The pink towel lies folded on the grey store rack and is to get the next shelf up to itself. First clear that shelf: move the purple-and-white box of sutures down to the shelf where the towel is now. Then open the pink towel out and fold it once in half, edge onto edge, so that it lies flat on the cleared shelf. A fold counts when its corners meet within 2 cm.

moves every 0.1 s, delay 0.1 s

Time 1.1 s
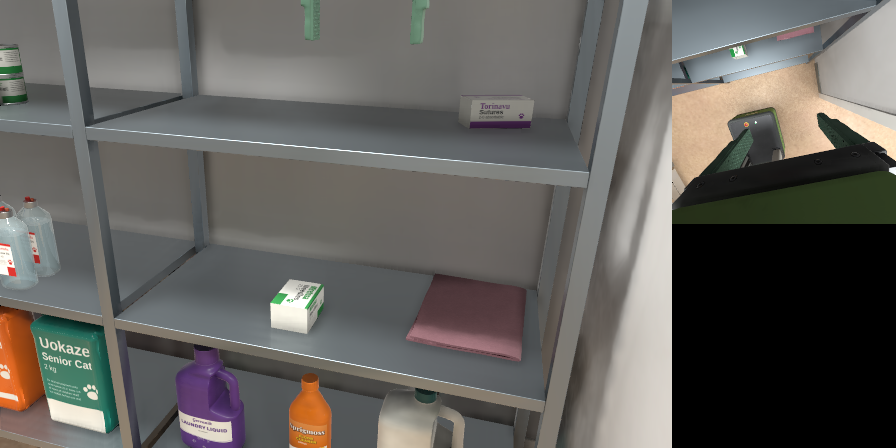C521 R512510417500600500596500473110e490443405

hold
R500501500
R500504500e500504500
R500509500e500509500
R500515500e500515500
R500521500e500521500
R500527501e500525500
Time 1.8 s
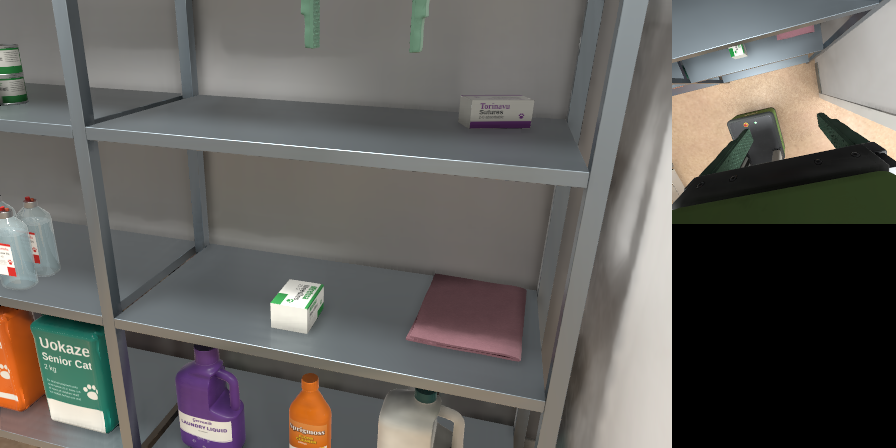C521 R512513417500600500596500473110e490445405

R500532501e500528500
R500537501e500530500
R500537500e500530500
R500537500e500530500
R500537500e500530500
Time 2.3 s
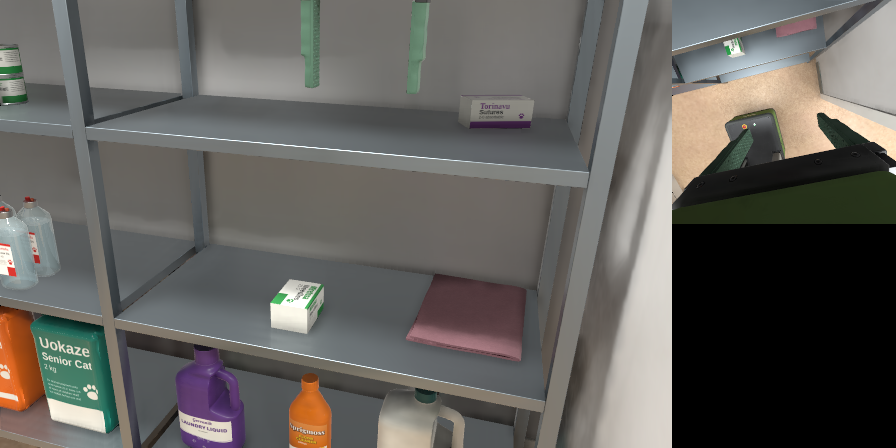C521 R512526417500600500596500473110e490459405

R500538500e500530500
R500538500e500530500
R500537500e500530500
R500537500e500530500
R500537500e500530500
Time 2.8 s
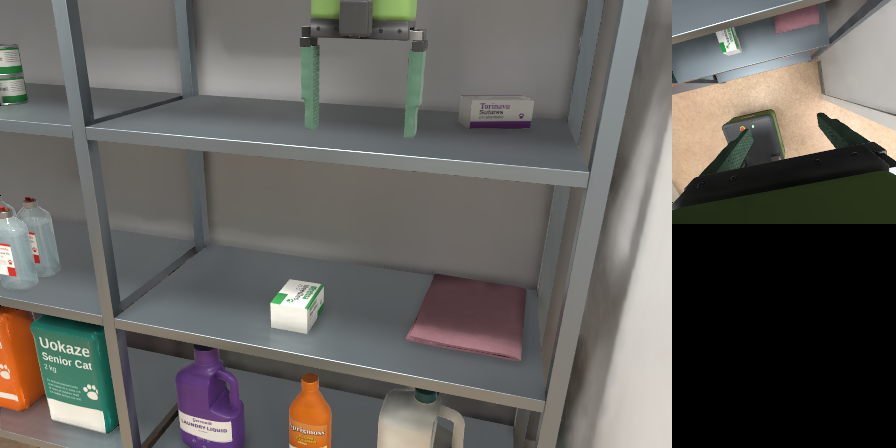C521 R512537417500600500596500473110e490469405

R500537500e500530500
R500537500e500530500
R500537500e500530500
R500537500e500530500
R500538500e500530500
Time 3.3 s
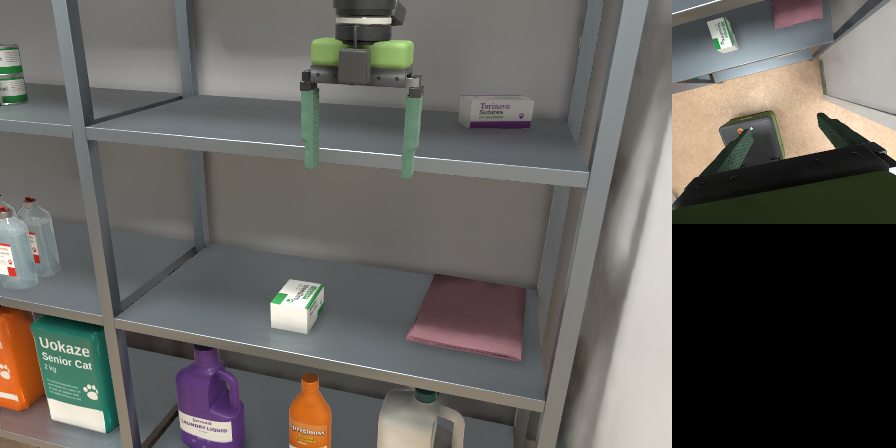C521 R512551417500600500596500473110e490484405

R500537500e500530500
R500537500e500530500
R500537500e500530500
R500537500e500530500
R500537501e500530500
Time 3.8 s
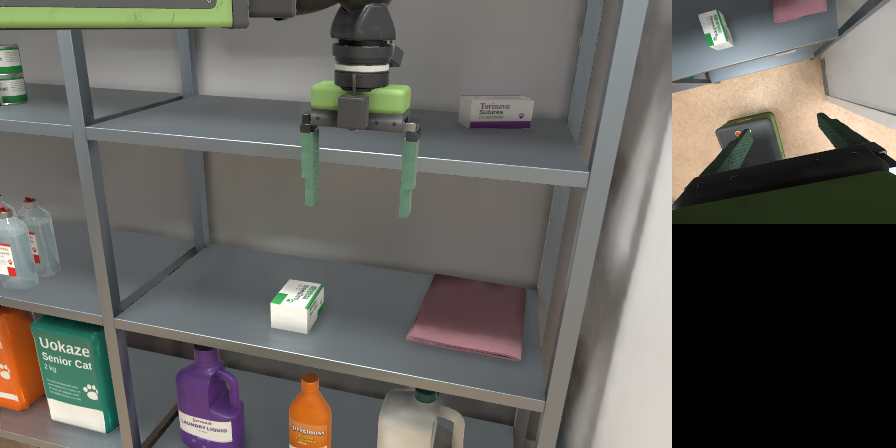C521 R512562417500600500596500473110e490494405

R500536501e500530500
R500535501e500530500
R500533500e500530500
R500528500e500528500
R500522500e500522500
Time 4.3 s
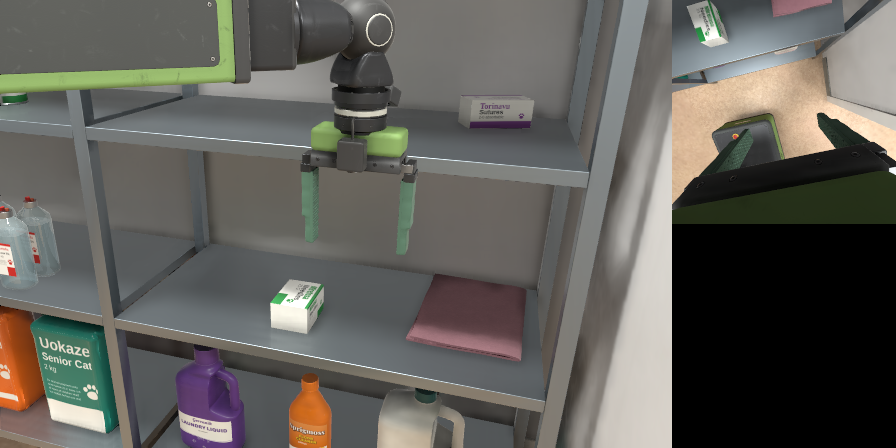C521 R512575417500600500596500473110e490507405

R500514500e500514500
hold
hold
hold
R512499515508506494485
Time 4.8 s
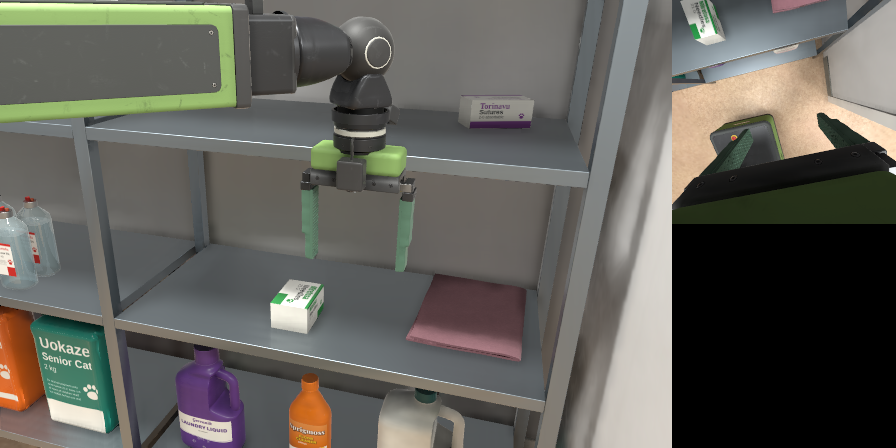C521 R512580417500600500596500473110e490513405

R523496529516512488500
R533491541523517483500
R537484545526518482500
R538477546528519481500
R539470546528519480500
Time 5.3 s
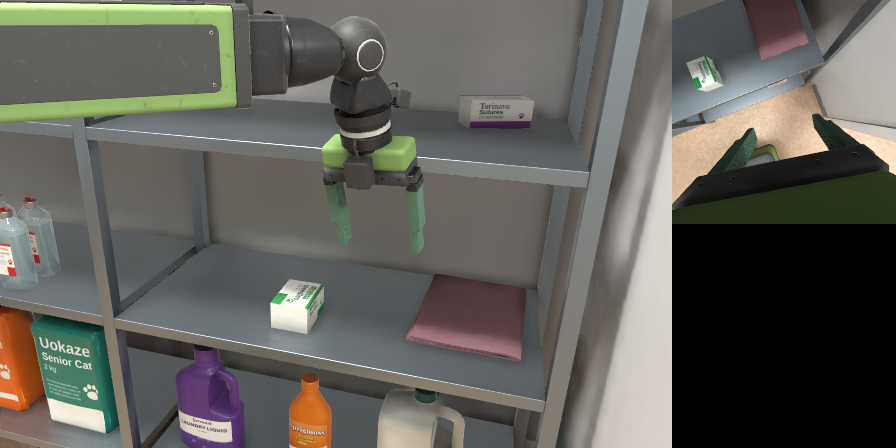C521 R522577429519596520590491456095e488513403

R539463546528519480500
R540457546528519480500
R539452546528519480500
R538448546527519480500
R536447548525518481500
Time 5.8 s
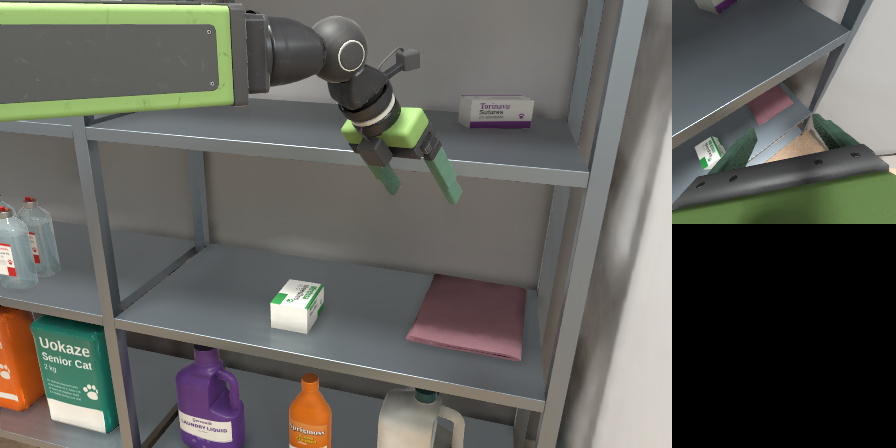C521 R539562446552574542571489431095e483513405

R536449550523517483500
R536452554521515484500
R500502501500501501500
hold
hold
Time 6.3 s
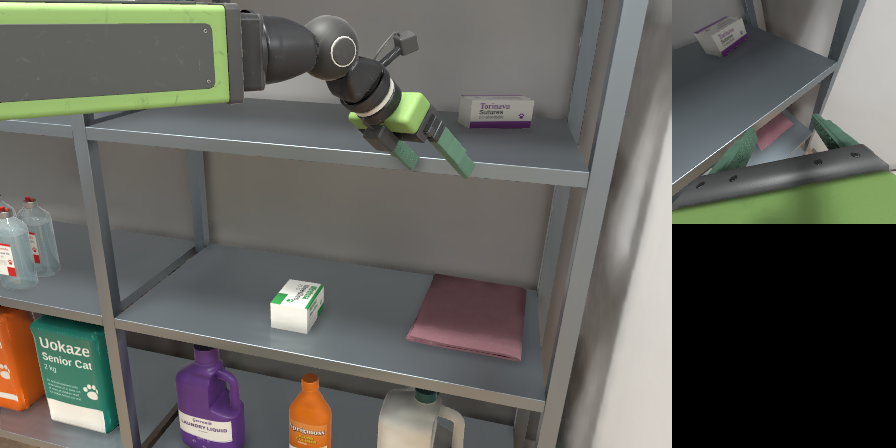C521 R543556451561566544565489425095e481512408

R500501501500501500500
hold
R503499500501502500500
R509496495504508500500
R516491491508515499500
R523485487511520497500
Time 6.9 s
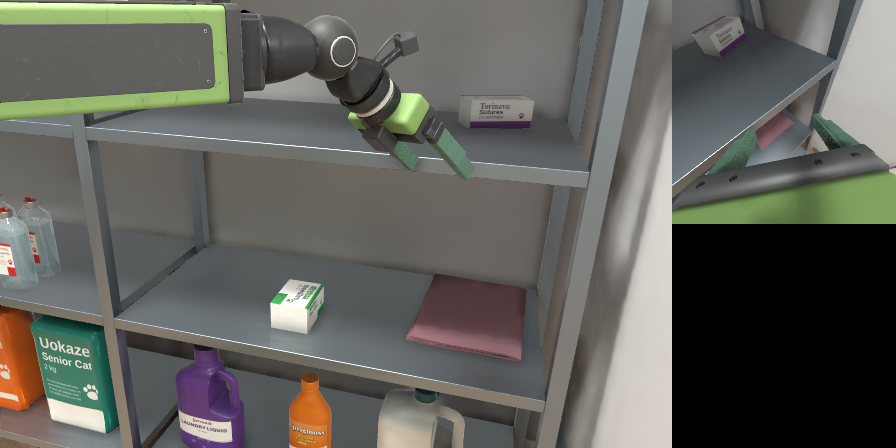C521 R544556450563565543562492422095e481513408

R527478486512520494500
R530470486512518489500
R533465492511516485500
R535463508510514484500
R534465528508511485500
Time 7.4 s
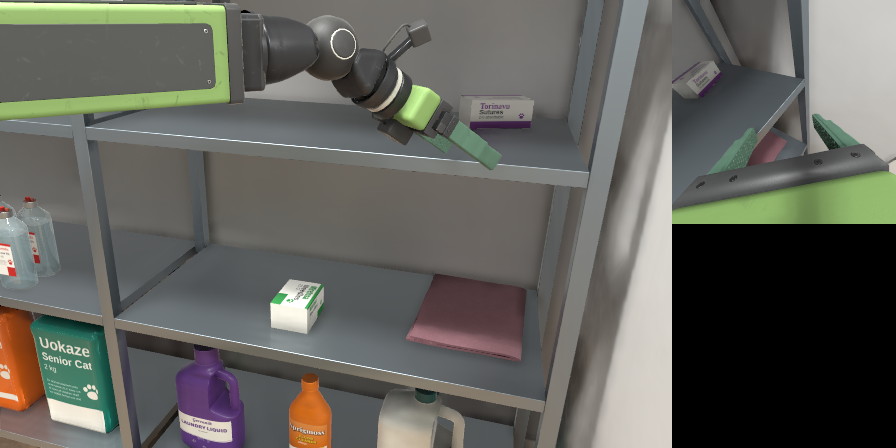C521 R554548445577553535542499409095e481513408

R531471547506508488500
R527478560504506490500
R523484567
R520489570502503495500
R518492571
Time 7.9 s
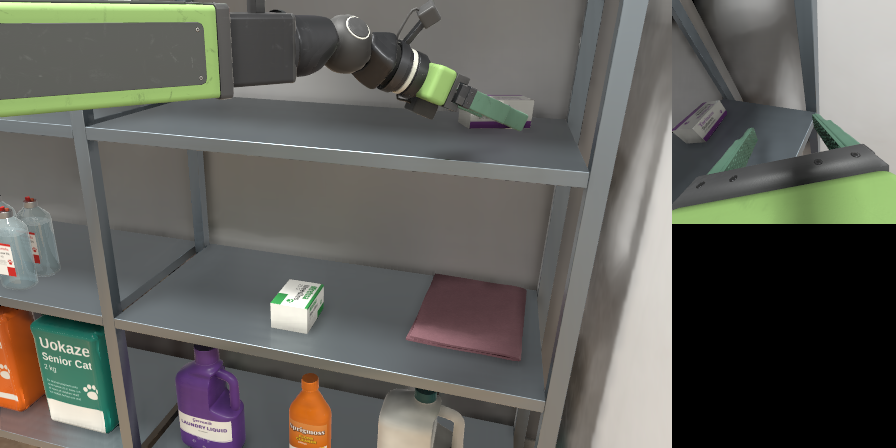C521 R567538462588537528530500405095e488513427

R517493571501501497500
R516494571
R516495571501501498500
R516495571501501498500
R516495571501501498500
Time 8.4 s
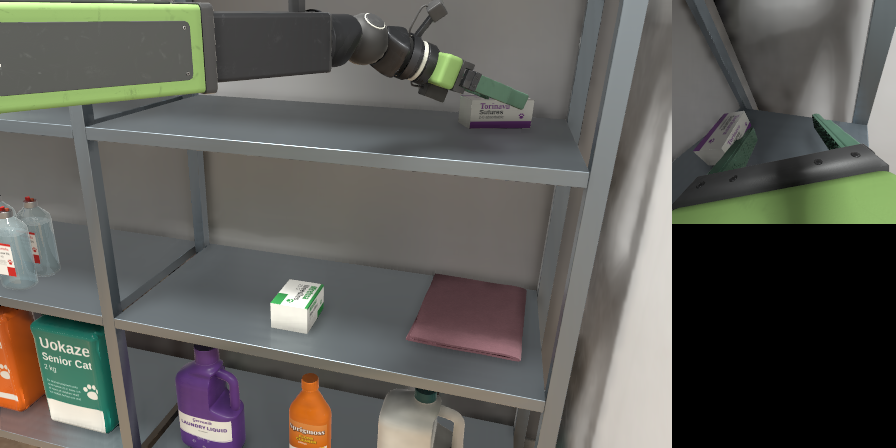C521 R576535492590534526528500404095e498513460

R516495571
R516495571501500498500
R516495571501500498500
R515495564501501498500
R510496545
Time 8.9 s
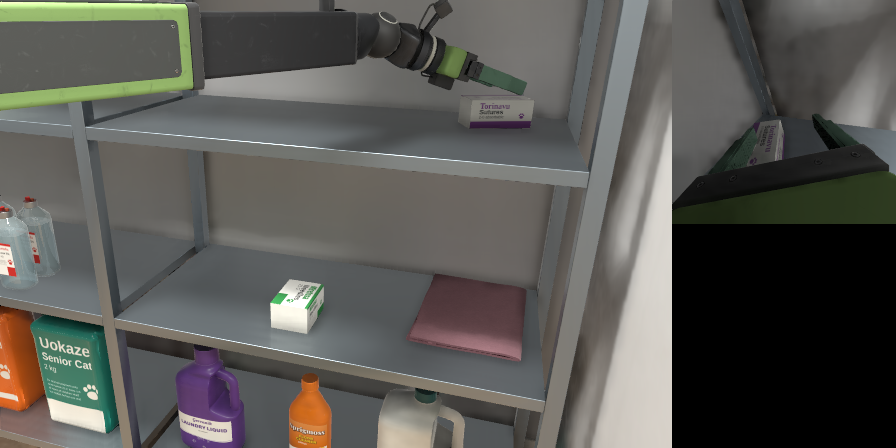C521 R583534518591531525527500404095e505513482

R505498523500500499500
hold
hold
hold
R502516501498500507500
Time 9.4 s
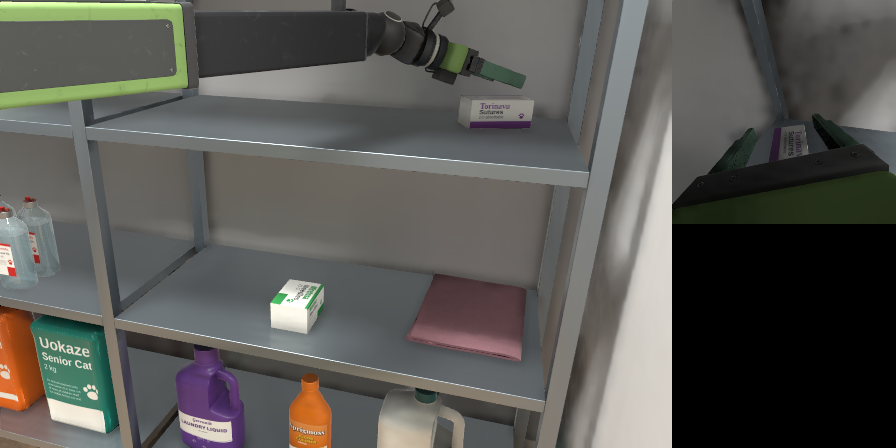C521 R586533529592530525526500404095e508513493

R503532502496500514500
R504543502494500519500
R504545503493499520500
R503538502494499517500
R502529501496499514500
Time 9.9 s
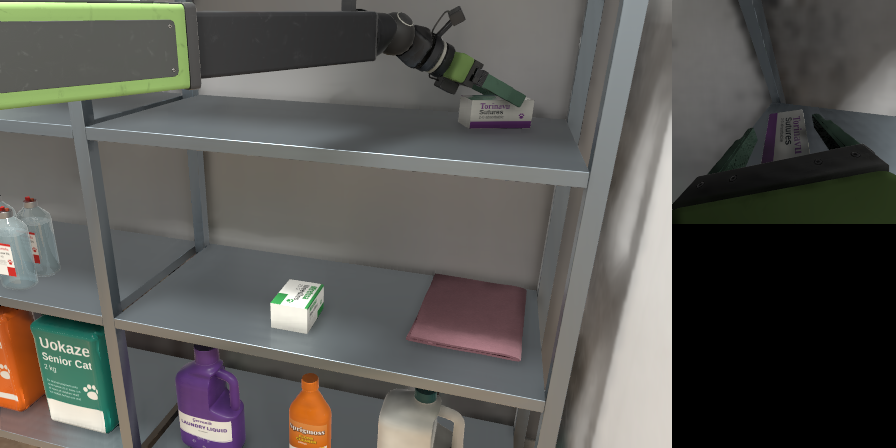C521 R587545529584548523527499404095e515513495

R501519500497500509500
R500510500
hold
hold
hold
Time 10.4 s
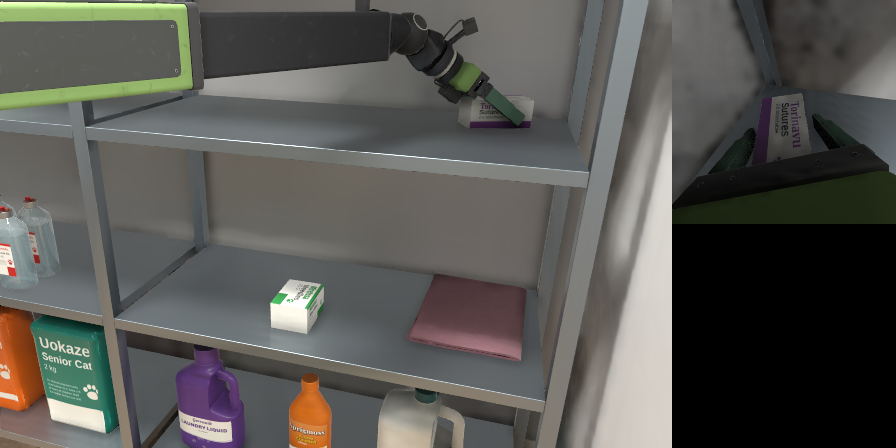C521 R587551530579557522527499404095e518513496

hold
R500500500500500500461
hold
hold
hold
hold
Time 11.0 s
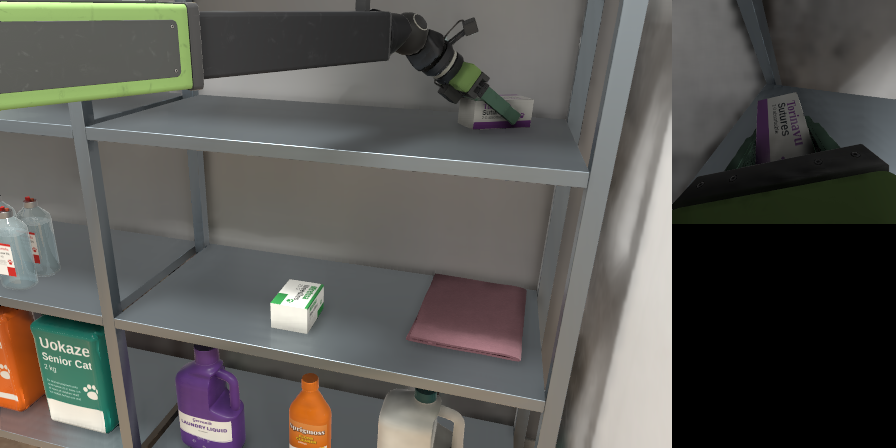C521 R587551530579558522527499404064e518513496

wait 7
R497495494501498497500
R491485483503494493500
R483480468504489491500
R475483453503484492500
R469490444502481496500
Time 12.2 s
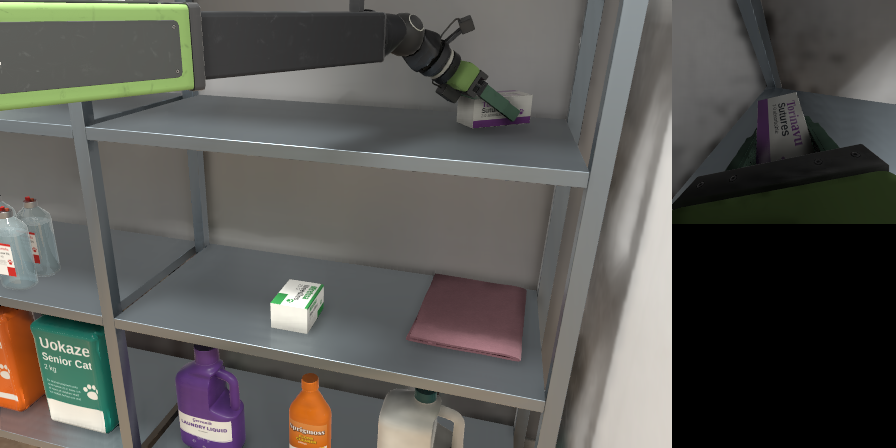C521 R584547524581552529534500406064e512513483

R467496439501480498500
R466498438501480499500
R466499438500480500500
R465500438500480500500
R465500438500479500500
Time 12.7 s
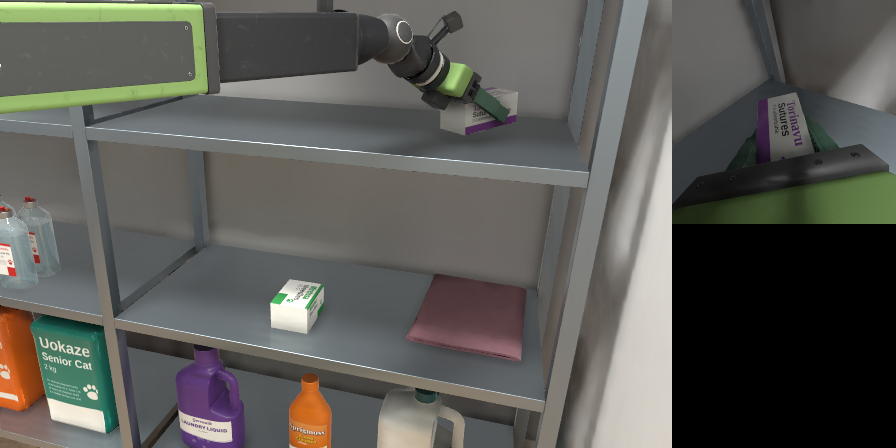C521 R570546500571549550558499419064e503513446

R464501437500479500500
R464501437500479501500
R464502438499478501500
R463503438499478501500
R462505438498477501500
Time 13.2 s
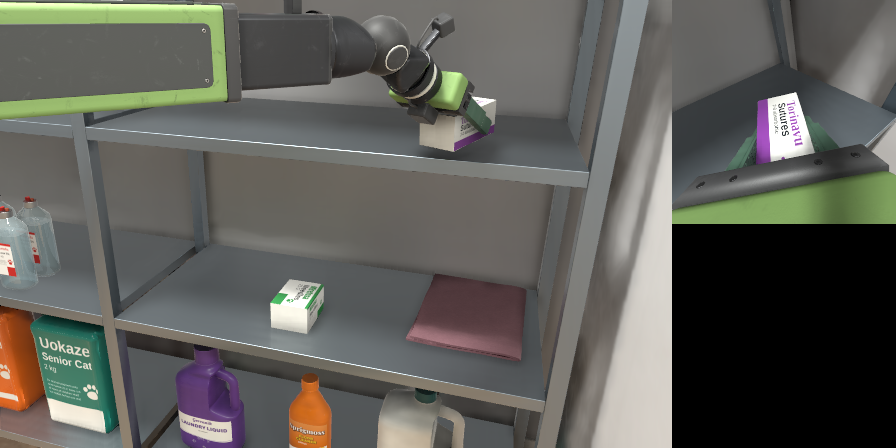C521 R554546476554550568578499438064e497513414

R461506438497477502500
R461508438496476502500
R461509438496476502500
R467507448497480502500
R478505466498487502500
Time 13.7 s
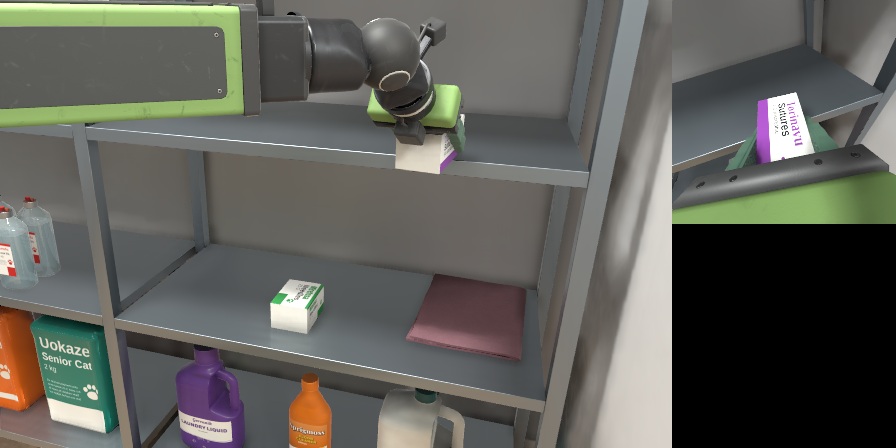C521 R538549451530554579594499465064e495513387

R489503484499493501500
R497502496
hold
hold
hold
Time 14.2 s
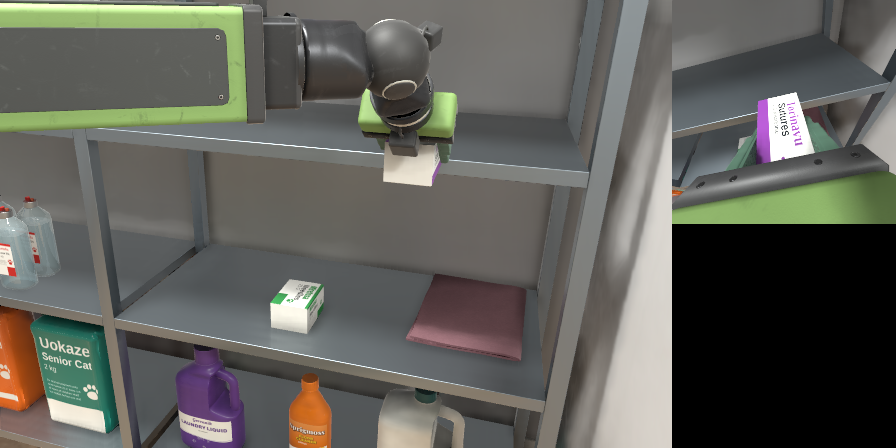C521 R534549445523555580596499473064e495513383

hold
R500501500
R500503500e500503500
R500507500e500507500
R500511500e500512500
R500516500e500516500
R500520500e500520500
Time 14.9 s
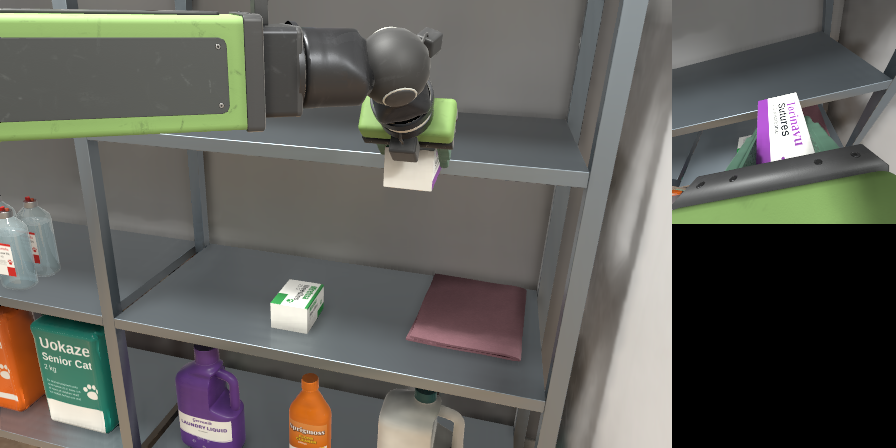C521 R534552445523555580596499473064e495514383

R500524500e500524500
R500528500e500527501
R500532500e500529501
R500536500e500530502
R500537500e501530502
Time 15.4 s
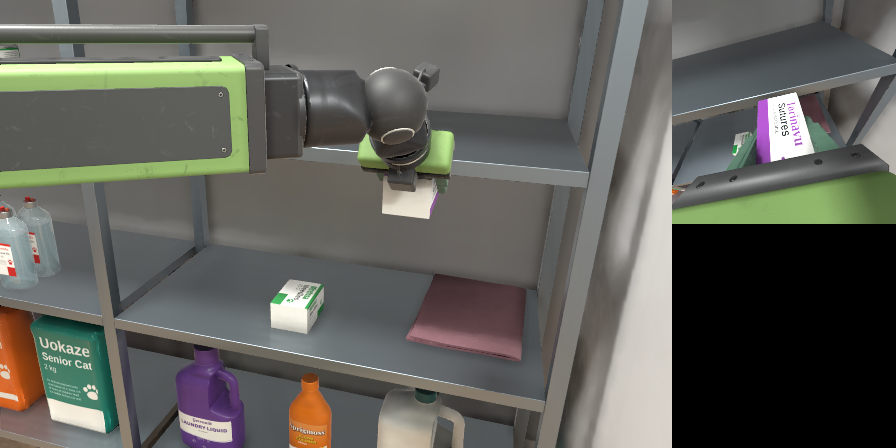C521 R534562445523555580596499473064e495524384

R500535500e500530502
R500534500501500500500e500530501
R500534500e500530501
R500534500e500530501
R500533500e500530500
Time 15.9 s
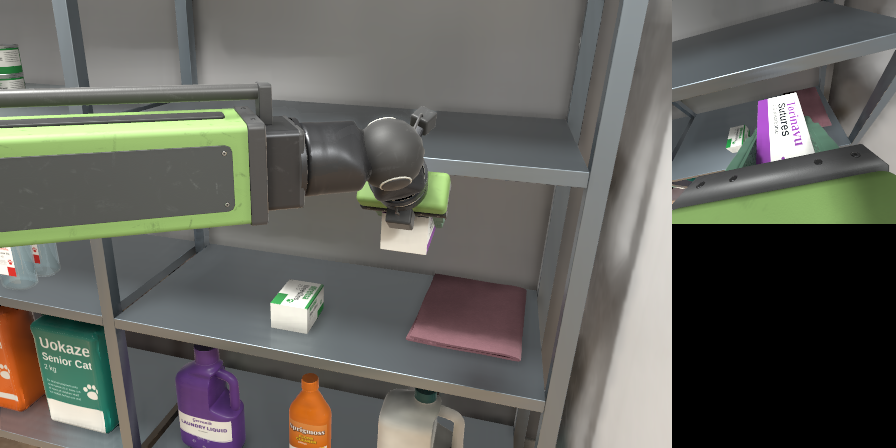C521 R534577445522557579596500473064e495539384

R499532500e499530500
R500532500e499530500
R500533500e500530500
R500533500e500530501
R500534500e500530501
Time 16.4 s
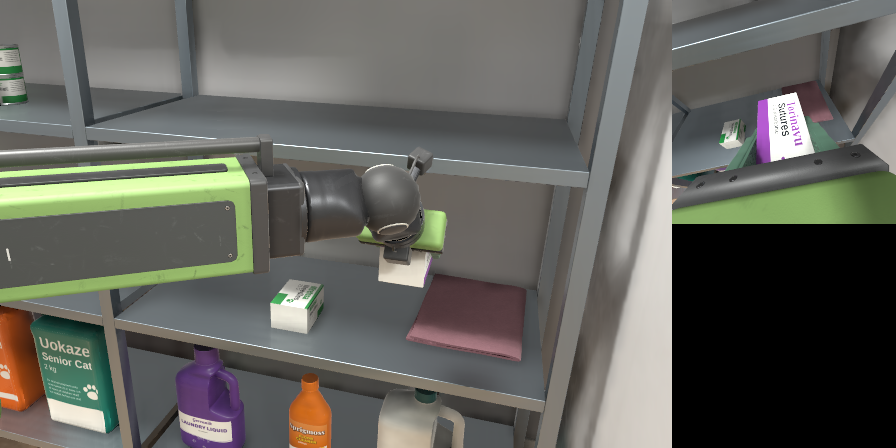C521 R534589445522556579596500473064e495551384

R500534500e500530501
R500534500e500530501
R500532500e500530500
R500533500e500530500
R500533500e500530500
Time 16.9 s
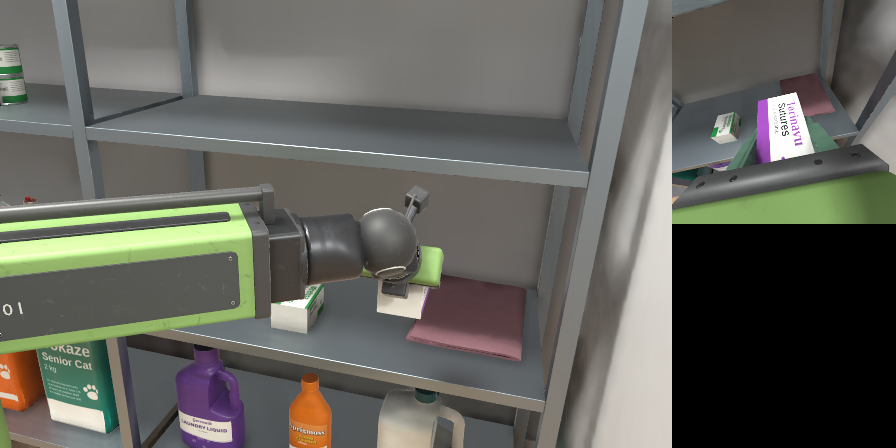C521 R534600445522557579596500473064e495561384

R500533500e500530500
R500533500e500530500
R500533500e500530500
R500533500e500530500
R500533500e500530500
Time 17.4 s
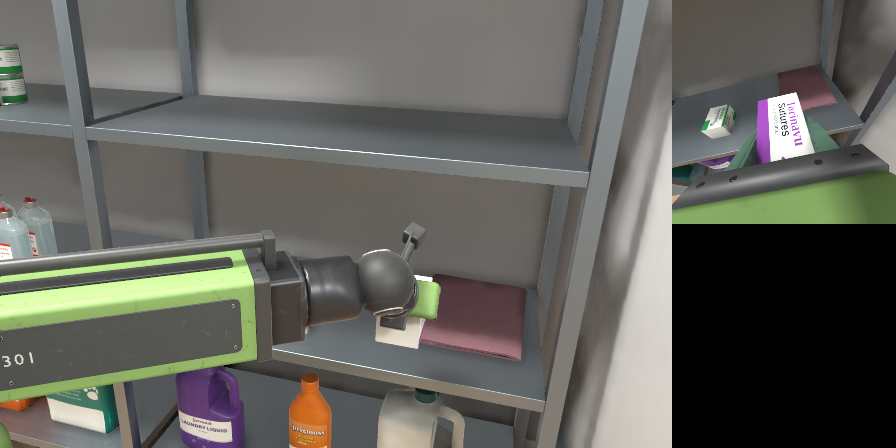C521 R534614445522557579596500473064e495576384

R500534500e500530501
R500533500e500530500
R500533500e500530500
R500533500e500530500
R500532500e499530500
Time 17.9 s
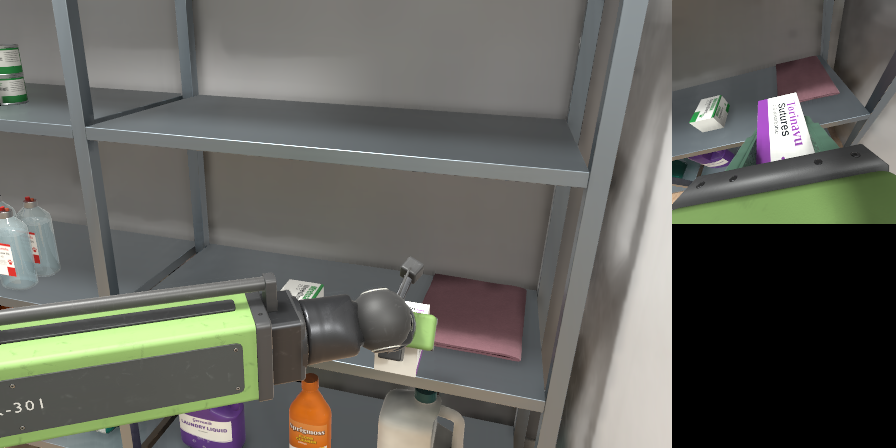C521 R534625445522557579596500473064e495586384

R500532500e499530500
R500533500e500530500
R500533500e500530500
R500533500e500530500
R500531500e499530499
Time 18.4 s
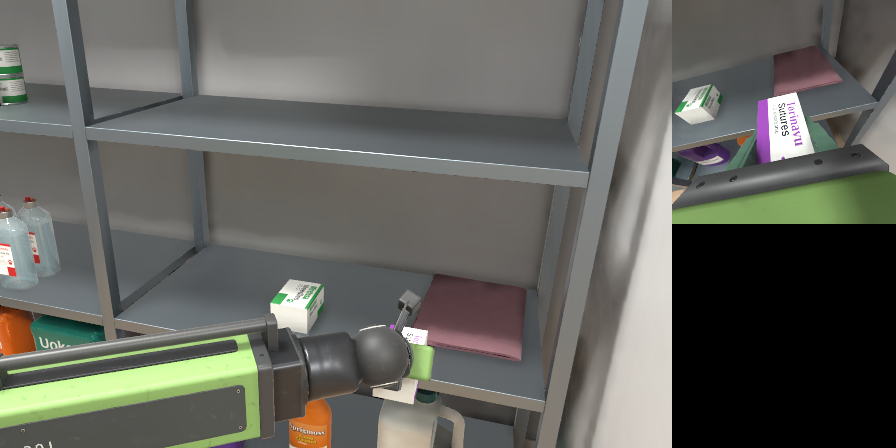C521 R534638445522557579596500473064e495599384

R500528500e499530498
R500524500e499527498
R500519500e499522498
R500514500e499515499
R500509500e499509500
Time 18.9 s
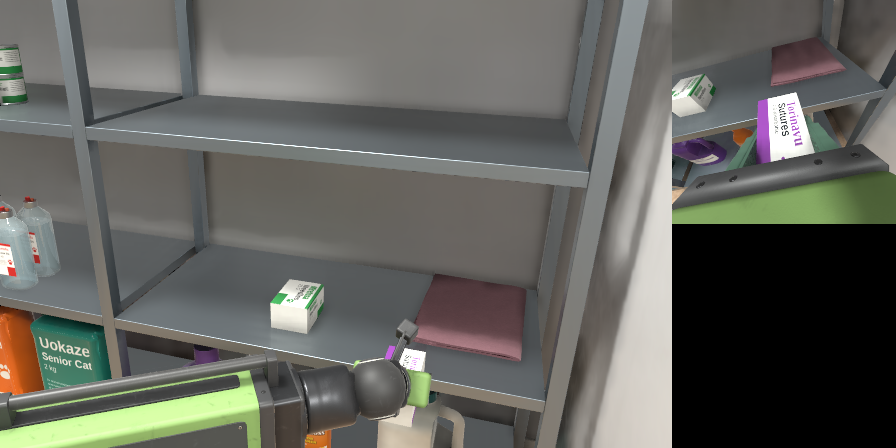C521 R534648445522555580596500473064e495610384

hold
hold
hold
R494499519
R488499538
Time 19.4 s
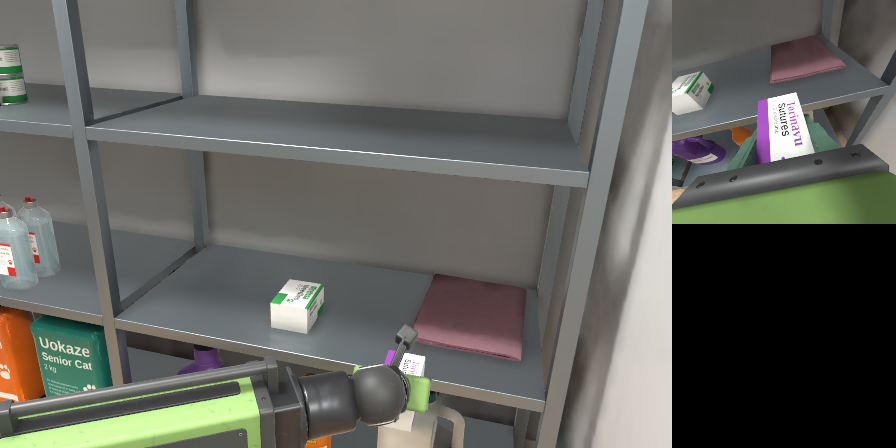C521 R534650446522555580596500473064e495612384

R483499555
R481499560501500500500
R481498562
R481499562
R481499562500500500500
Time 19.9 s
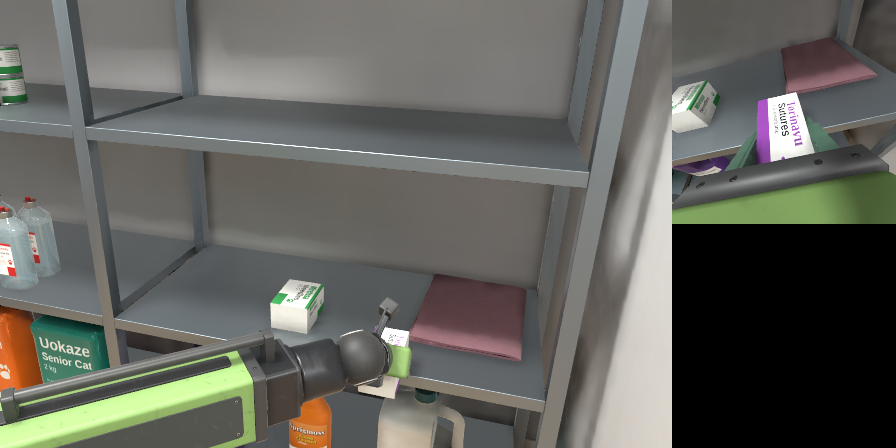C521 R528649469523555580596500473064e491613404

R482500562
R482501562499500500500
R483502563
R483503563499500500500
R483503561499500500500
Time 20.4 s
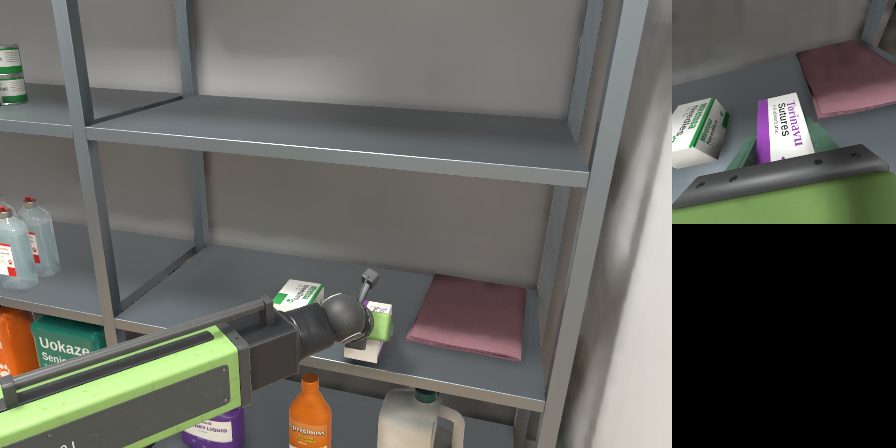C521 R522650492523556580596499473064e488613421

R485502554499500500500
R488502543
R492501528
R496500515500500500500
R498500506500500500504
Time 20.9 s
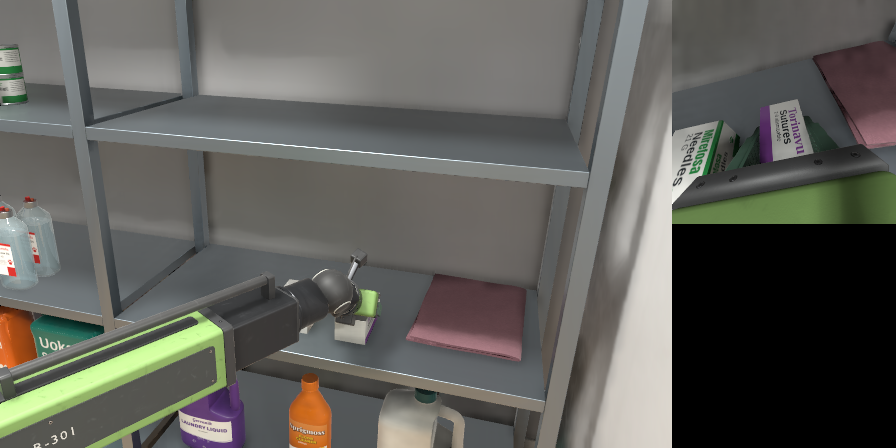C521 R518651511523557579596499473063e485613440

R500500501
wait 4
R500502500
R500506500e501506500
R500509500e501509500
R500509501e500509500
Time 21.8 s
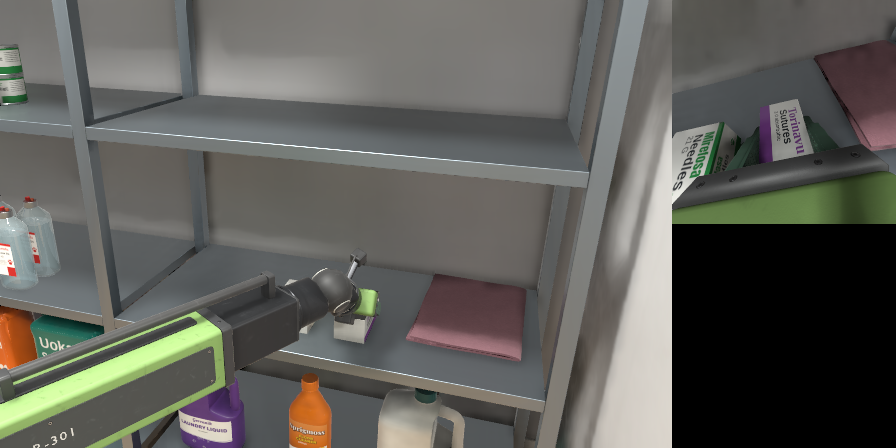C521 R518652511522558578596499473064e485613441

hold
hold
hold
hold
R501501502500499500536
hold
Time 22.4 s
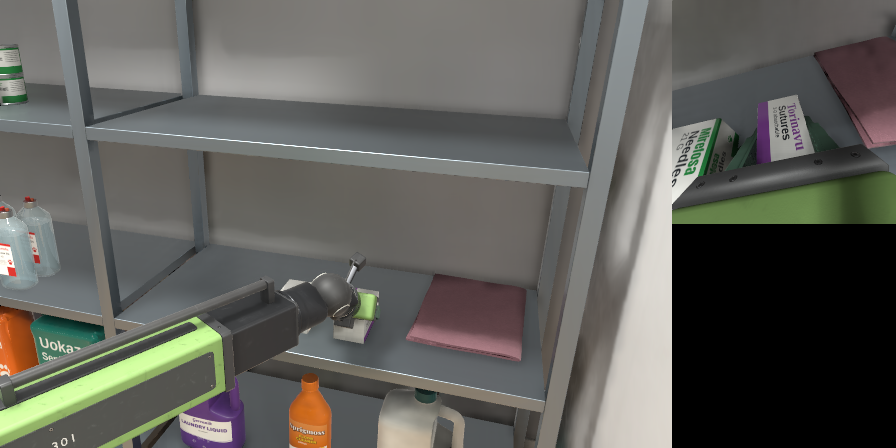C521 R518653511522558579596500473064e485615441

hold
hold
hold
hold
hold
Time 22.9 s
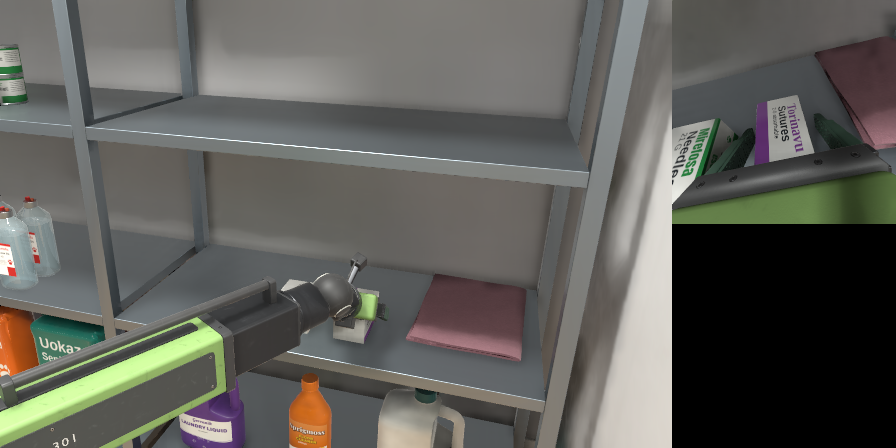C521 R518654511522557579596500474100e486615441

hold
R499494498503501499500
R498476491512502497500
R499458484520504495500
R509448478524507493500
R523450478523508493500
R542463481516506495500
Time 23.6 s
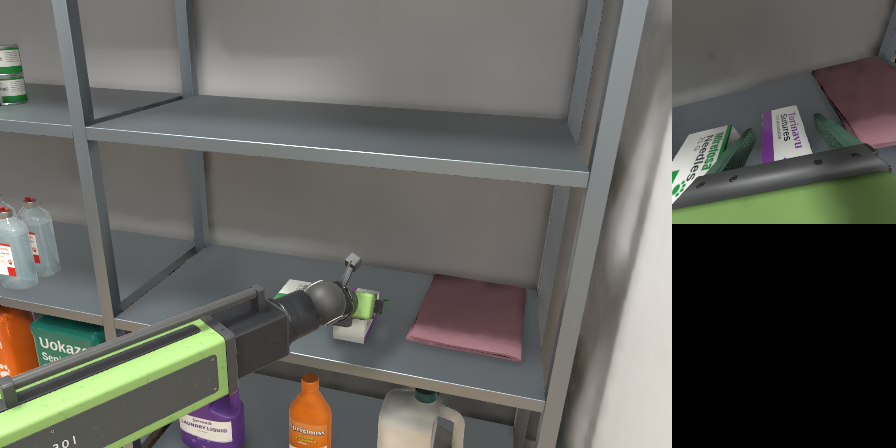C521 R518644507527543586595500470100e482615433

R556479485
R564493489503502499500
R566504491499501501500
R565512492495501502500
R565519492492500503500
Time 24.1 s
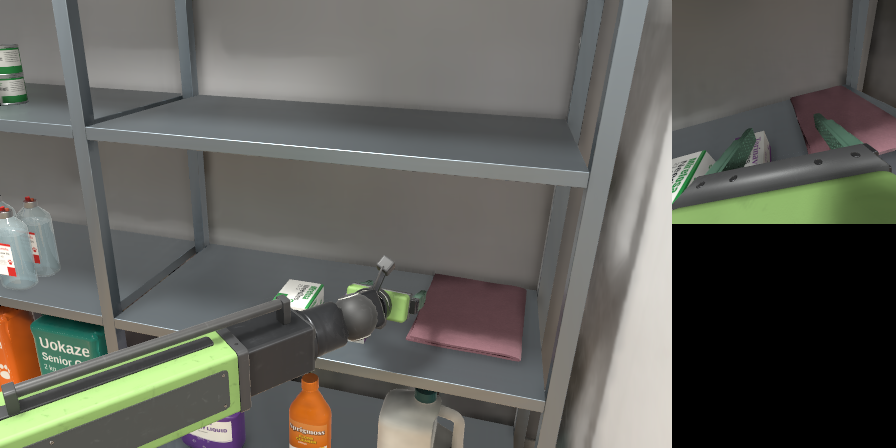C521 R538636501533531589594500465100e495615426

R564523493490500503500
R563526493488499503500
R559530494486498504500
R550533494485498504500
R534532496485498505500
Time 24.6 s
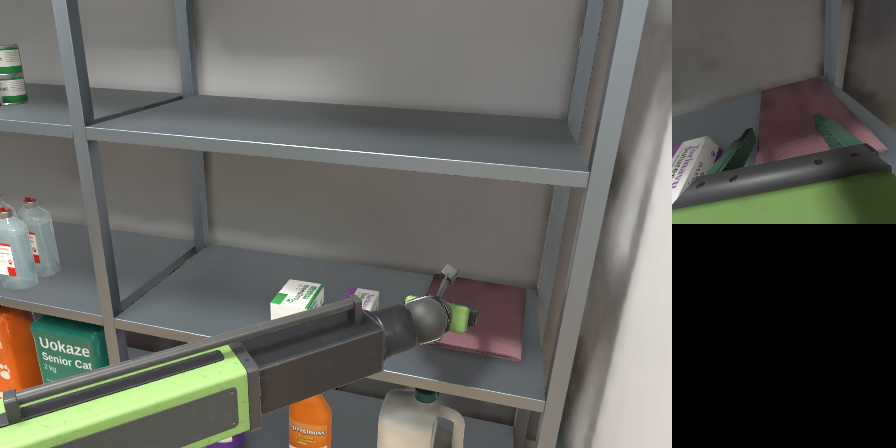C521 R563644497530544585594500466100e521615427

R518528498486499504500
R507519499
hold
hold
R500503500
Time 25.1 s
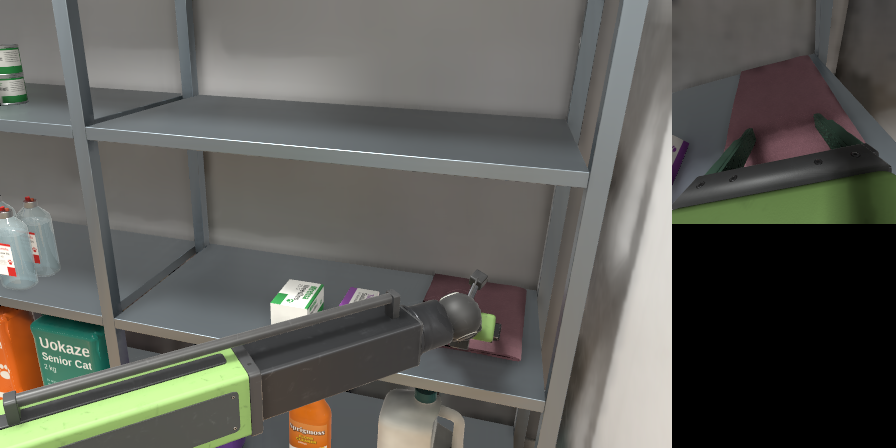C521 R571654496526558577595500468100e533615431

hold
hold
R495503493
R488503482499499500500
R482502472
R478502467499498500500
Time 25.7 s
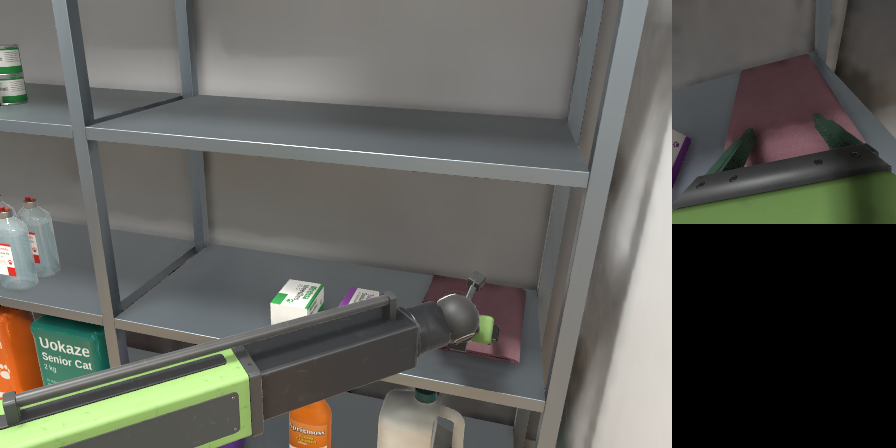C521 R570654493526558577595500468100e531615430

R477502466
R476503466499498500500
R476503465499498500500
R476503465499498500500
R477503465499498500500
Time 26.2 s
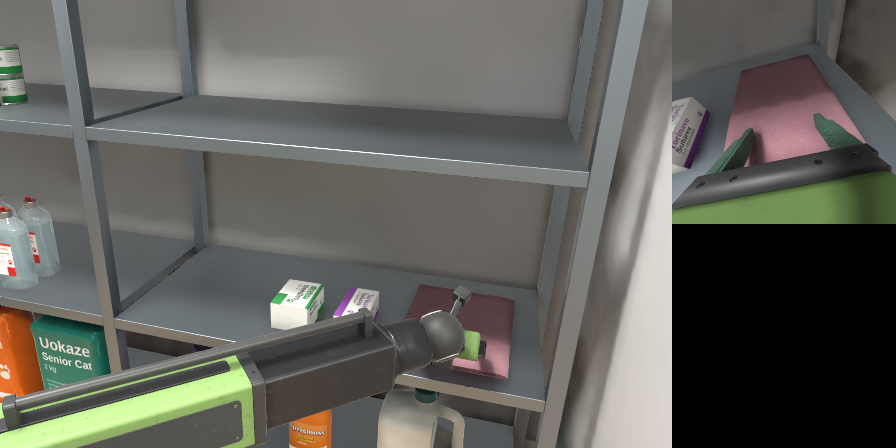C521 R559654478525558578595500470100e521615415

R477503466499497500500
R480503470
R484502476
R489503484
R493502491
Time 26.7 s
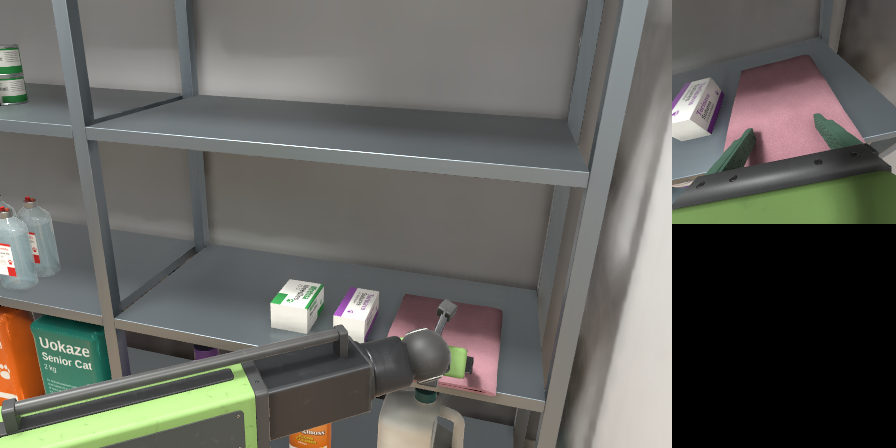C521 R552654468523558578596500472100e514615406

R496489493507501503500
R497470491517505506500
R497463486522511516500
R496468483522517527500
R496479481519520537500
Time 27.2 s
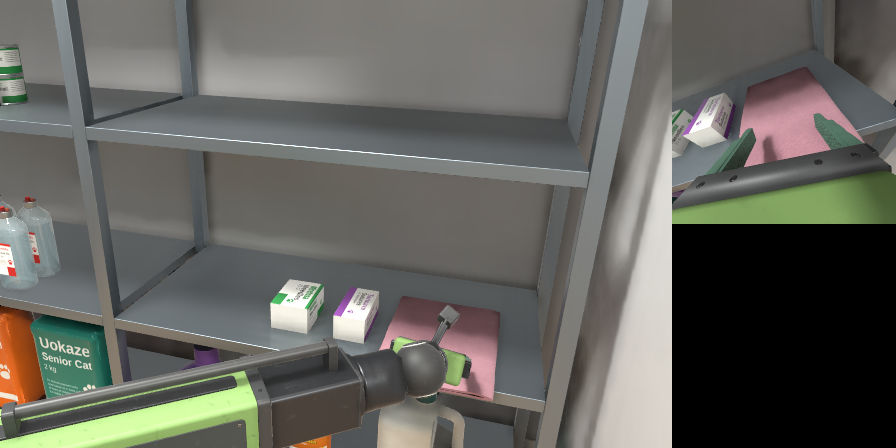C521 R550646464524547585593513467100e511615399

R496488481516521543500
R496493481514521545500
R496496481513521546500
R496497482512521546500
R497497481512521547500
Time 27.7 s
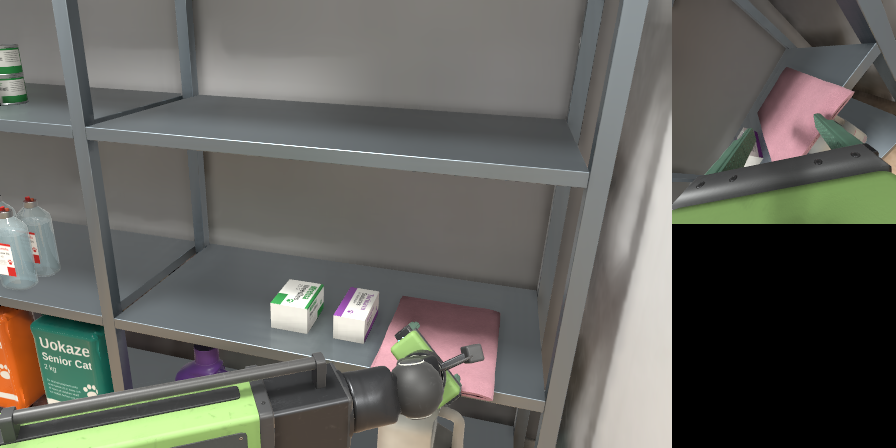C521 R548642457524540588556568453100e508615390

R496498481512520547500
R496498481512520546500
R497498485509516536500
R499499491506510522500
hold
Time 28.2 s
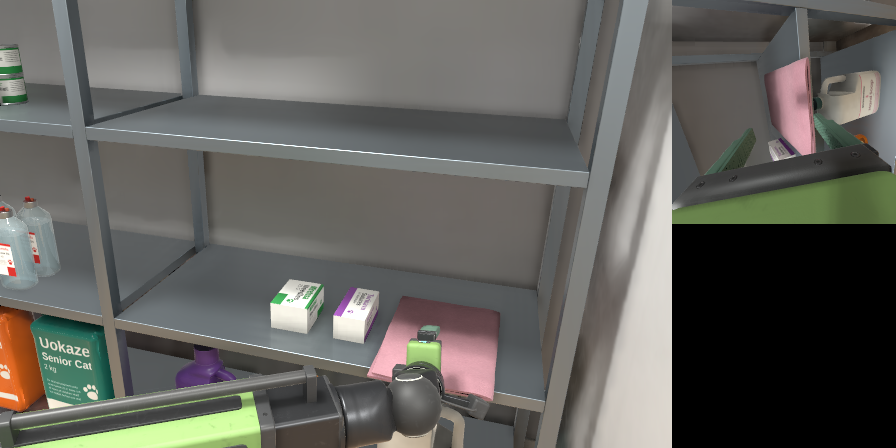C521 R547641449525539589495592461100e506615383

R500500500
hold
hold
R500501500
R500507500e500507500
R500516500e500516500
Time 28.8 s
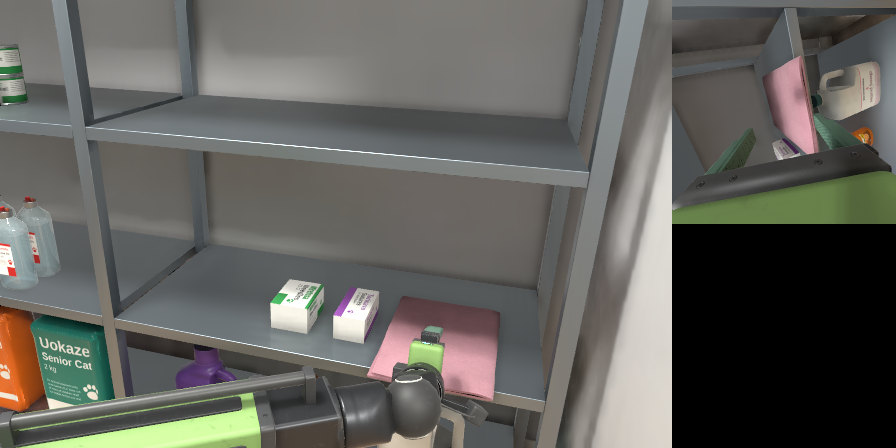C521 R546641449525539589490592462100e506615383

R500525500e500525500
R500530500e500529500
R500530500e500530500
R500525500e500525500
hold
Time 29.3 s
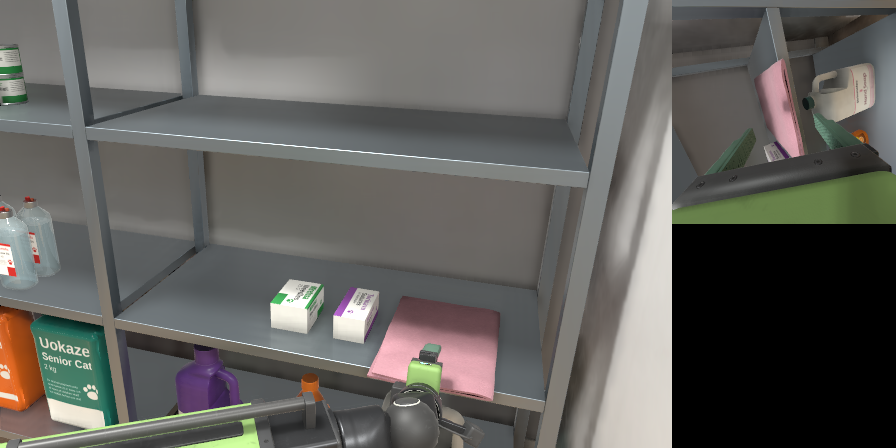C521 R546651449525539589490592463100e506624382

R500507500
hold
hold
R501508506496500501460
R503514513493500502460
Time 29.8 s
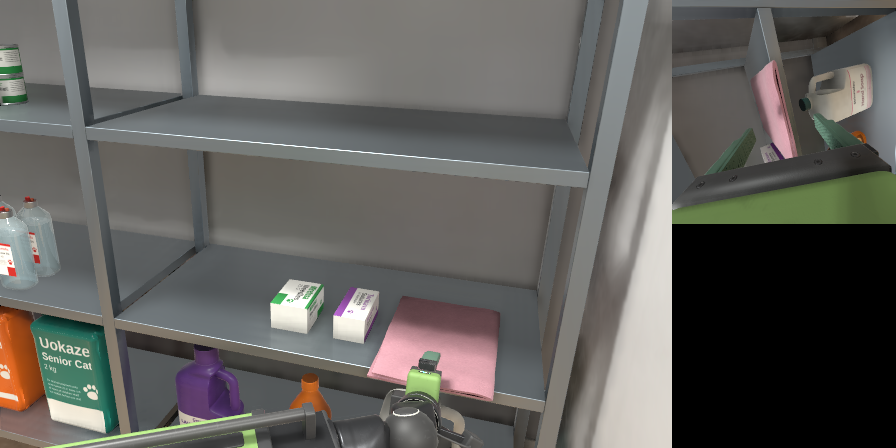C521 R547654449525539589490592462090e506628383

R504517520492500502466
R506514524493500502500
R506509526
R506503527499500500500
R505492520504500499500
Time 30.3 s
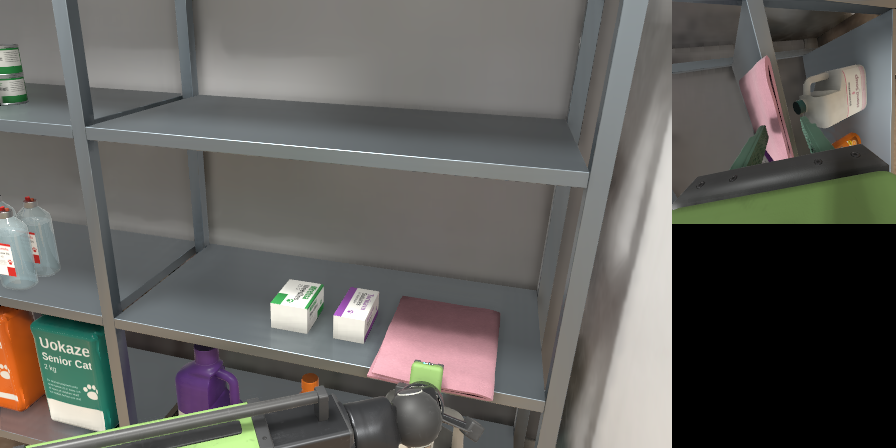C521 R549659457523547585488588455056e509628391

R503483513508500498500
R502483505
hold
R500495500502500499500
hold
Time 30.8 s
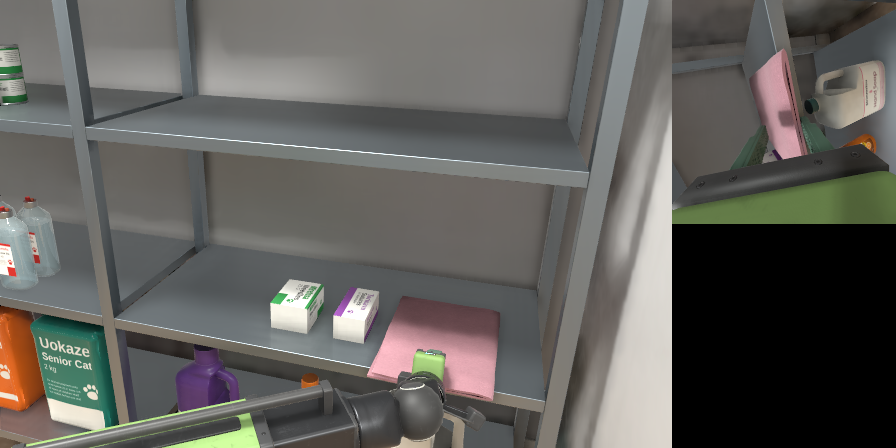C521 R550655461524540588489592461056e510628393

hold
hold
R500500500500500500460
R500500500500500500460
R500500500500500500460
R500499501500500500464
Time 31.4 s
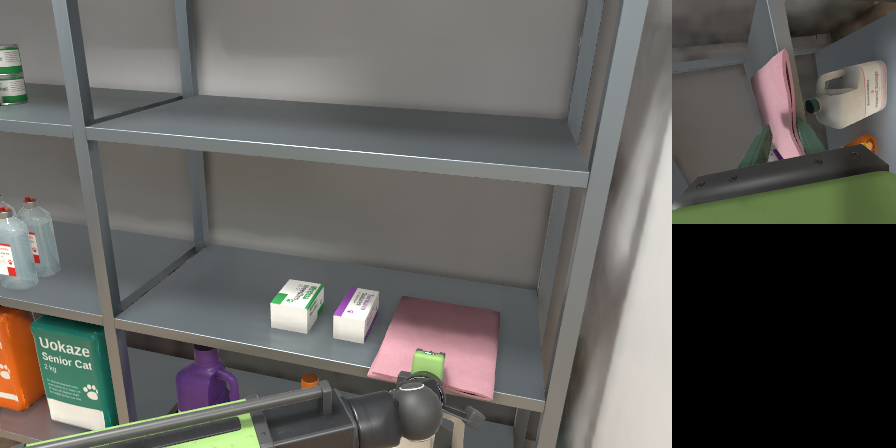C521 R550654461524540588490592461036e510628393

hold
hold
hold
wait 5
R499496494502500500500
R496488484506500499500
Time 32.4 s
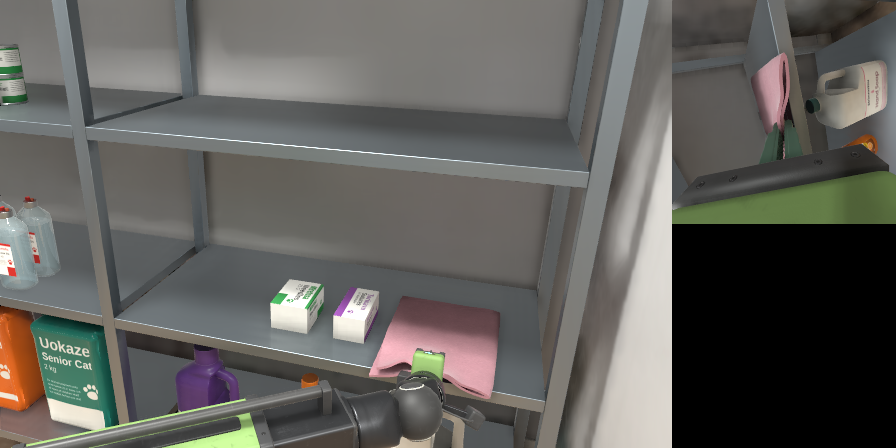C521 R550654462524540589490592462006e510628393

R494485473507500499500
R492489465505500499500
R491497460501500500500
R490505458498500500500
R490511458495500501500
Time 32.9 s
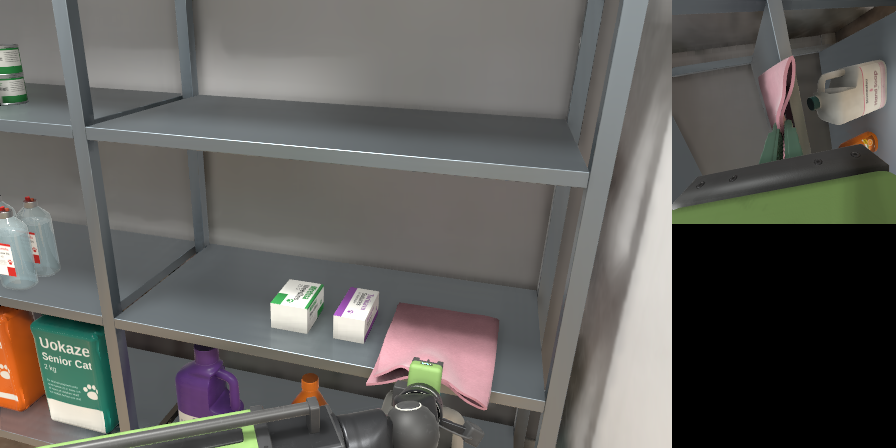C521 R547651452525534591491594467006e507628384

R490516458493500502500
R492515465493500502500
R495511477
hold
hold
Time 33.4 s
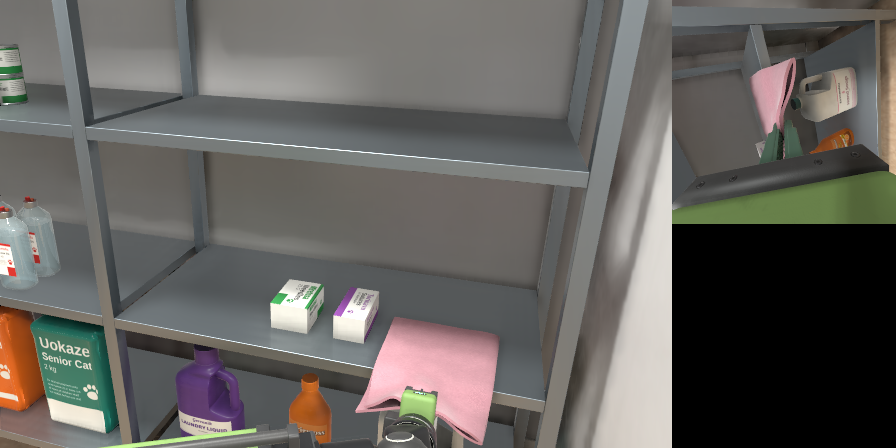C521 R543655436524541588489591460006e502628372

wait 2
R500500500
R500498500
R500494500e500494500
R500488500e500488500
R500482500e500482500
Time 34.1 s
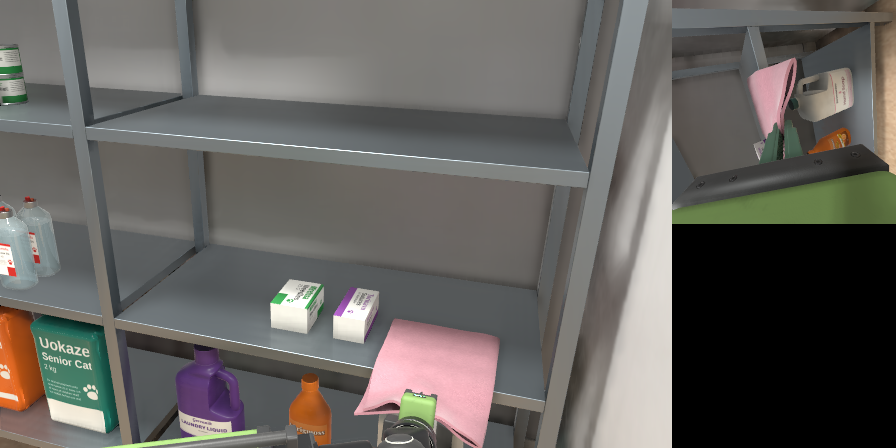C521 R543655436524542588489591460006e502627372

R500476500e500476500
R500471500e500473500
R500466500e500470499
R500464500e500470499
R500464500e500470499
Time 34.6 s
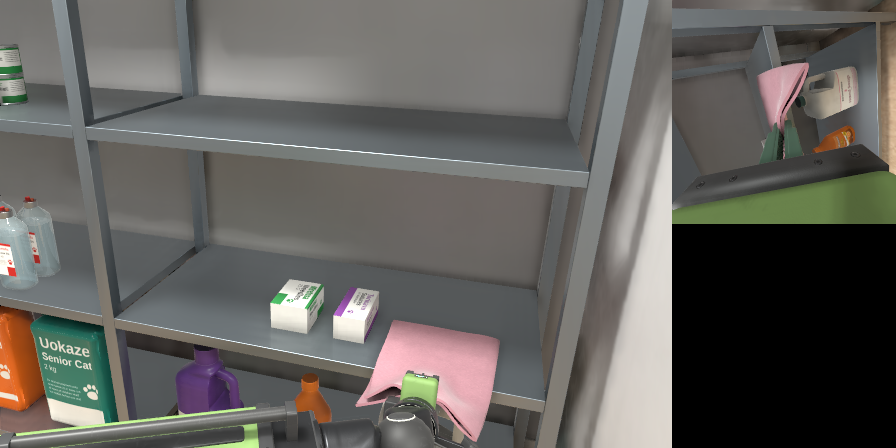C521 R543646436524542588489591460006e502618372

R500465500e500470499
R500466500e500470500
R500467500e500470500
R500466501e500470500
R500466501e500470500
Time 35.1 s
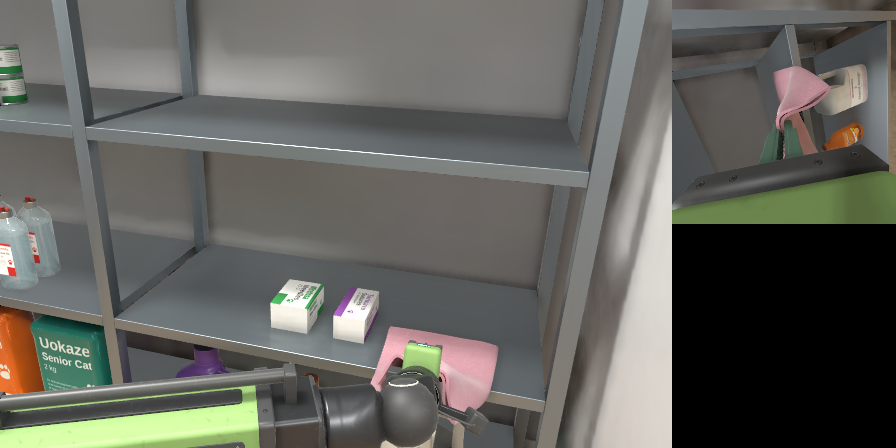C521 R543631436524541588489591461006e502603372

R500466501e500470500
R500467500e500470499
R500467500e500470499
R500467500e500470499
R500467500e500470500
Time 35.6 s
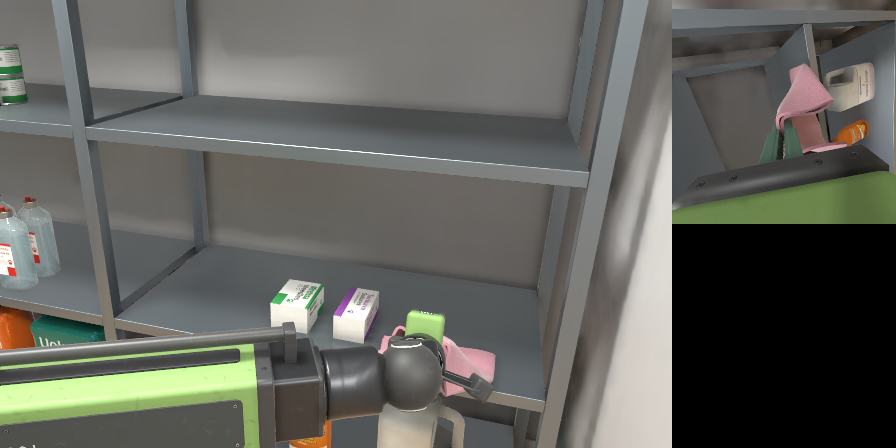C521 R543620436524541588489591461006e502593372

R500466500e500470499
R500467500e500470500
R500467500e500470500
R500467500e500470500
R500467500e500470500
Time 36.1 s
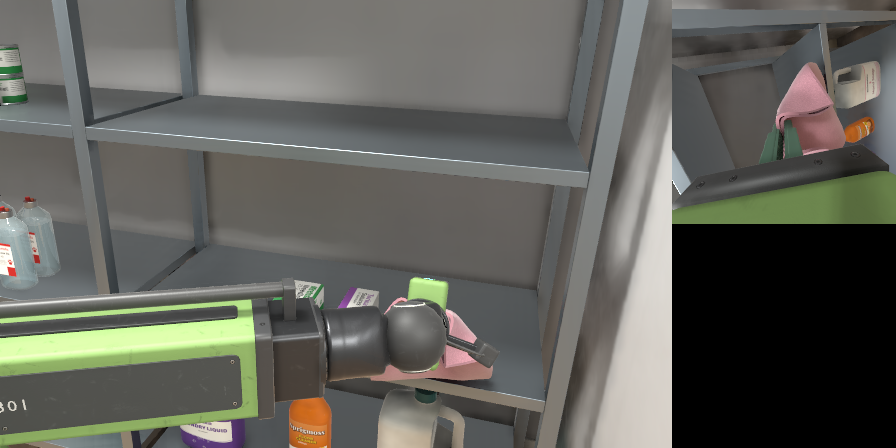C521 R543608436524541588489591461006e502580372

R500467500e500470500
R500467500e500470500
R500469500e501470500
R500473500e501470501
R500479500e501476501
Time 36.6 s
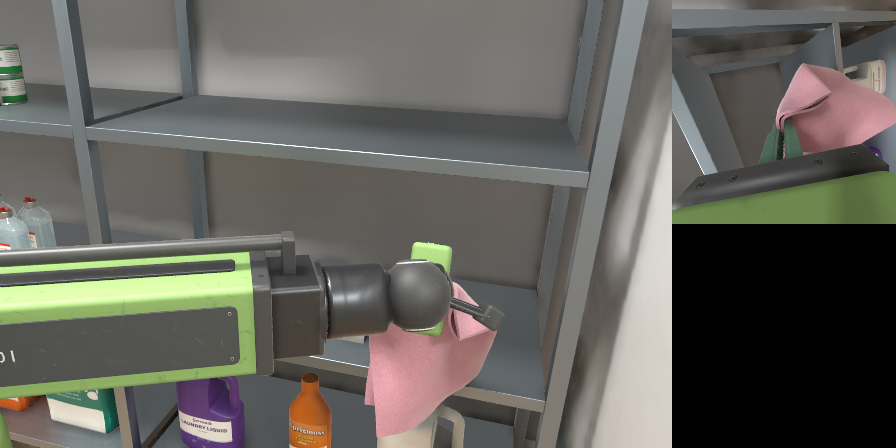C521 R543595436524541588489591460006e502568372

R500486500e501484501
hold
R500497500
hold
hold
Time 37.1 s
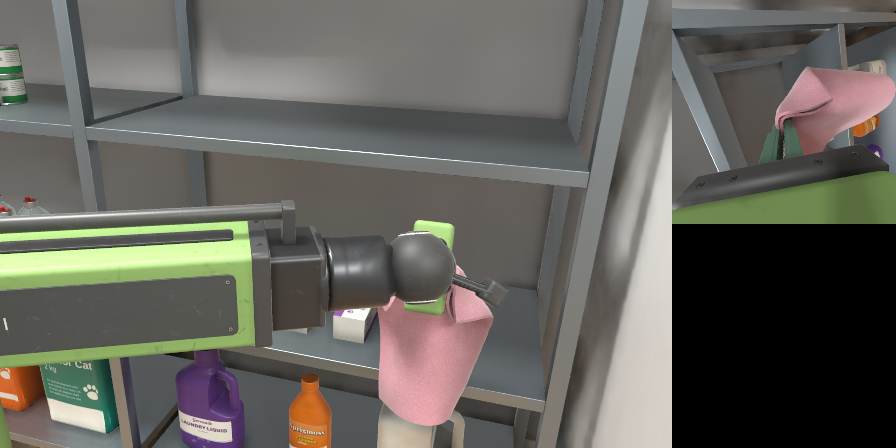C521 R543590436524542587489591459006e502562372

hold
R500498500
R500495500
R500490500e500490500
R500484500e500484500
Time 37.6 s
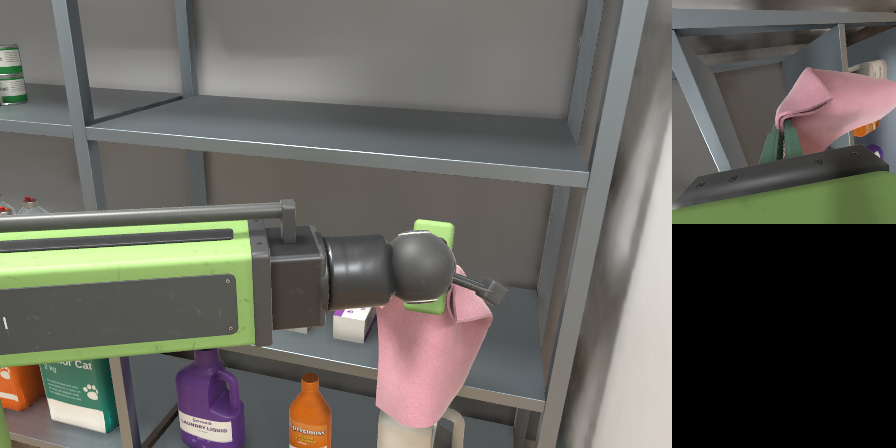C521 R543589436524542587489591459006e502560372

R500478500e500478500
R500472500e500474500
R500467500e500471499
R500463500e500470498
R500463500e500470499
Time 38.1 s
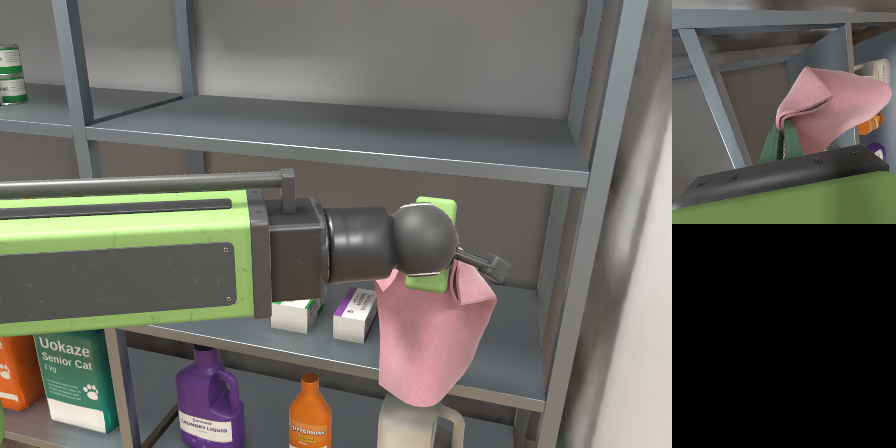C521 R543581436524542588489591460006e502553372

R500465501e500470499
R500465501e500470500
R500466501e500470500
R500467500e500470500
R500467500e500470500
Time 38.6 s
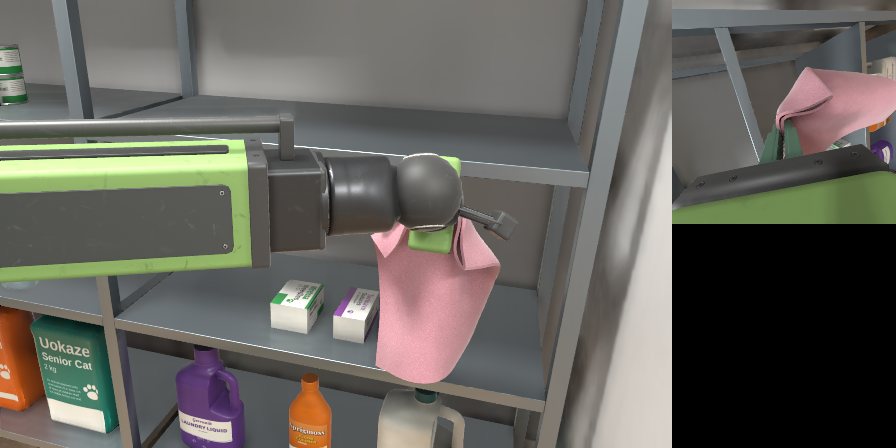C521 R543567436524541588489591461006e502540372

R500467500e500470500
R500467500e500470500
R500467500e500470500
R500465500e500470499
R500466500e500470499
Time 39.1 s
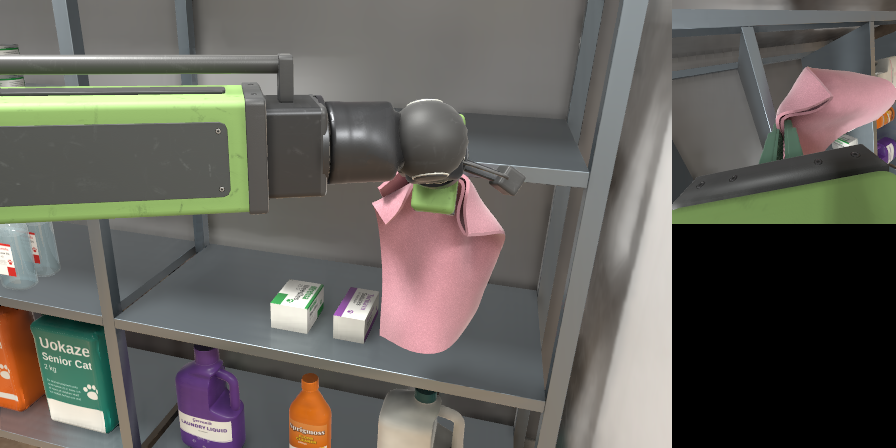C521 R543555436524541588489591461006e502528372

R500467500e500470500
R500467500e500470500
R500466500e500470500
R500466500e500470500
R500466500e500470500
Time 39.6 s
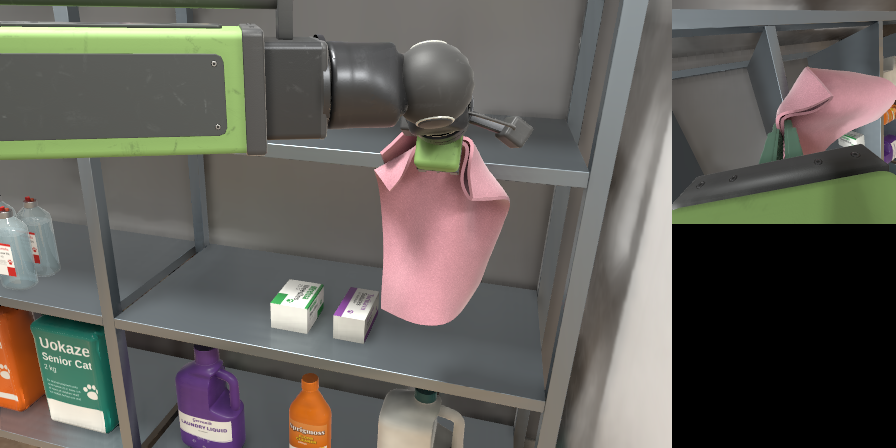C521 R543541436524541588489591461006e502513372

R500467500e500470500
R500467500e500470500
R500469501e500470500
R500472501e501470501
R500477501e501473502
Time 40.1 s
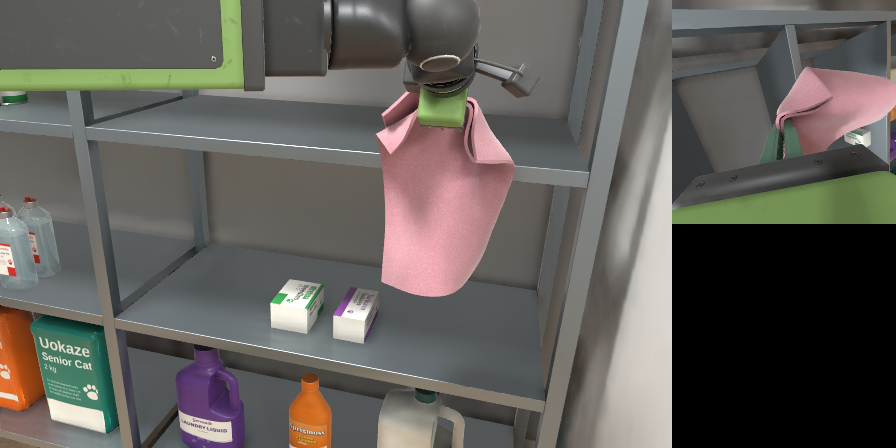C521 R543529436524541588489591460006e502500372

R500483500e501481501
R500490500e500489500
hold
hold
hold
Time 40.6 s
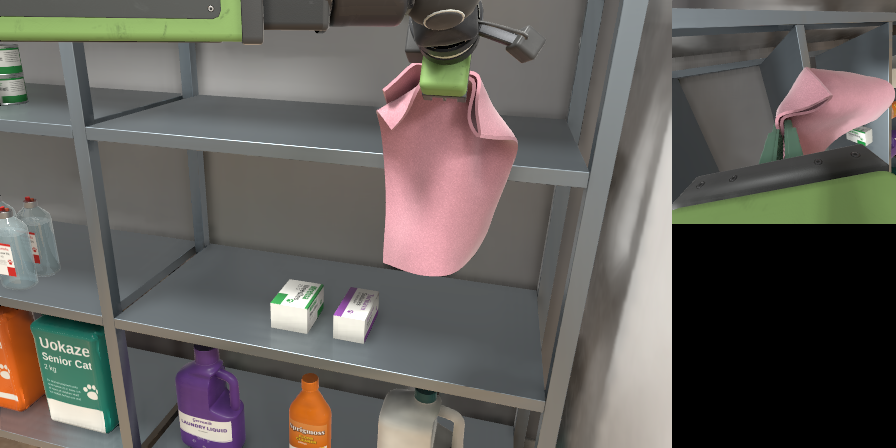C521 R543524436524542587489591459006e502495372

hold
hold
hold
hold
R488517505492500502500
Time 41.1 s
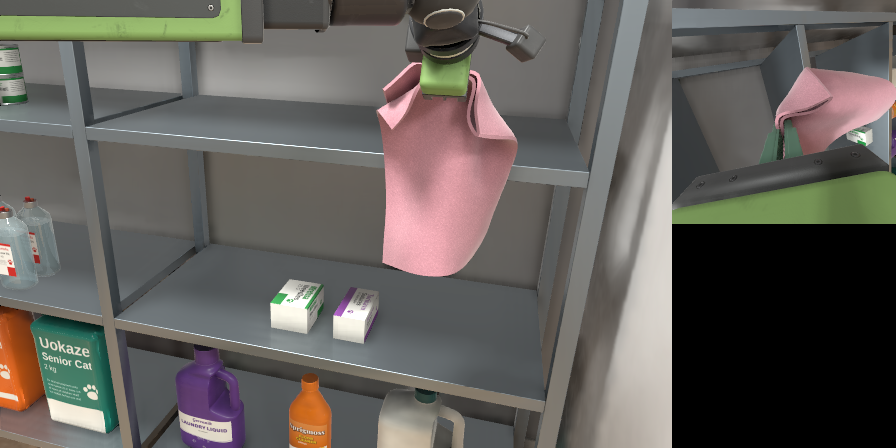C521 R543524436524542587489591459006e502495372

R475534511484500504500
R464546517477500505500
R459549521475500505500
R459542529478500505500
R461532538482499504500
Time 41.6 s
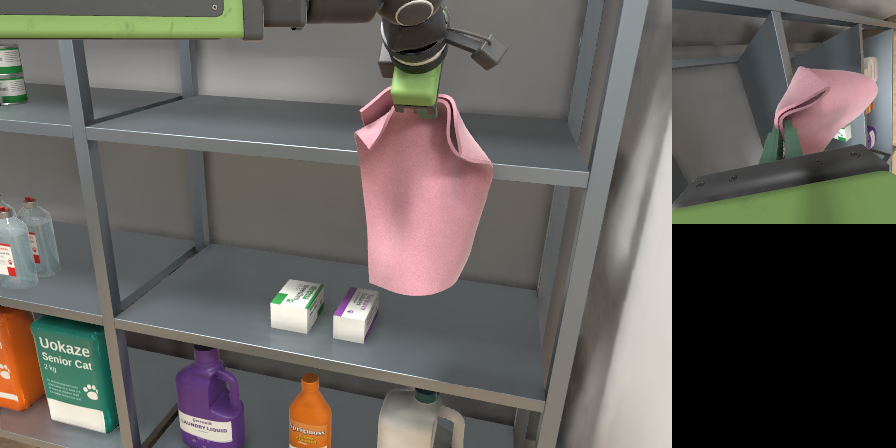C521 R534535441522559578484581443006e495495381

R467521548488499503500
R475512556493499502500
R486506561496500501500
R496503563
R505502564
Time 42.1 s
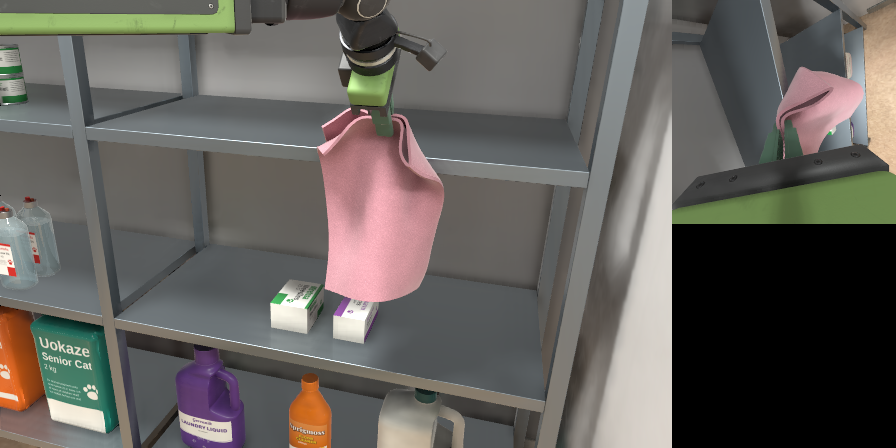C521 R522544460518572567481569430006e488495403

R510501565499500501500
R513501565
R514501565
R515501564
R515501564499500500500
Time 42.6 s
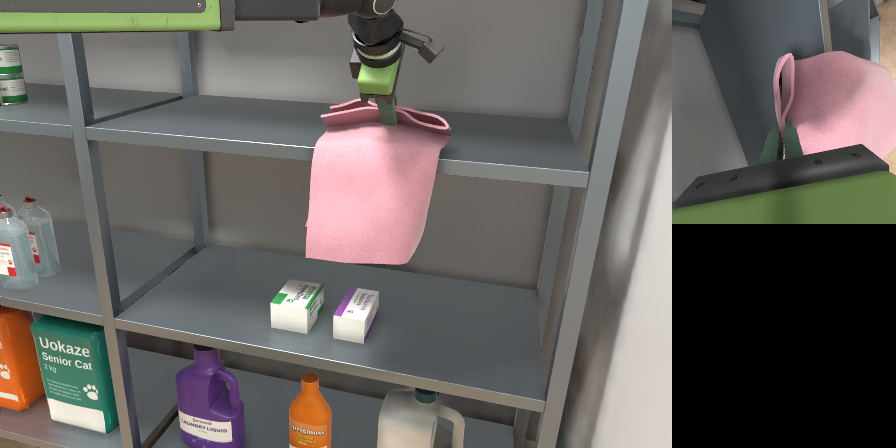C521 R528545488518574565480567429006e497495431

R515501564
R515501564
R514501565499500500500
R514502564
R514502564499500500500
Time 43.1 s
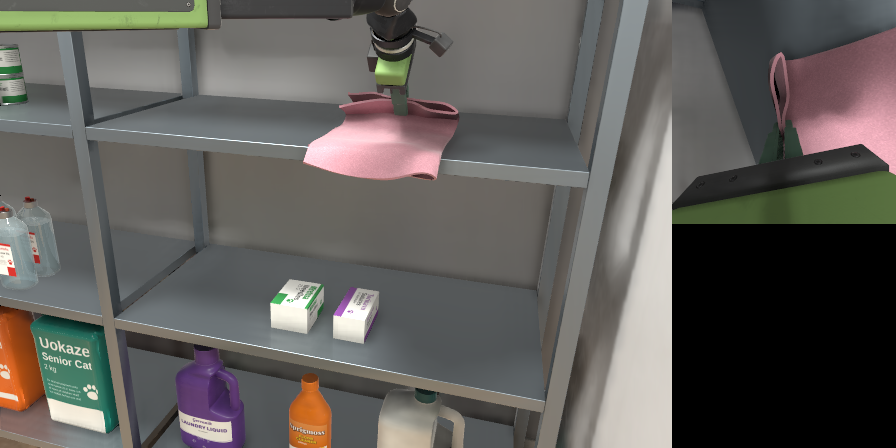C521 R535545513517575564480566428006e505495456

R514502562499500500500
R512502555498500500500
R510501544
R506500528
hold
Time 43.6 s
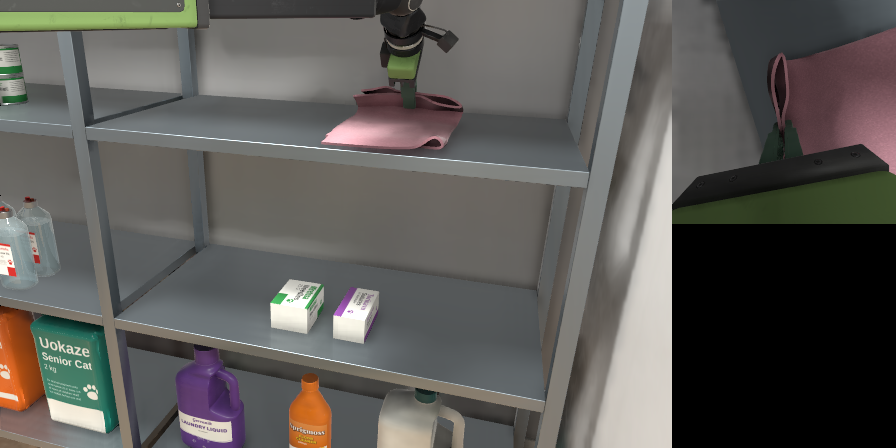C521 R540546534517576562480565426006e511495474

hold
hold
hold
hold
hold
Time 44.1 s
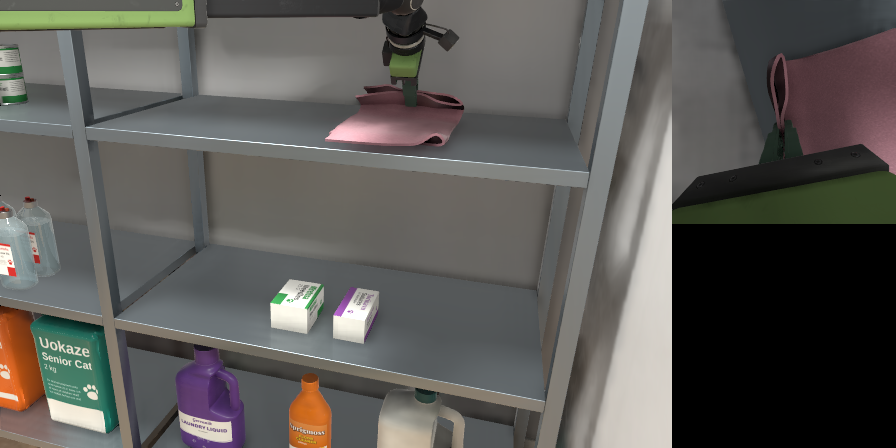C521 R541546537517576562480565426006e512495477

hold
hold
R500501500500500500534
hold
hold
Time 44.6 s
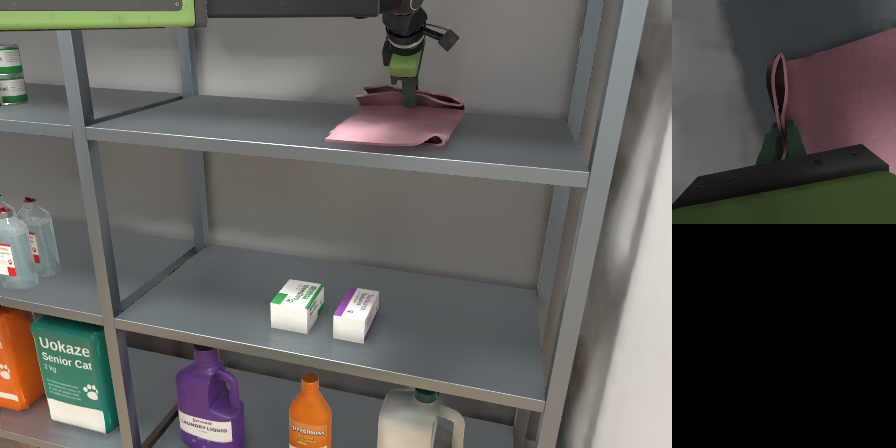C521 R541546537517576562480565426025e512495477

hold
hold
hold
R500500501
R502498510502500500500
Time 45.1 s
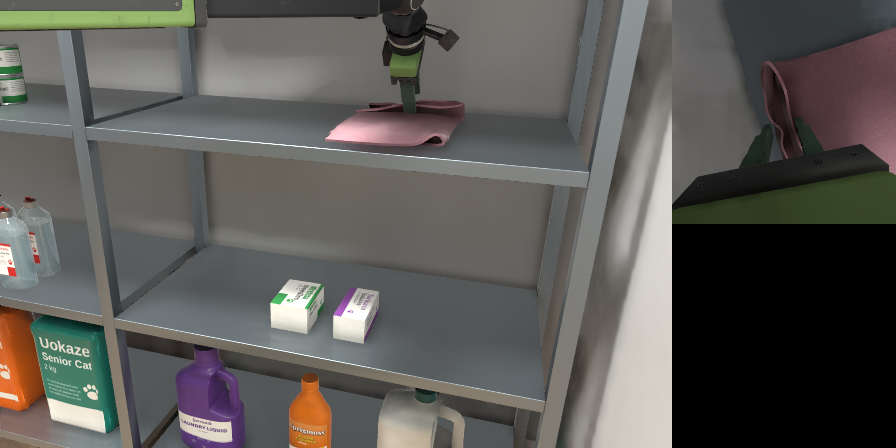C521 R541546537517576562480565426040e512495477

R505494520504500499500
R507487527508500498500
R507481528512500497500
R505474523515500497500
R503468517518500496500
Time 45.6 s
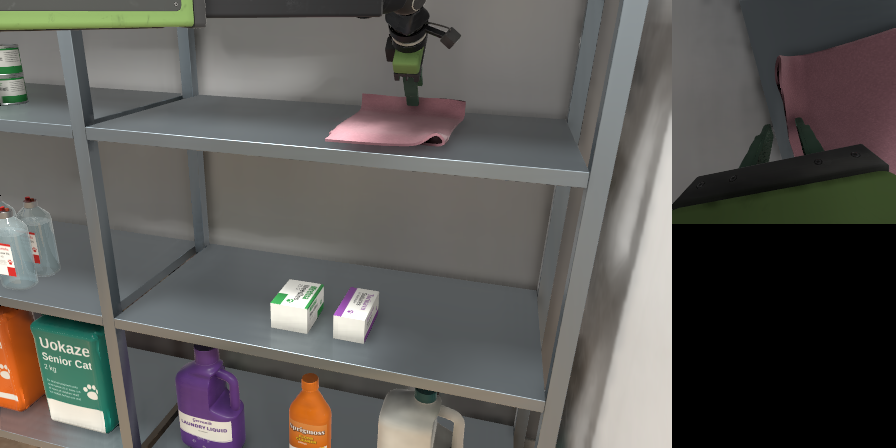C521 R543541546519569570482572433040e514495481

R502464508519500496500
R500463501519500495500
R500472497514500497500
R500483497509500498500
hold
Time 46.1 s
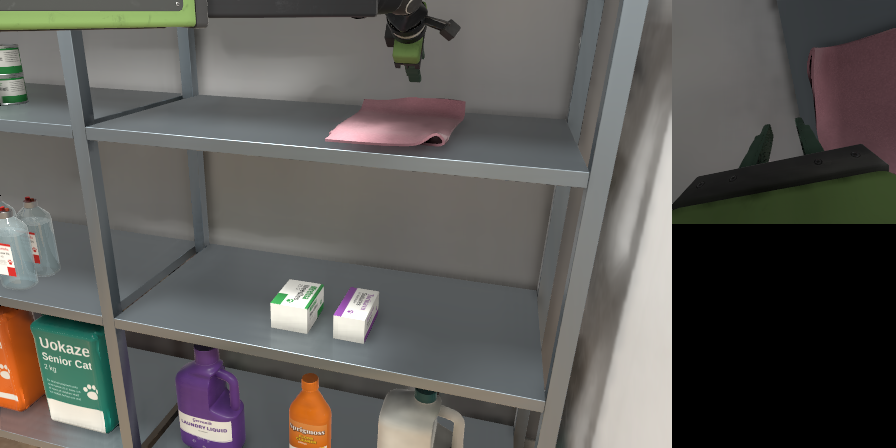C521 R544530548522552582487585449040e512495475

hold
hold
hold
R499500495497494488540
R497501491494487475540
R495501487491481465540
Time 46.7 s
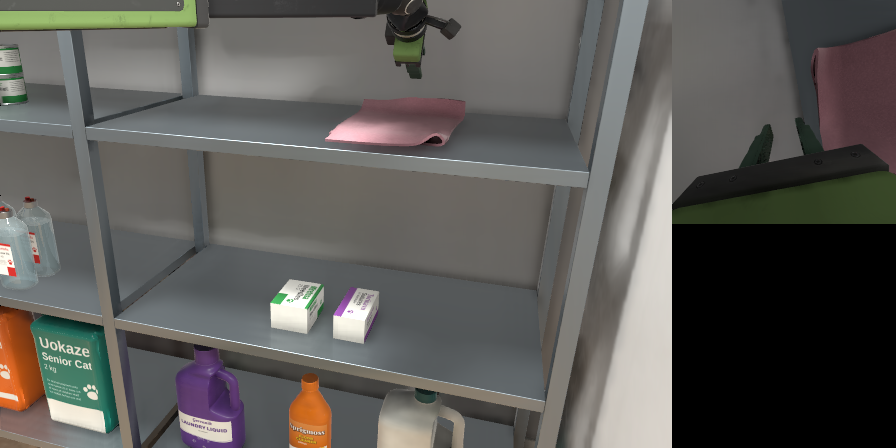C521 R544529547523550583489586451042e511495474

R495502486490478462540
R495503486489477461529
R496505486488477461500
R496507487487476462500
R496509488486476463500
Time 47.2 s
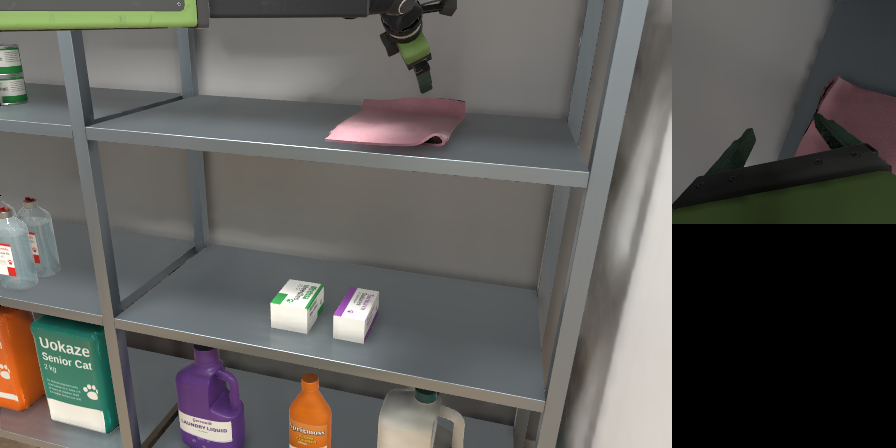C521 R541530542525552582550565443100e507495468

R496511488485475464500
R496513489484475465500
R497517488482474466500
R497522489480475469500
R498532492477481480500
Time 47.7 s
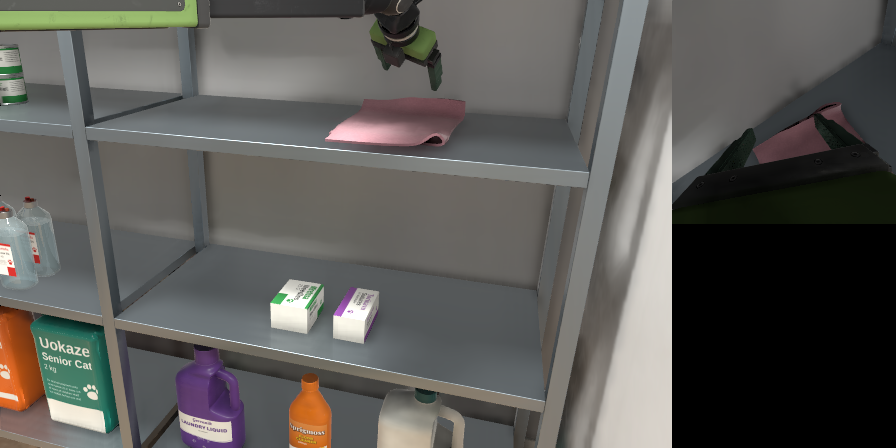C521 R540535537524559577589518459100e507495467

R499539497474488492500
R503538510476496501500
R507531523481501504500
R509520534487504503500
R510511541493506502500
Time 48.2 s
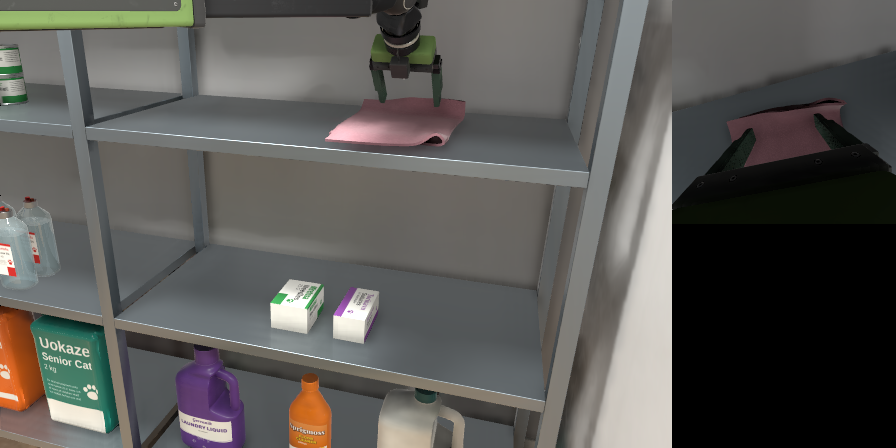C521 R540547538520577561595500469100e510495479

R510506543496508501500
R510501544499509500500
R510492542505507498500
R509481536512504495500
R504469521519500493500
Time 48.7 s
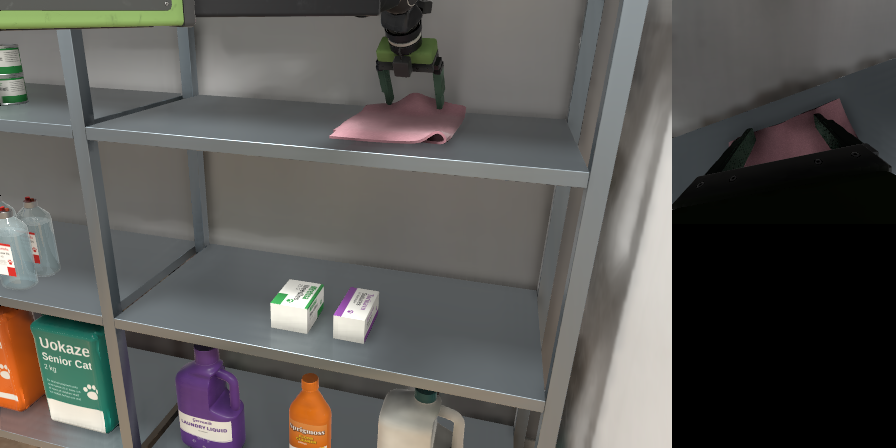C521 R546549556525580555591500459100e513495500

R500461504522497492500
R496462485521494492500
R493469471517493494500
R491479462511492496500
R490487457507492498500
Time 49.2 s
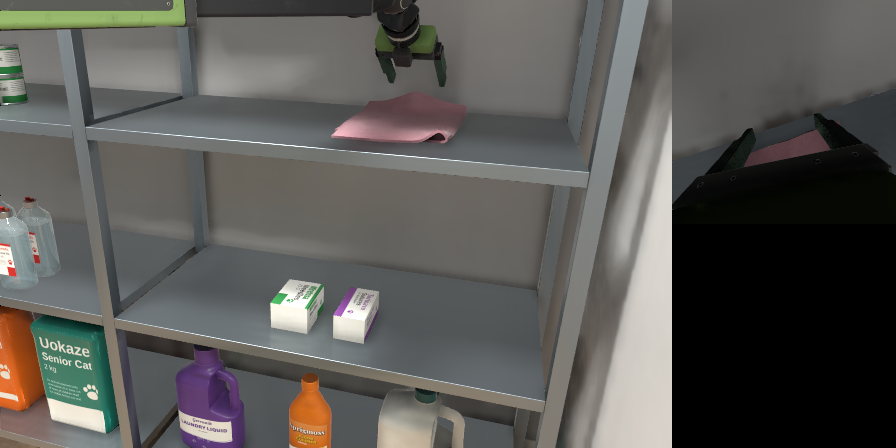C521 R545537556529563573593500463100e510495489

R490493455504493499500
R490497457502493500500
R493499469
R496500483500497500500
hold
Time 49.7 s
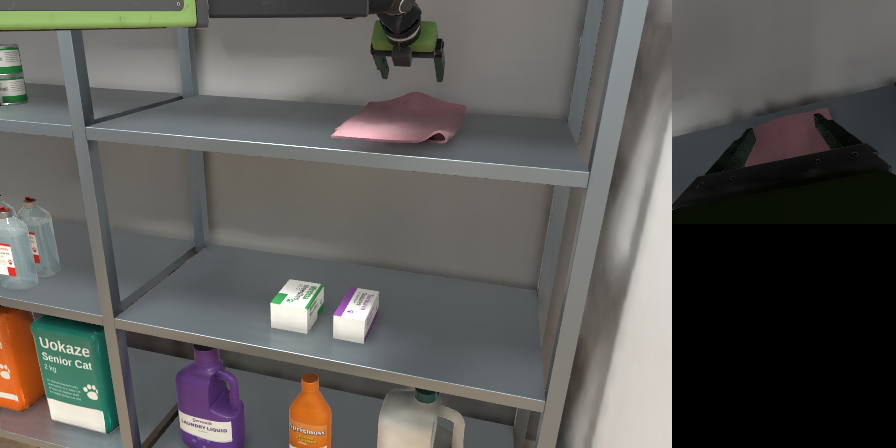C521 R540534539522557579596500473100e508495468

hold
hold
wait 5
R496519485490500502500
R493537471480500505500
R492547469473500506500
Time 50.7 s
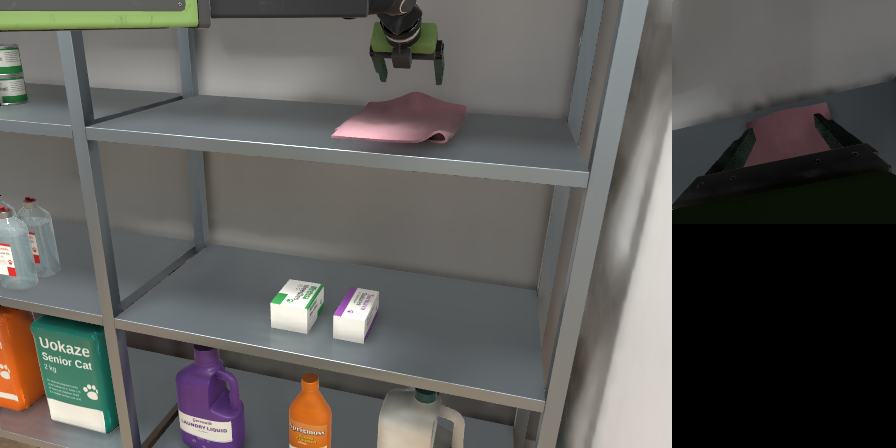C521 R539538535520564574596500474100e508495467

R495546476472500506500
R497538487476500505500
R500528494480500504500
R500517498487500503500
hold
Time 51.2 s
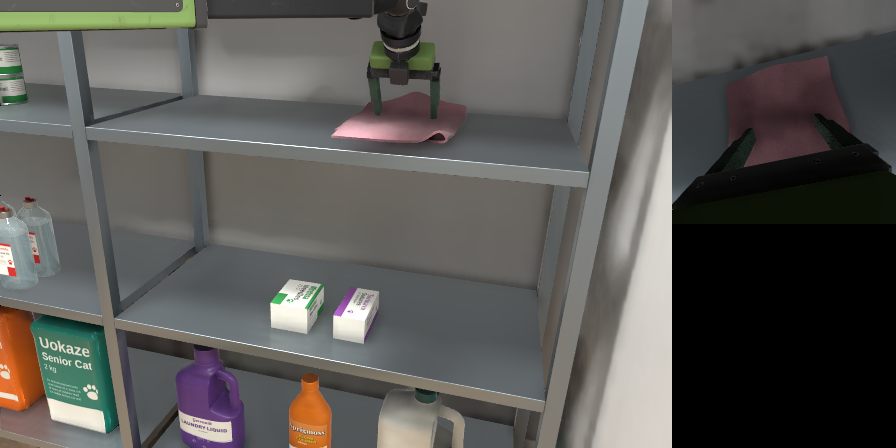C521 R538551529515584553597499474100e510495474

R500504500
hold
hold
R484502502
R466502504
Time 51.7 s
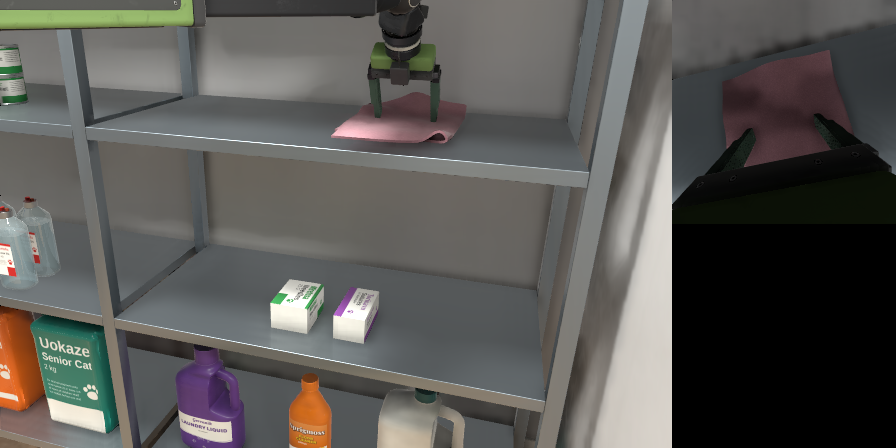C521 R537552529514586550596500474100e511495478

R449502507
R441502508
R438502509
R437502509
R436502510
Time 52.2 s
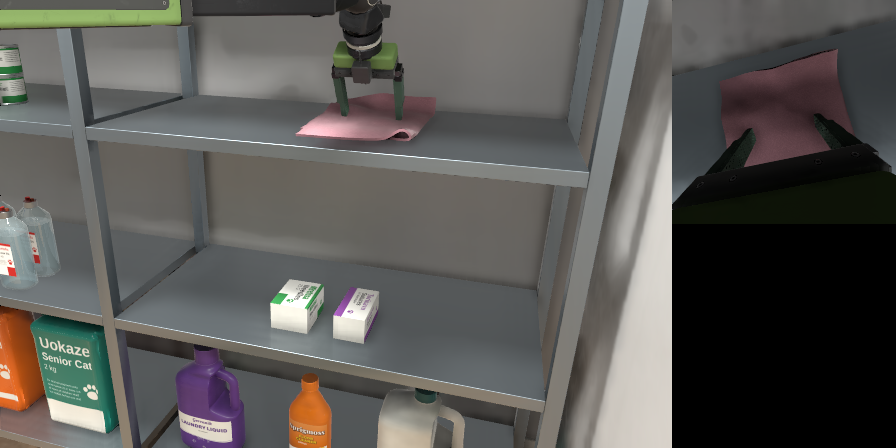C521 R518552532514586549596499474100e496495479

R436502510
R437502509
R436502509
R436502509
R438502509
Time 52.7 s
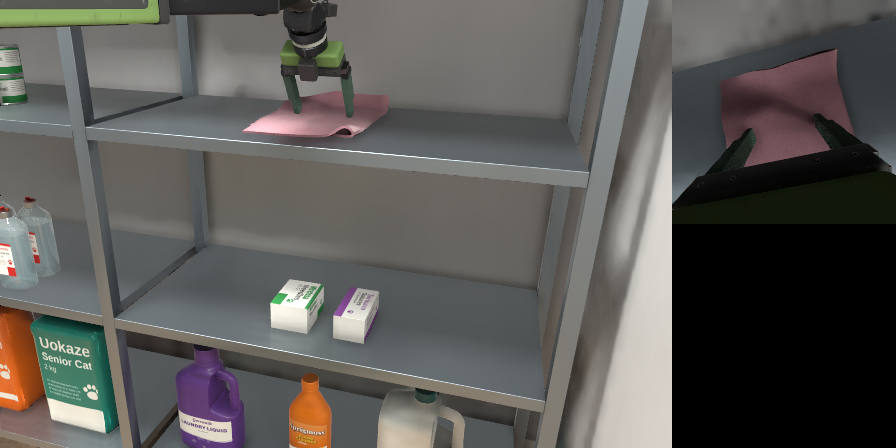C521 R491552536514586549596499473100e469495482

R447502508
R458502507
R473502505
R485500503501499500500
R491494500506497499500
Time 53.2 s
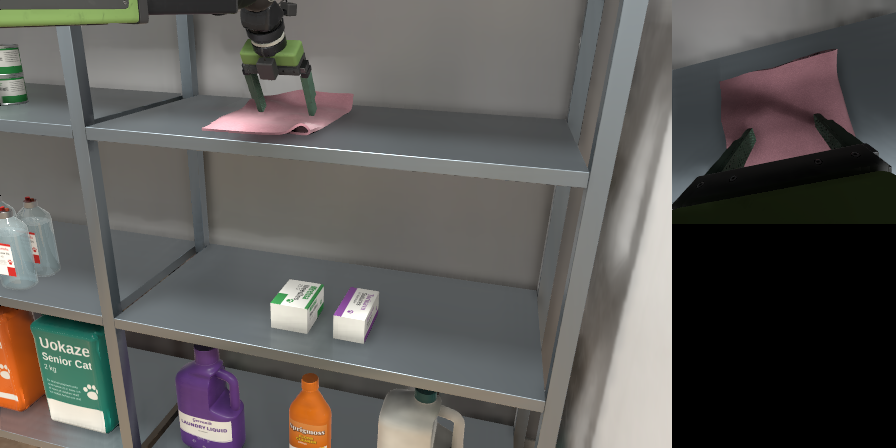C521 R477552538514586550596499473100e457495483

R493485497512494498500
R491477492516491497500
R487472487518489497500
R478473479517487498500
R469476472515485499500
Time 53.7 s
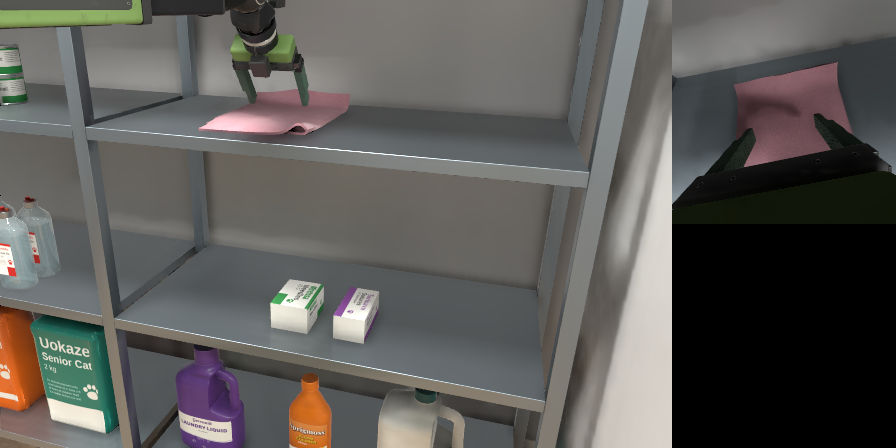C521 R472545535510574566599500485100e453495469

R460481465511483500500
R455485460508481500500
R451488458506480500500
R452490459505481501500
R464493470504486501500
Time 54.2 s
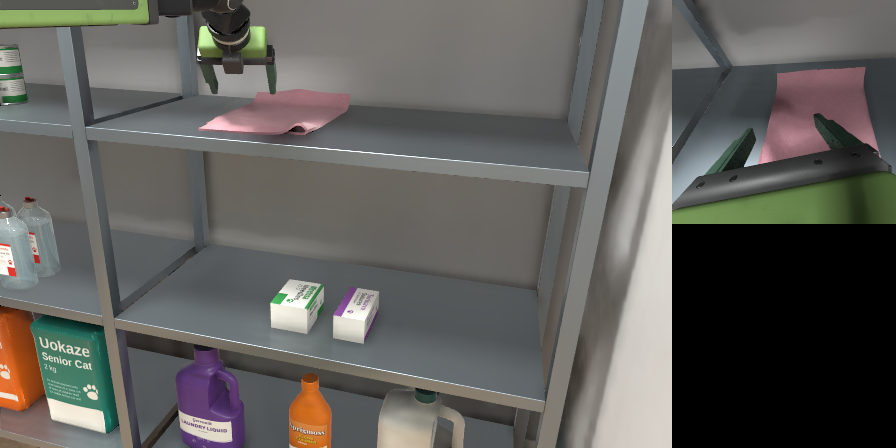C521 R456539522495566575600499507100e448495452

hold
R492499494
hold
hold
hold
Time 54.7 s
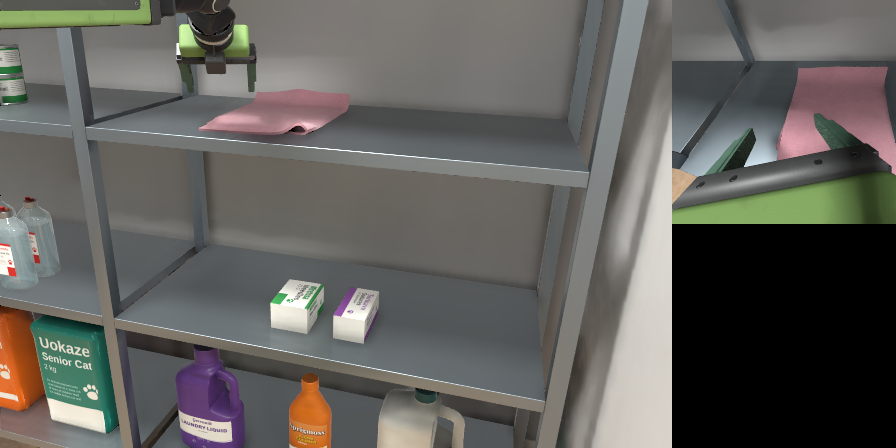C521 R449538517488563576599500516100e445495444

R491519485490496495460
R487527478485495493460
R488524479486495493460
R494514489492498496466
hold
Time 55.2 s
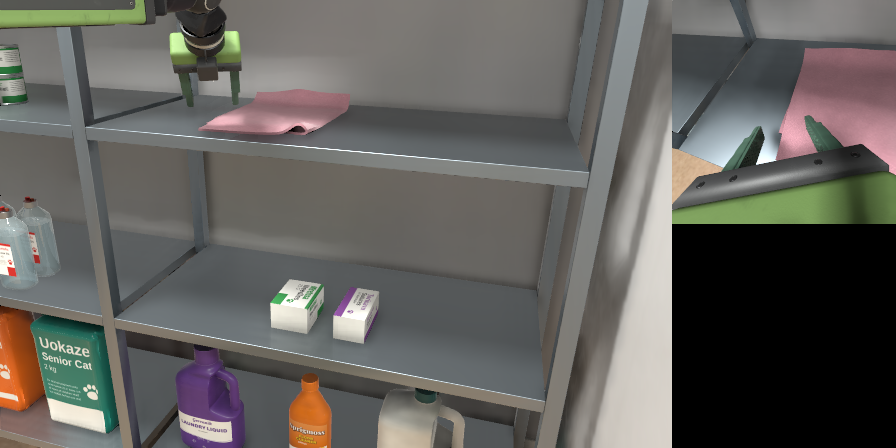C521 R445544511488573567598496521063e442495444

R500502499
hold
hold
R500500500
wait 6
R498510495493502498500
R495519490487504496500
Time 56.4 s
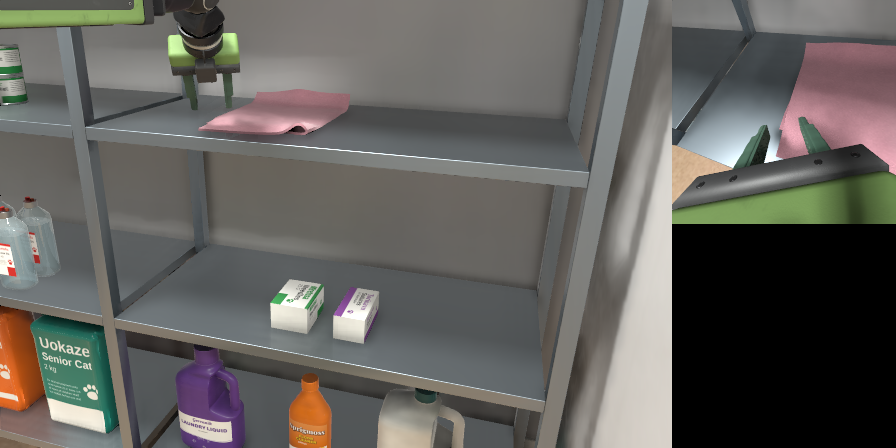C521 R445545511489574566598496521051e441495444

R496522490485507496500
R497519493486510497500
R500514497489511497500
R500511499491510498500
hold
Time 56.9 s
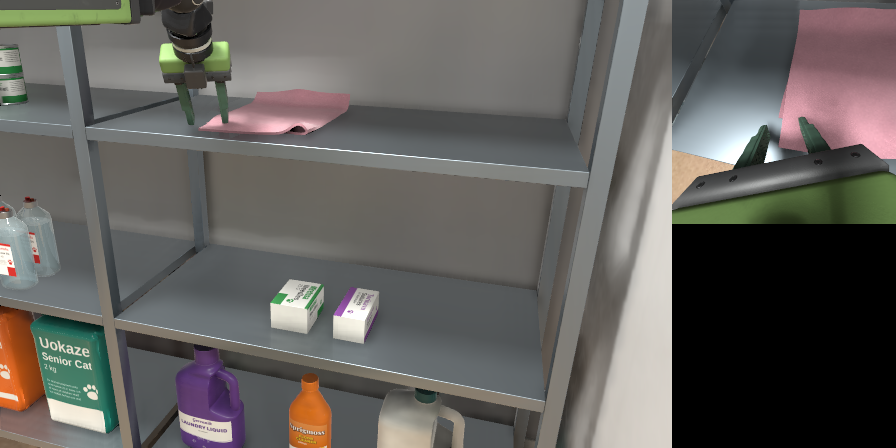C521 R444552508498585553599495511051e436495449

R500504501496503499500
hold
hold
hold
hold
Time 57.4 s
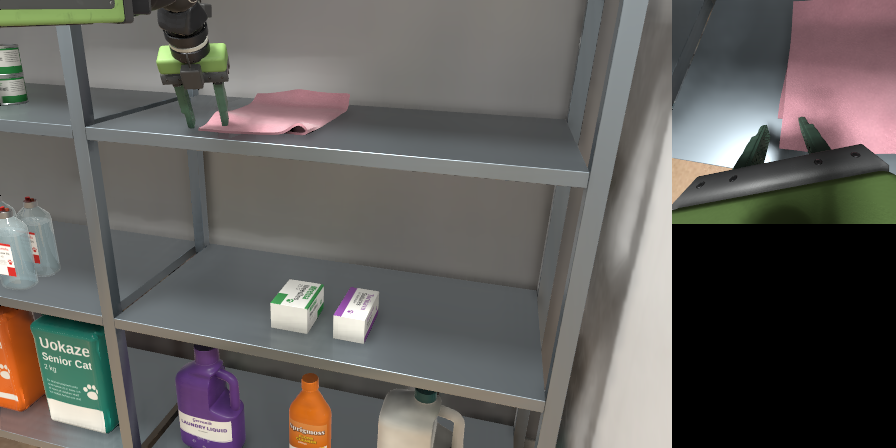C521 R444554508502587549600494507051e433495452

R500502500499500501500
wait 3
R501502500499500501460
R500502500499500501460
R501502500499500501460
R499502501499500501467
R498502501
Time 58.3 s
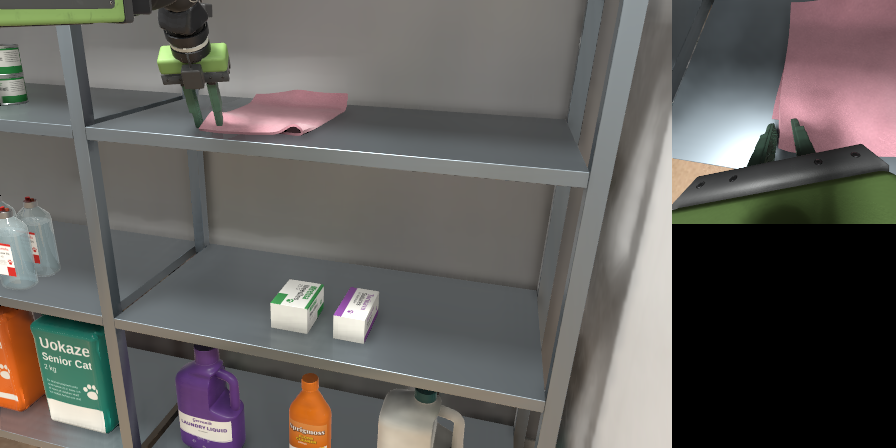C521 R444553508502587549600494507019e433495452

hold
hold
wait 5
R499500501501498502500
R502495501504494503500
R506487501510489504500
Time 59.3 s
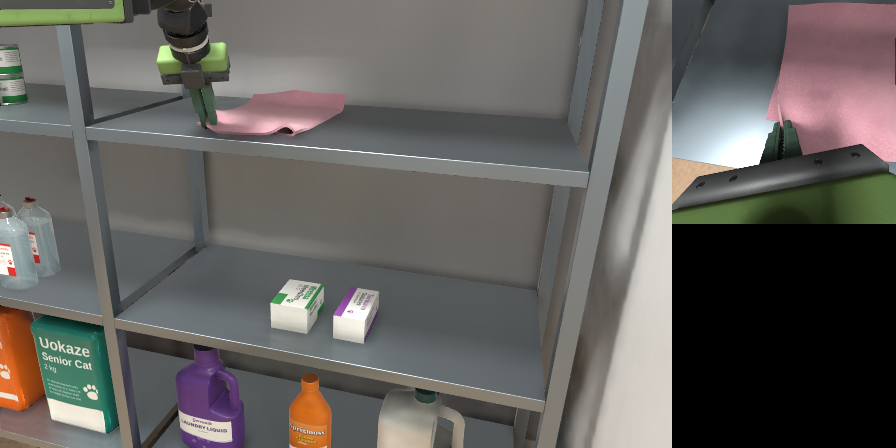C521 R444553508502587550600494507005e433495452

R512476499517484505500
R519466496523480507500
R525458492526479508500
R534453489527482509500
R544450487527488509500
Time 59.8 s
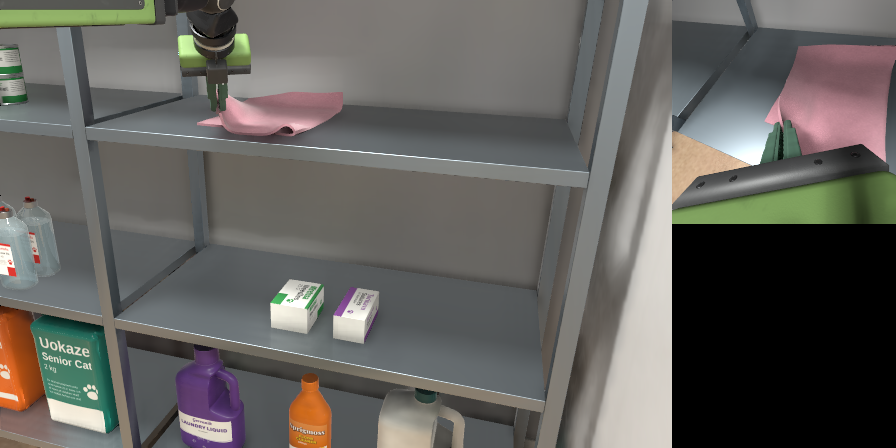C521 R450544506482572567596497529004e446495441

R554452485525496508500
R561457485521504507500
R567464484517511506500
R571472484513516504500
R575480484509520503500
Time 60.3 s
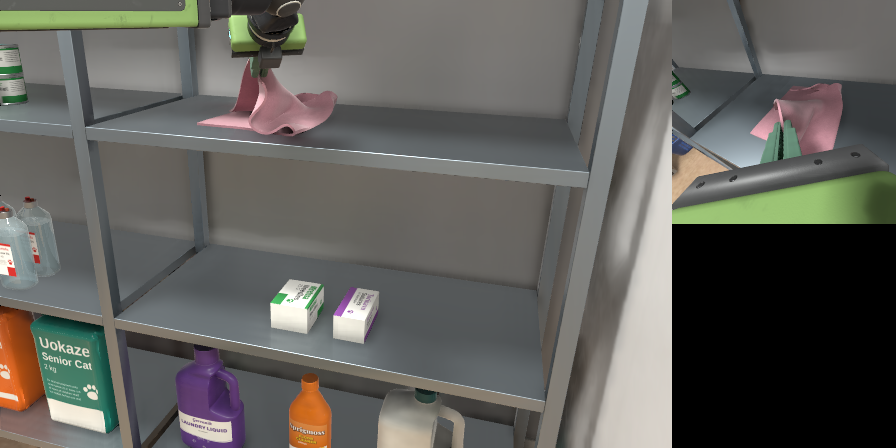C521 R472527499477548585596497528004e468495426

R576489483505523502500
R577500484500524501500
R576510484495522500500
R575520484491520500500
R573527485487518501500
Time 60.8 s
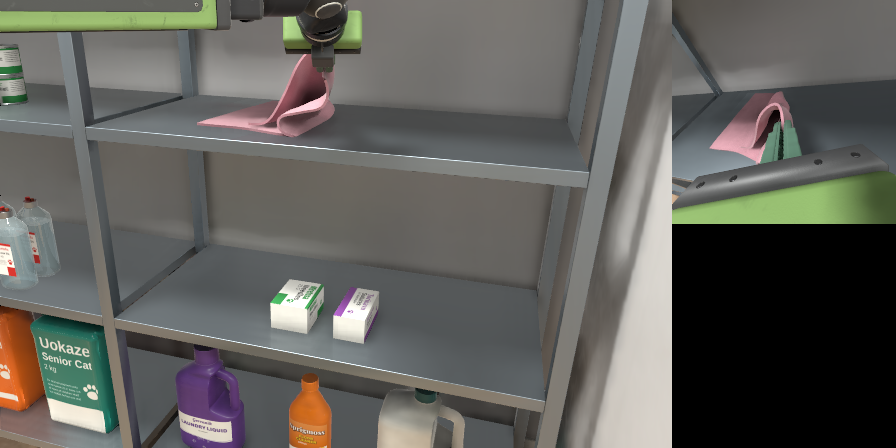C521 R504526491503547588600499497004e482495417

R571534486483516502500
R568540487479515503500
R564544488476514504500
R558546488474514505500
R548541490476513505500
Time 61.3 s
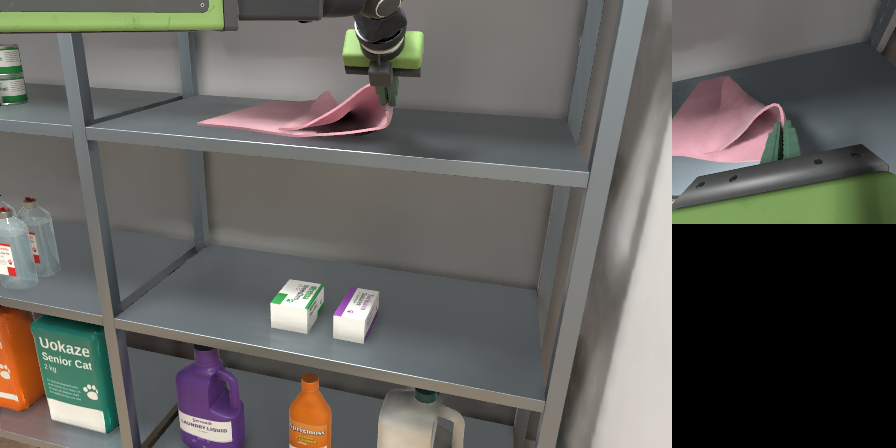C521 R528539485515566574598501480004e495495421

R536533492479511504500
R523523495485508503500
hold
R505506499
hold
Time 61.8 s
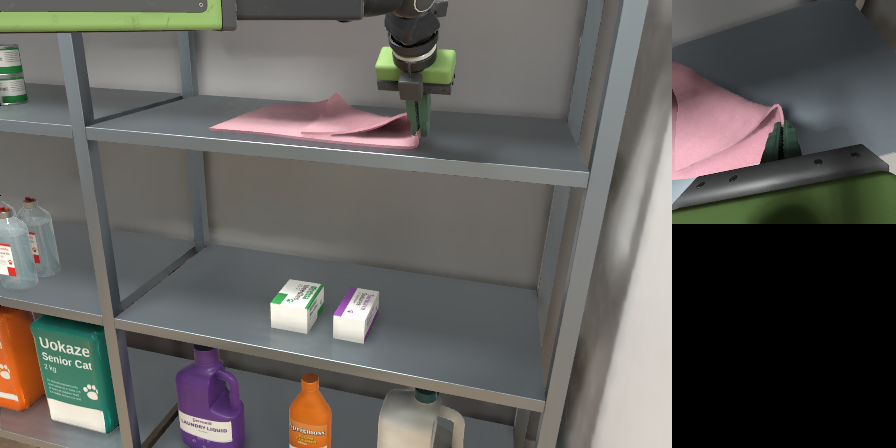C521 R539550483518582555595501468004e507495431

R501501500499501500500
hold
hold
hold
R508500500
R515500500501499500500
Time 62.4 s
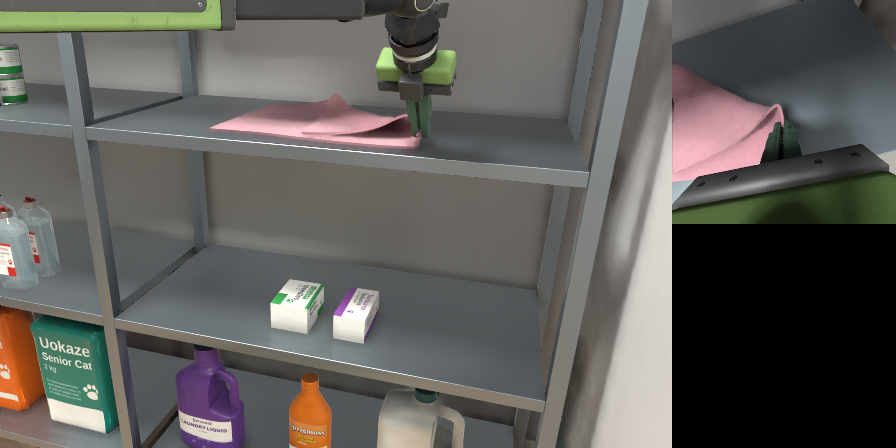C521 R539550482518582554594500467004e507495432

R521499499
R522499499501498499500
R516499499
hold
hold
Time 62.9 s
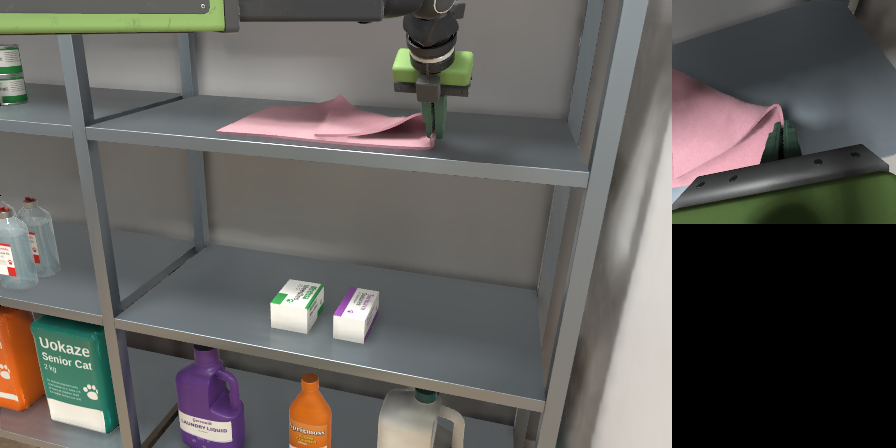C521 R546550482518582555595500469004e513495431

R502499500500500500500
hold
hold
R500500501500500500530
hold
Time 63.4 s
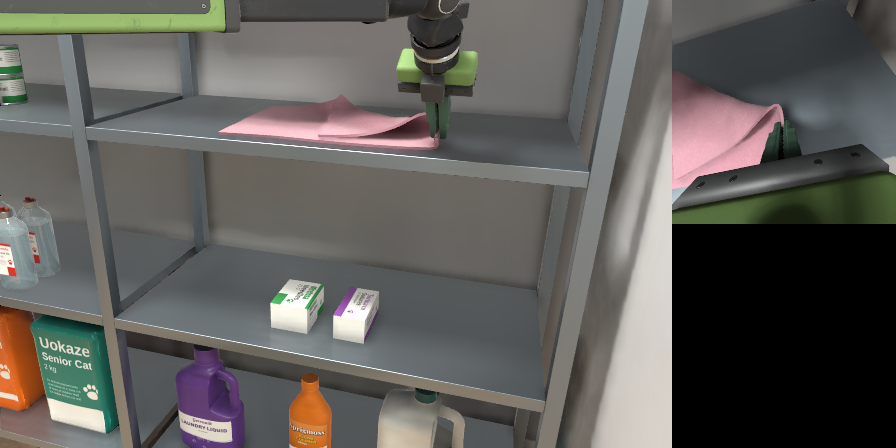C521 R547550482518582555595500469004e514495431

hold
hold
hold
hold
R498493500505496499500
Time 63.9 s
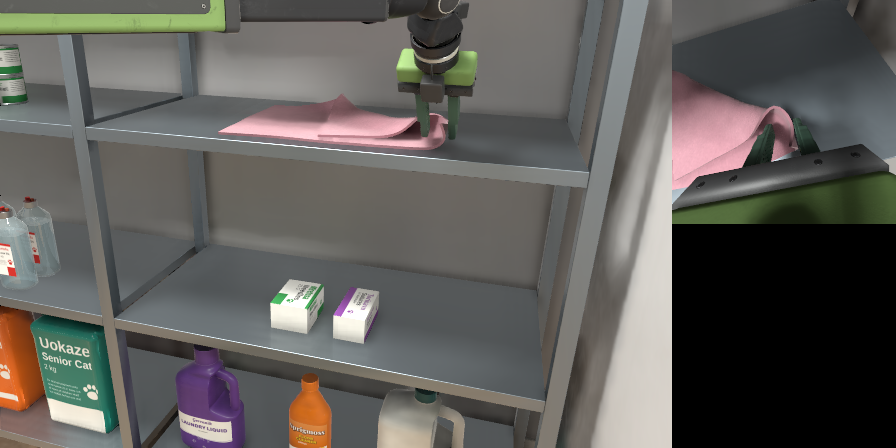C521 R547550482518582555595500469034e514495431

R493479501514490497500
R483466504521483496500
R470459509524477497500
R457460515523473498500
R446464520520469500500
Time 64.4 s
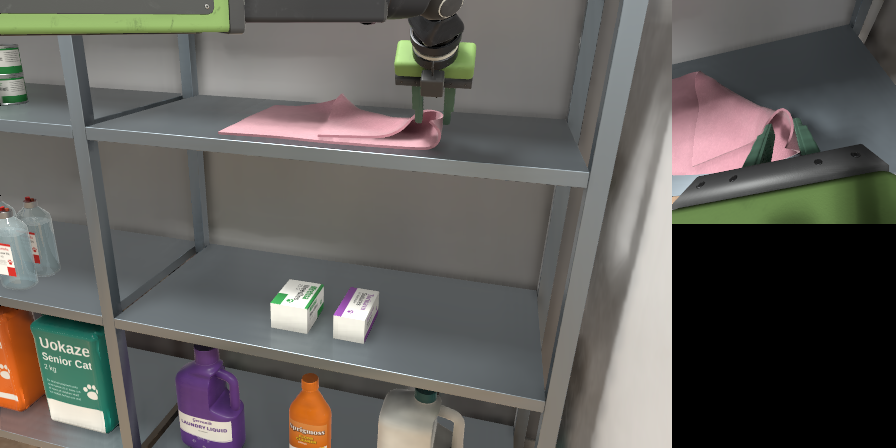C521 R542542483511570570599501483034e513495423

R439472523516467501500
R436480525511464502500
R435489525506462501500
R435498525501461500500
R435505525497461499500
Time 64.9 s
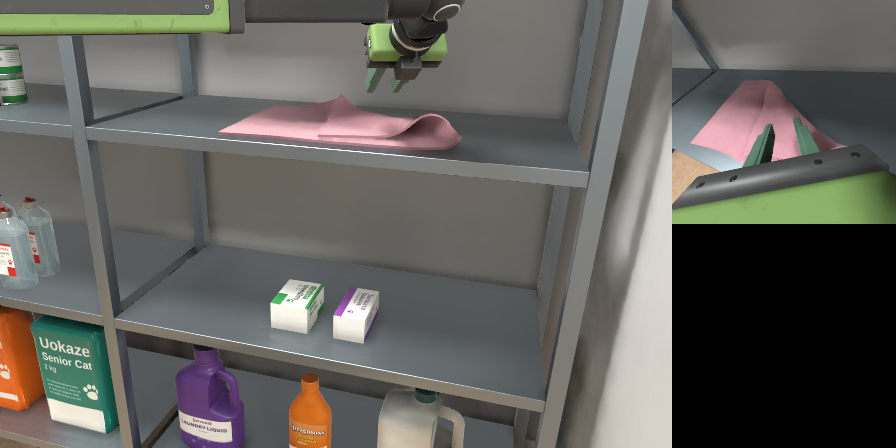C521 R520532492477555580596500528034e514495426

R434509525495461498500
R445509520495467497500
R465506512
hold
R494500501500496500500
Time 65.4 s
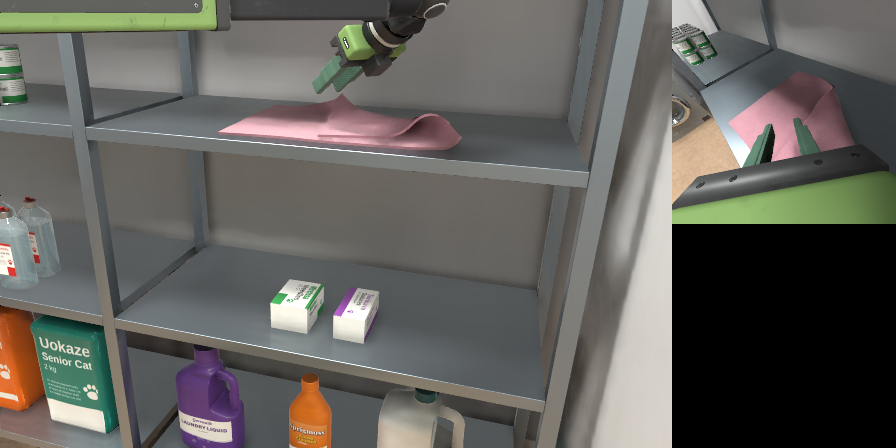C521 R497535502445559559573500568034e515495447

hold
hold
R501507494498490497512
R503514488497480493500
R505520483496471490500
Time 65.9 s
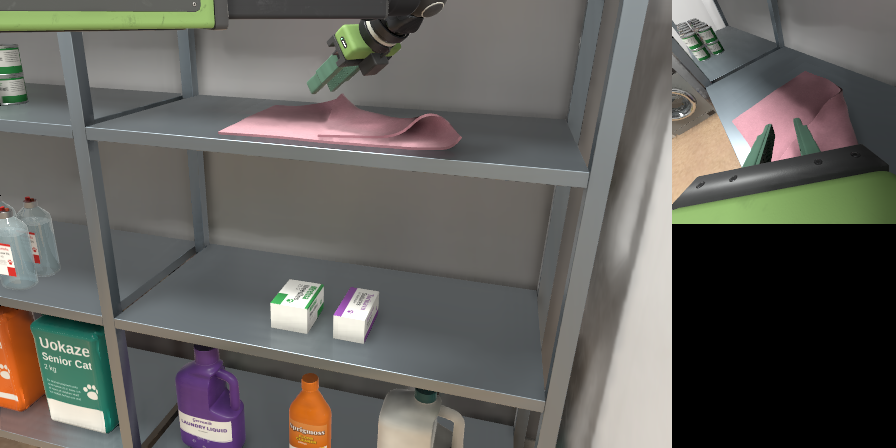C521 R496536501442561554568499574046e516495451

R506522481496468488500
R506523479497467487500
R505524479497468486500
R505526480497471484500
R504527483497475483500
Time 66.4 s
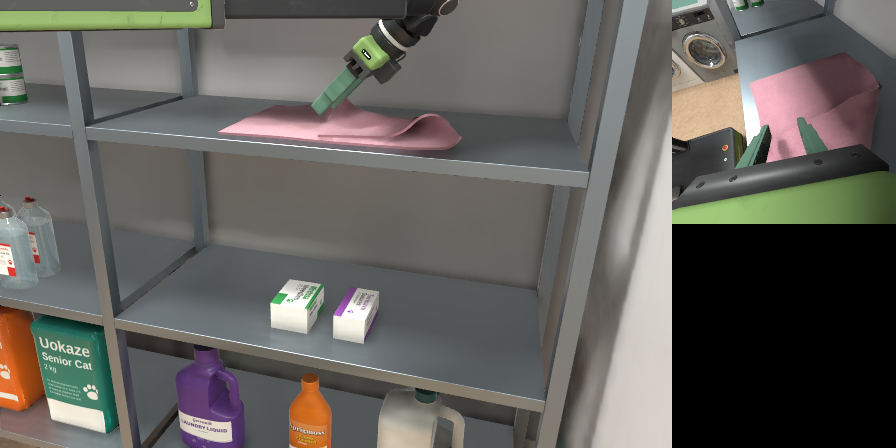C521 R498544494436572527534495594046e521495460

R503525489497483483500
R501521494498491484500
R500514498499497489500
hold
R500503500499500497500
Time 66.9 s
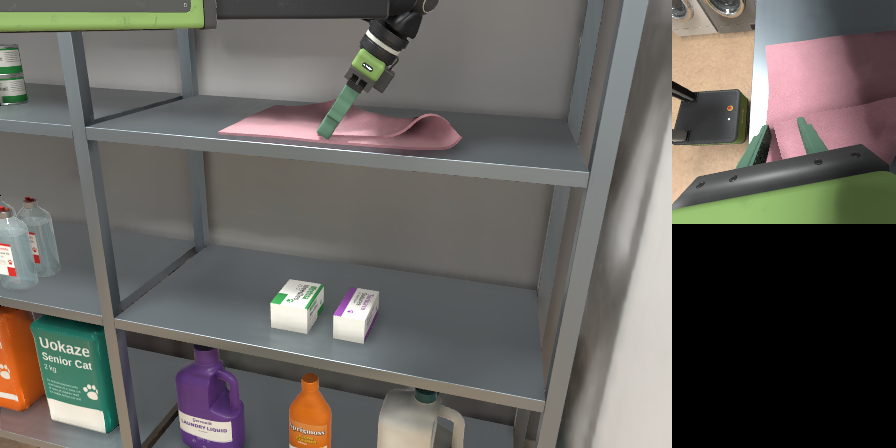C521 R498552490449585510511494599046e515495466

hold
hold
hold
R501502500500500499490
R501502500500500499490
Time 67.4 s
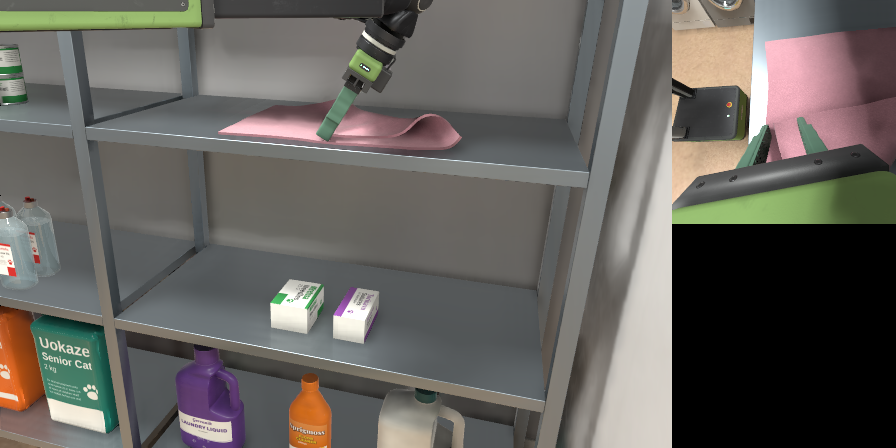C521 R498553490450586510510495599046e514495466

R501502501500500499490
R500502501499501500490
R500502502499501500490
R500502501499501500490
R500502500499500499490
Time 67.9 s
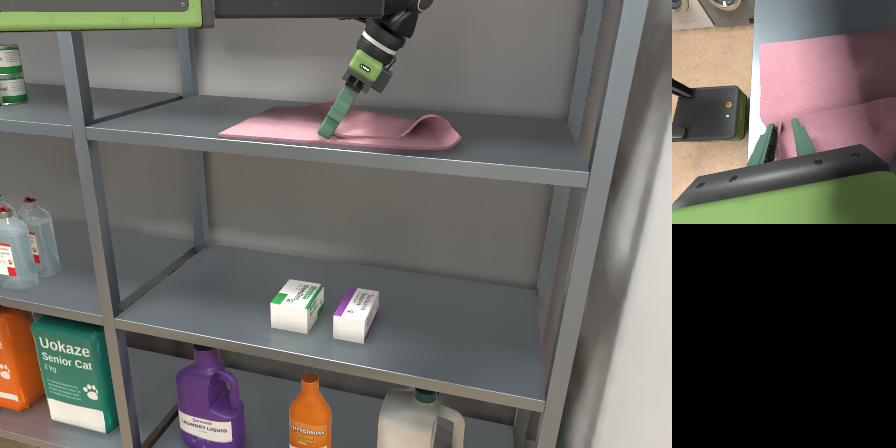C521 R499553490451586511511494599022e514495466

R500502500499500499490
R500502500499500499490
R500502501499500500492
R500502501498500500492
R500502501498500500493
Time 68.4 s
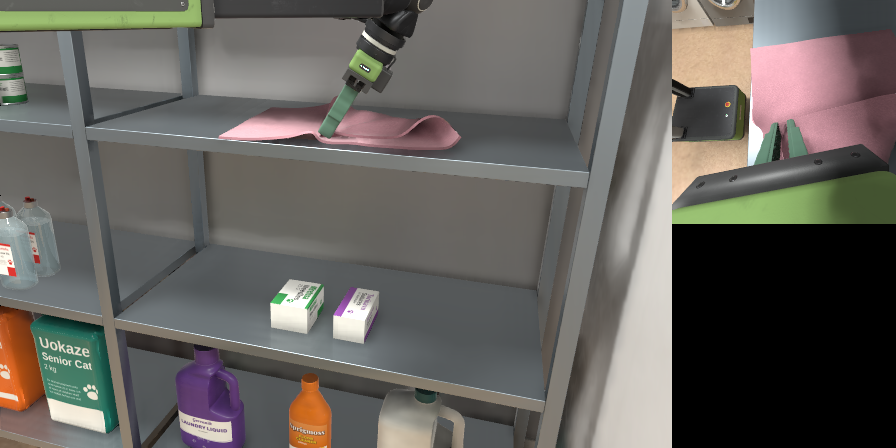C521 R499553490451586511511493599013e514495466

R499502501498500500494
R499502501499500500494
hold
hold
R501499502499502502500
R503495504499505505500
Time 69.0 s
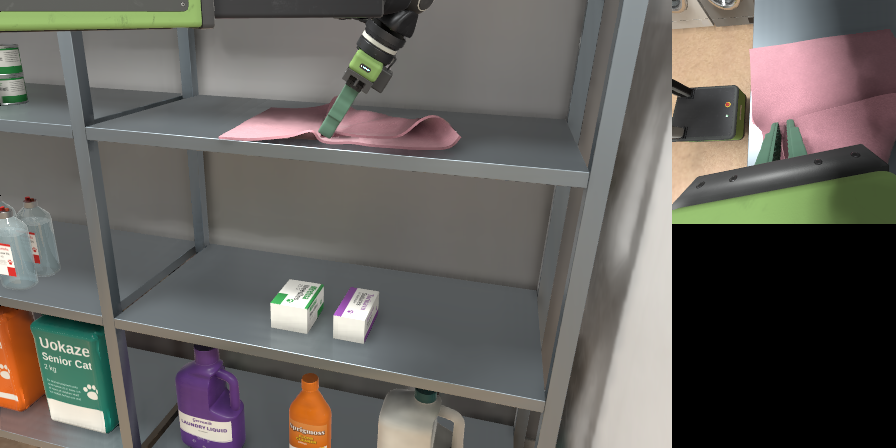C521 R499553490451586511511494599012e514495466

R507487508500510511500
R513478513502516517500
R518469516504521521495
R523464519506524522500
R528463522507525521500
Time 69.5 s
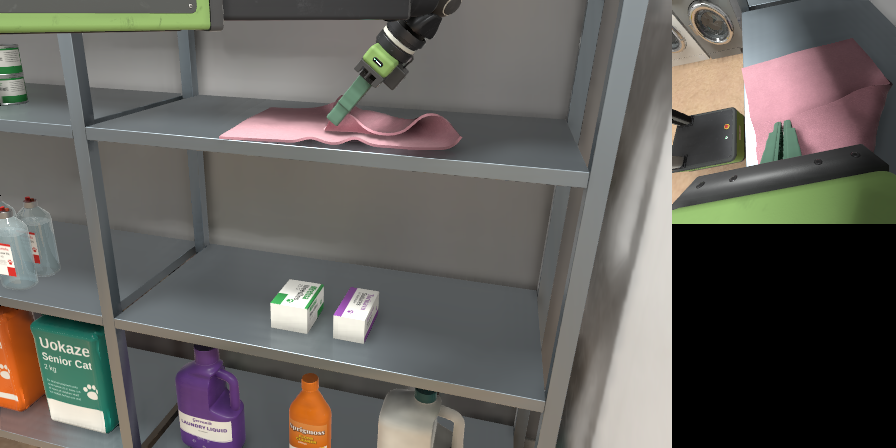C521 R504545494438574525532495594003e526495461

R532464526508527519500
R530470523507524515500
R520480516
R510489508502508505500
R503496504501503502500
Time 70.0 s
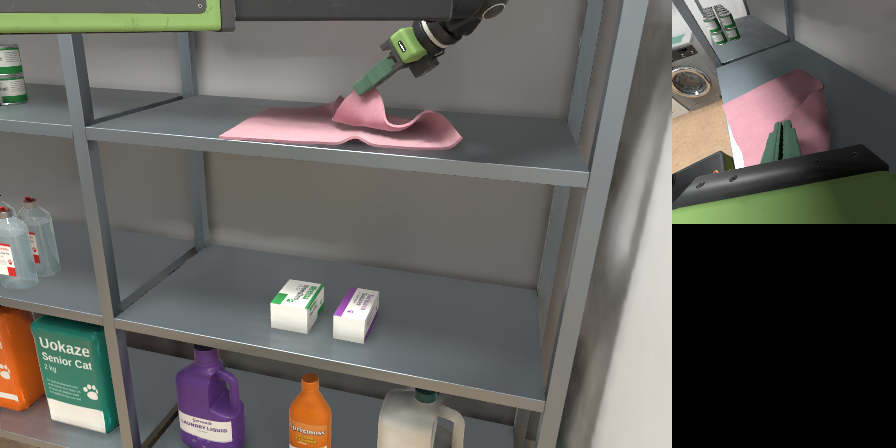C521 R513535501435560548557496582003e536495455

R501498501
hold
hold
hold
R502499502500502500500
R512494510501511502500
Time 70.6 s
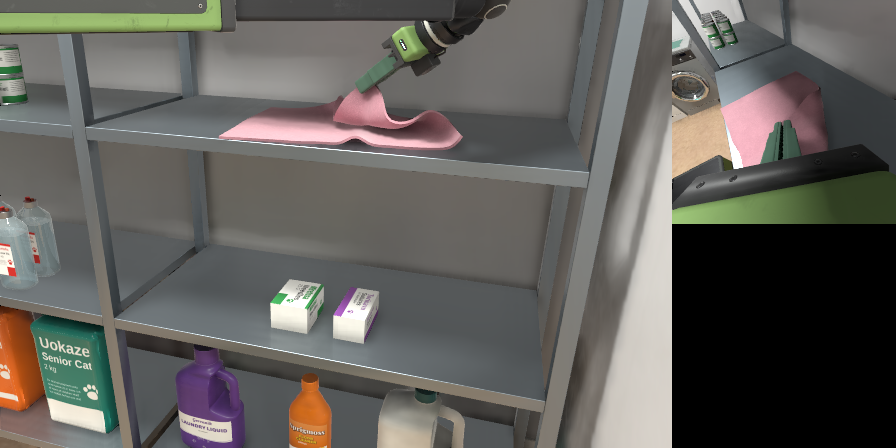C521 R514535502435559549558496582003e537495454

R524489520503520505500
R534486527504528506500
R538487531505532505500
R539490532504534504500
R539494532502534502500
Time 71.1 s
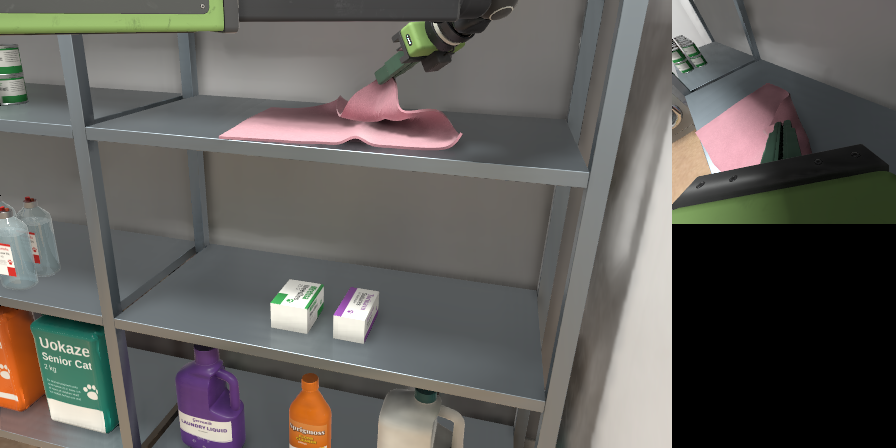C521 R525531510450553568579497561003e538495450

R539499532500535501500
R539505532497534499500
R539510532495534499500
R539515532492534498500
R540519531490533499500
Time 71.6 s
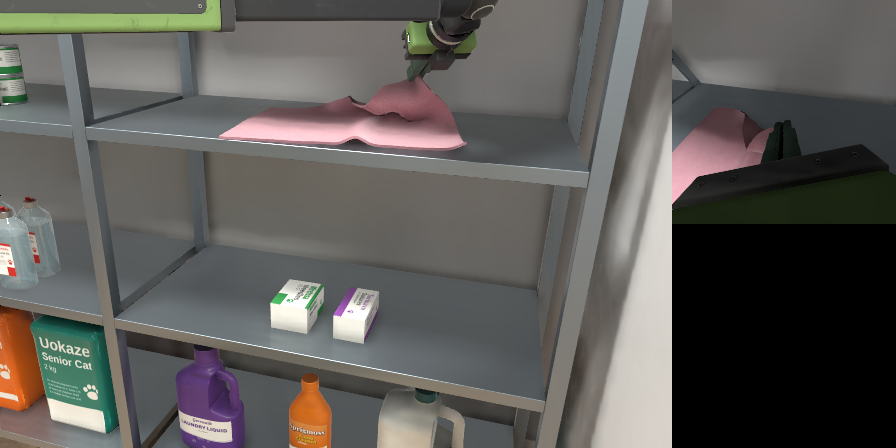C521 R540532522484555582598499520003e532495451

R539522531488533499500
R538525530486532501500
R536527529484531502500
R533527527484530503500
R530526524484528504500
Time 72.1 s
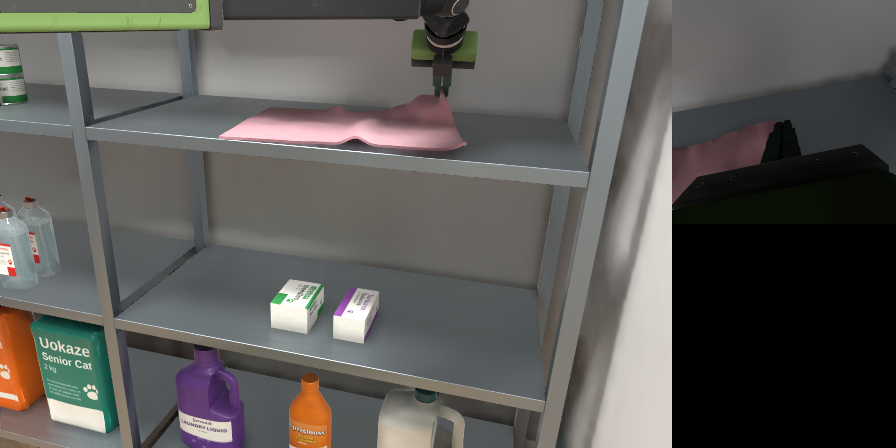C521 R557542534518570569596501473003e527495471

R524522520486525504500
R519518514488521504500
R514514510491517504500
R510510507493513503500
R506506505495509502500
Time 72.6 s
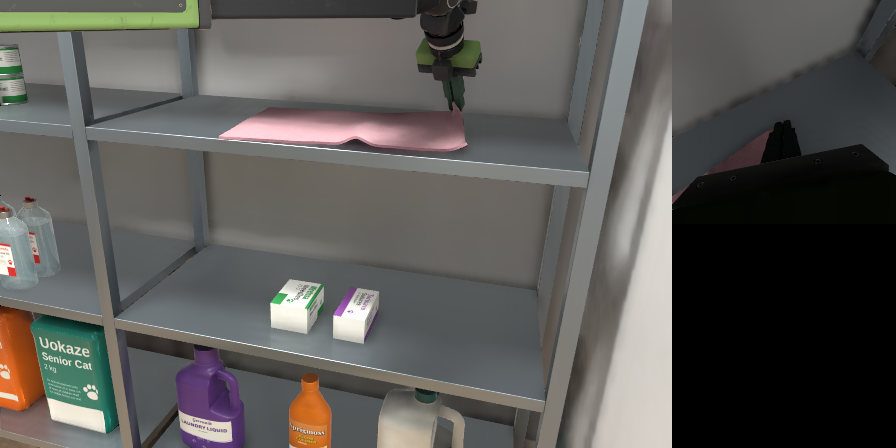C521 R565549539530580551586501449003e527495486

R503503503
hold
hold
hold
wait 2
R500500500500500500531
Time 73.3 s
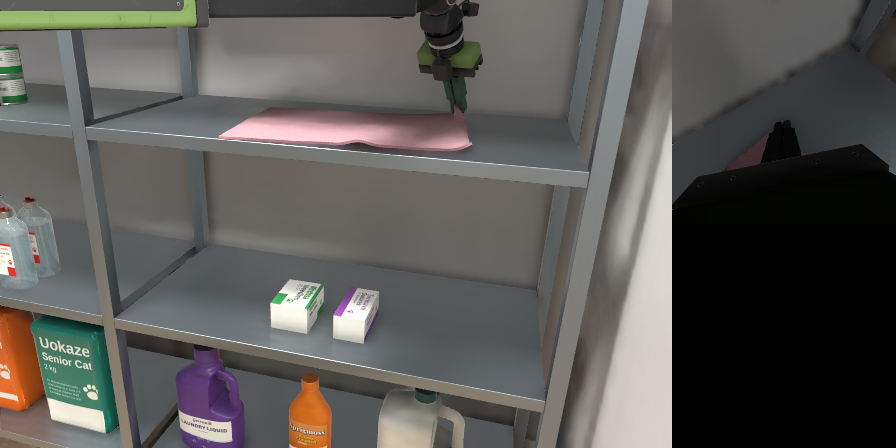C521 R566550540532583547583500444003e528495491

hold
hold
hold
R500499500501500500500
R498491499506498497500
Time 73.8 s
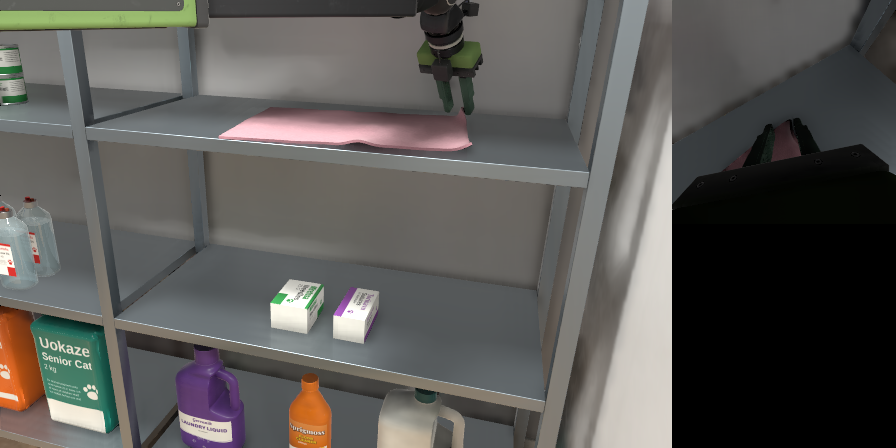C521 R566550540532583547583500444034e528495491

R494481498512496493500
R488472497516494491500
R482467495518492490500
R469467493518491491500
R457468490517490492500
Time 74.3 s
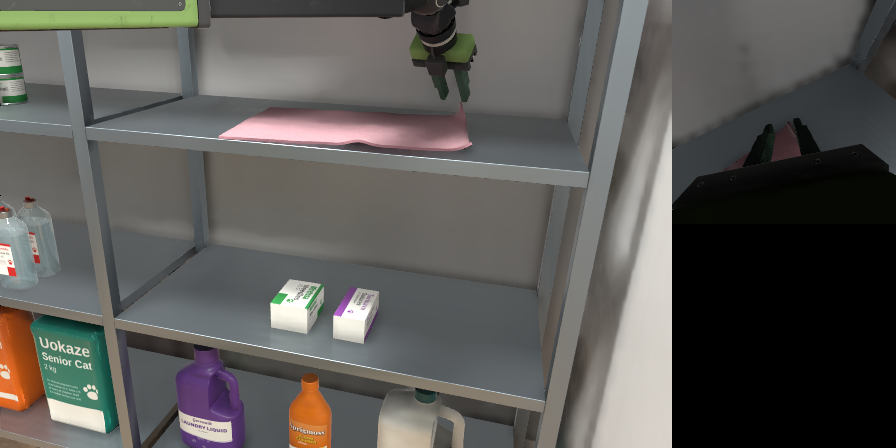C521 R562542539535570562587500450034e522495482

R445473488514489493500
R438479487510489495500
R434489486505488498500
R432499486501487500500
R433507486497484501500
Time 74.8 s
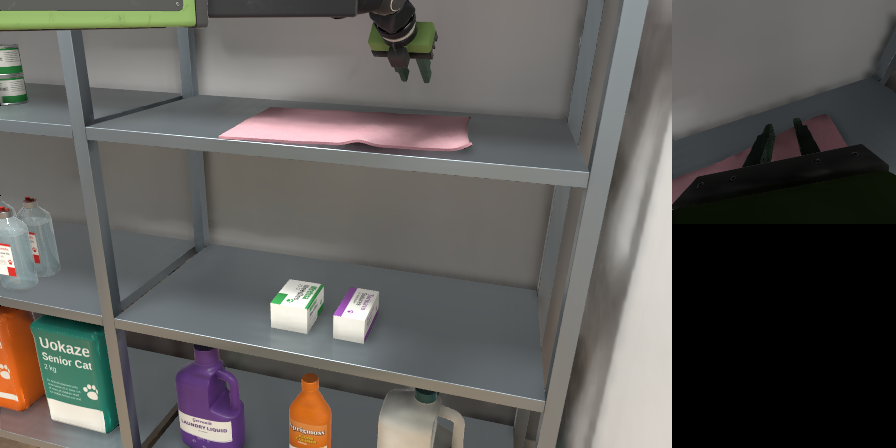C521 R540534535530558576593500463034e504495467

R437511488495482502500
R454510491495486501500
hold
R490503498
hold
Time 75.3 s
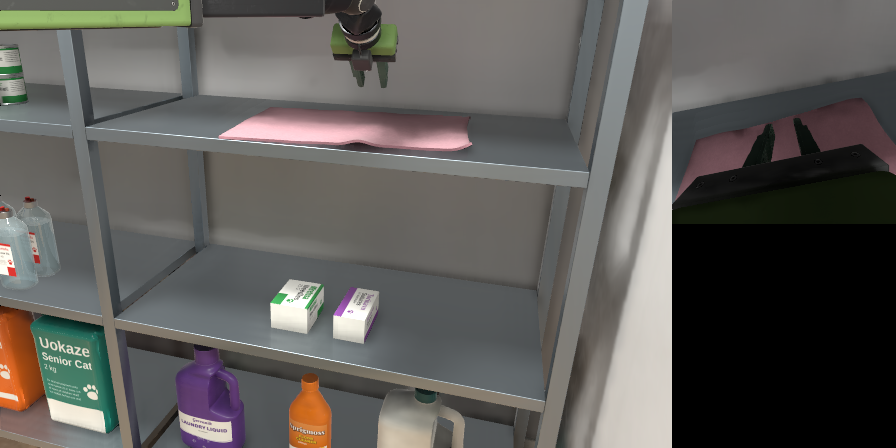C521 R520536532516562577598499480034e493495462

R499501501500499501500
hold
R500500500
hold
hold
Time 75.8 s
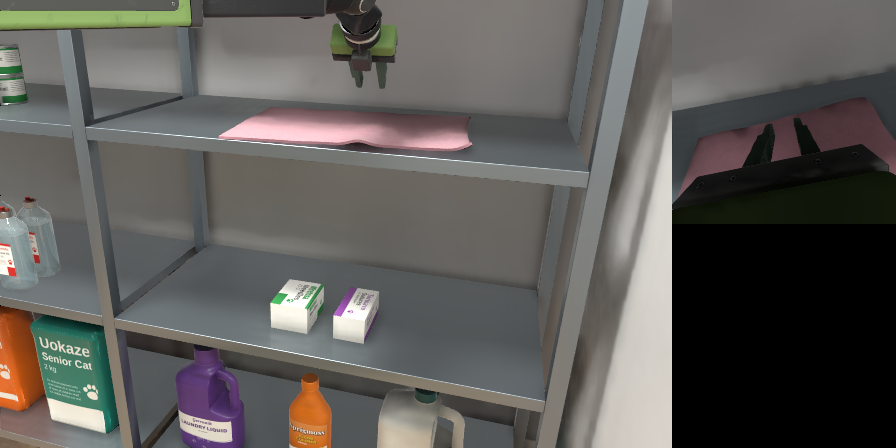C521 R520537532515562577598500481034e493495462

R493518499490498501540
R486535498480497503540
R485543498474497504540
R489541498474498503540
R494532498478499503535
R498524499482500502500
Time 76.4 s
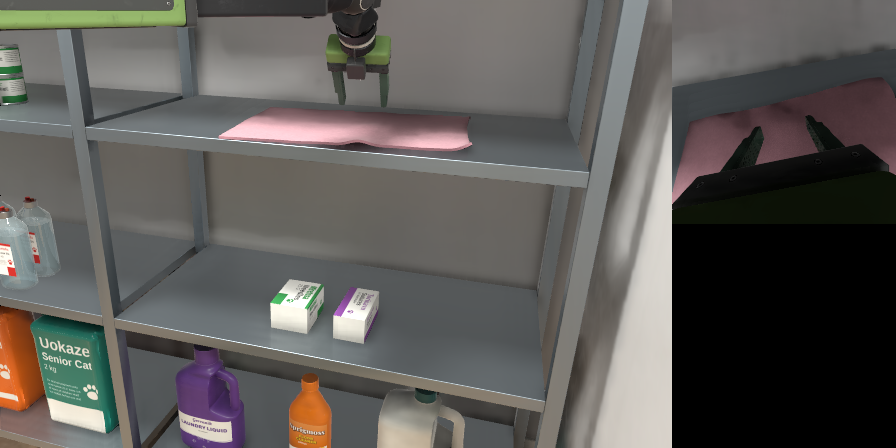C521 R516547532510578562599500484079e493495471

R499514500
hold
R500503500497500500500
R500502500
hold
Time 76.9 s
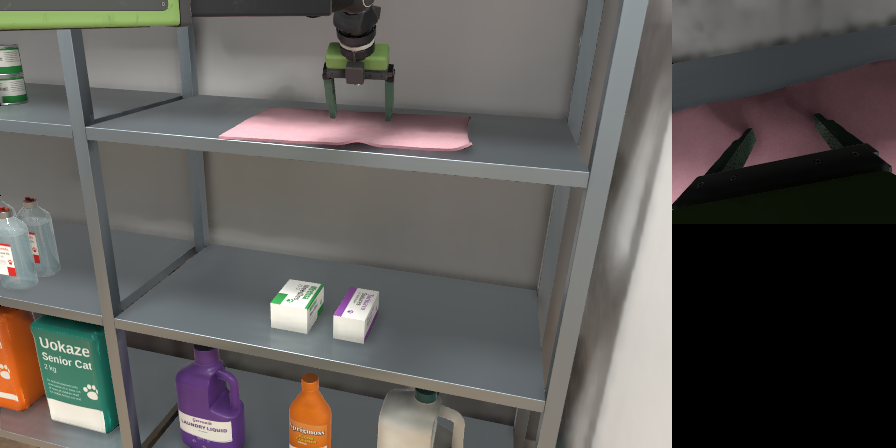C521 R515553531508587549599500484100e494495479

hold
R505502507499501500500
R510502514500503500500
R516502524500506500500
R520502530500507500500
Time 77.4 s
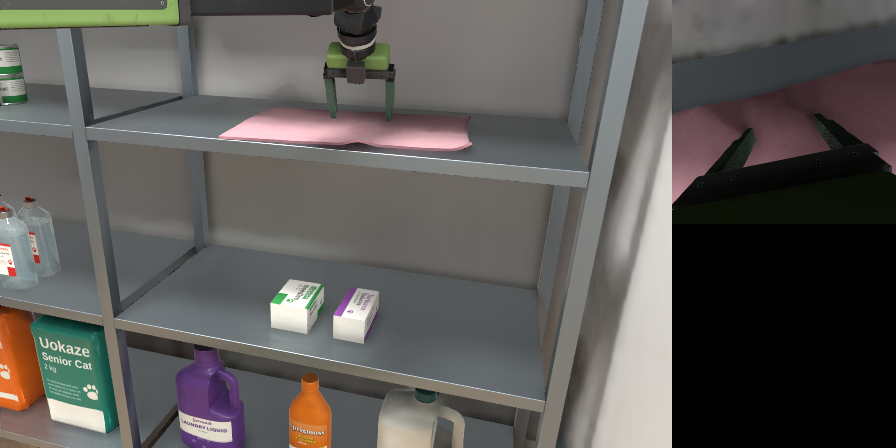C521 R516553532508587548599500483100e495495481

R520502529500507500500
R517502525500506500500
R512501517
R507500511501502500500
R505492505507501498500
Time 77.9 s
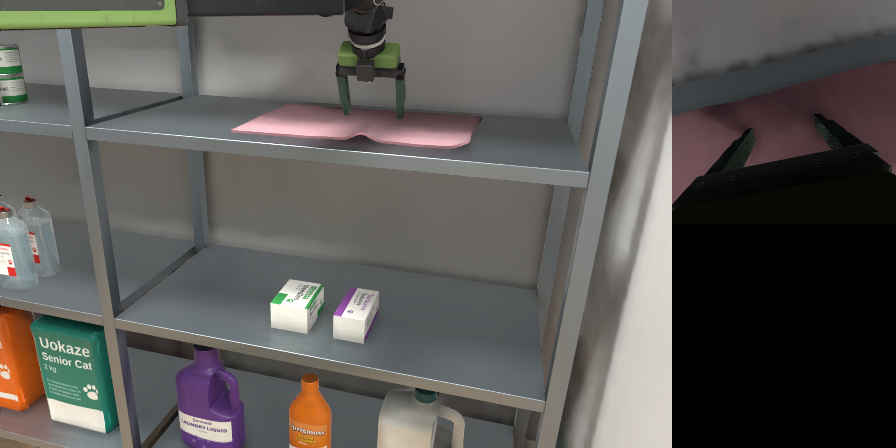C521 R522553541512587547597500475100e499495490

R505483499514500497500
R508473492520500495500
R512465483523500495500
R521466473521500495500
R530470464518500496500
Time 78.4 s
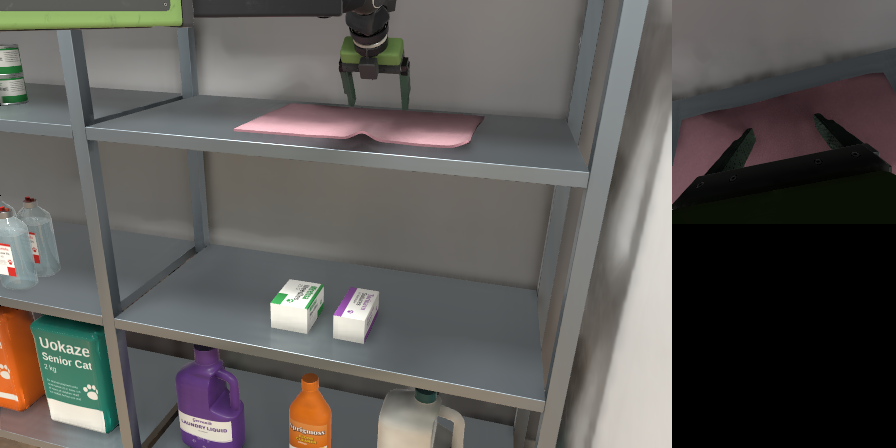C521 R525547540516577561597500474100e498495479

R539475456514500497500
R543479451512500497500
R544483450509500498500
R544487449507500498500
R543491448
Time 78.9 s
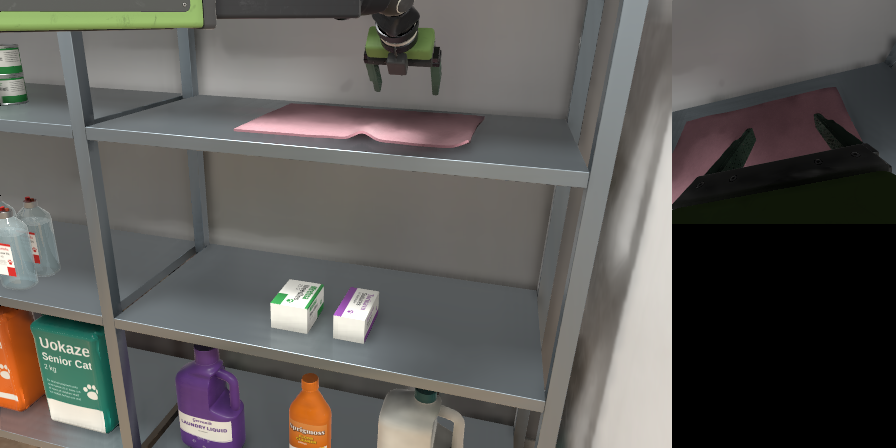C521 R538537522520563575597500474100e507495455

R543494447503501499500
R542498446
R541500445500500500500
R541502445499500500500
R539503448
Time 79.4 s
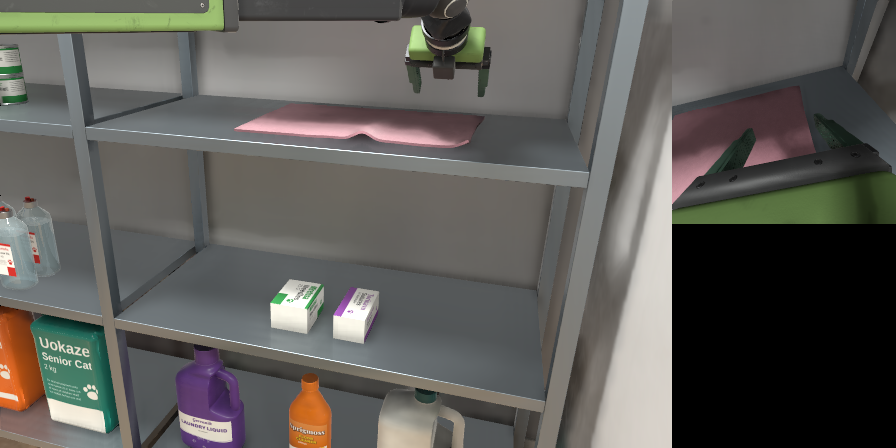C521 R555535501521559578597500474100e520495435

R528503462
R516502479499500500500
hold
hold
hold
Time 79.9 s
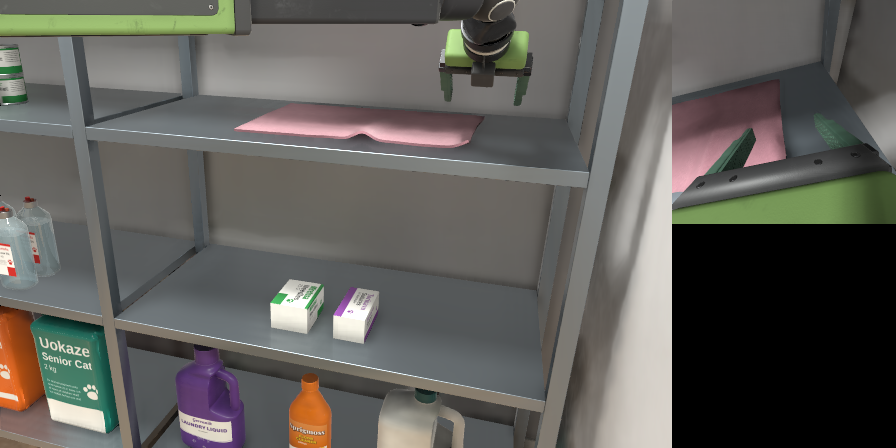C521 R564536486521560577597500474100e529495423

hold
R492518493491501505460
R484535486481501509460
R482545483474501511460
R485544486472500510471
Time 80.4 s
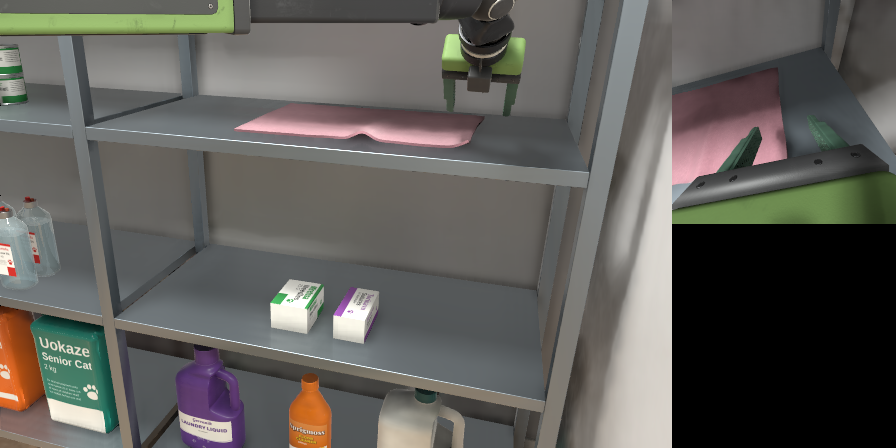C521 R562542484517569570596503474072e528495424

R492536492476500508500
R496527496481500506500
R499516498487500504500
R499508500493500502500
R500503500
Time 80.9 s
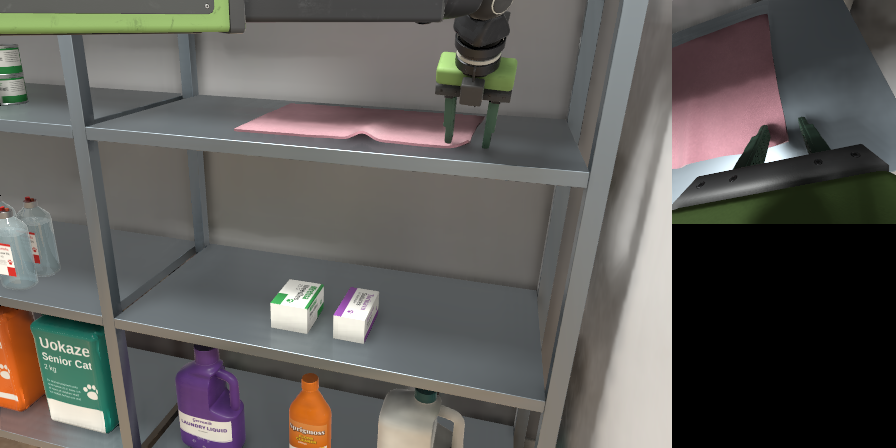C521 R559553481509587549596506472050e531495435

hold
hold
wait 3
R500502500
R500503500499500500500
hold
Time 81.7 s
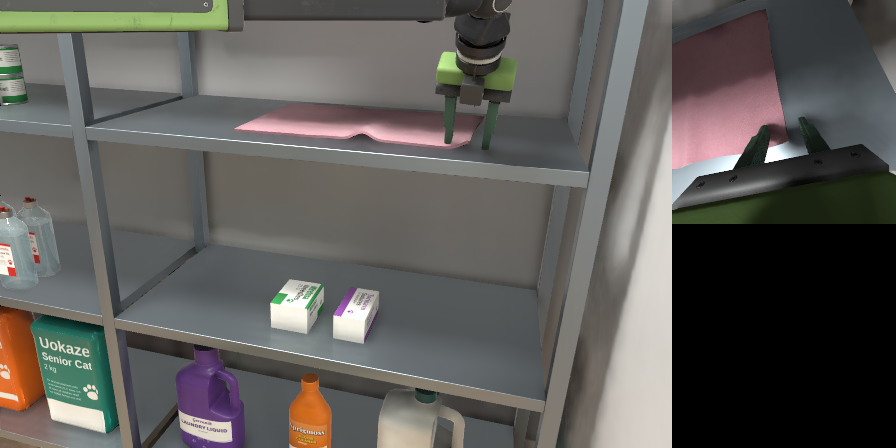C521 R559554481509587548596506472050e532495436

hold
hold
R500502500499499500460
R500501500500500500460
R500501501500500500460
R503501500499500500472
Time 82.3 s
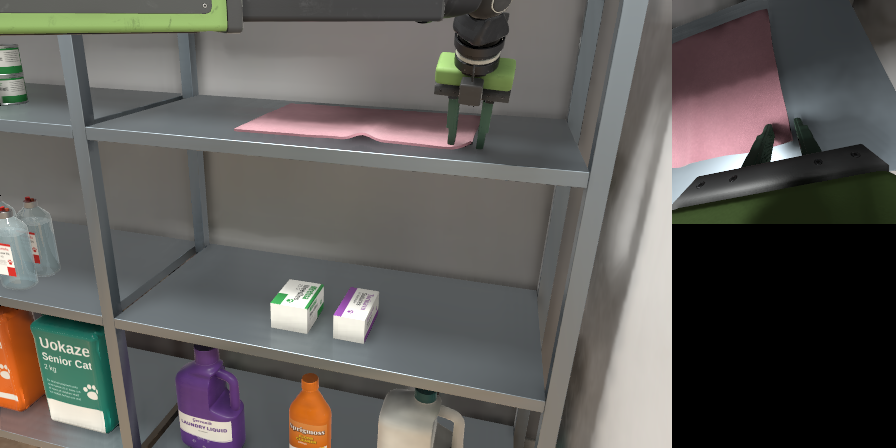C521 R558554481508587548596506472028e531495436

hold
R502502501499499499500
R500499501502499498500
R497495502505498498500
R493487502511497497500
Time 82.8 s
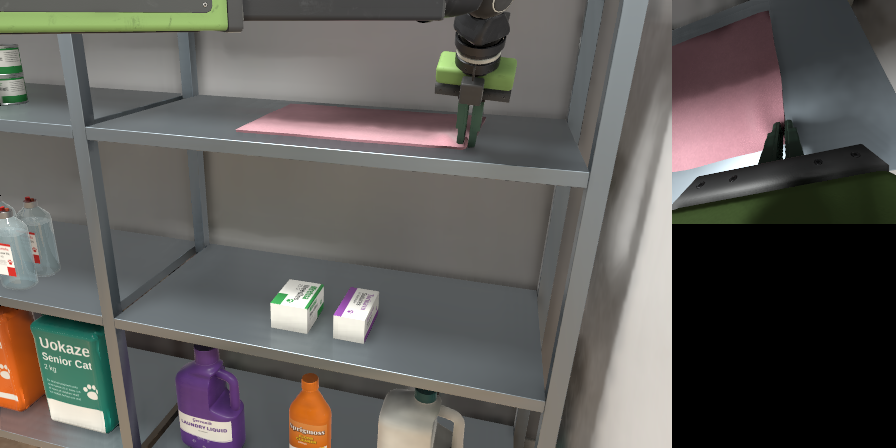C521 R558553481509587548596506472007e531495435

R488478503517496496500
R483469503521497495500
R477462503524498494500
R470457504525499494500
R463453505526499494500
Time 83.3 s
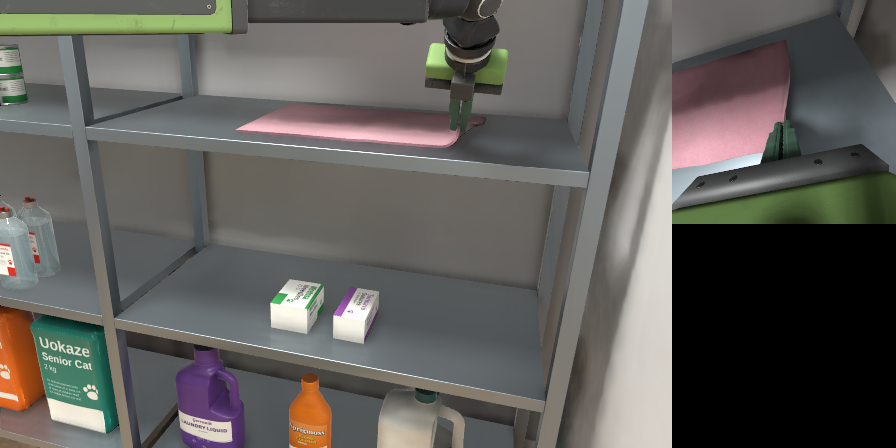C521 R553545482511574566597505477003e524495426

R456451507526498495500
R449450508525496495500
R443452509523493496500
R438455510521490497500
R435459511519488498500
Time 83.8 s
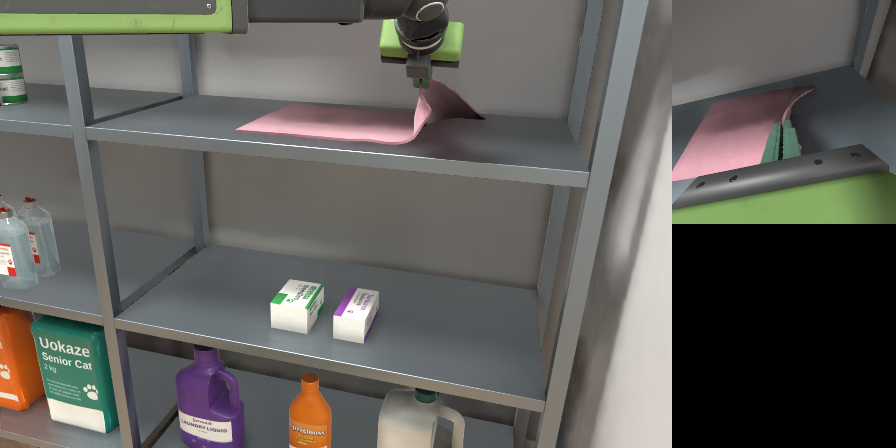C521 R534526486513546588599503483003e502495414

R432464512516487498500
R430472513513486499500
R428481513509486499500
R427493514503485499500
R428504515498485499500
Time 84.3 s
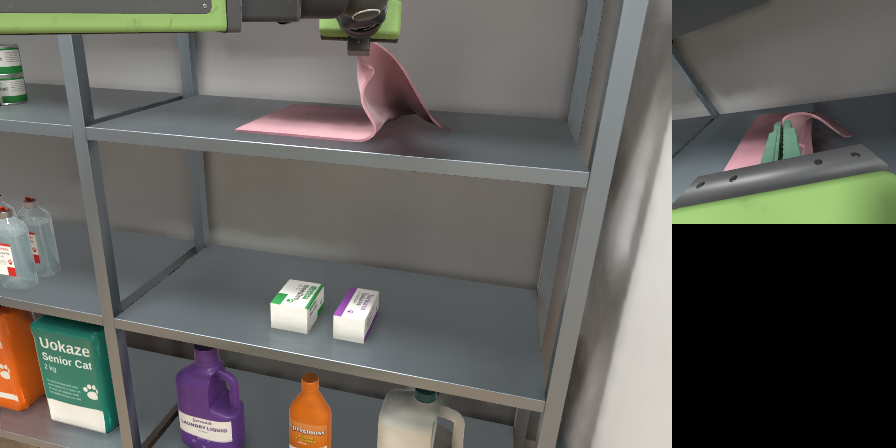C521 R509515491500530595600502499003e489495413

R430517515493485498500
R434528514487486497500
R439539513482489496500
R446545512479492495500
R457543510479495494500
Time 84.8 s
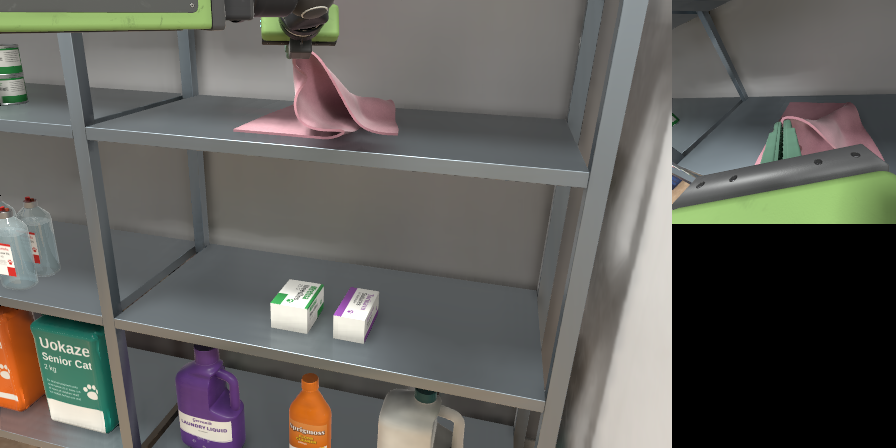C521 R482522498484539591598501518003e475495421

R468537507482498495500
R481525504488499496500
R490514502
hold
hold
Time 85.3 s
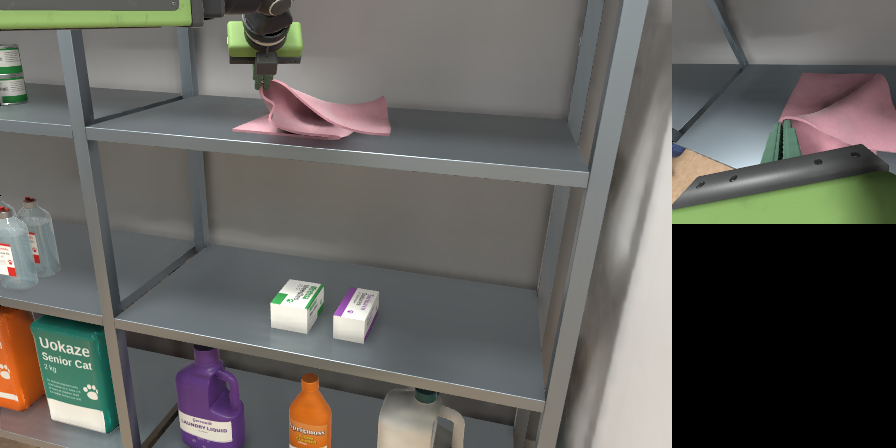C521 R470535502483559579598500521003e464495430

hold
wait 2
R496510502494505499500
R491520505489510498500
R488527507484514498500
R488529507483516498500
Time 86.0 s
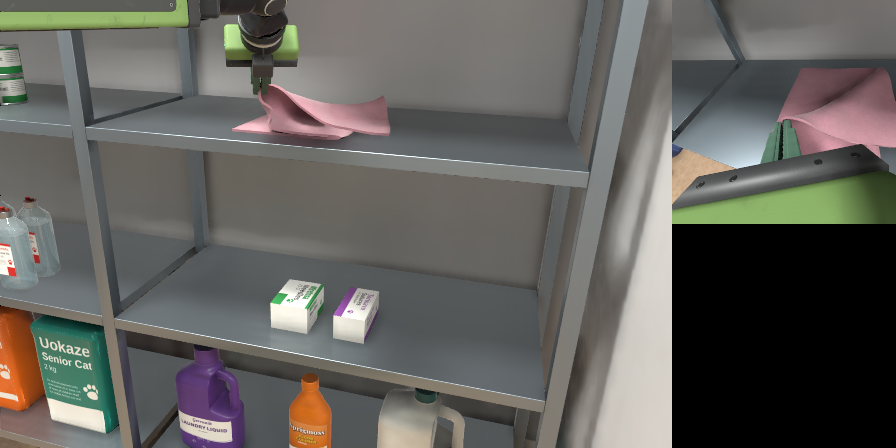C521 R469537502486563577598500517003e462495432

R490527505484516498500
R492523504485515498500
R494518503488512499500
R496514502491510500500
R498509501494506500500
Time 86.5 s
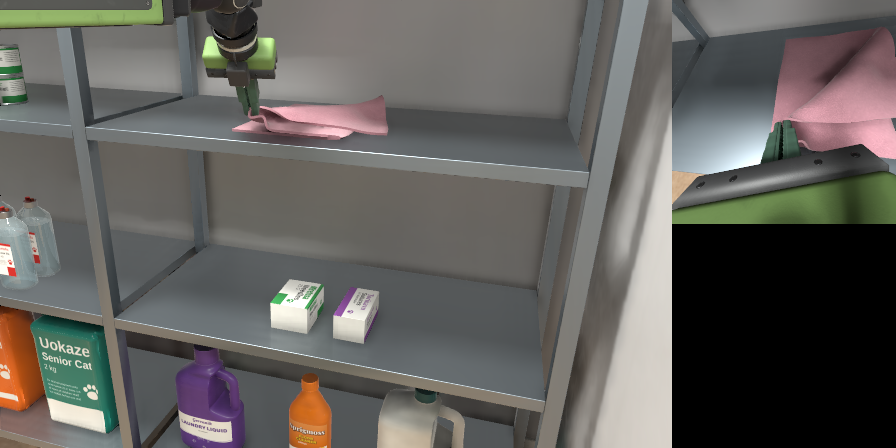C521 R465548505503579562600500495003e449495443

hold
hold
hold
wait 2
R496500501
R492501502
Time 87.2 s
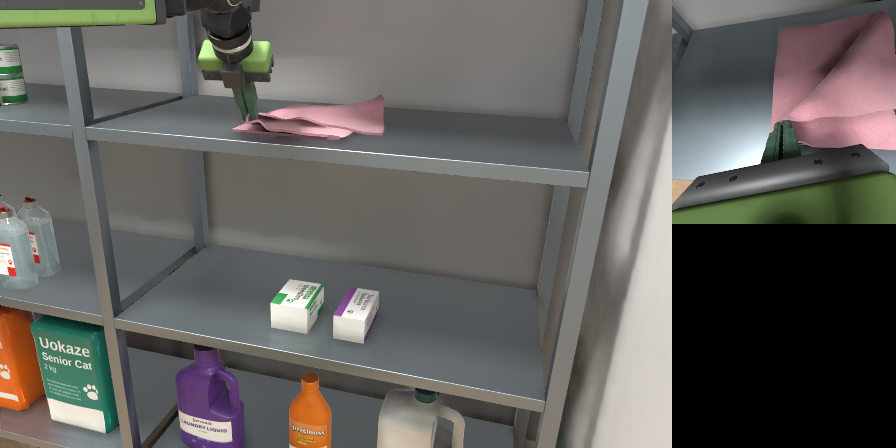C521 R464549505505581559600500492003e448495444

R492501502
hold
hold
hold
hold
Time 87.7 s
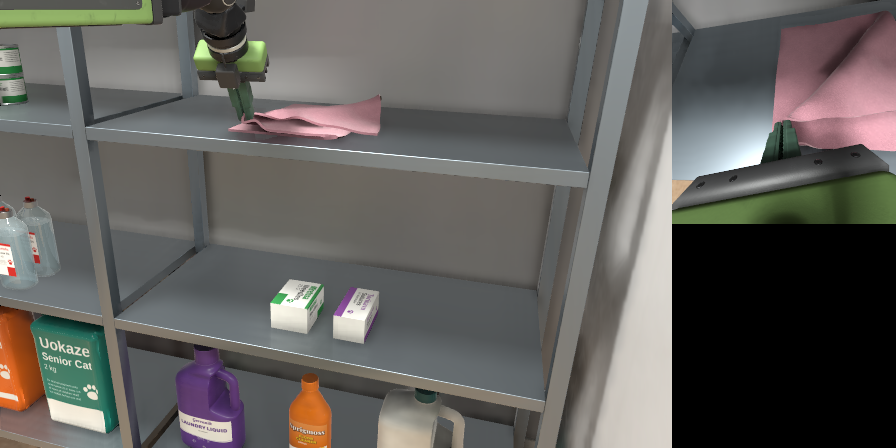C521 R462549505505581558600500492003e446495445

R500500500500501500527
hold
hold
R500500500500500500500
R501498500501498500500
R505487502509492500500
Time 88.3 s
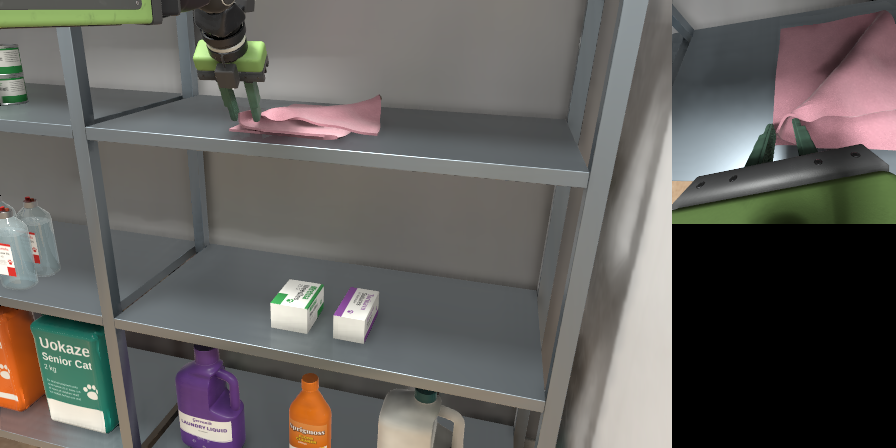C521 R462550505505581558600500491030e446495444

R512473503518487501500
R527463502523488501500
R543461501524496500500
R557465501520509499500
R565471502516520499500
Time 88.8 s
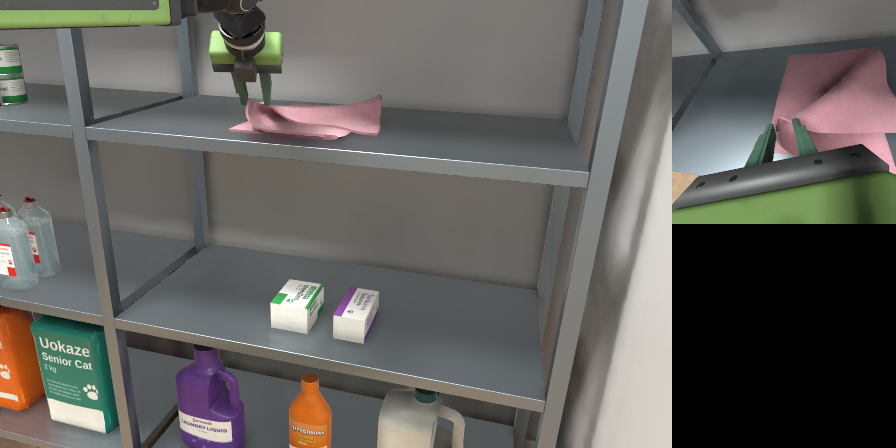C521 R471539506498565576600500502030e458495434

R566479503511529499500
R563486503508535499500
R556492503504538499500
R550497502502539499500
R544500502500540500500
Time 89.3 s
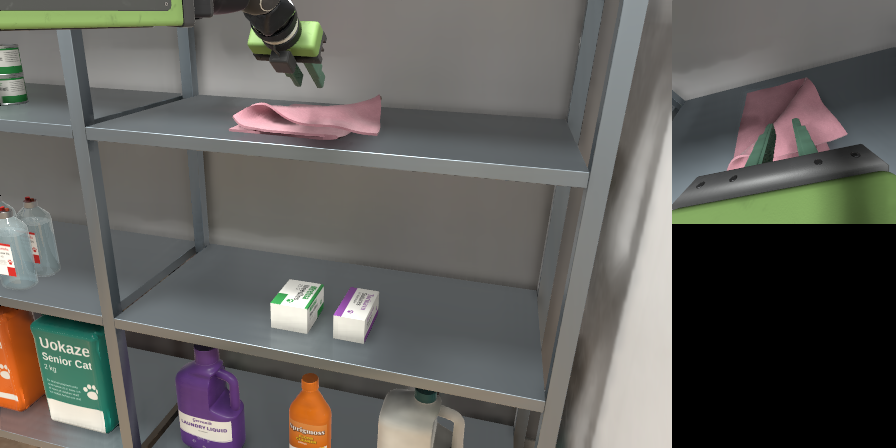C521 R493533505527556578594501467030e460495434

R541502502499540500500
R539503503499540500500
R537503502498540500500
R536503502499540501500
R535503500499541501500
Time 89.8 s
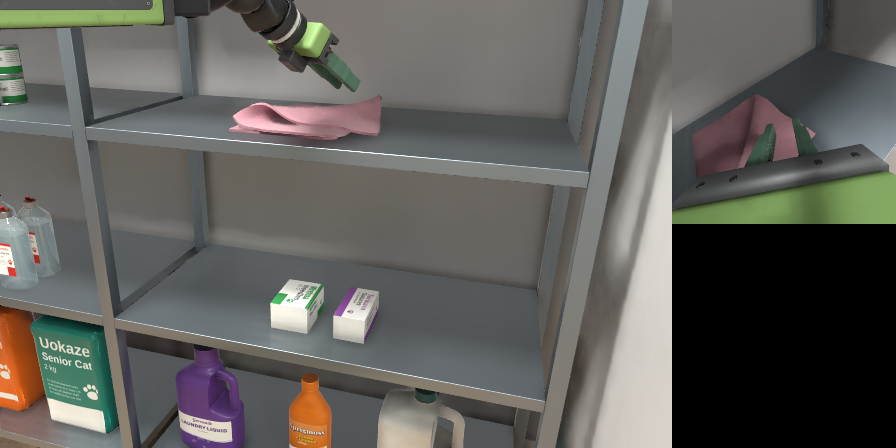C521 R510534506561559553565501424030e455495449

R534503500499541501500
R531503500499539501500
R522501500499528500500
hold
R504499500500507500500
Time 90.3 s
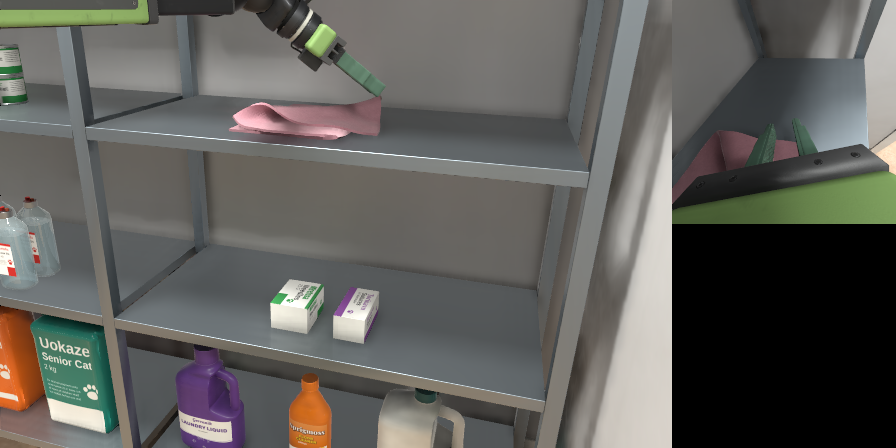C521 R523536505578561513517500401030e459495475

hold
R500500500500501500500
hold
R498508497500505504520
R495521491502513512500
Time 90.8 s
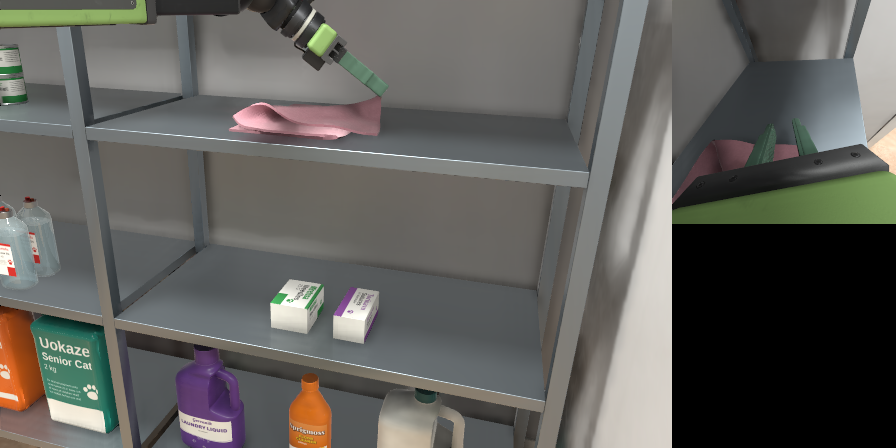C521 R524536505579561510513500401030e459495476

R494535487503519521500
R493543486504520527500
R494541489503515528500
R496534494502509525500
R498524498501504518500
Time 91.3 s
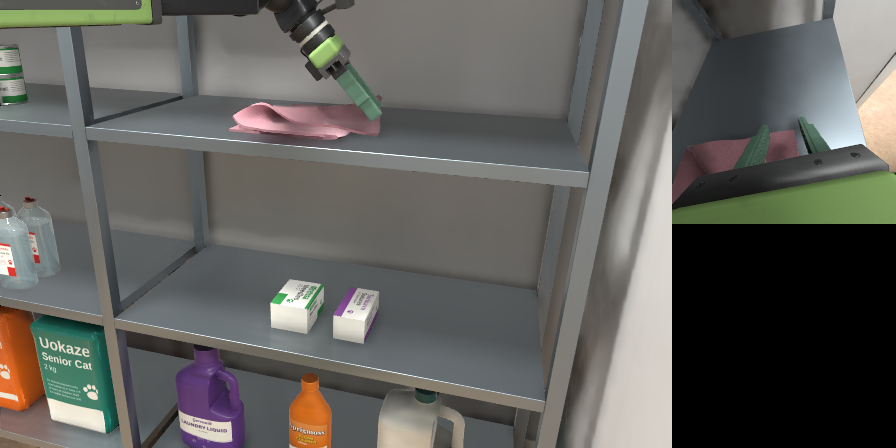C521 R521548501562578499492505400050e467495480

R500513499501501511500
R500506500
hold
hold
hold
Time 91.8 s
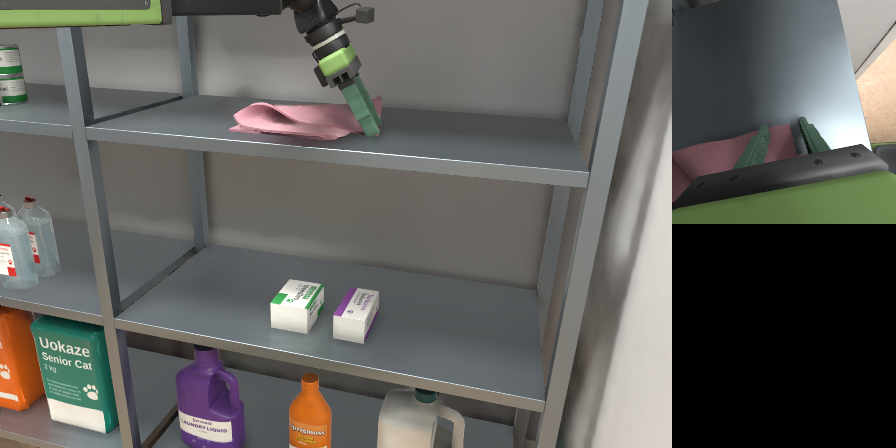C521 R521554500549587499488506401050e475495480

hold
R500502500
R500502500499500501500
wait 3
R500502500500500501460
R500502500500500501460
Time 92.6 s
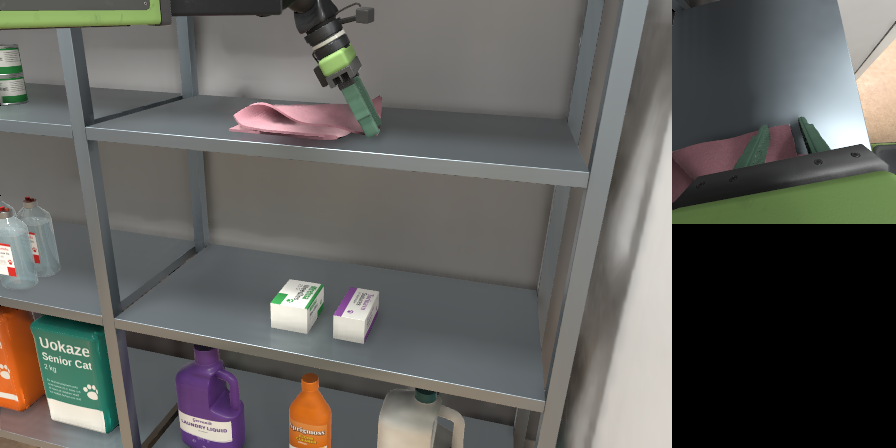C521 R521554500549587499488506401050e475495480

R500501501500500501460
R501501500499500501490
R502502500499500501490
R502501502499499500491
R500497503499497496492
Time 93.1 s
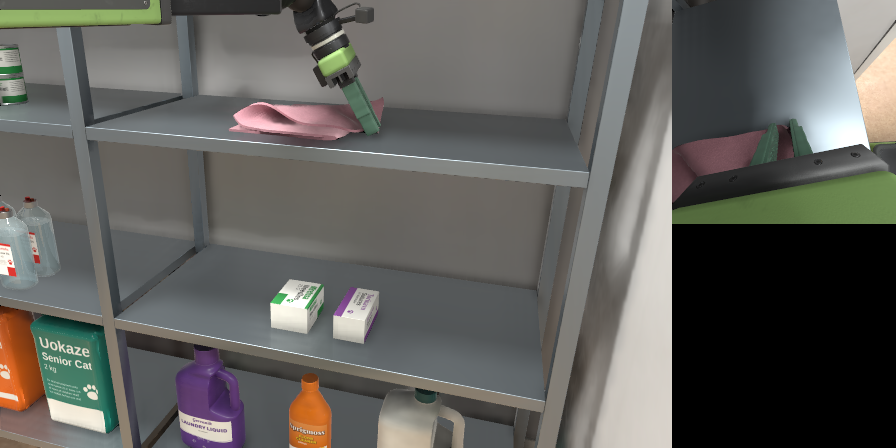C521 R521554500549587500488506401015e475495480

R498491505499493492494
R495481510499488485495
R491471515499484479495
R487464520501480476500
R485462525502477476500
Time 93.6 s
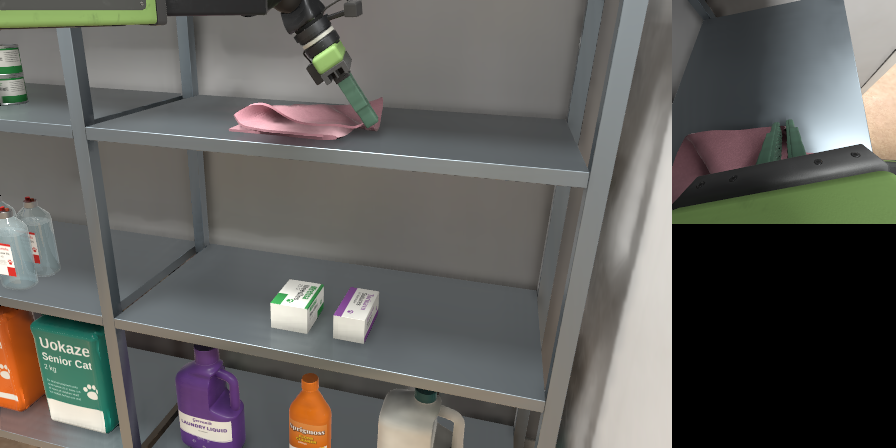C521 R520549503559581504499506400011e467495479

R482462531504474477500
R478463535505471480500
R475467540505470483500
R472472545505468486500
R469477551505467489500
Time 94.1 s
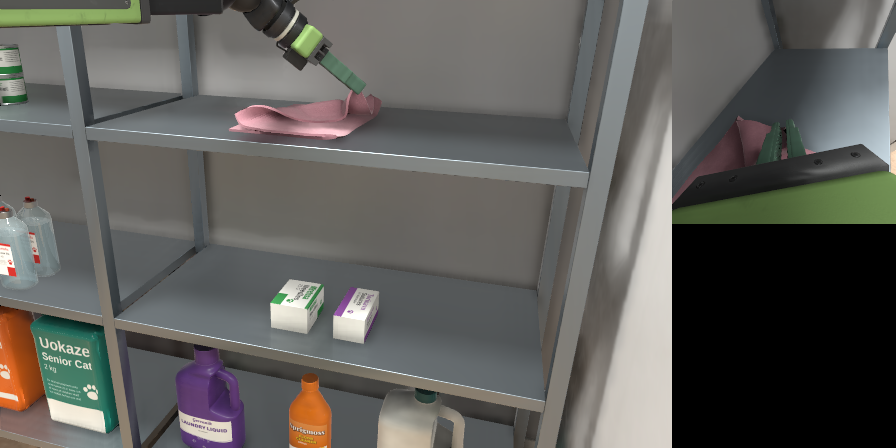C521 R513536515574560530535504406011e452495472

R467483555504466492500
R465493558502466497500
R464504561498467500500
R464515562494468504500
R465523562490470506500
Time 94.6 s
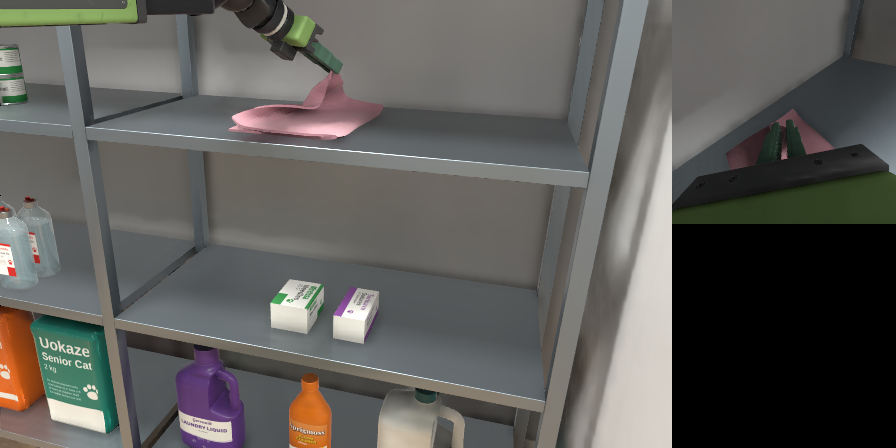C521 R501531537558553562572501431011e451495473

R467528556487472507500
R471529549486473507500
R477525537487477505500
R483519527490482504500
R490512516494489503500
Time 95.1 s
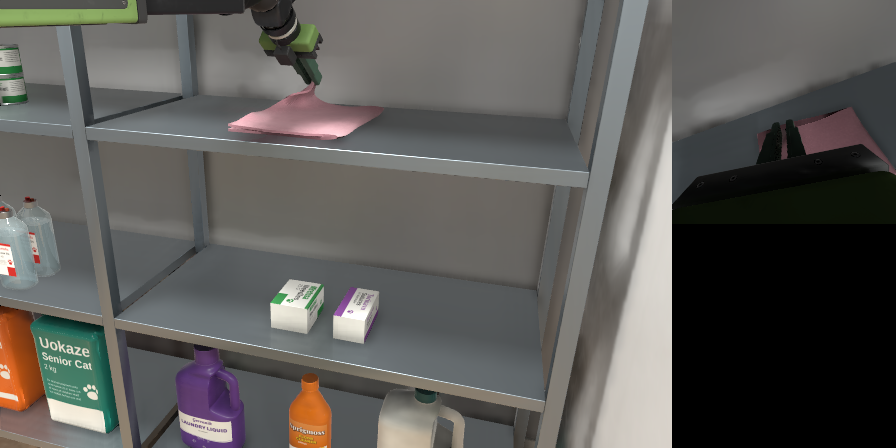C521 R489540559529567568592500461010e459495490

hold
R498503503499498501500
hold
hold
R495508507495500501500
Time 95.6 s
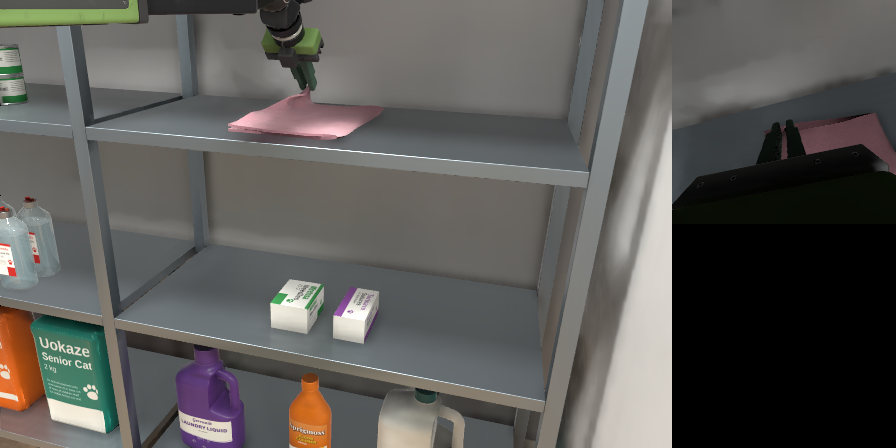C521 R487543563520572567596500471010e462495496

R490515514491500502500
R488519518488500503500
R488518516489500503500
R492512510492500502500
hold
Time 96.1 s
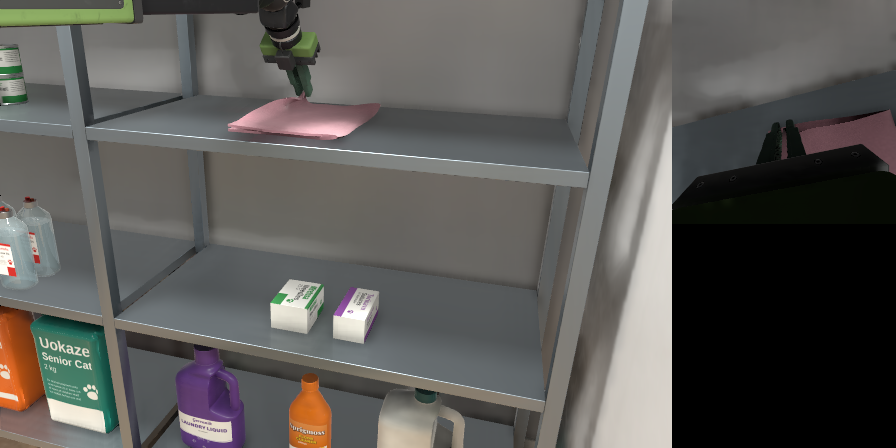C521 R484548567518579559596500471010e462495505

hold
R500501500
hold
hold
R500500500500500500516
hold
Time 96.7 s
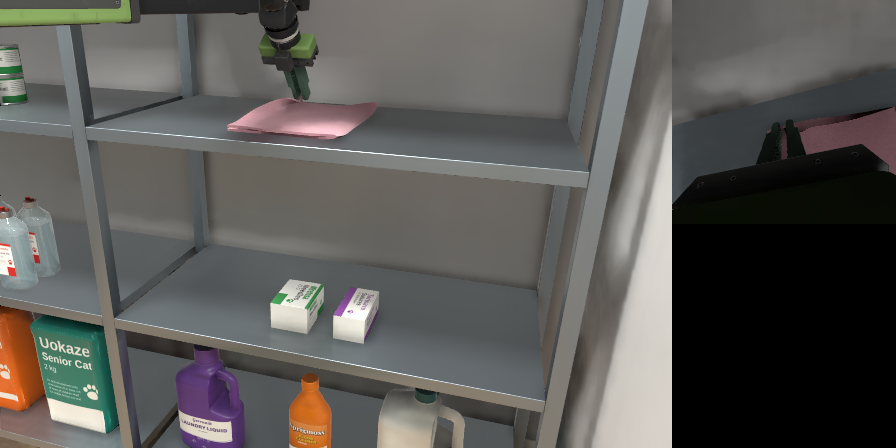C521 R483550569517581556596500471010e461495508

hold
hold
R495500502
R487501504
R478499506
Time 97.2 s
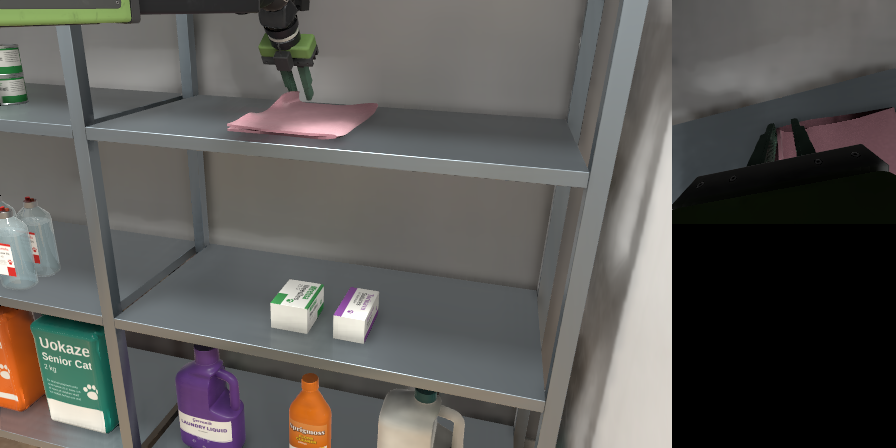C521 R482550569517581556596500471026e460495509

R473497506502500500500
R473491505506500499500
R477484501511500498500
R481479496514500496500
R484476491515500496500
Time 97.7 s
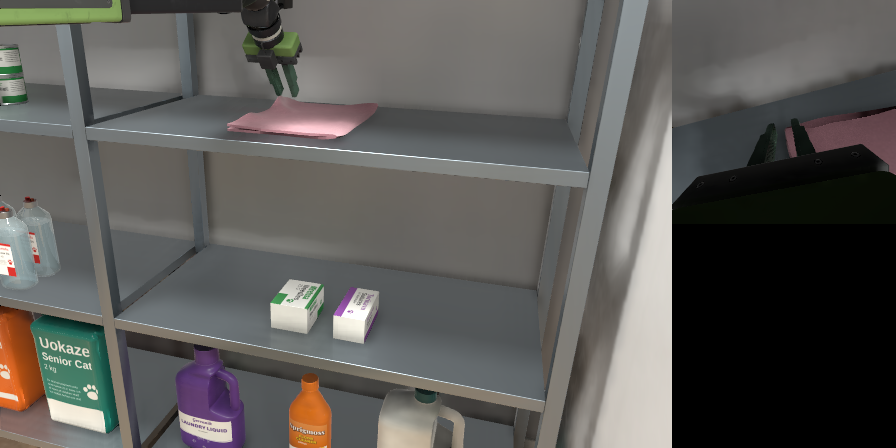C521 R473547571519577561596500471026e450495505

R487476486514500496500
R489478482513500497500
R490480479511500497500
R491481478510500497500
R492485481508500498500
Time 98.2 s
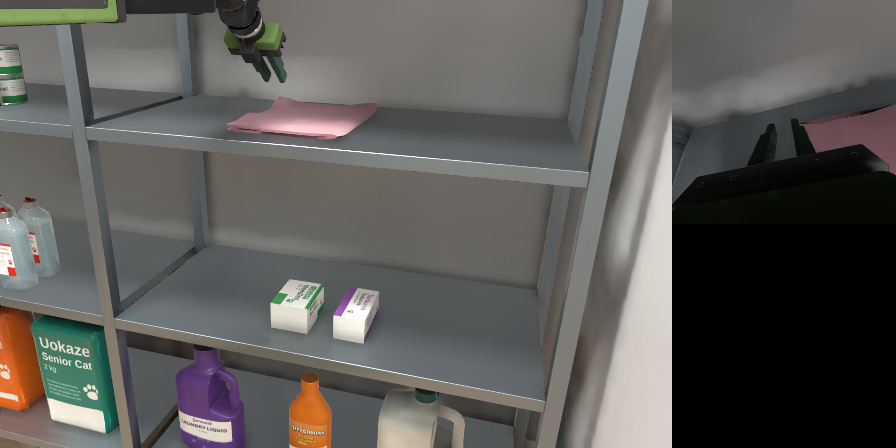C521 R468539566522565573596500471026e444495494

R495490488
hold
R500498499501500500500
hold
hold
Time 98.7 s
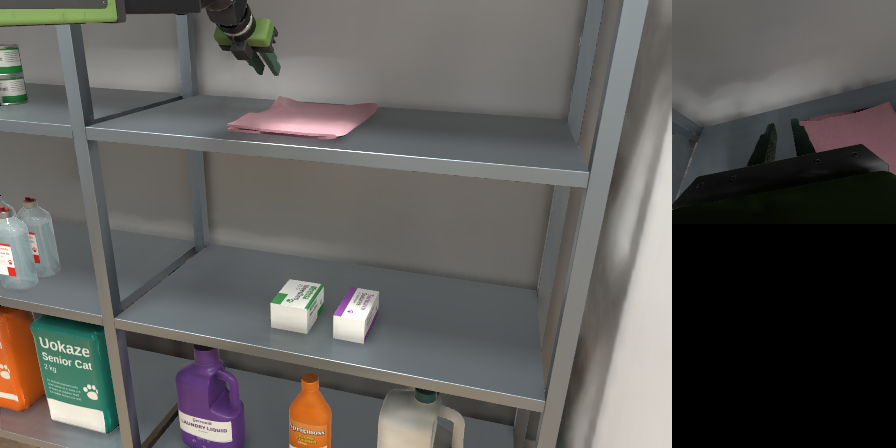C521 R466535561524559577596500471026e441495486

hold
R500500500
R506504496498500501486
R516512491494500502500
R523521487489500503500
R524527487485500504500
R517530491483500504500
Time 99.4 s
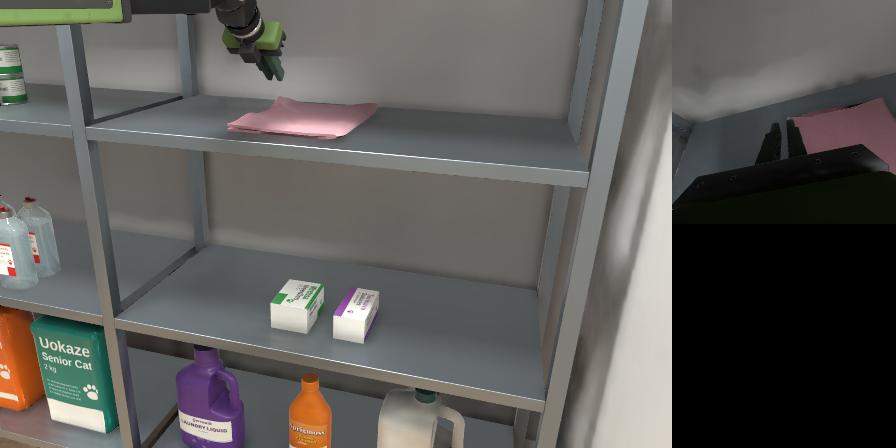C521 R470539558522565573596500471012e445495486

R511530495482500504500
R506529498482500505500
R503525501483500505500
R501520501486500504500
R500515502489500502500
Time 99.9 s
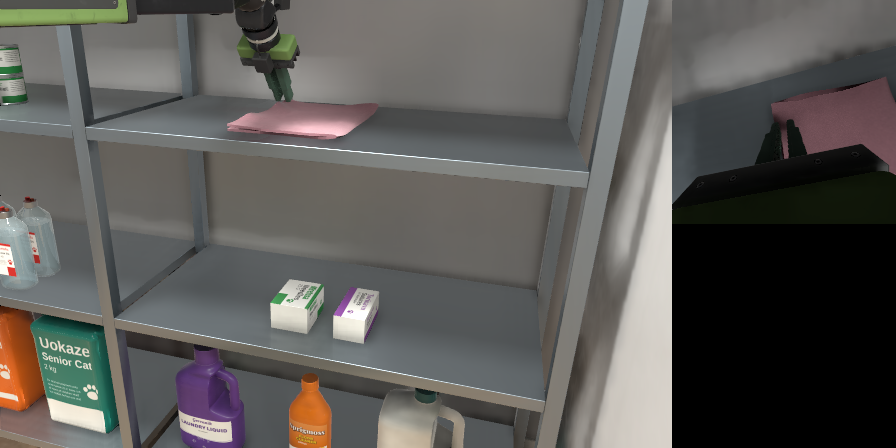C521 R474550556517581556596501471012e453495495

R500510501492500502500
R500506502
R501502505499500500500
R502499512501500500500
R504498519502500499500
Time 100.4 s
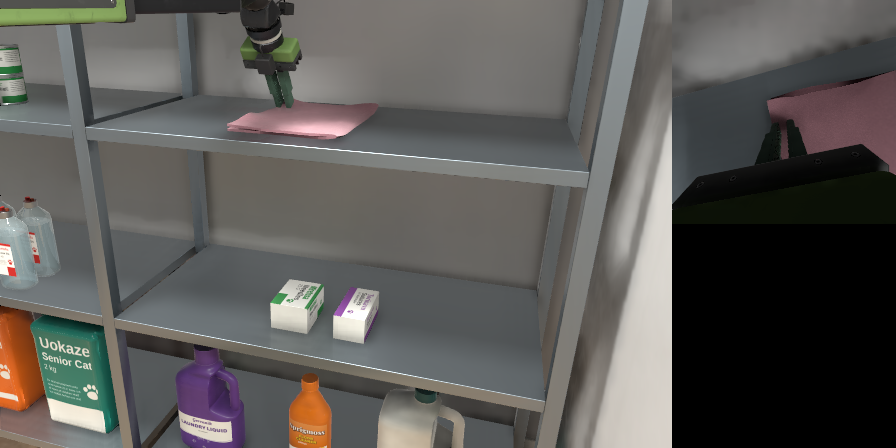C521 R474552557515586549596500471013e455495501

R505498526502500500500
R506499529
R505500530
R505501526500500500500
R504502519498500500500
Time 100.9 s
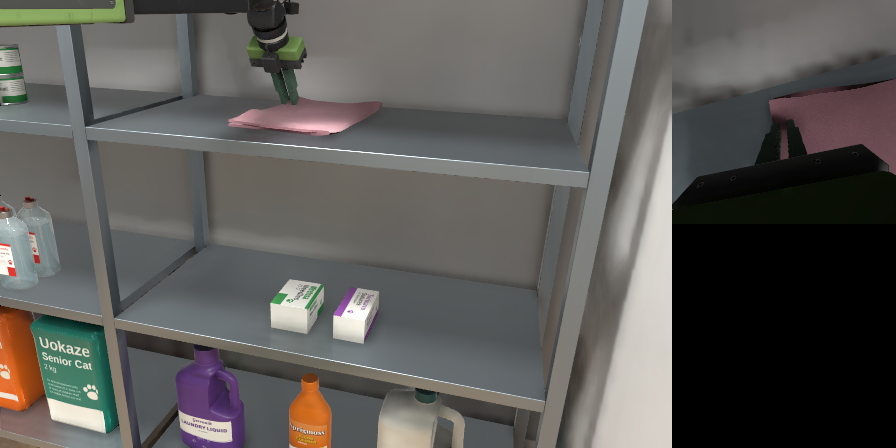C521 R476552567515585550596500471013e457495509

R503503512498500501500
hold
R501498503502500500500
R500490501508500498500
R498482497514500496500
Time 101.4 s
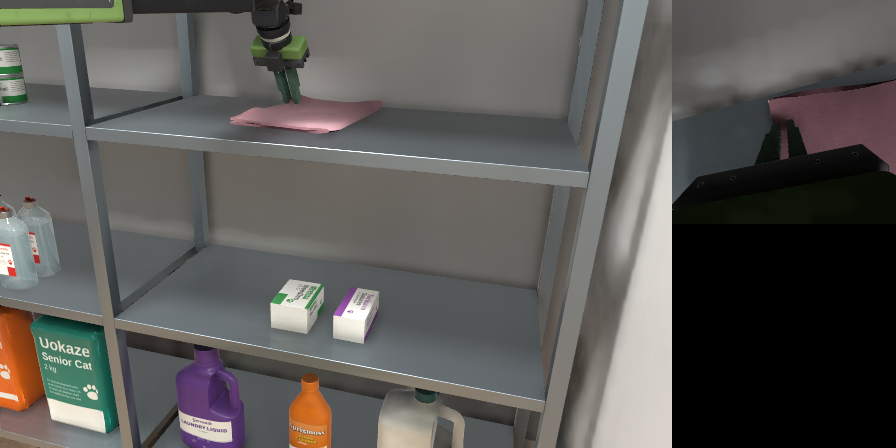C521 R477552570516585551596500471013e457495513

R494473491519500495500
R489468481520500495500
R482468469520500495500
R477470459517500495500
R474473450515500496500
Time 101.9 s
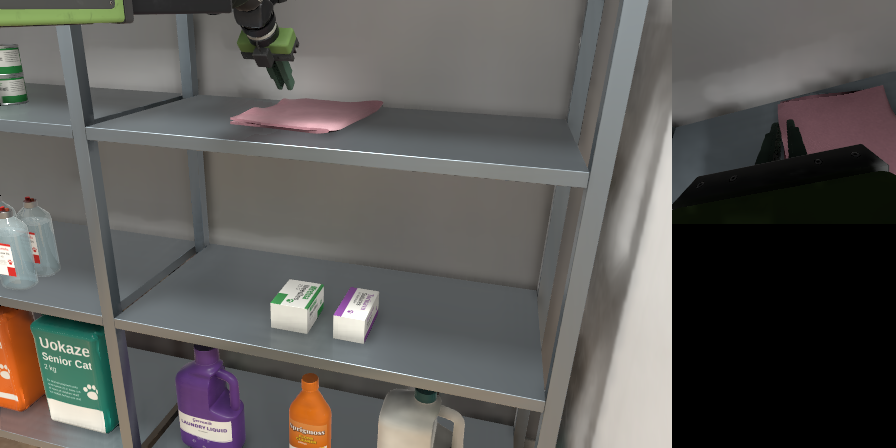C521 R473542564521570568596500471012e451495498

R478479454511500497500
R486487469
hold
R498498496501500500500
hold
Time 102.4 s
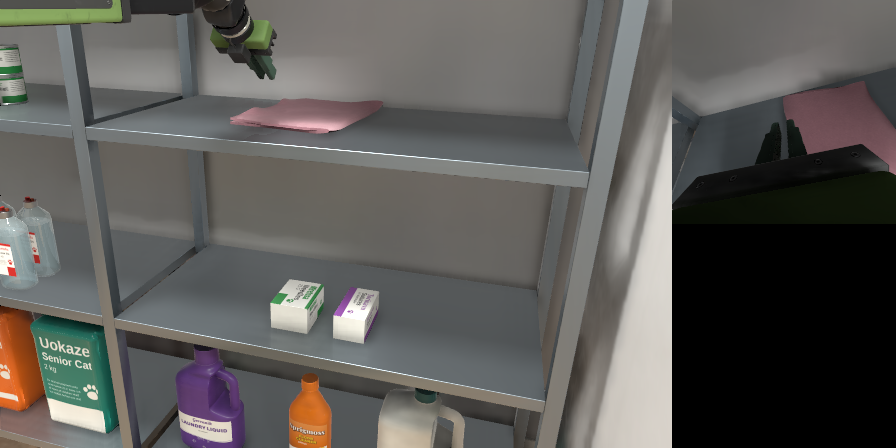C521 R466536551523561576596500471012e441495477

hold
R500500500
R499501497
R495503479498499500500
R490507459496498501500
R487511444494496502500
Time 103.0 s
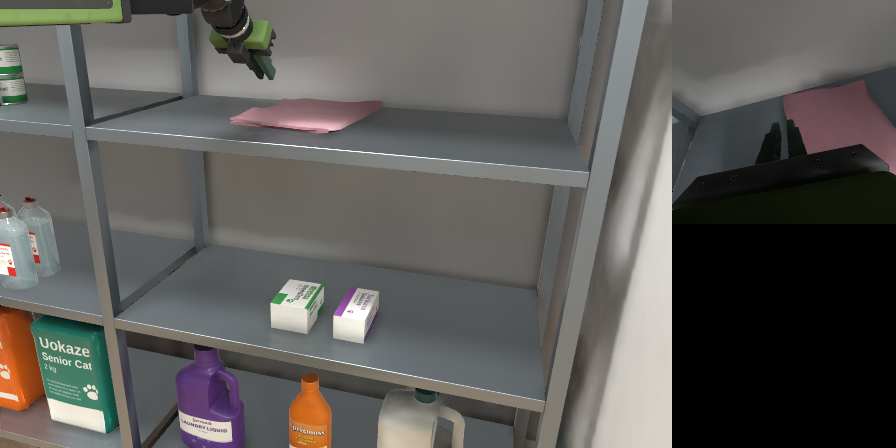C521 R465536548523561576596500471012e440495472

R485516441491495502500
R486521445488494503500
R487526453485494503500
R490528464483495503500
R493528476482496503500
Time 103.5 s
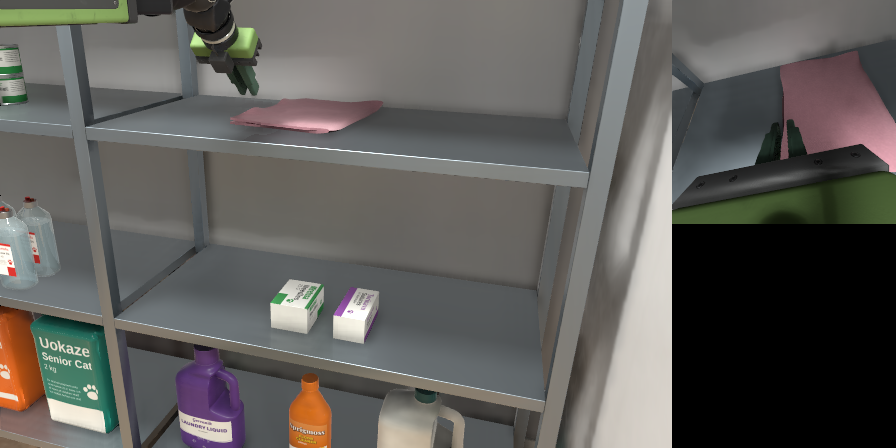C521 R459542528516570569597500477012e438495458

R497525486483497503500
R498521493485498503500
R499516496488499502500
R500511498491500501500
R500507498
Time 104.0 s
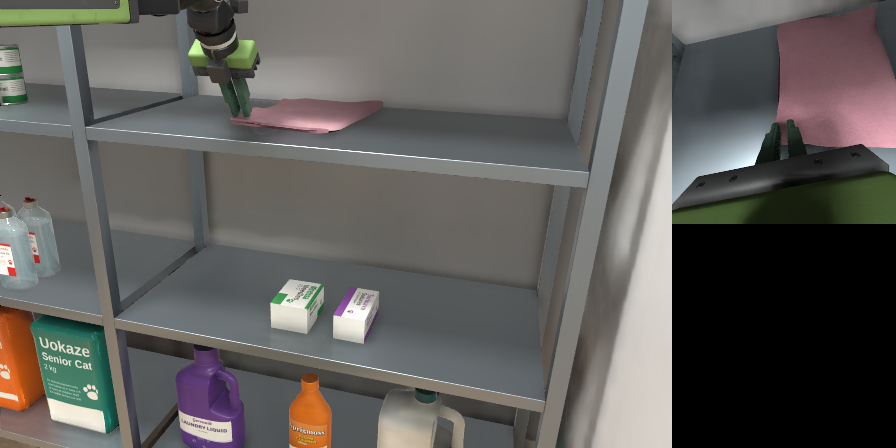C521 R457551521510584554598500481012e440495462

R501504496497500501500
R501502490499498501500
R503502484499496501500
R504502478499495500500
R505502476499494500500
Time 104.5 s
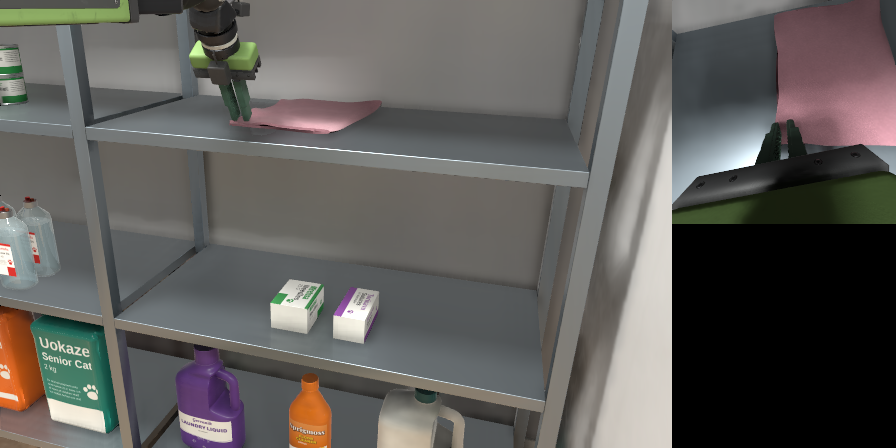C521 R457553519509586551598500482012e441495462

R504502476499495500500
R503502479499496500500
R502502485
R501500491500498500500
R501495497505498500500
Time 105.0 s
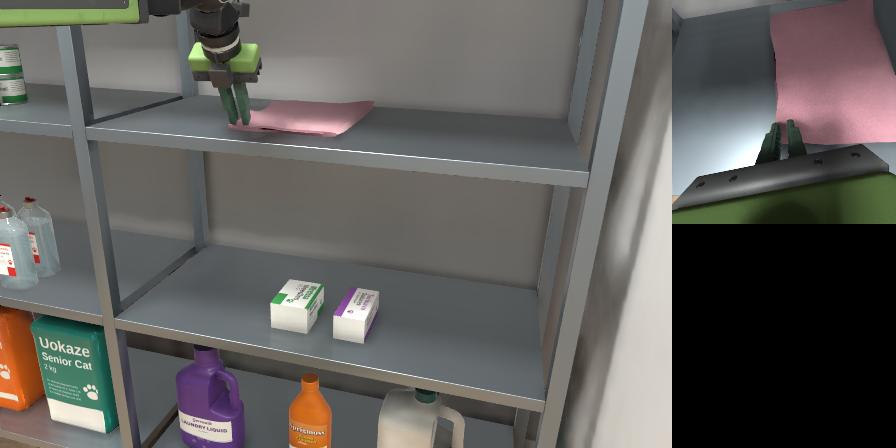C521 R458553510506586551599500489012e443495454

R500488500510497500500
R499480504515496500500
R498474509518494500500
R496470515520492500500
R495468521520491500500
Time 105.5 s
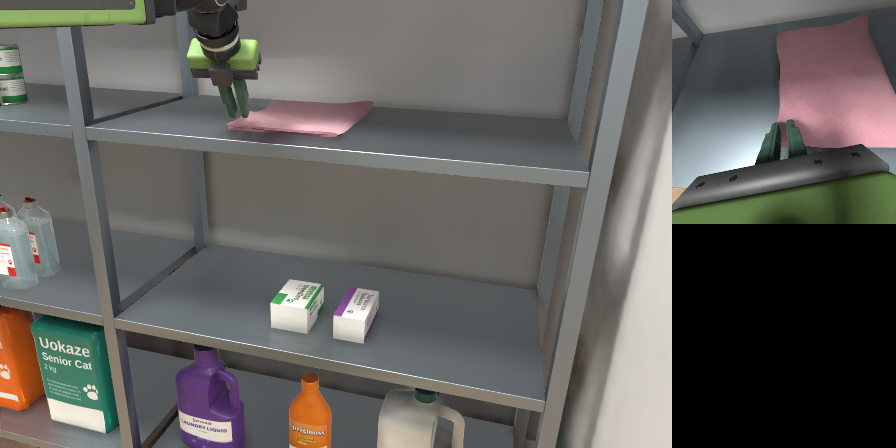C521 R458547511503577564600500495012e444495445

R492469525518492500500
R491471525516493501500
R492479519511495501500
hold
R498494504503499500500
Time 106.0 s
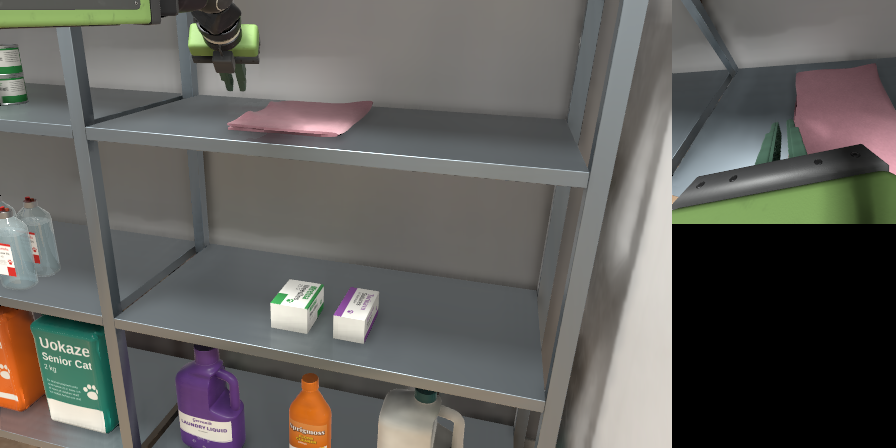C521 R455537519497562578600500504012e445495445

hold
hold
hold
hold
R521496488502500500540
R541492477504501500540
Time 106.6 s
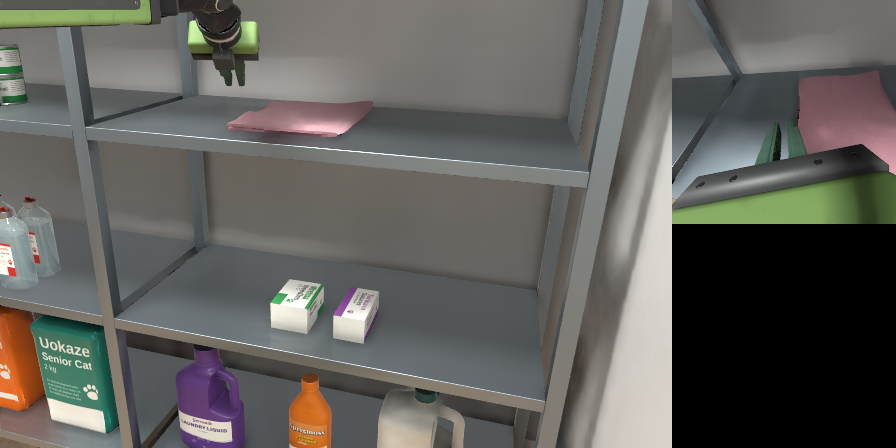C521 R455535520496560580600500505012e446495444

R558489466506501501540
R562488463506501501540
R563490461505500500539
R562492459504500500500
R562495457
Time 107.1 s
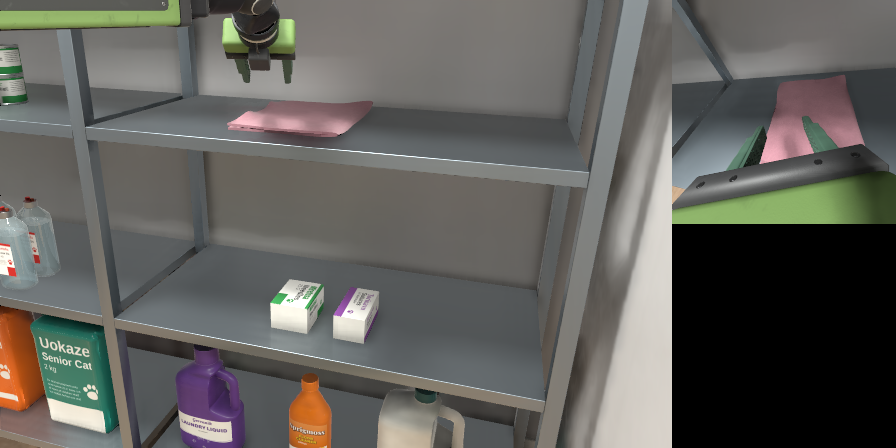C521 R474532508496555584600500504069e461495432

R561497455
R560498455
R560499454
R560499454500501500500
R560499454
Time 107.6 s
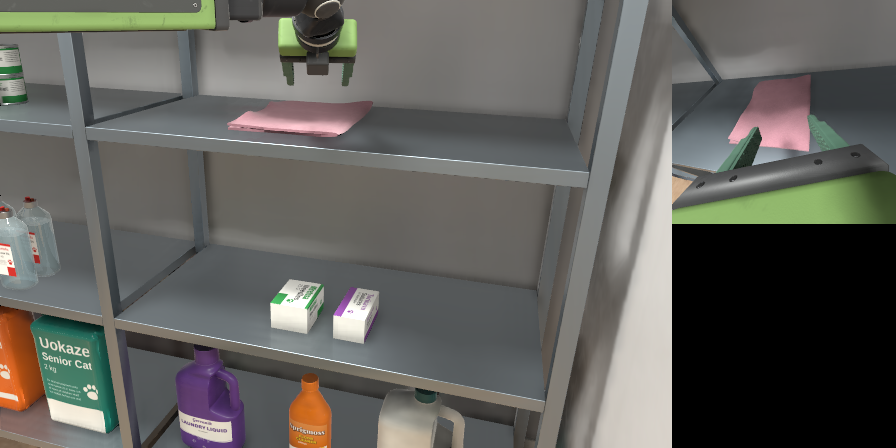C521 R500530487496552585600500505080e485495414

R560499454500500500500
R560499454500500500500
R560499454
R557499456
R542500468
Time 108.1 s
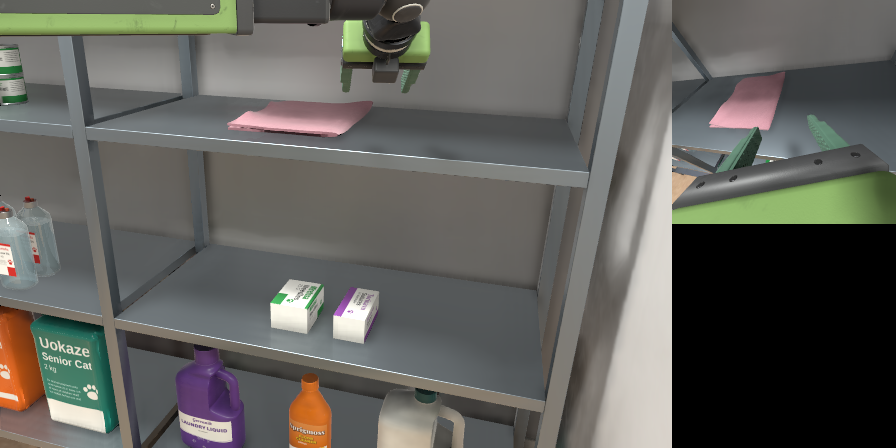C521 R521530470496551586600500505080e501495401

R523500482500500500500
hold
R502501499
hold
hold
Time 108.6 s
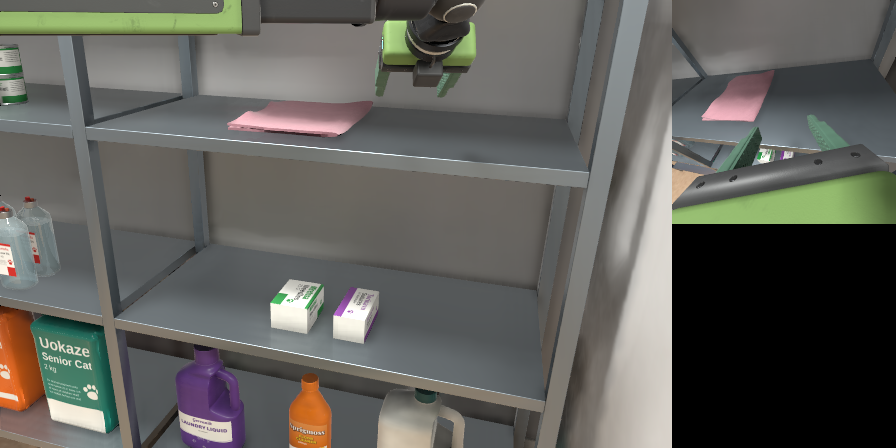C521 R531529461496552586600500505080e511495395

hold
hold
hold
hold
hold
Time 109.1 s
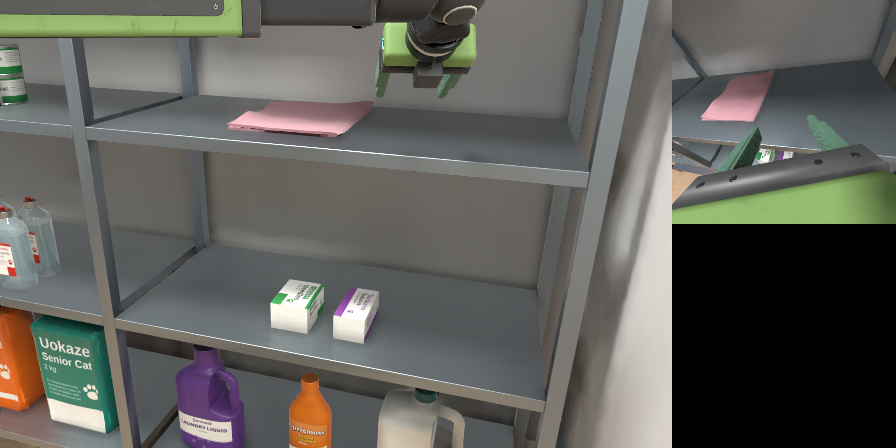C521 R531530461496551586600500505080e511495395

hold
hold
hold
hold
hold
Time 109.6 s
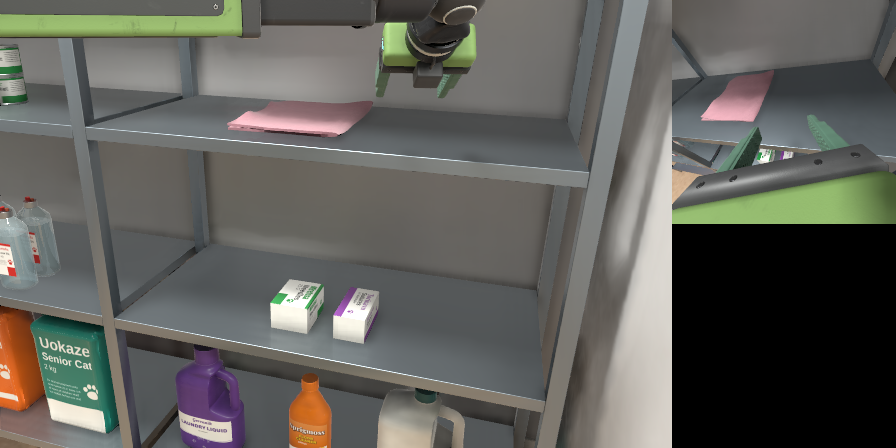C521 R531530461496551586600500505080e511495395

done
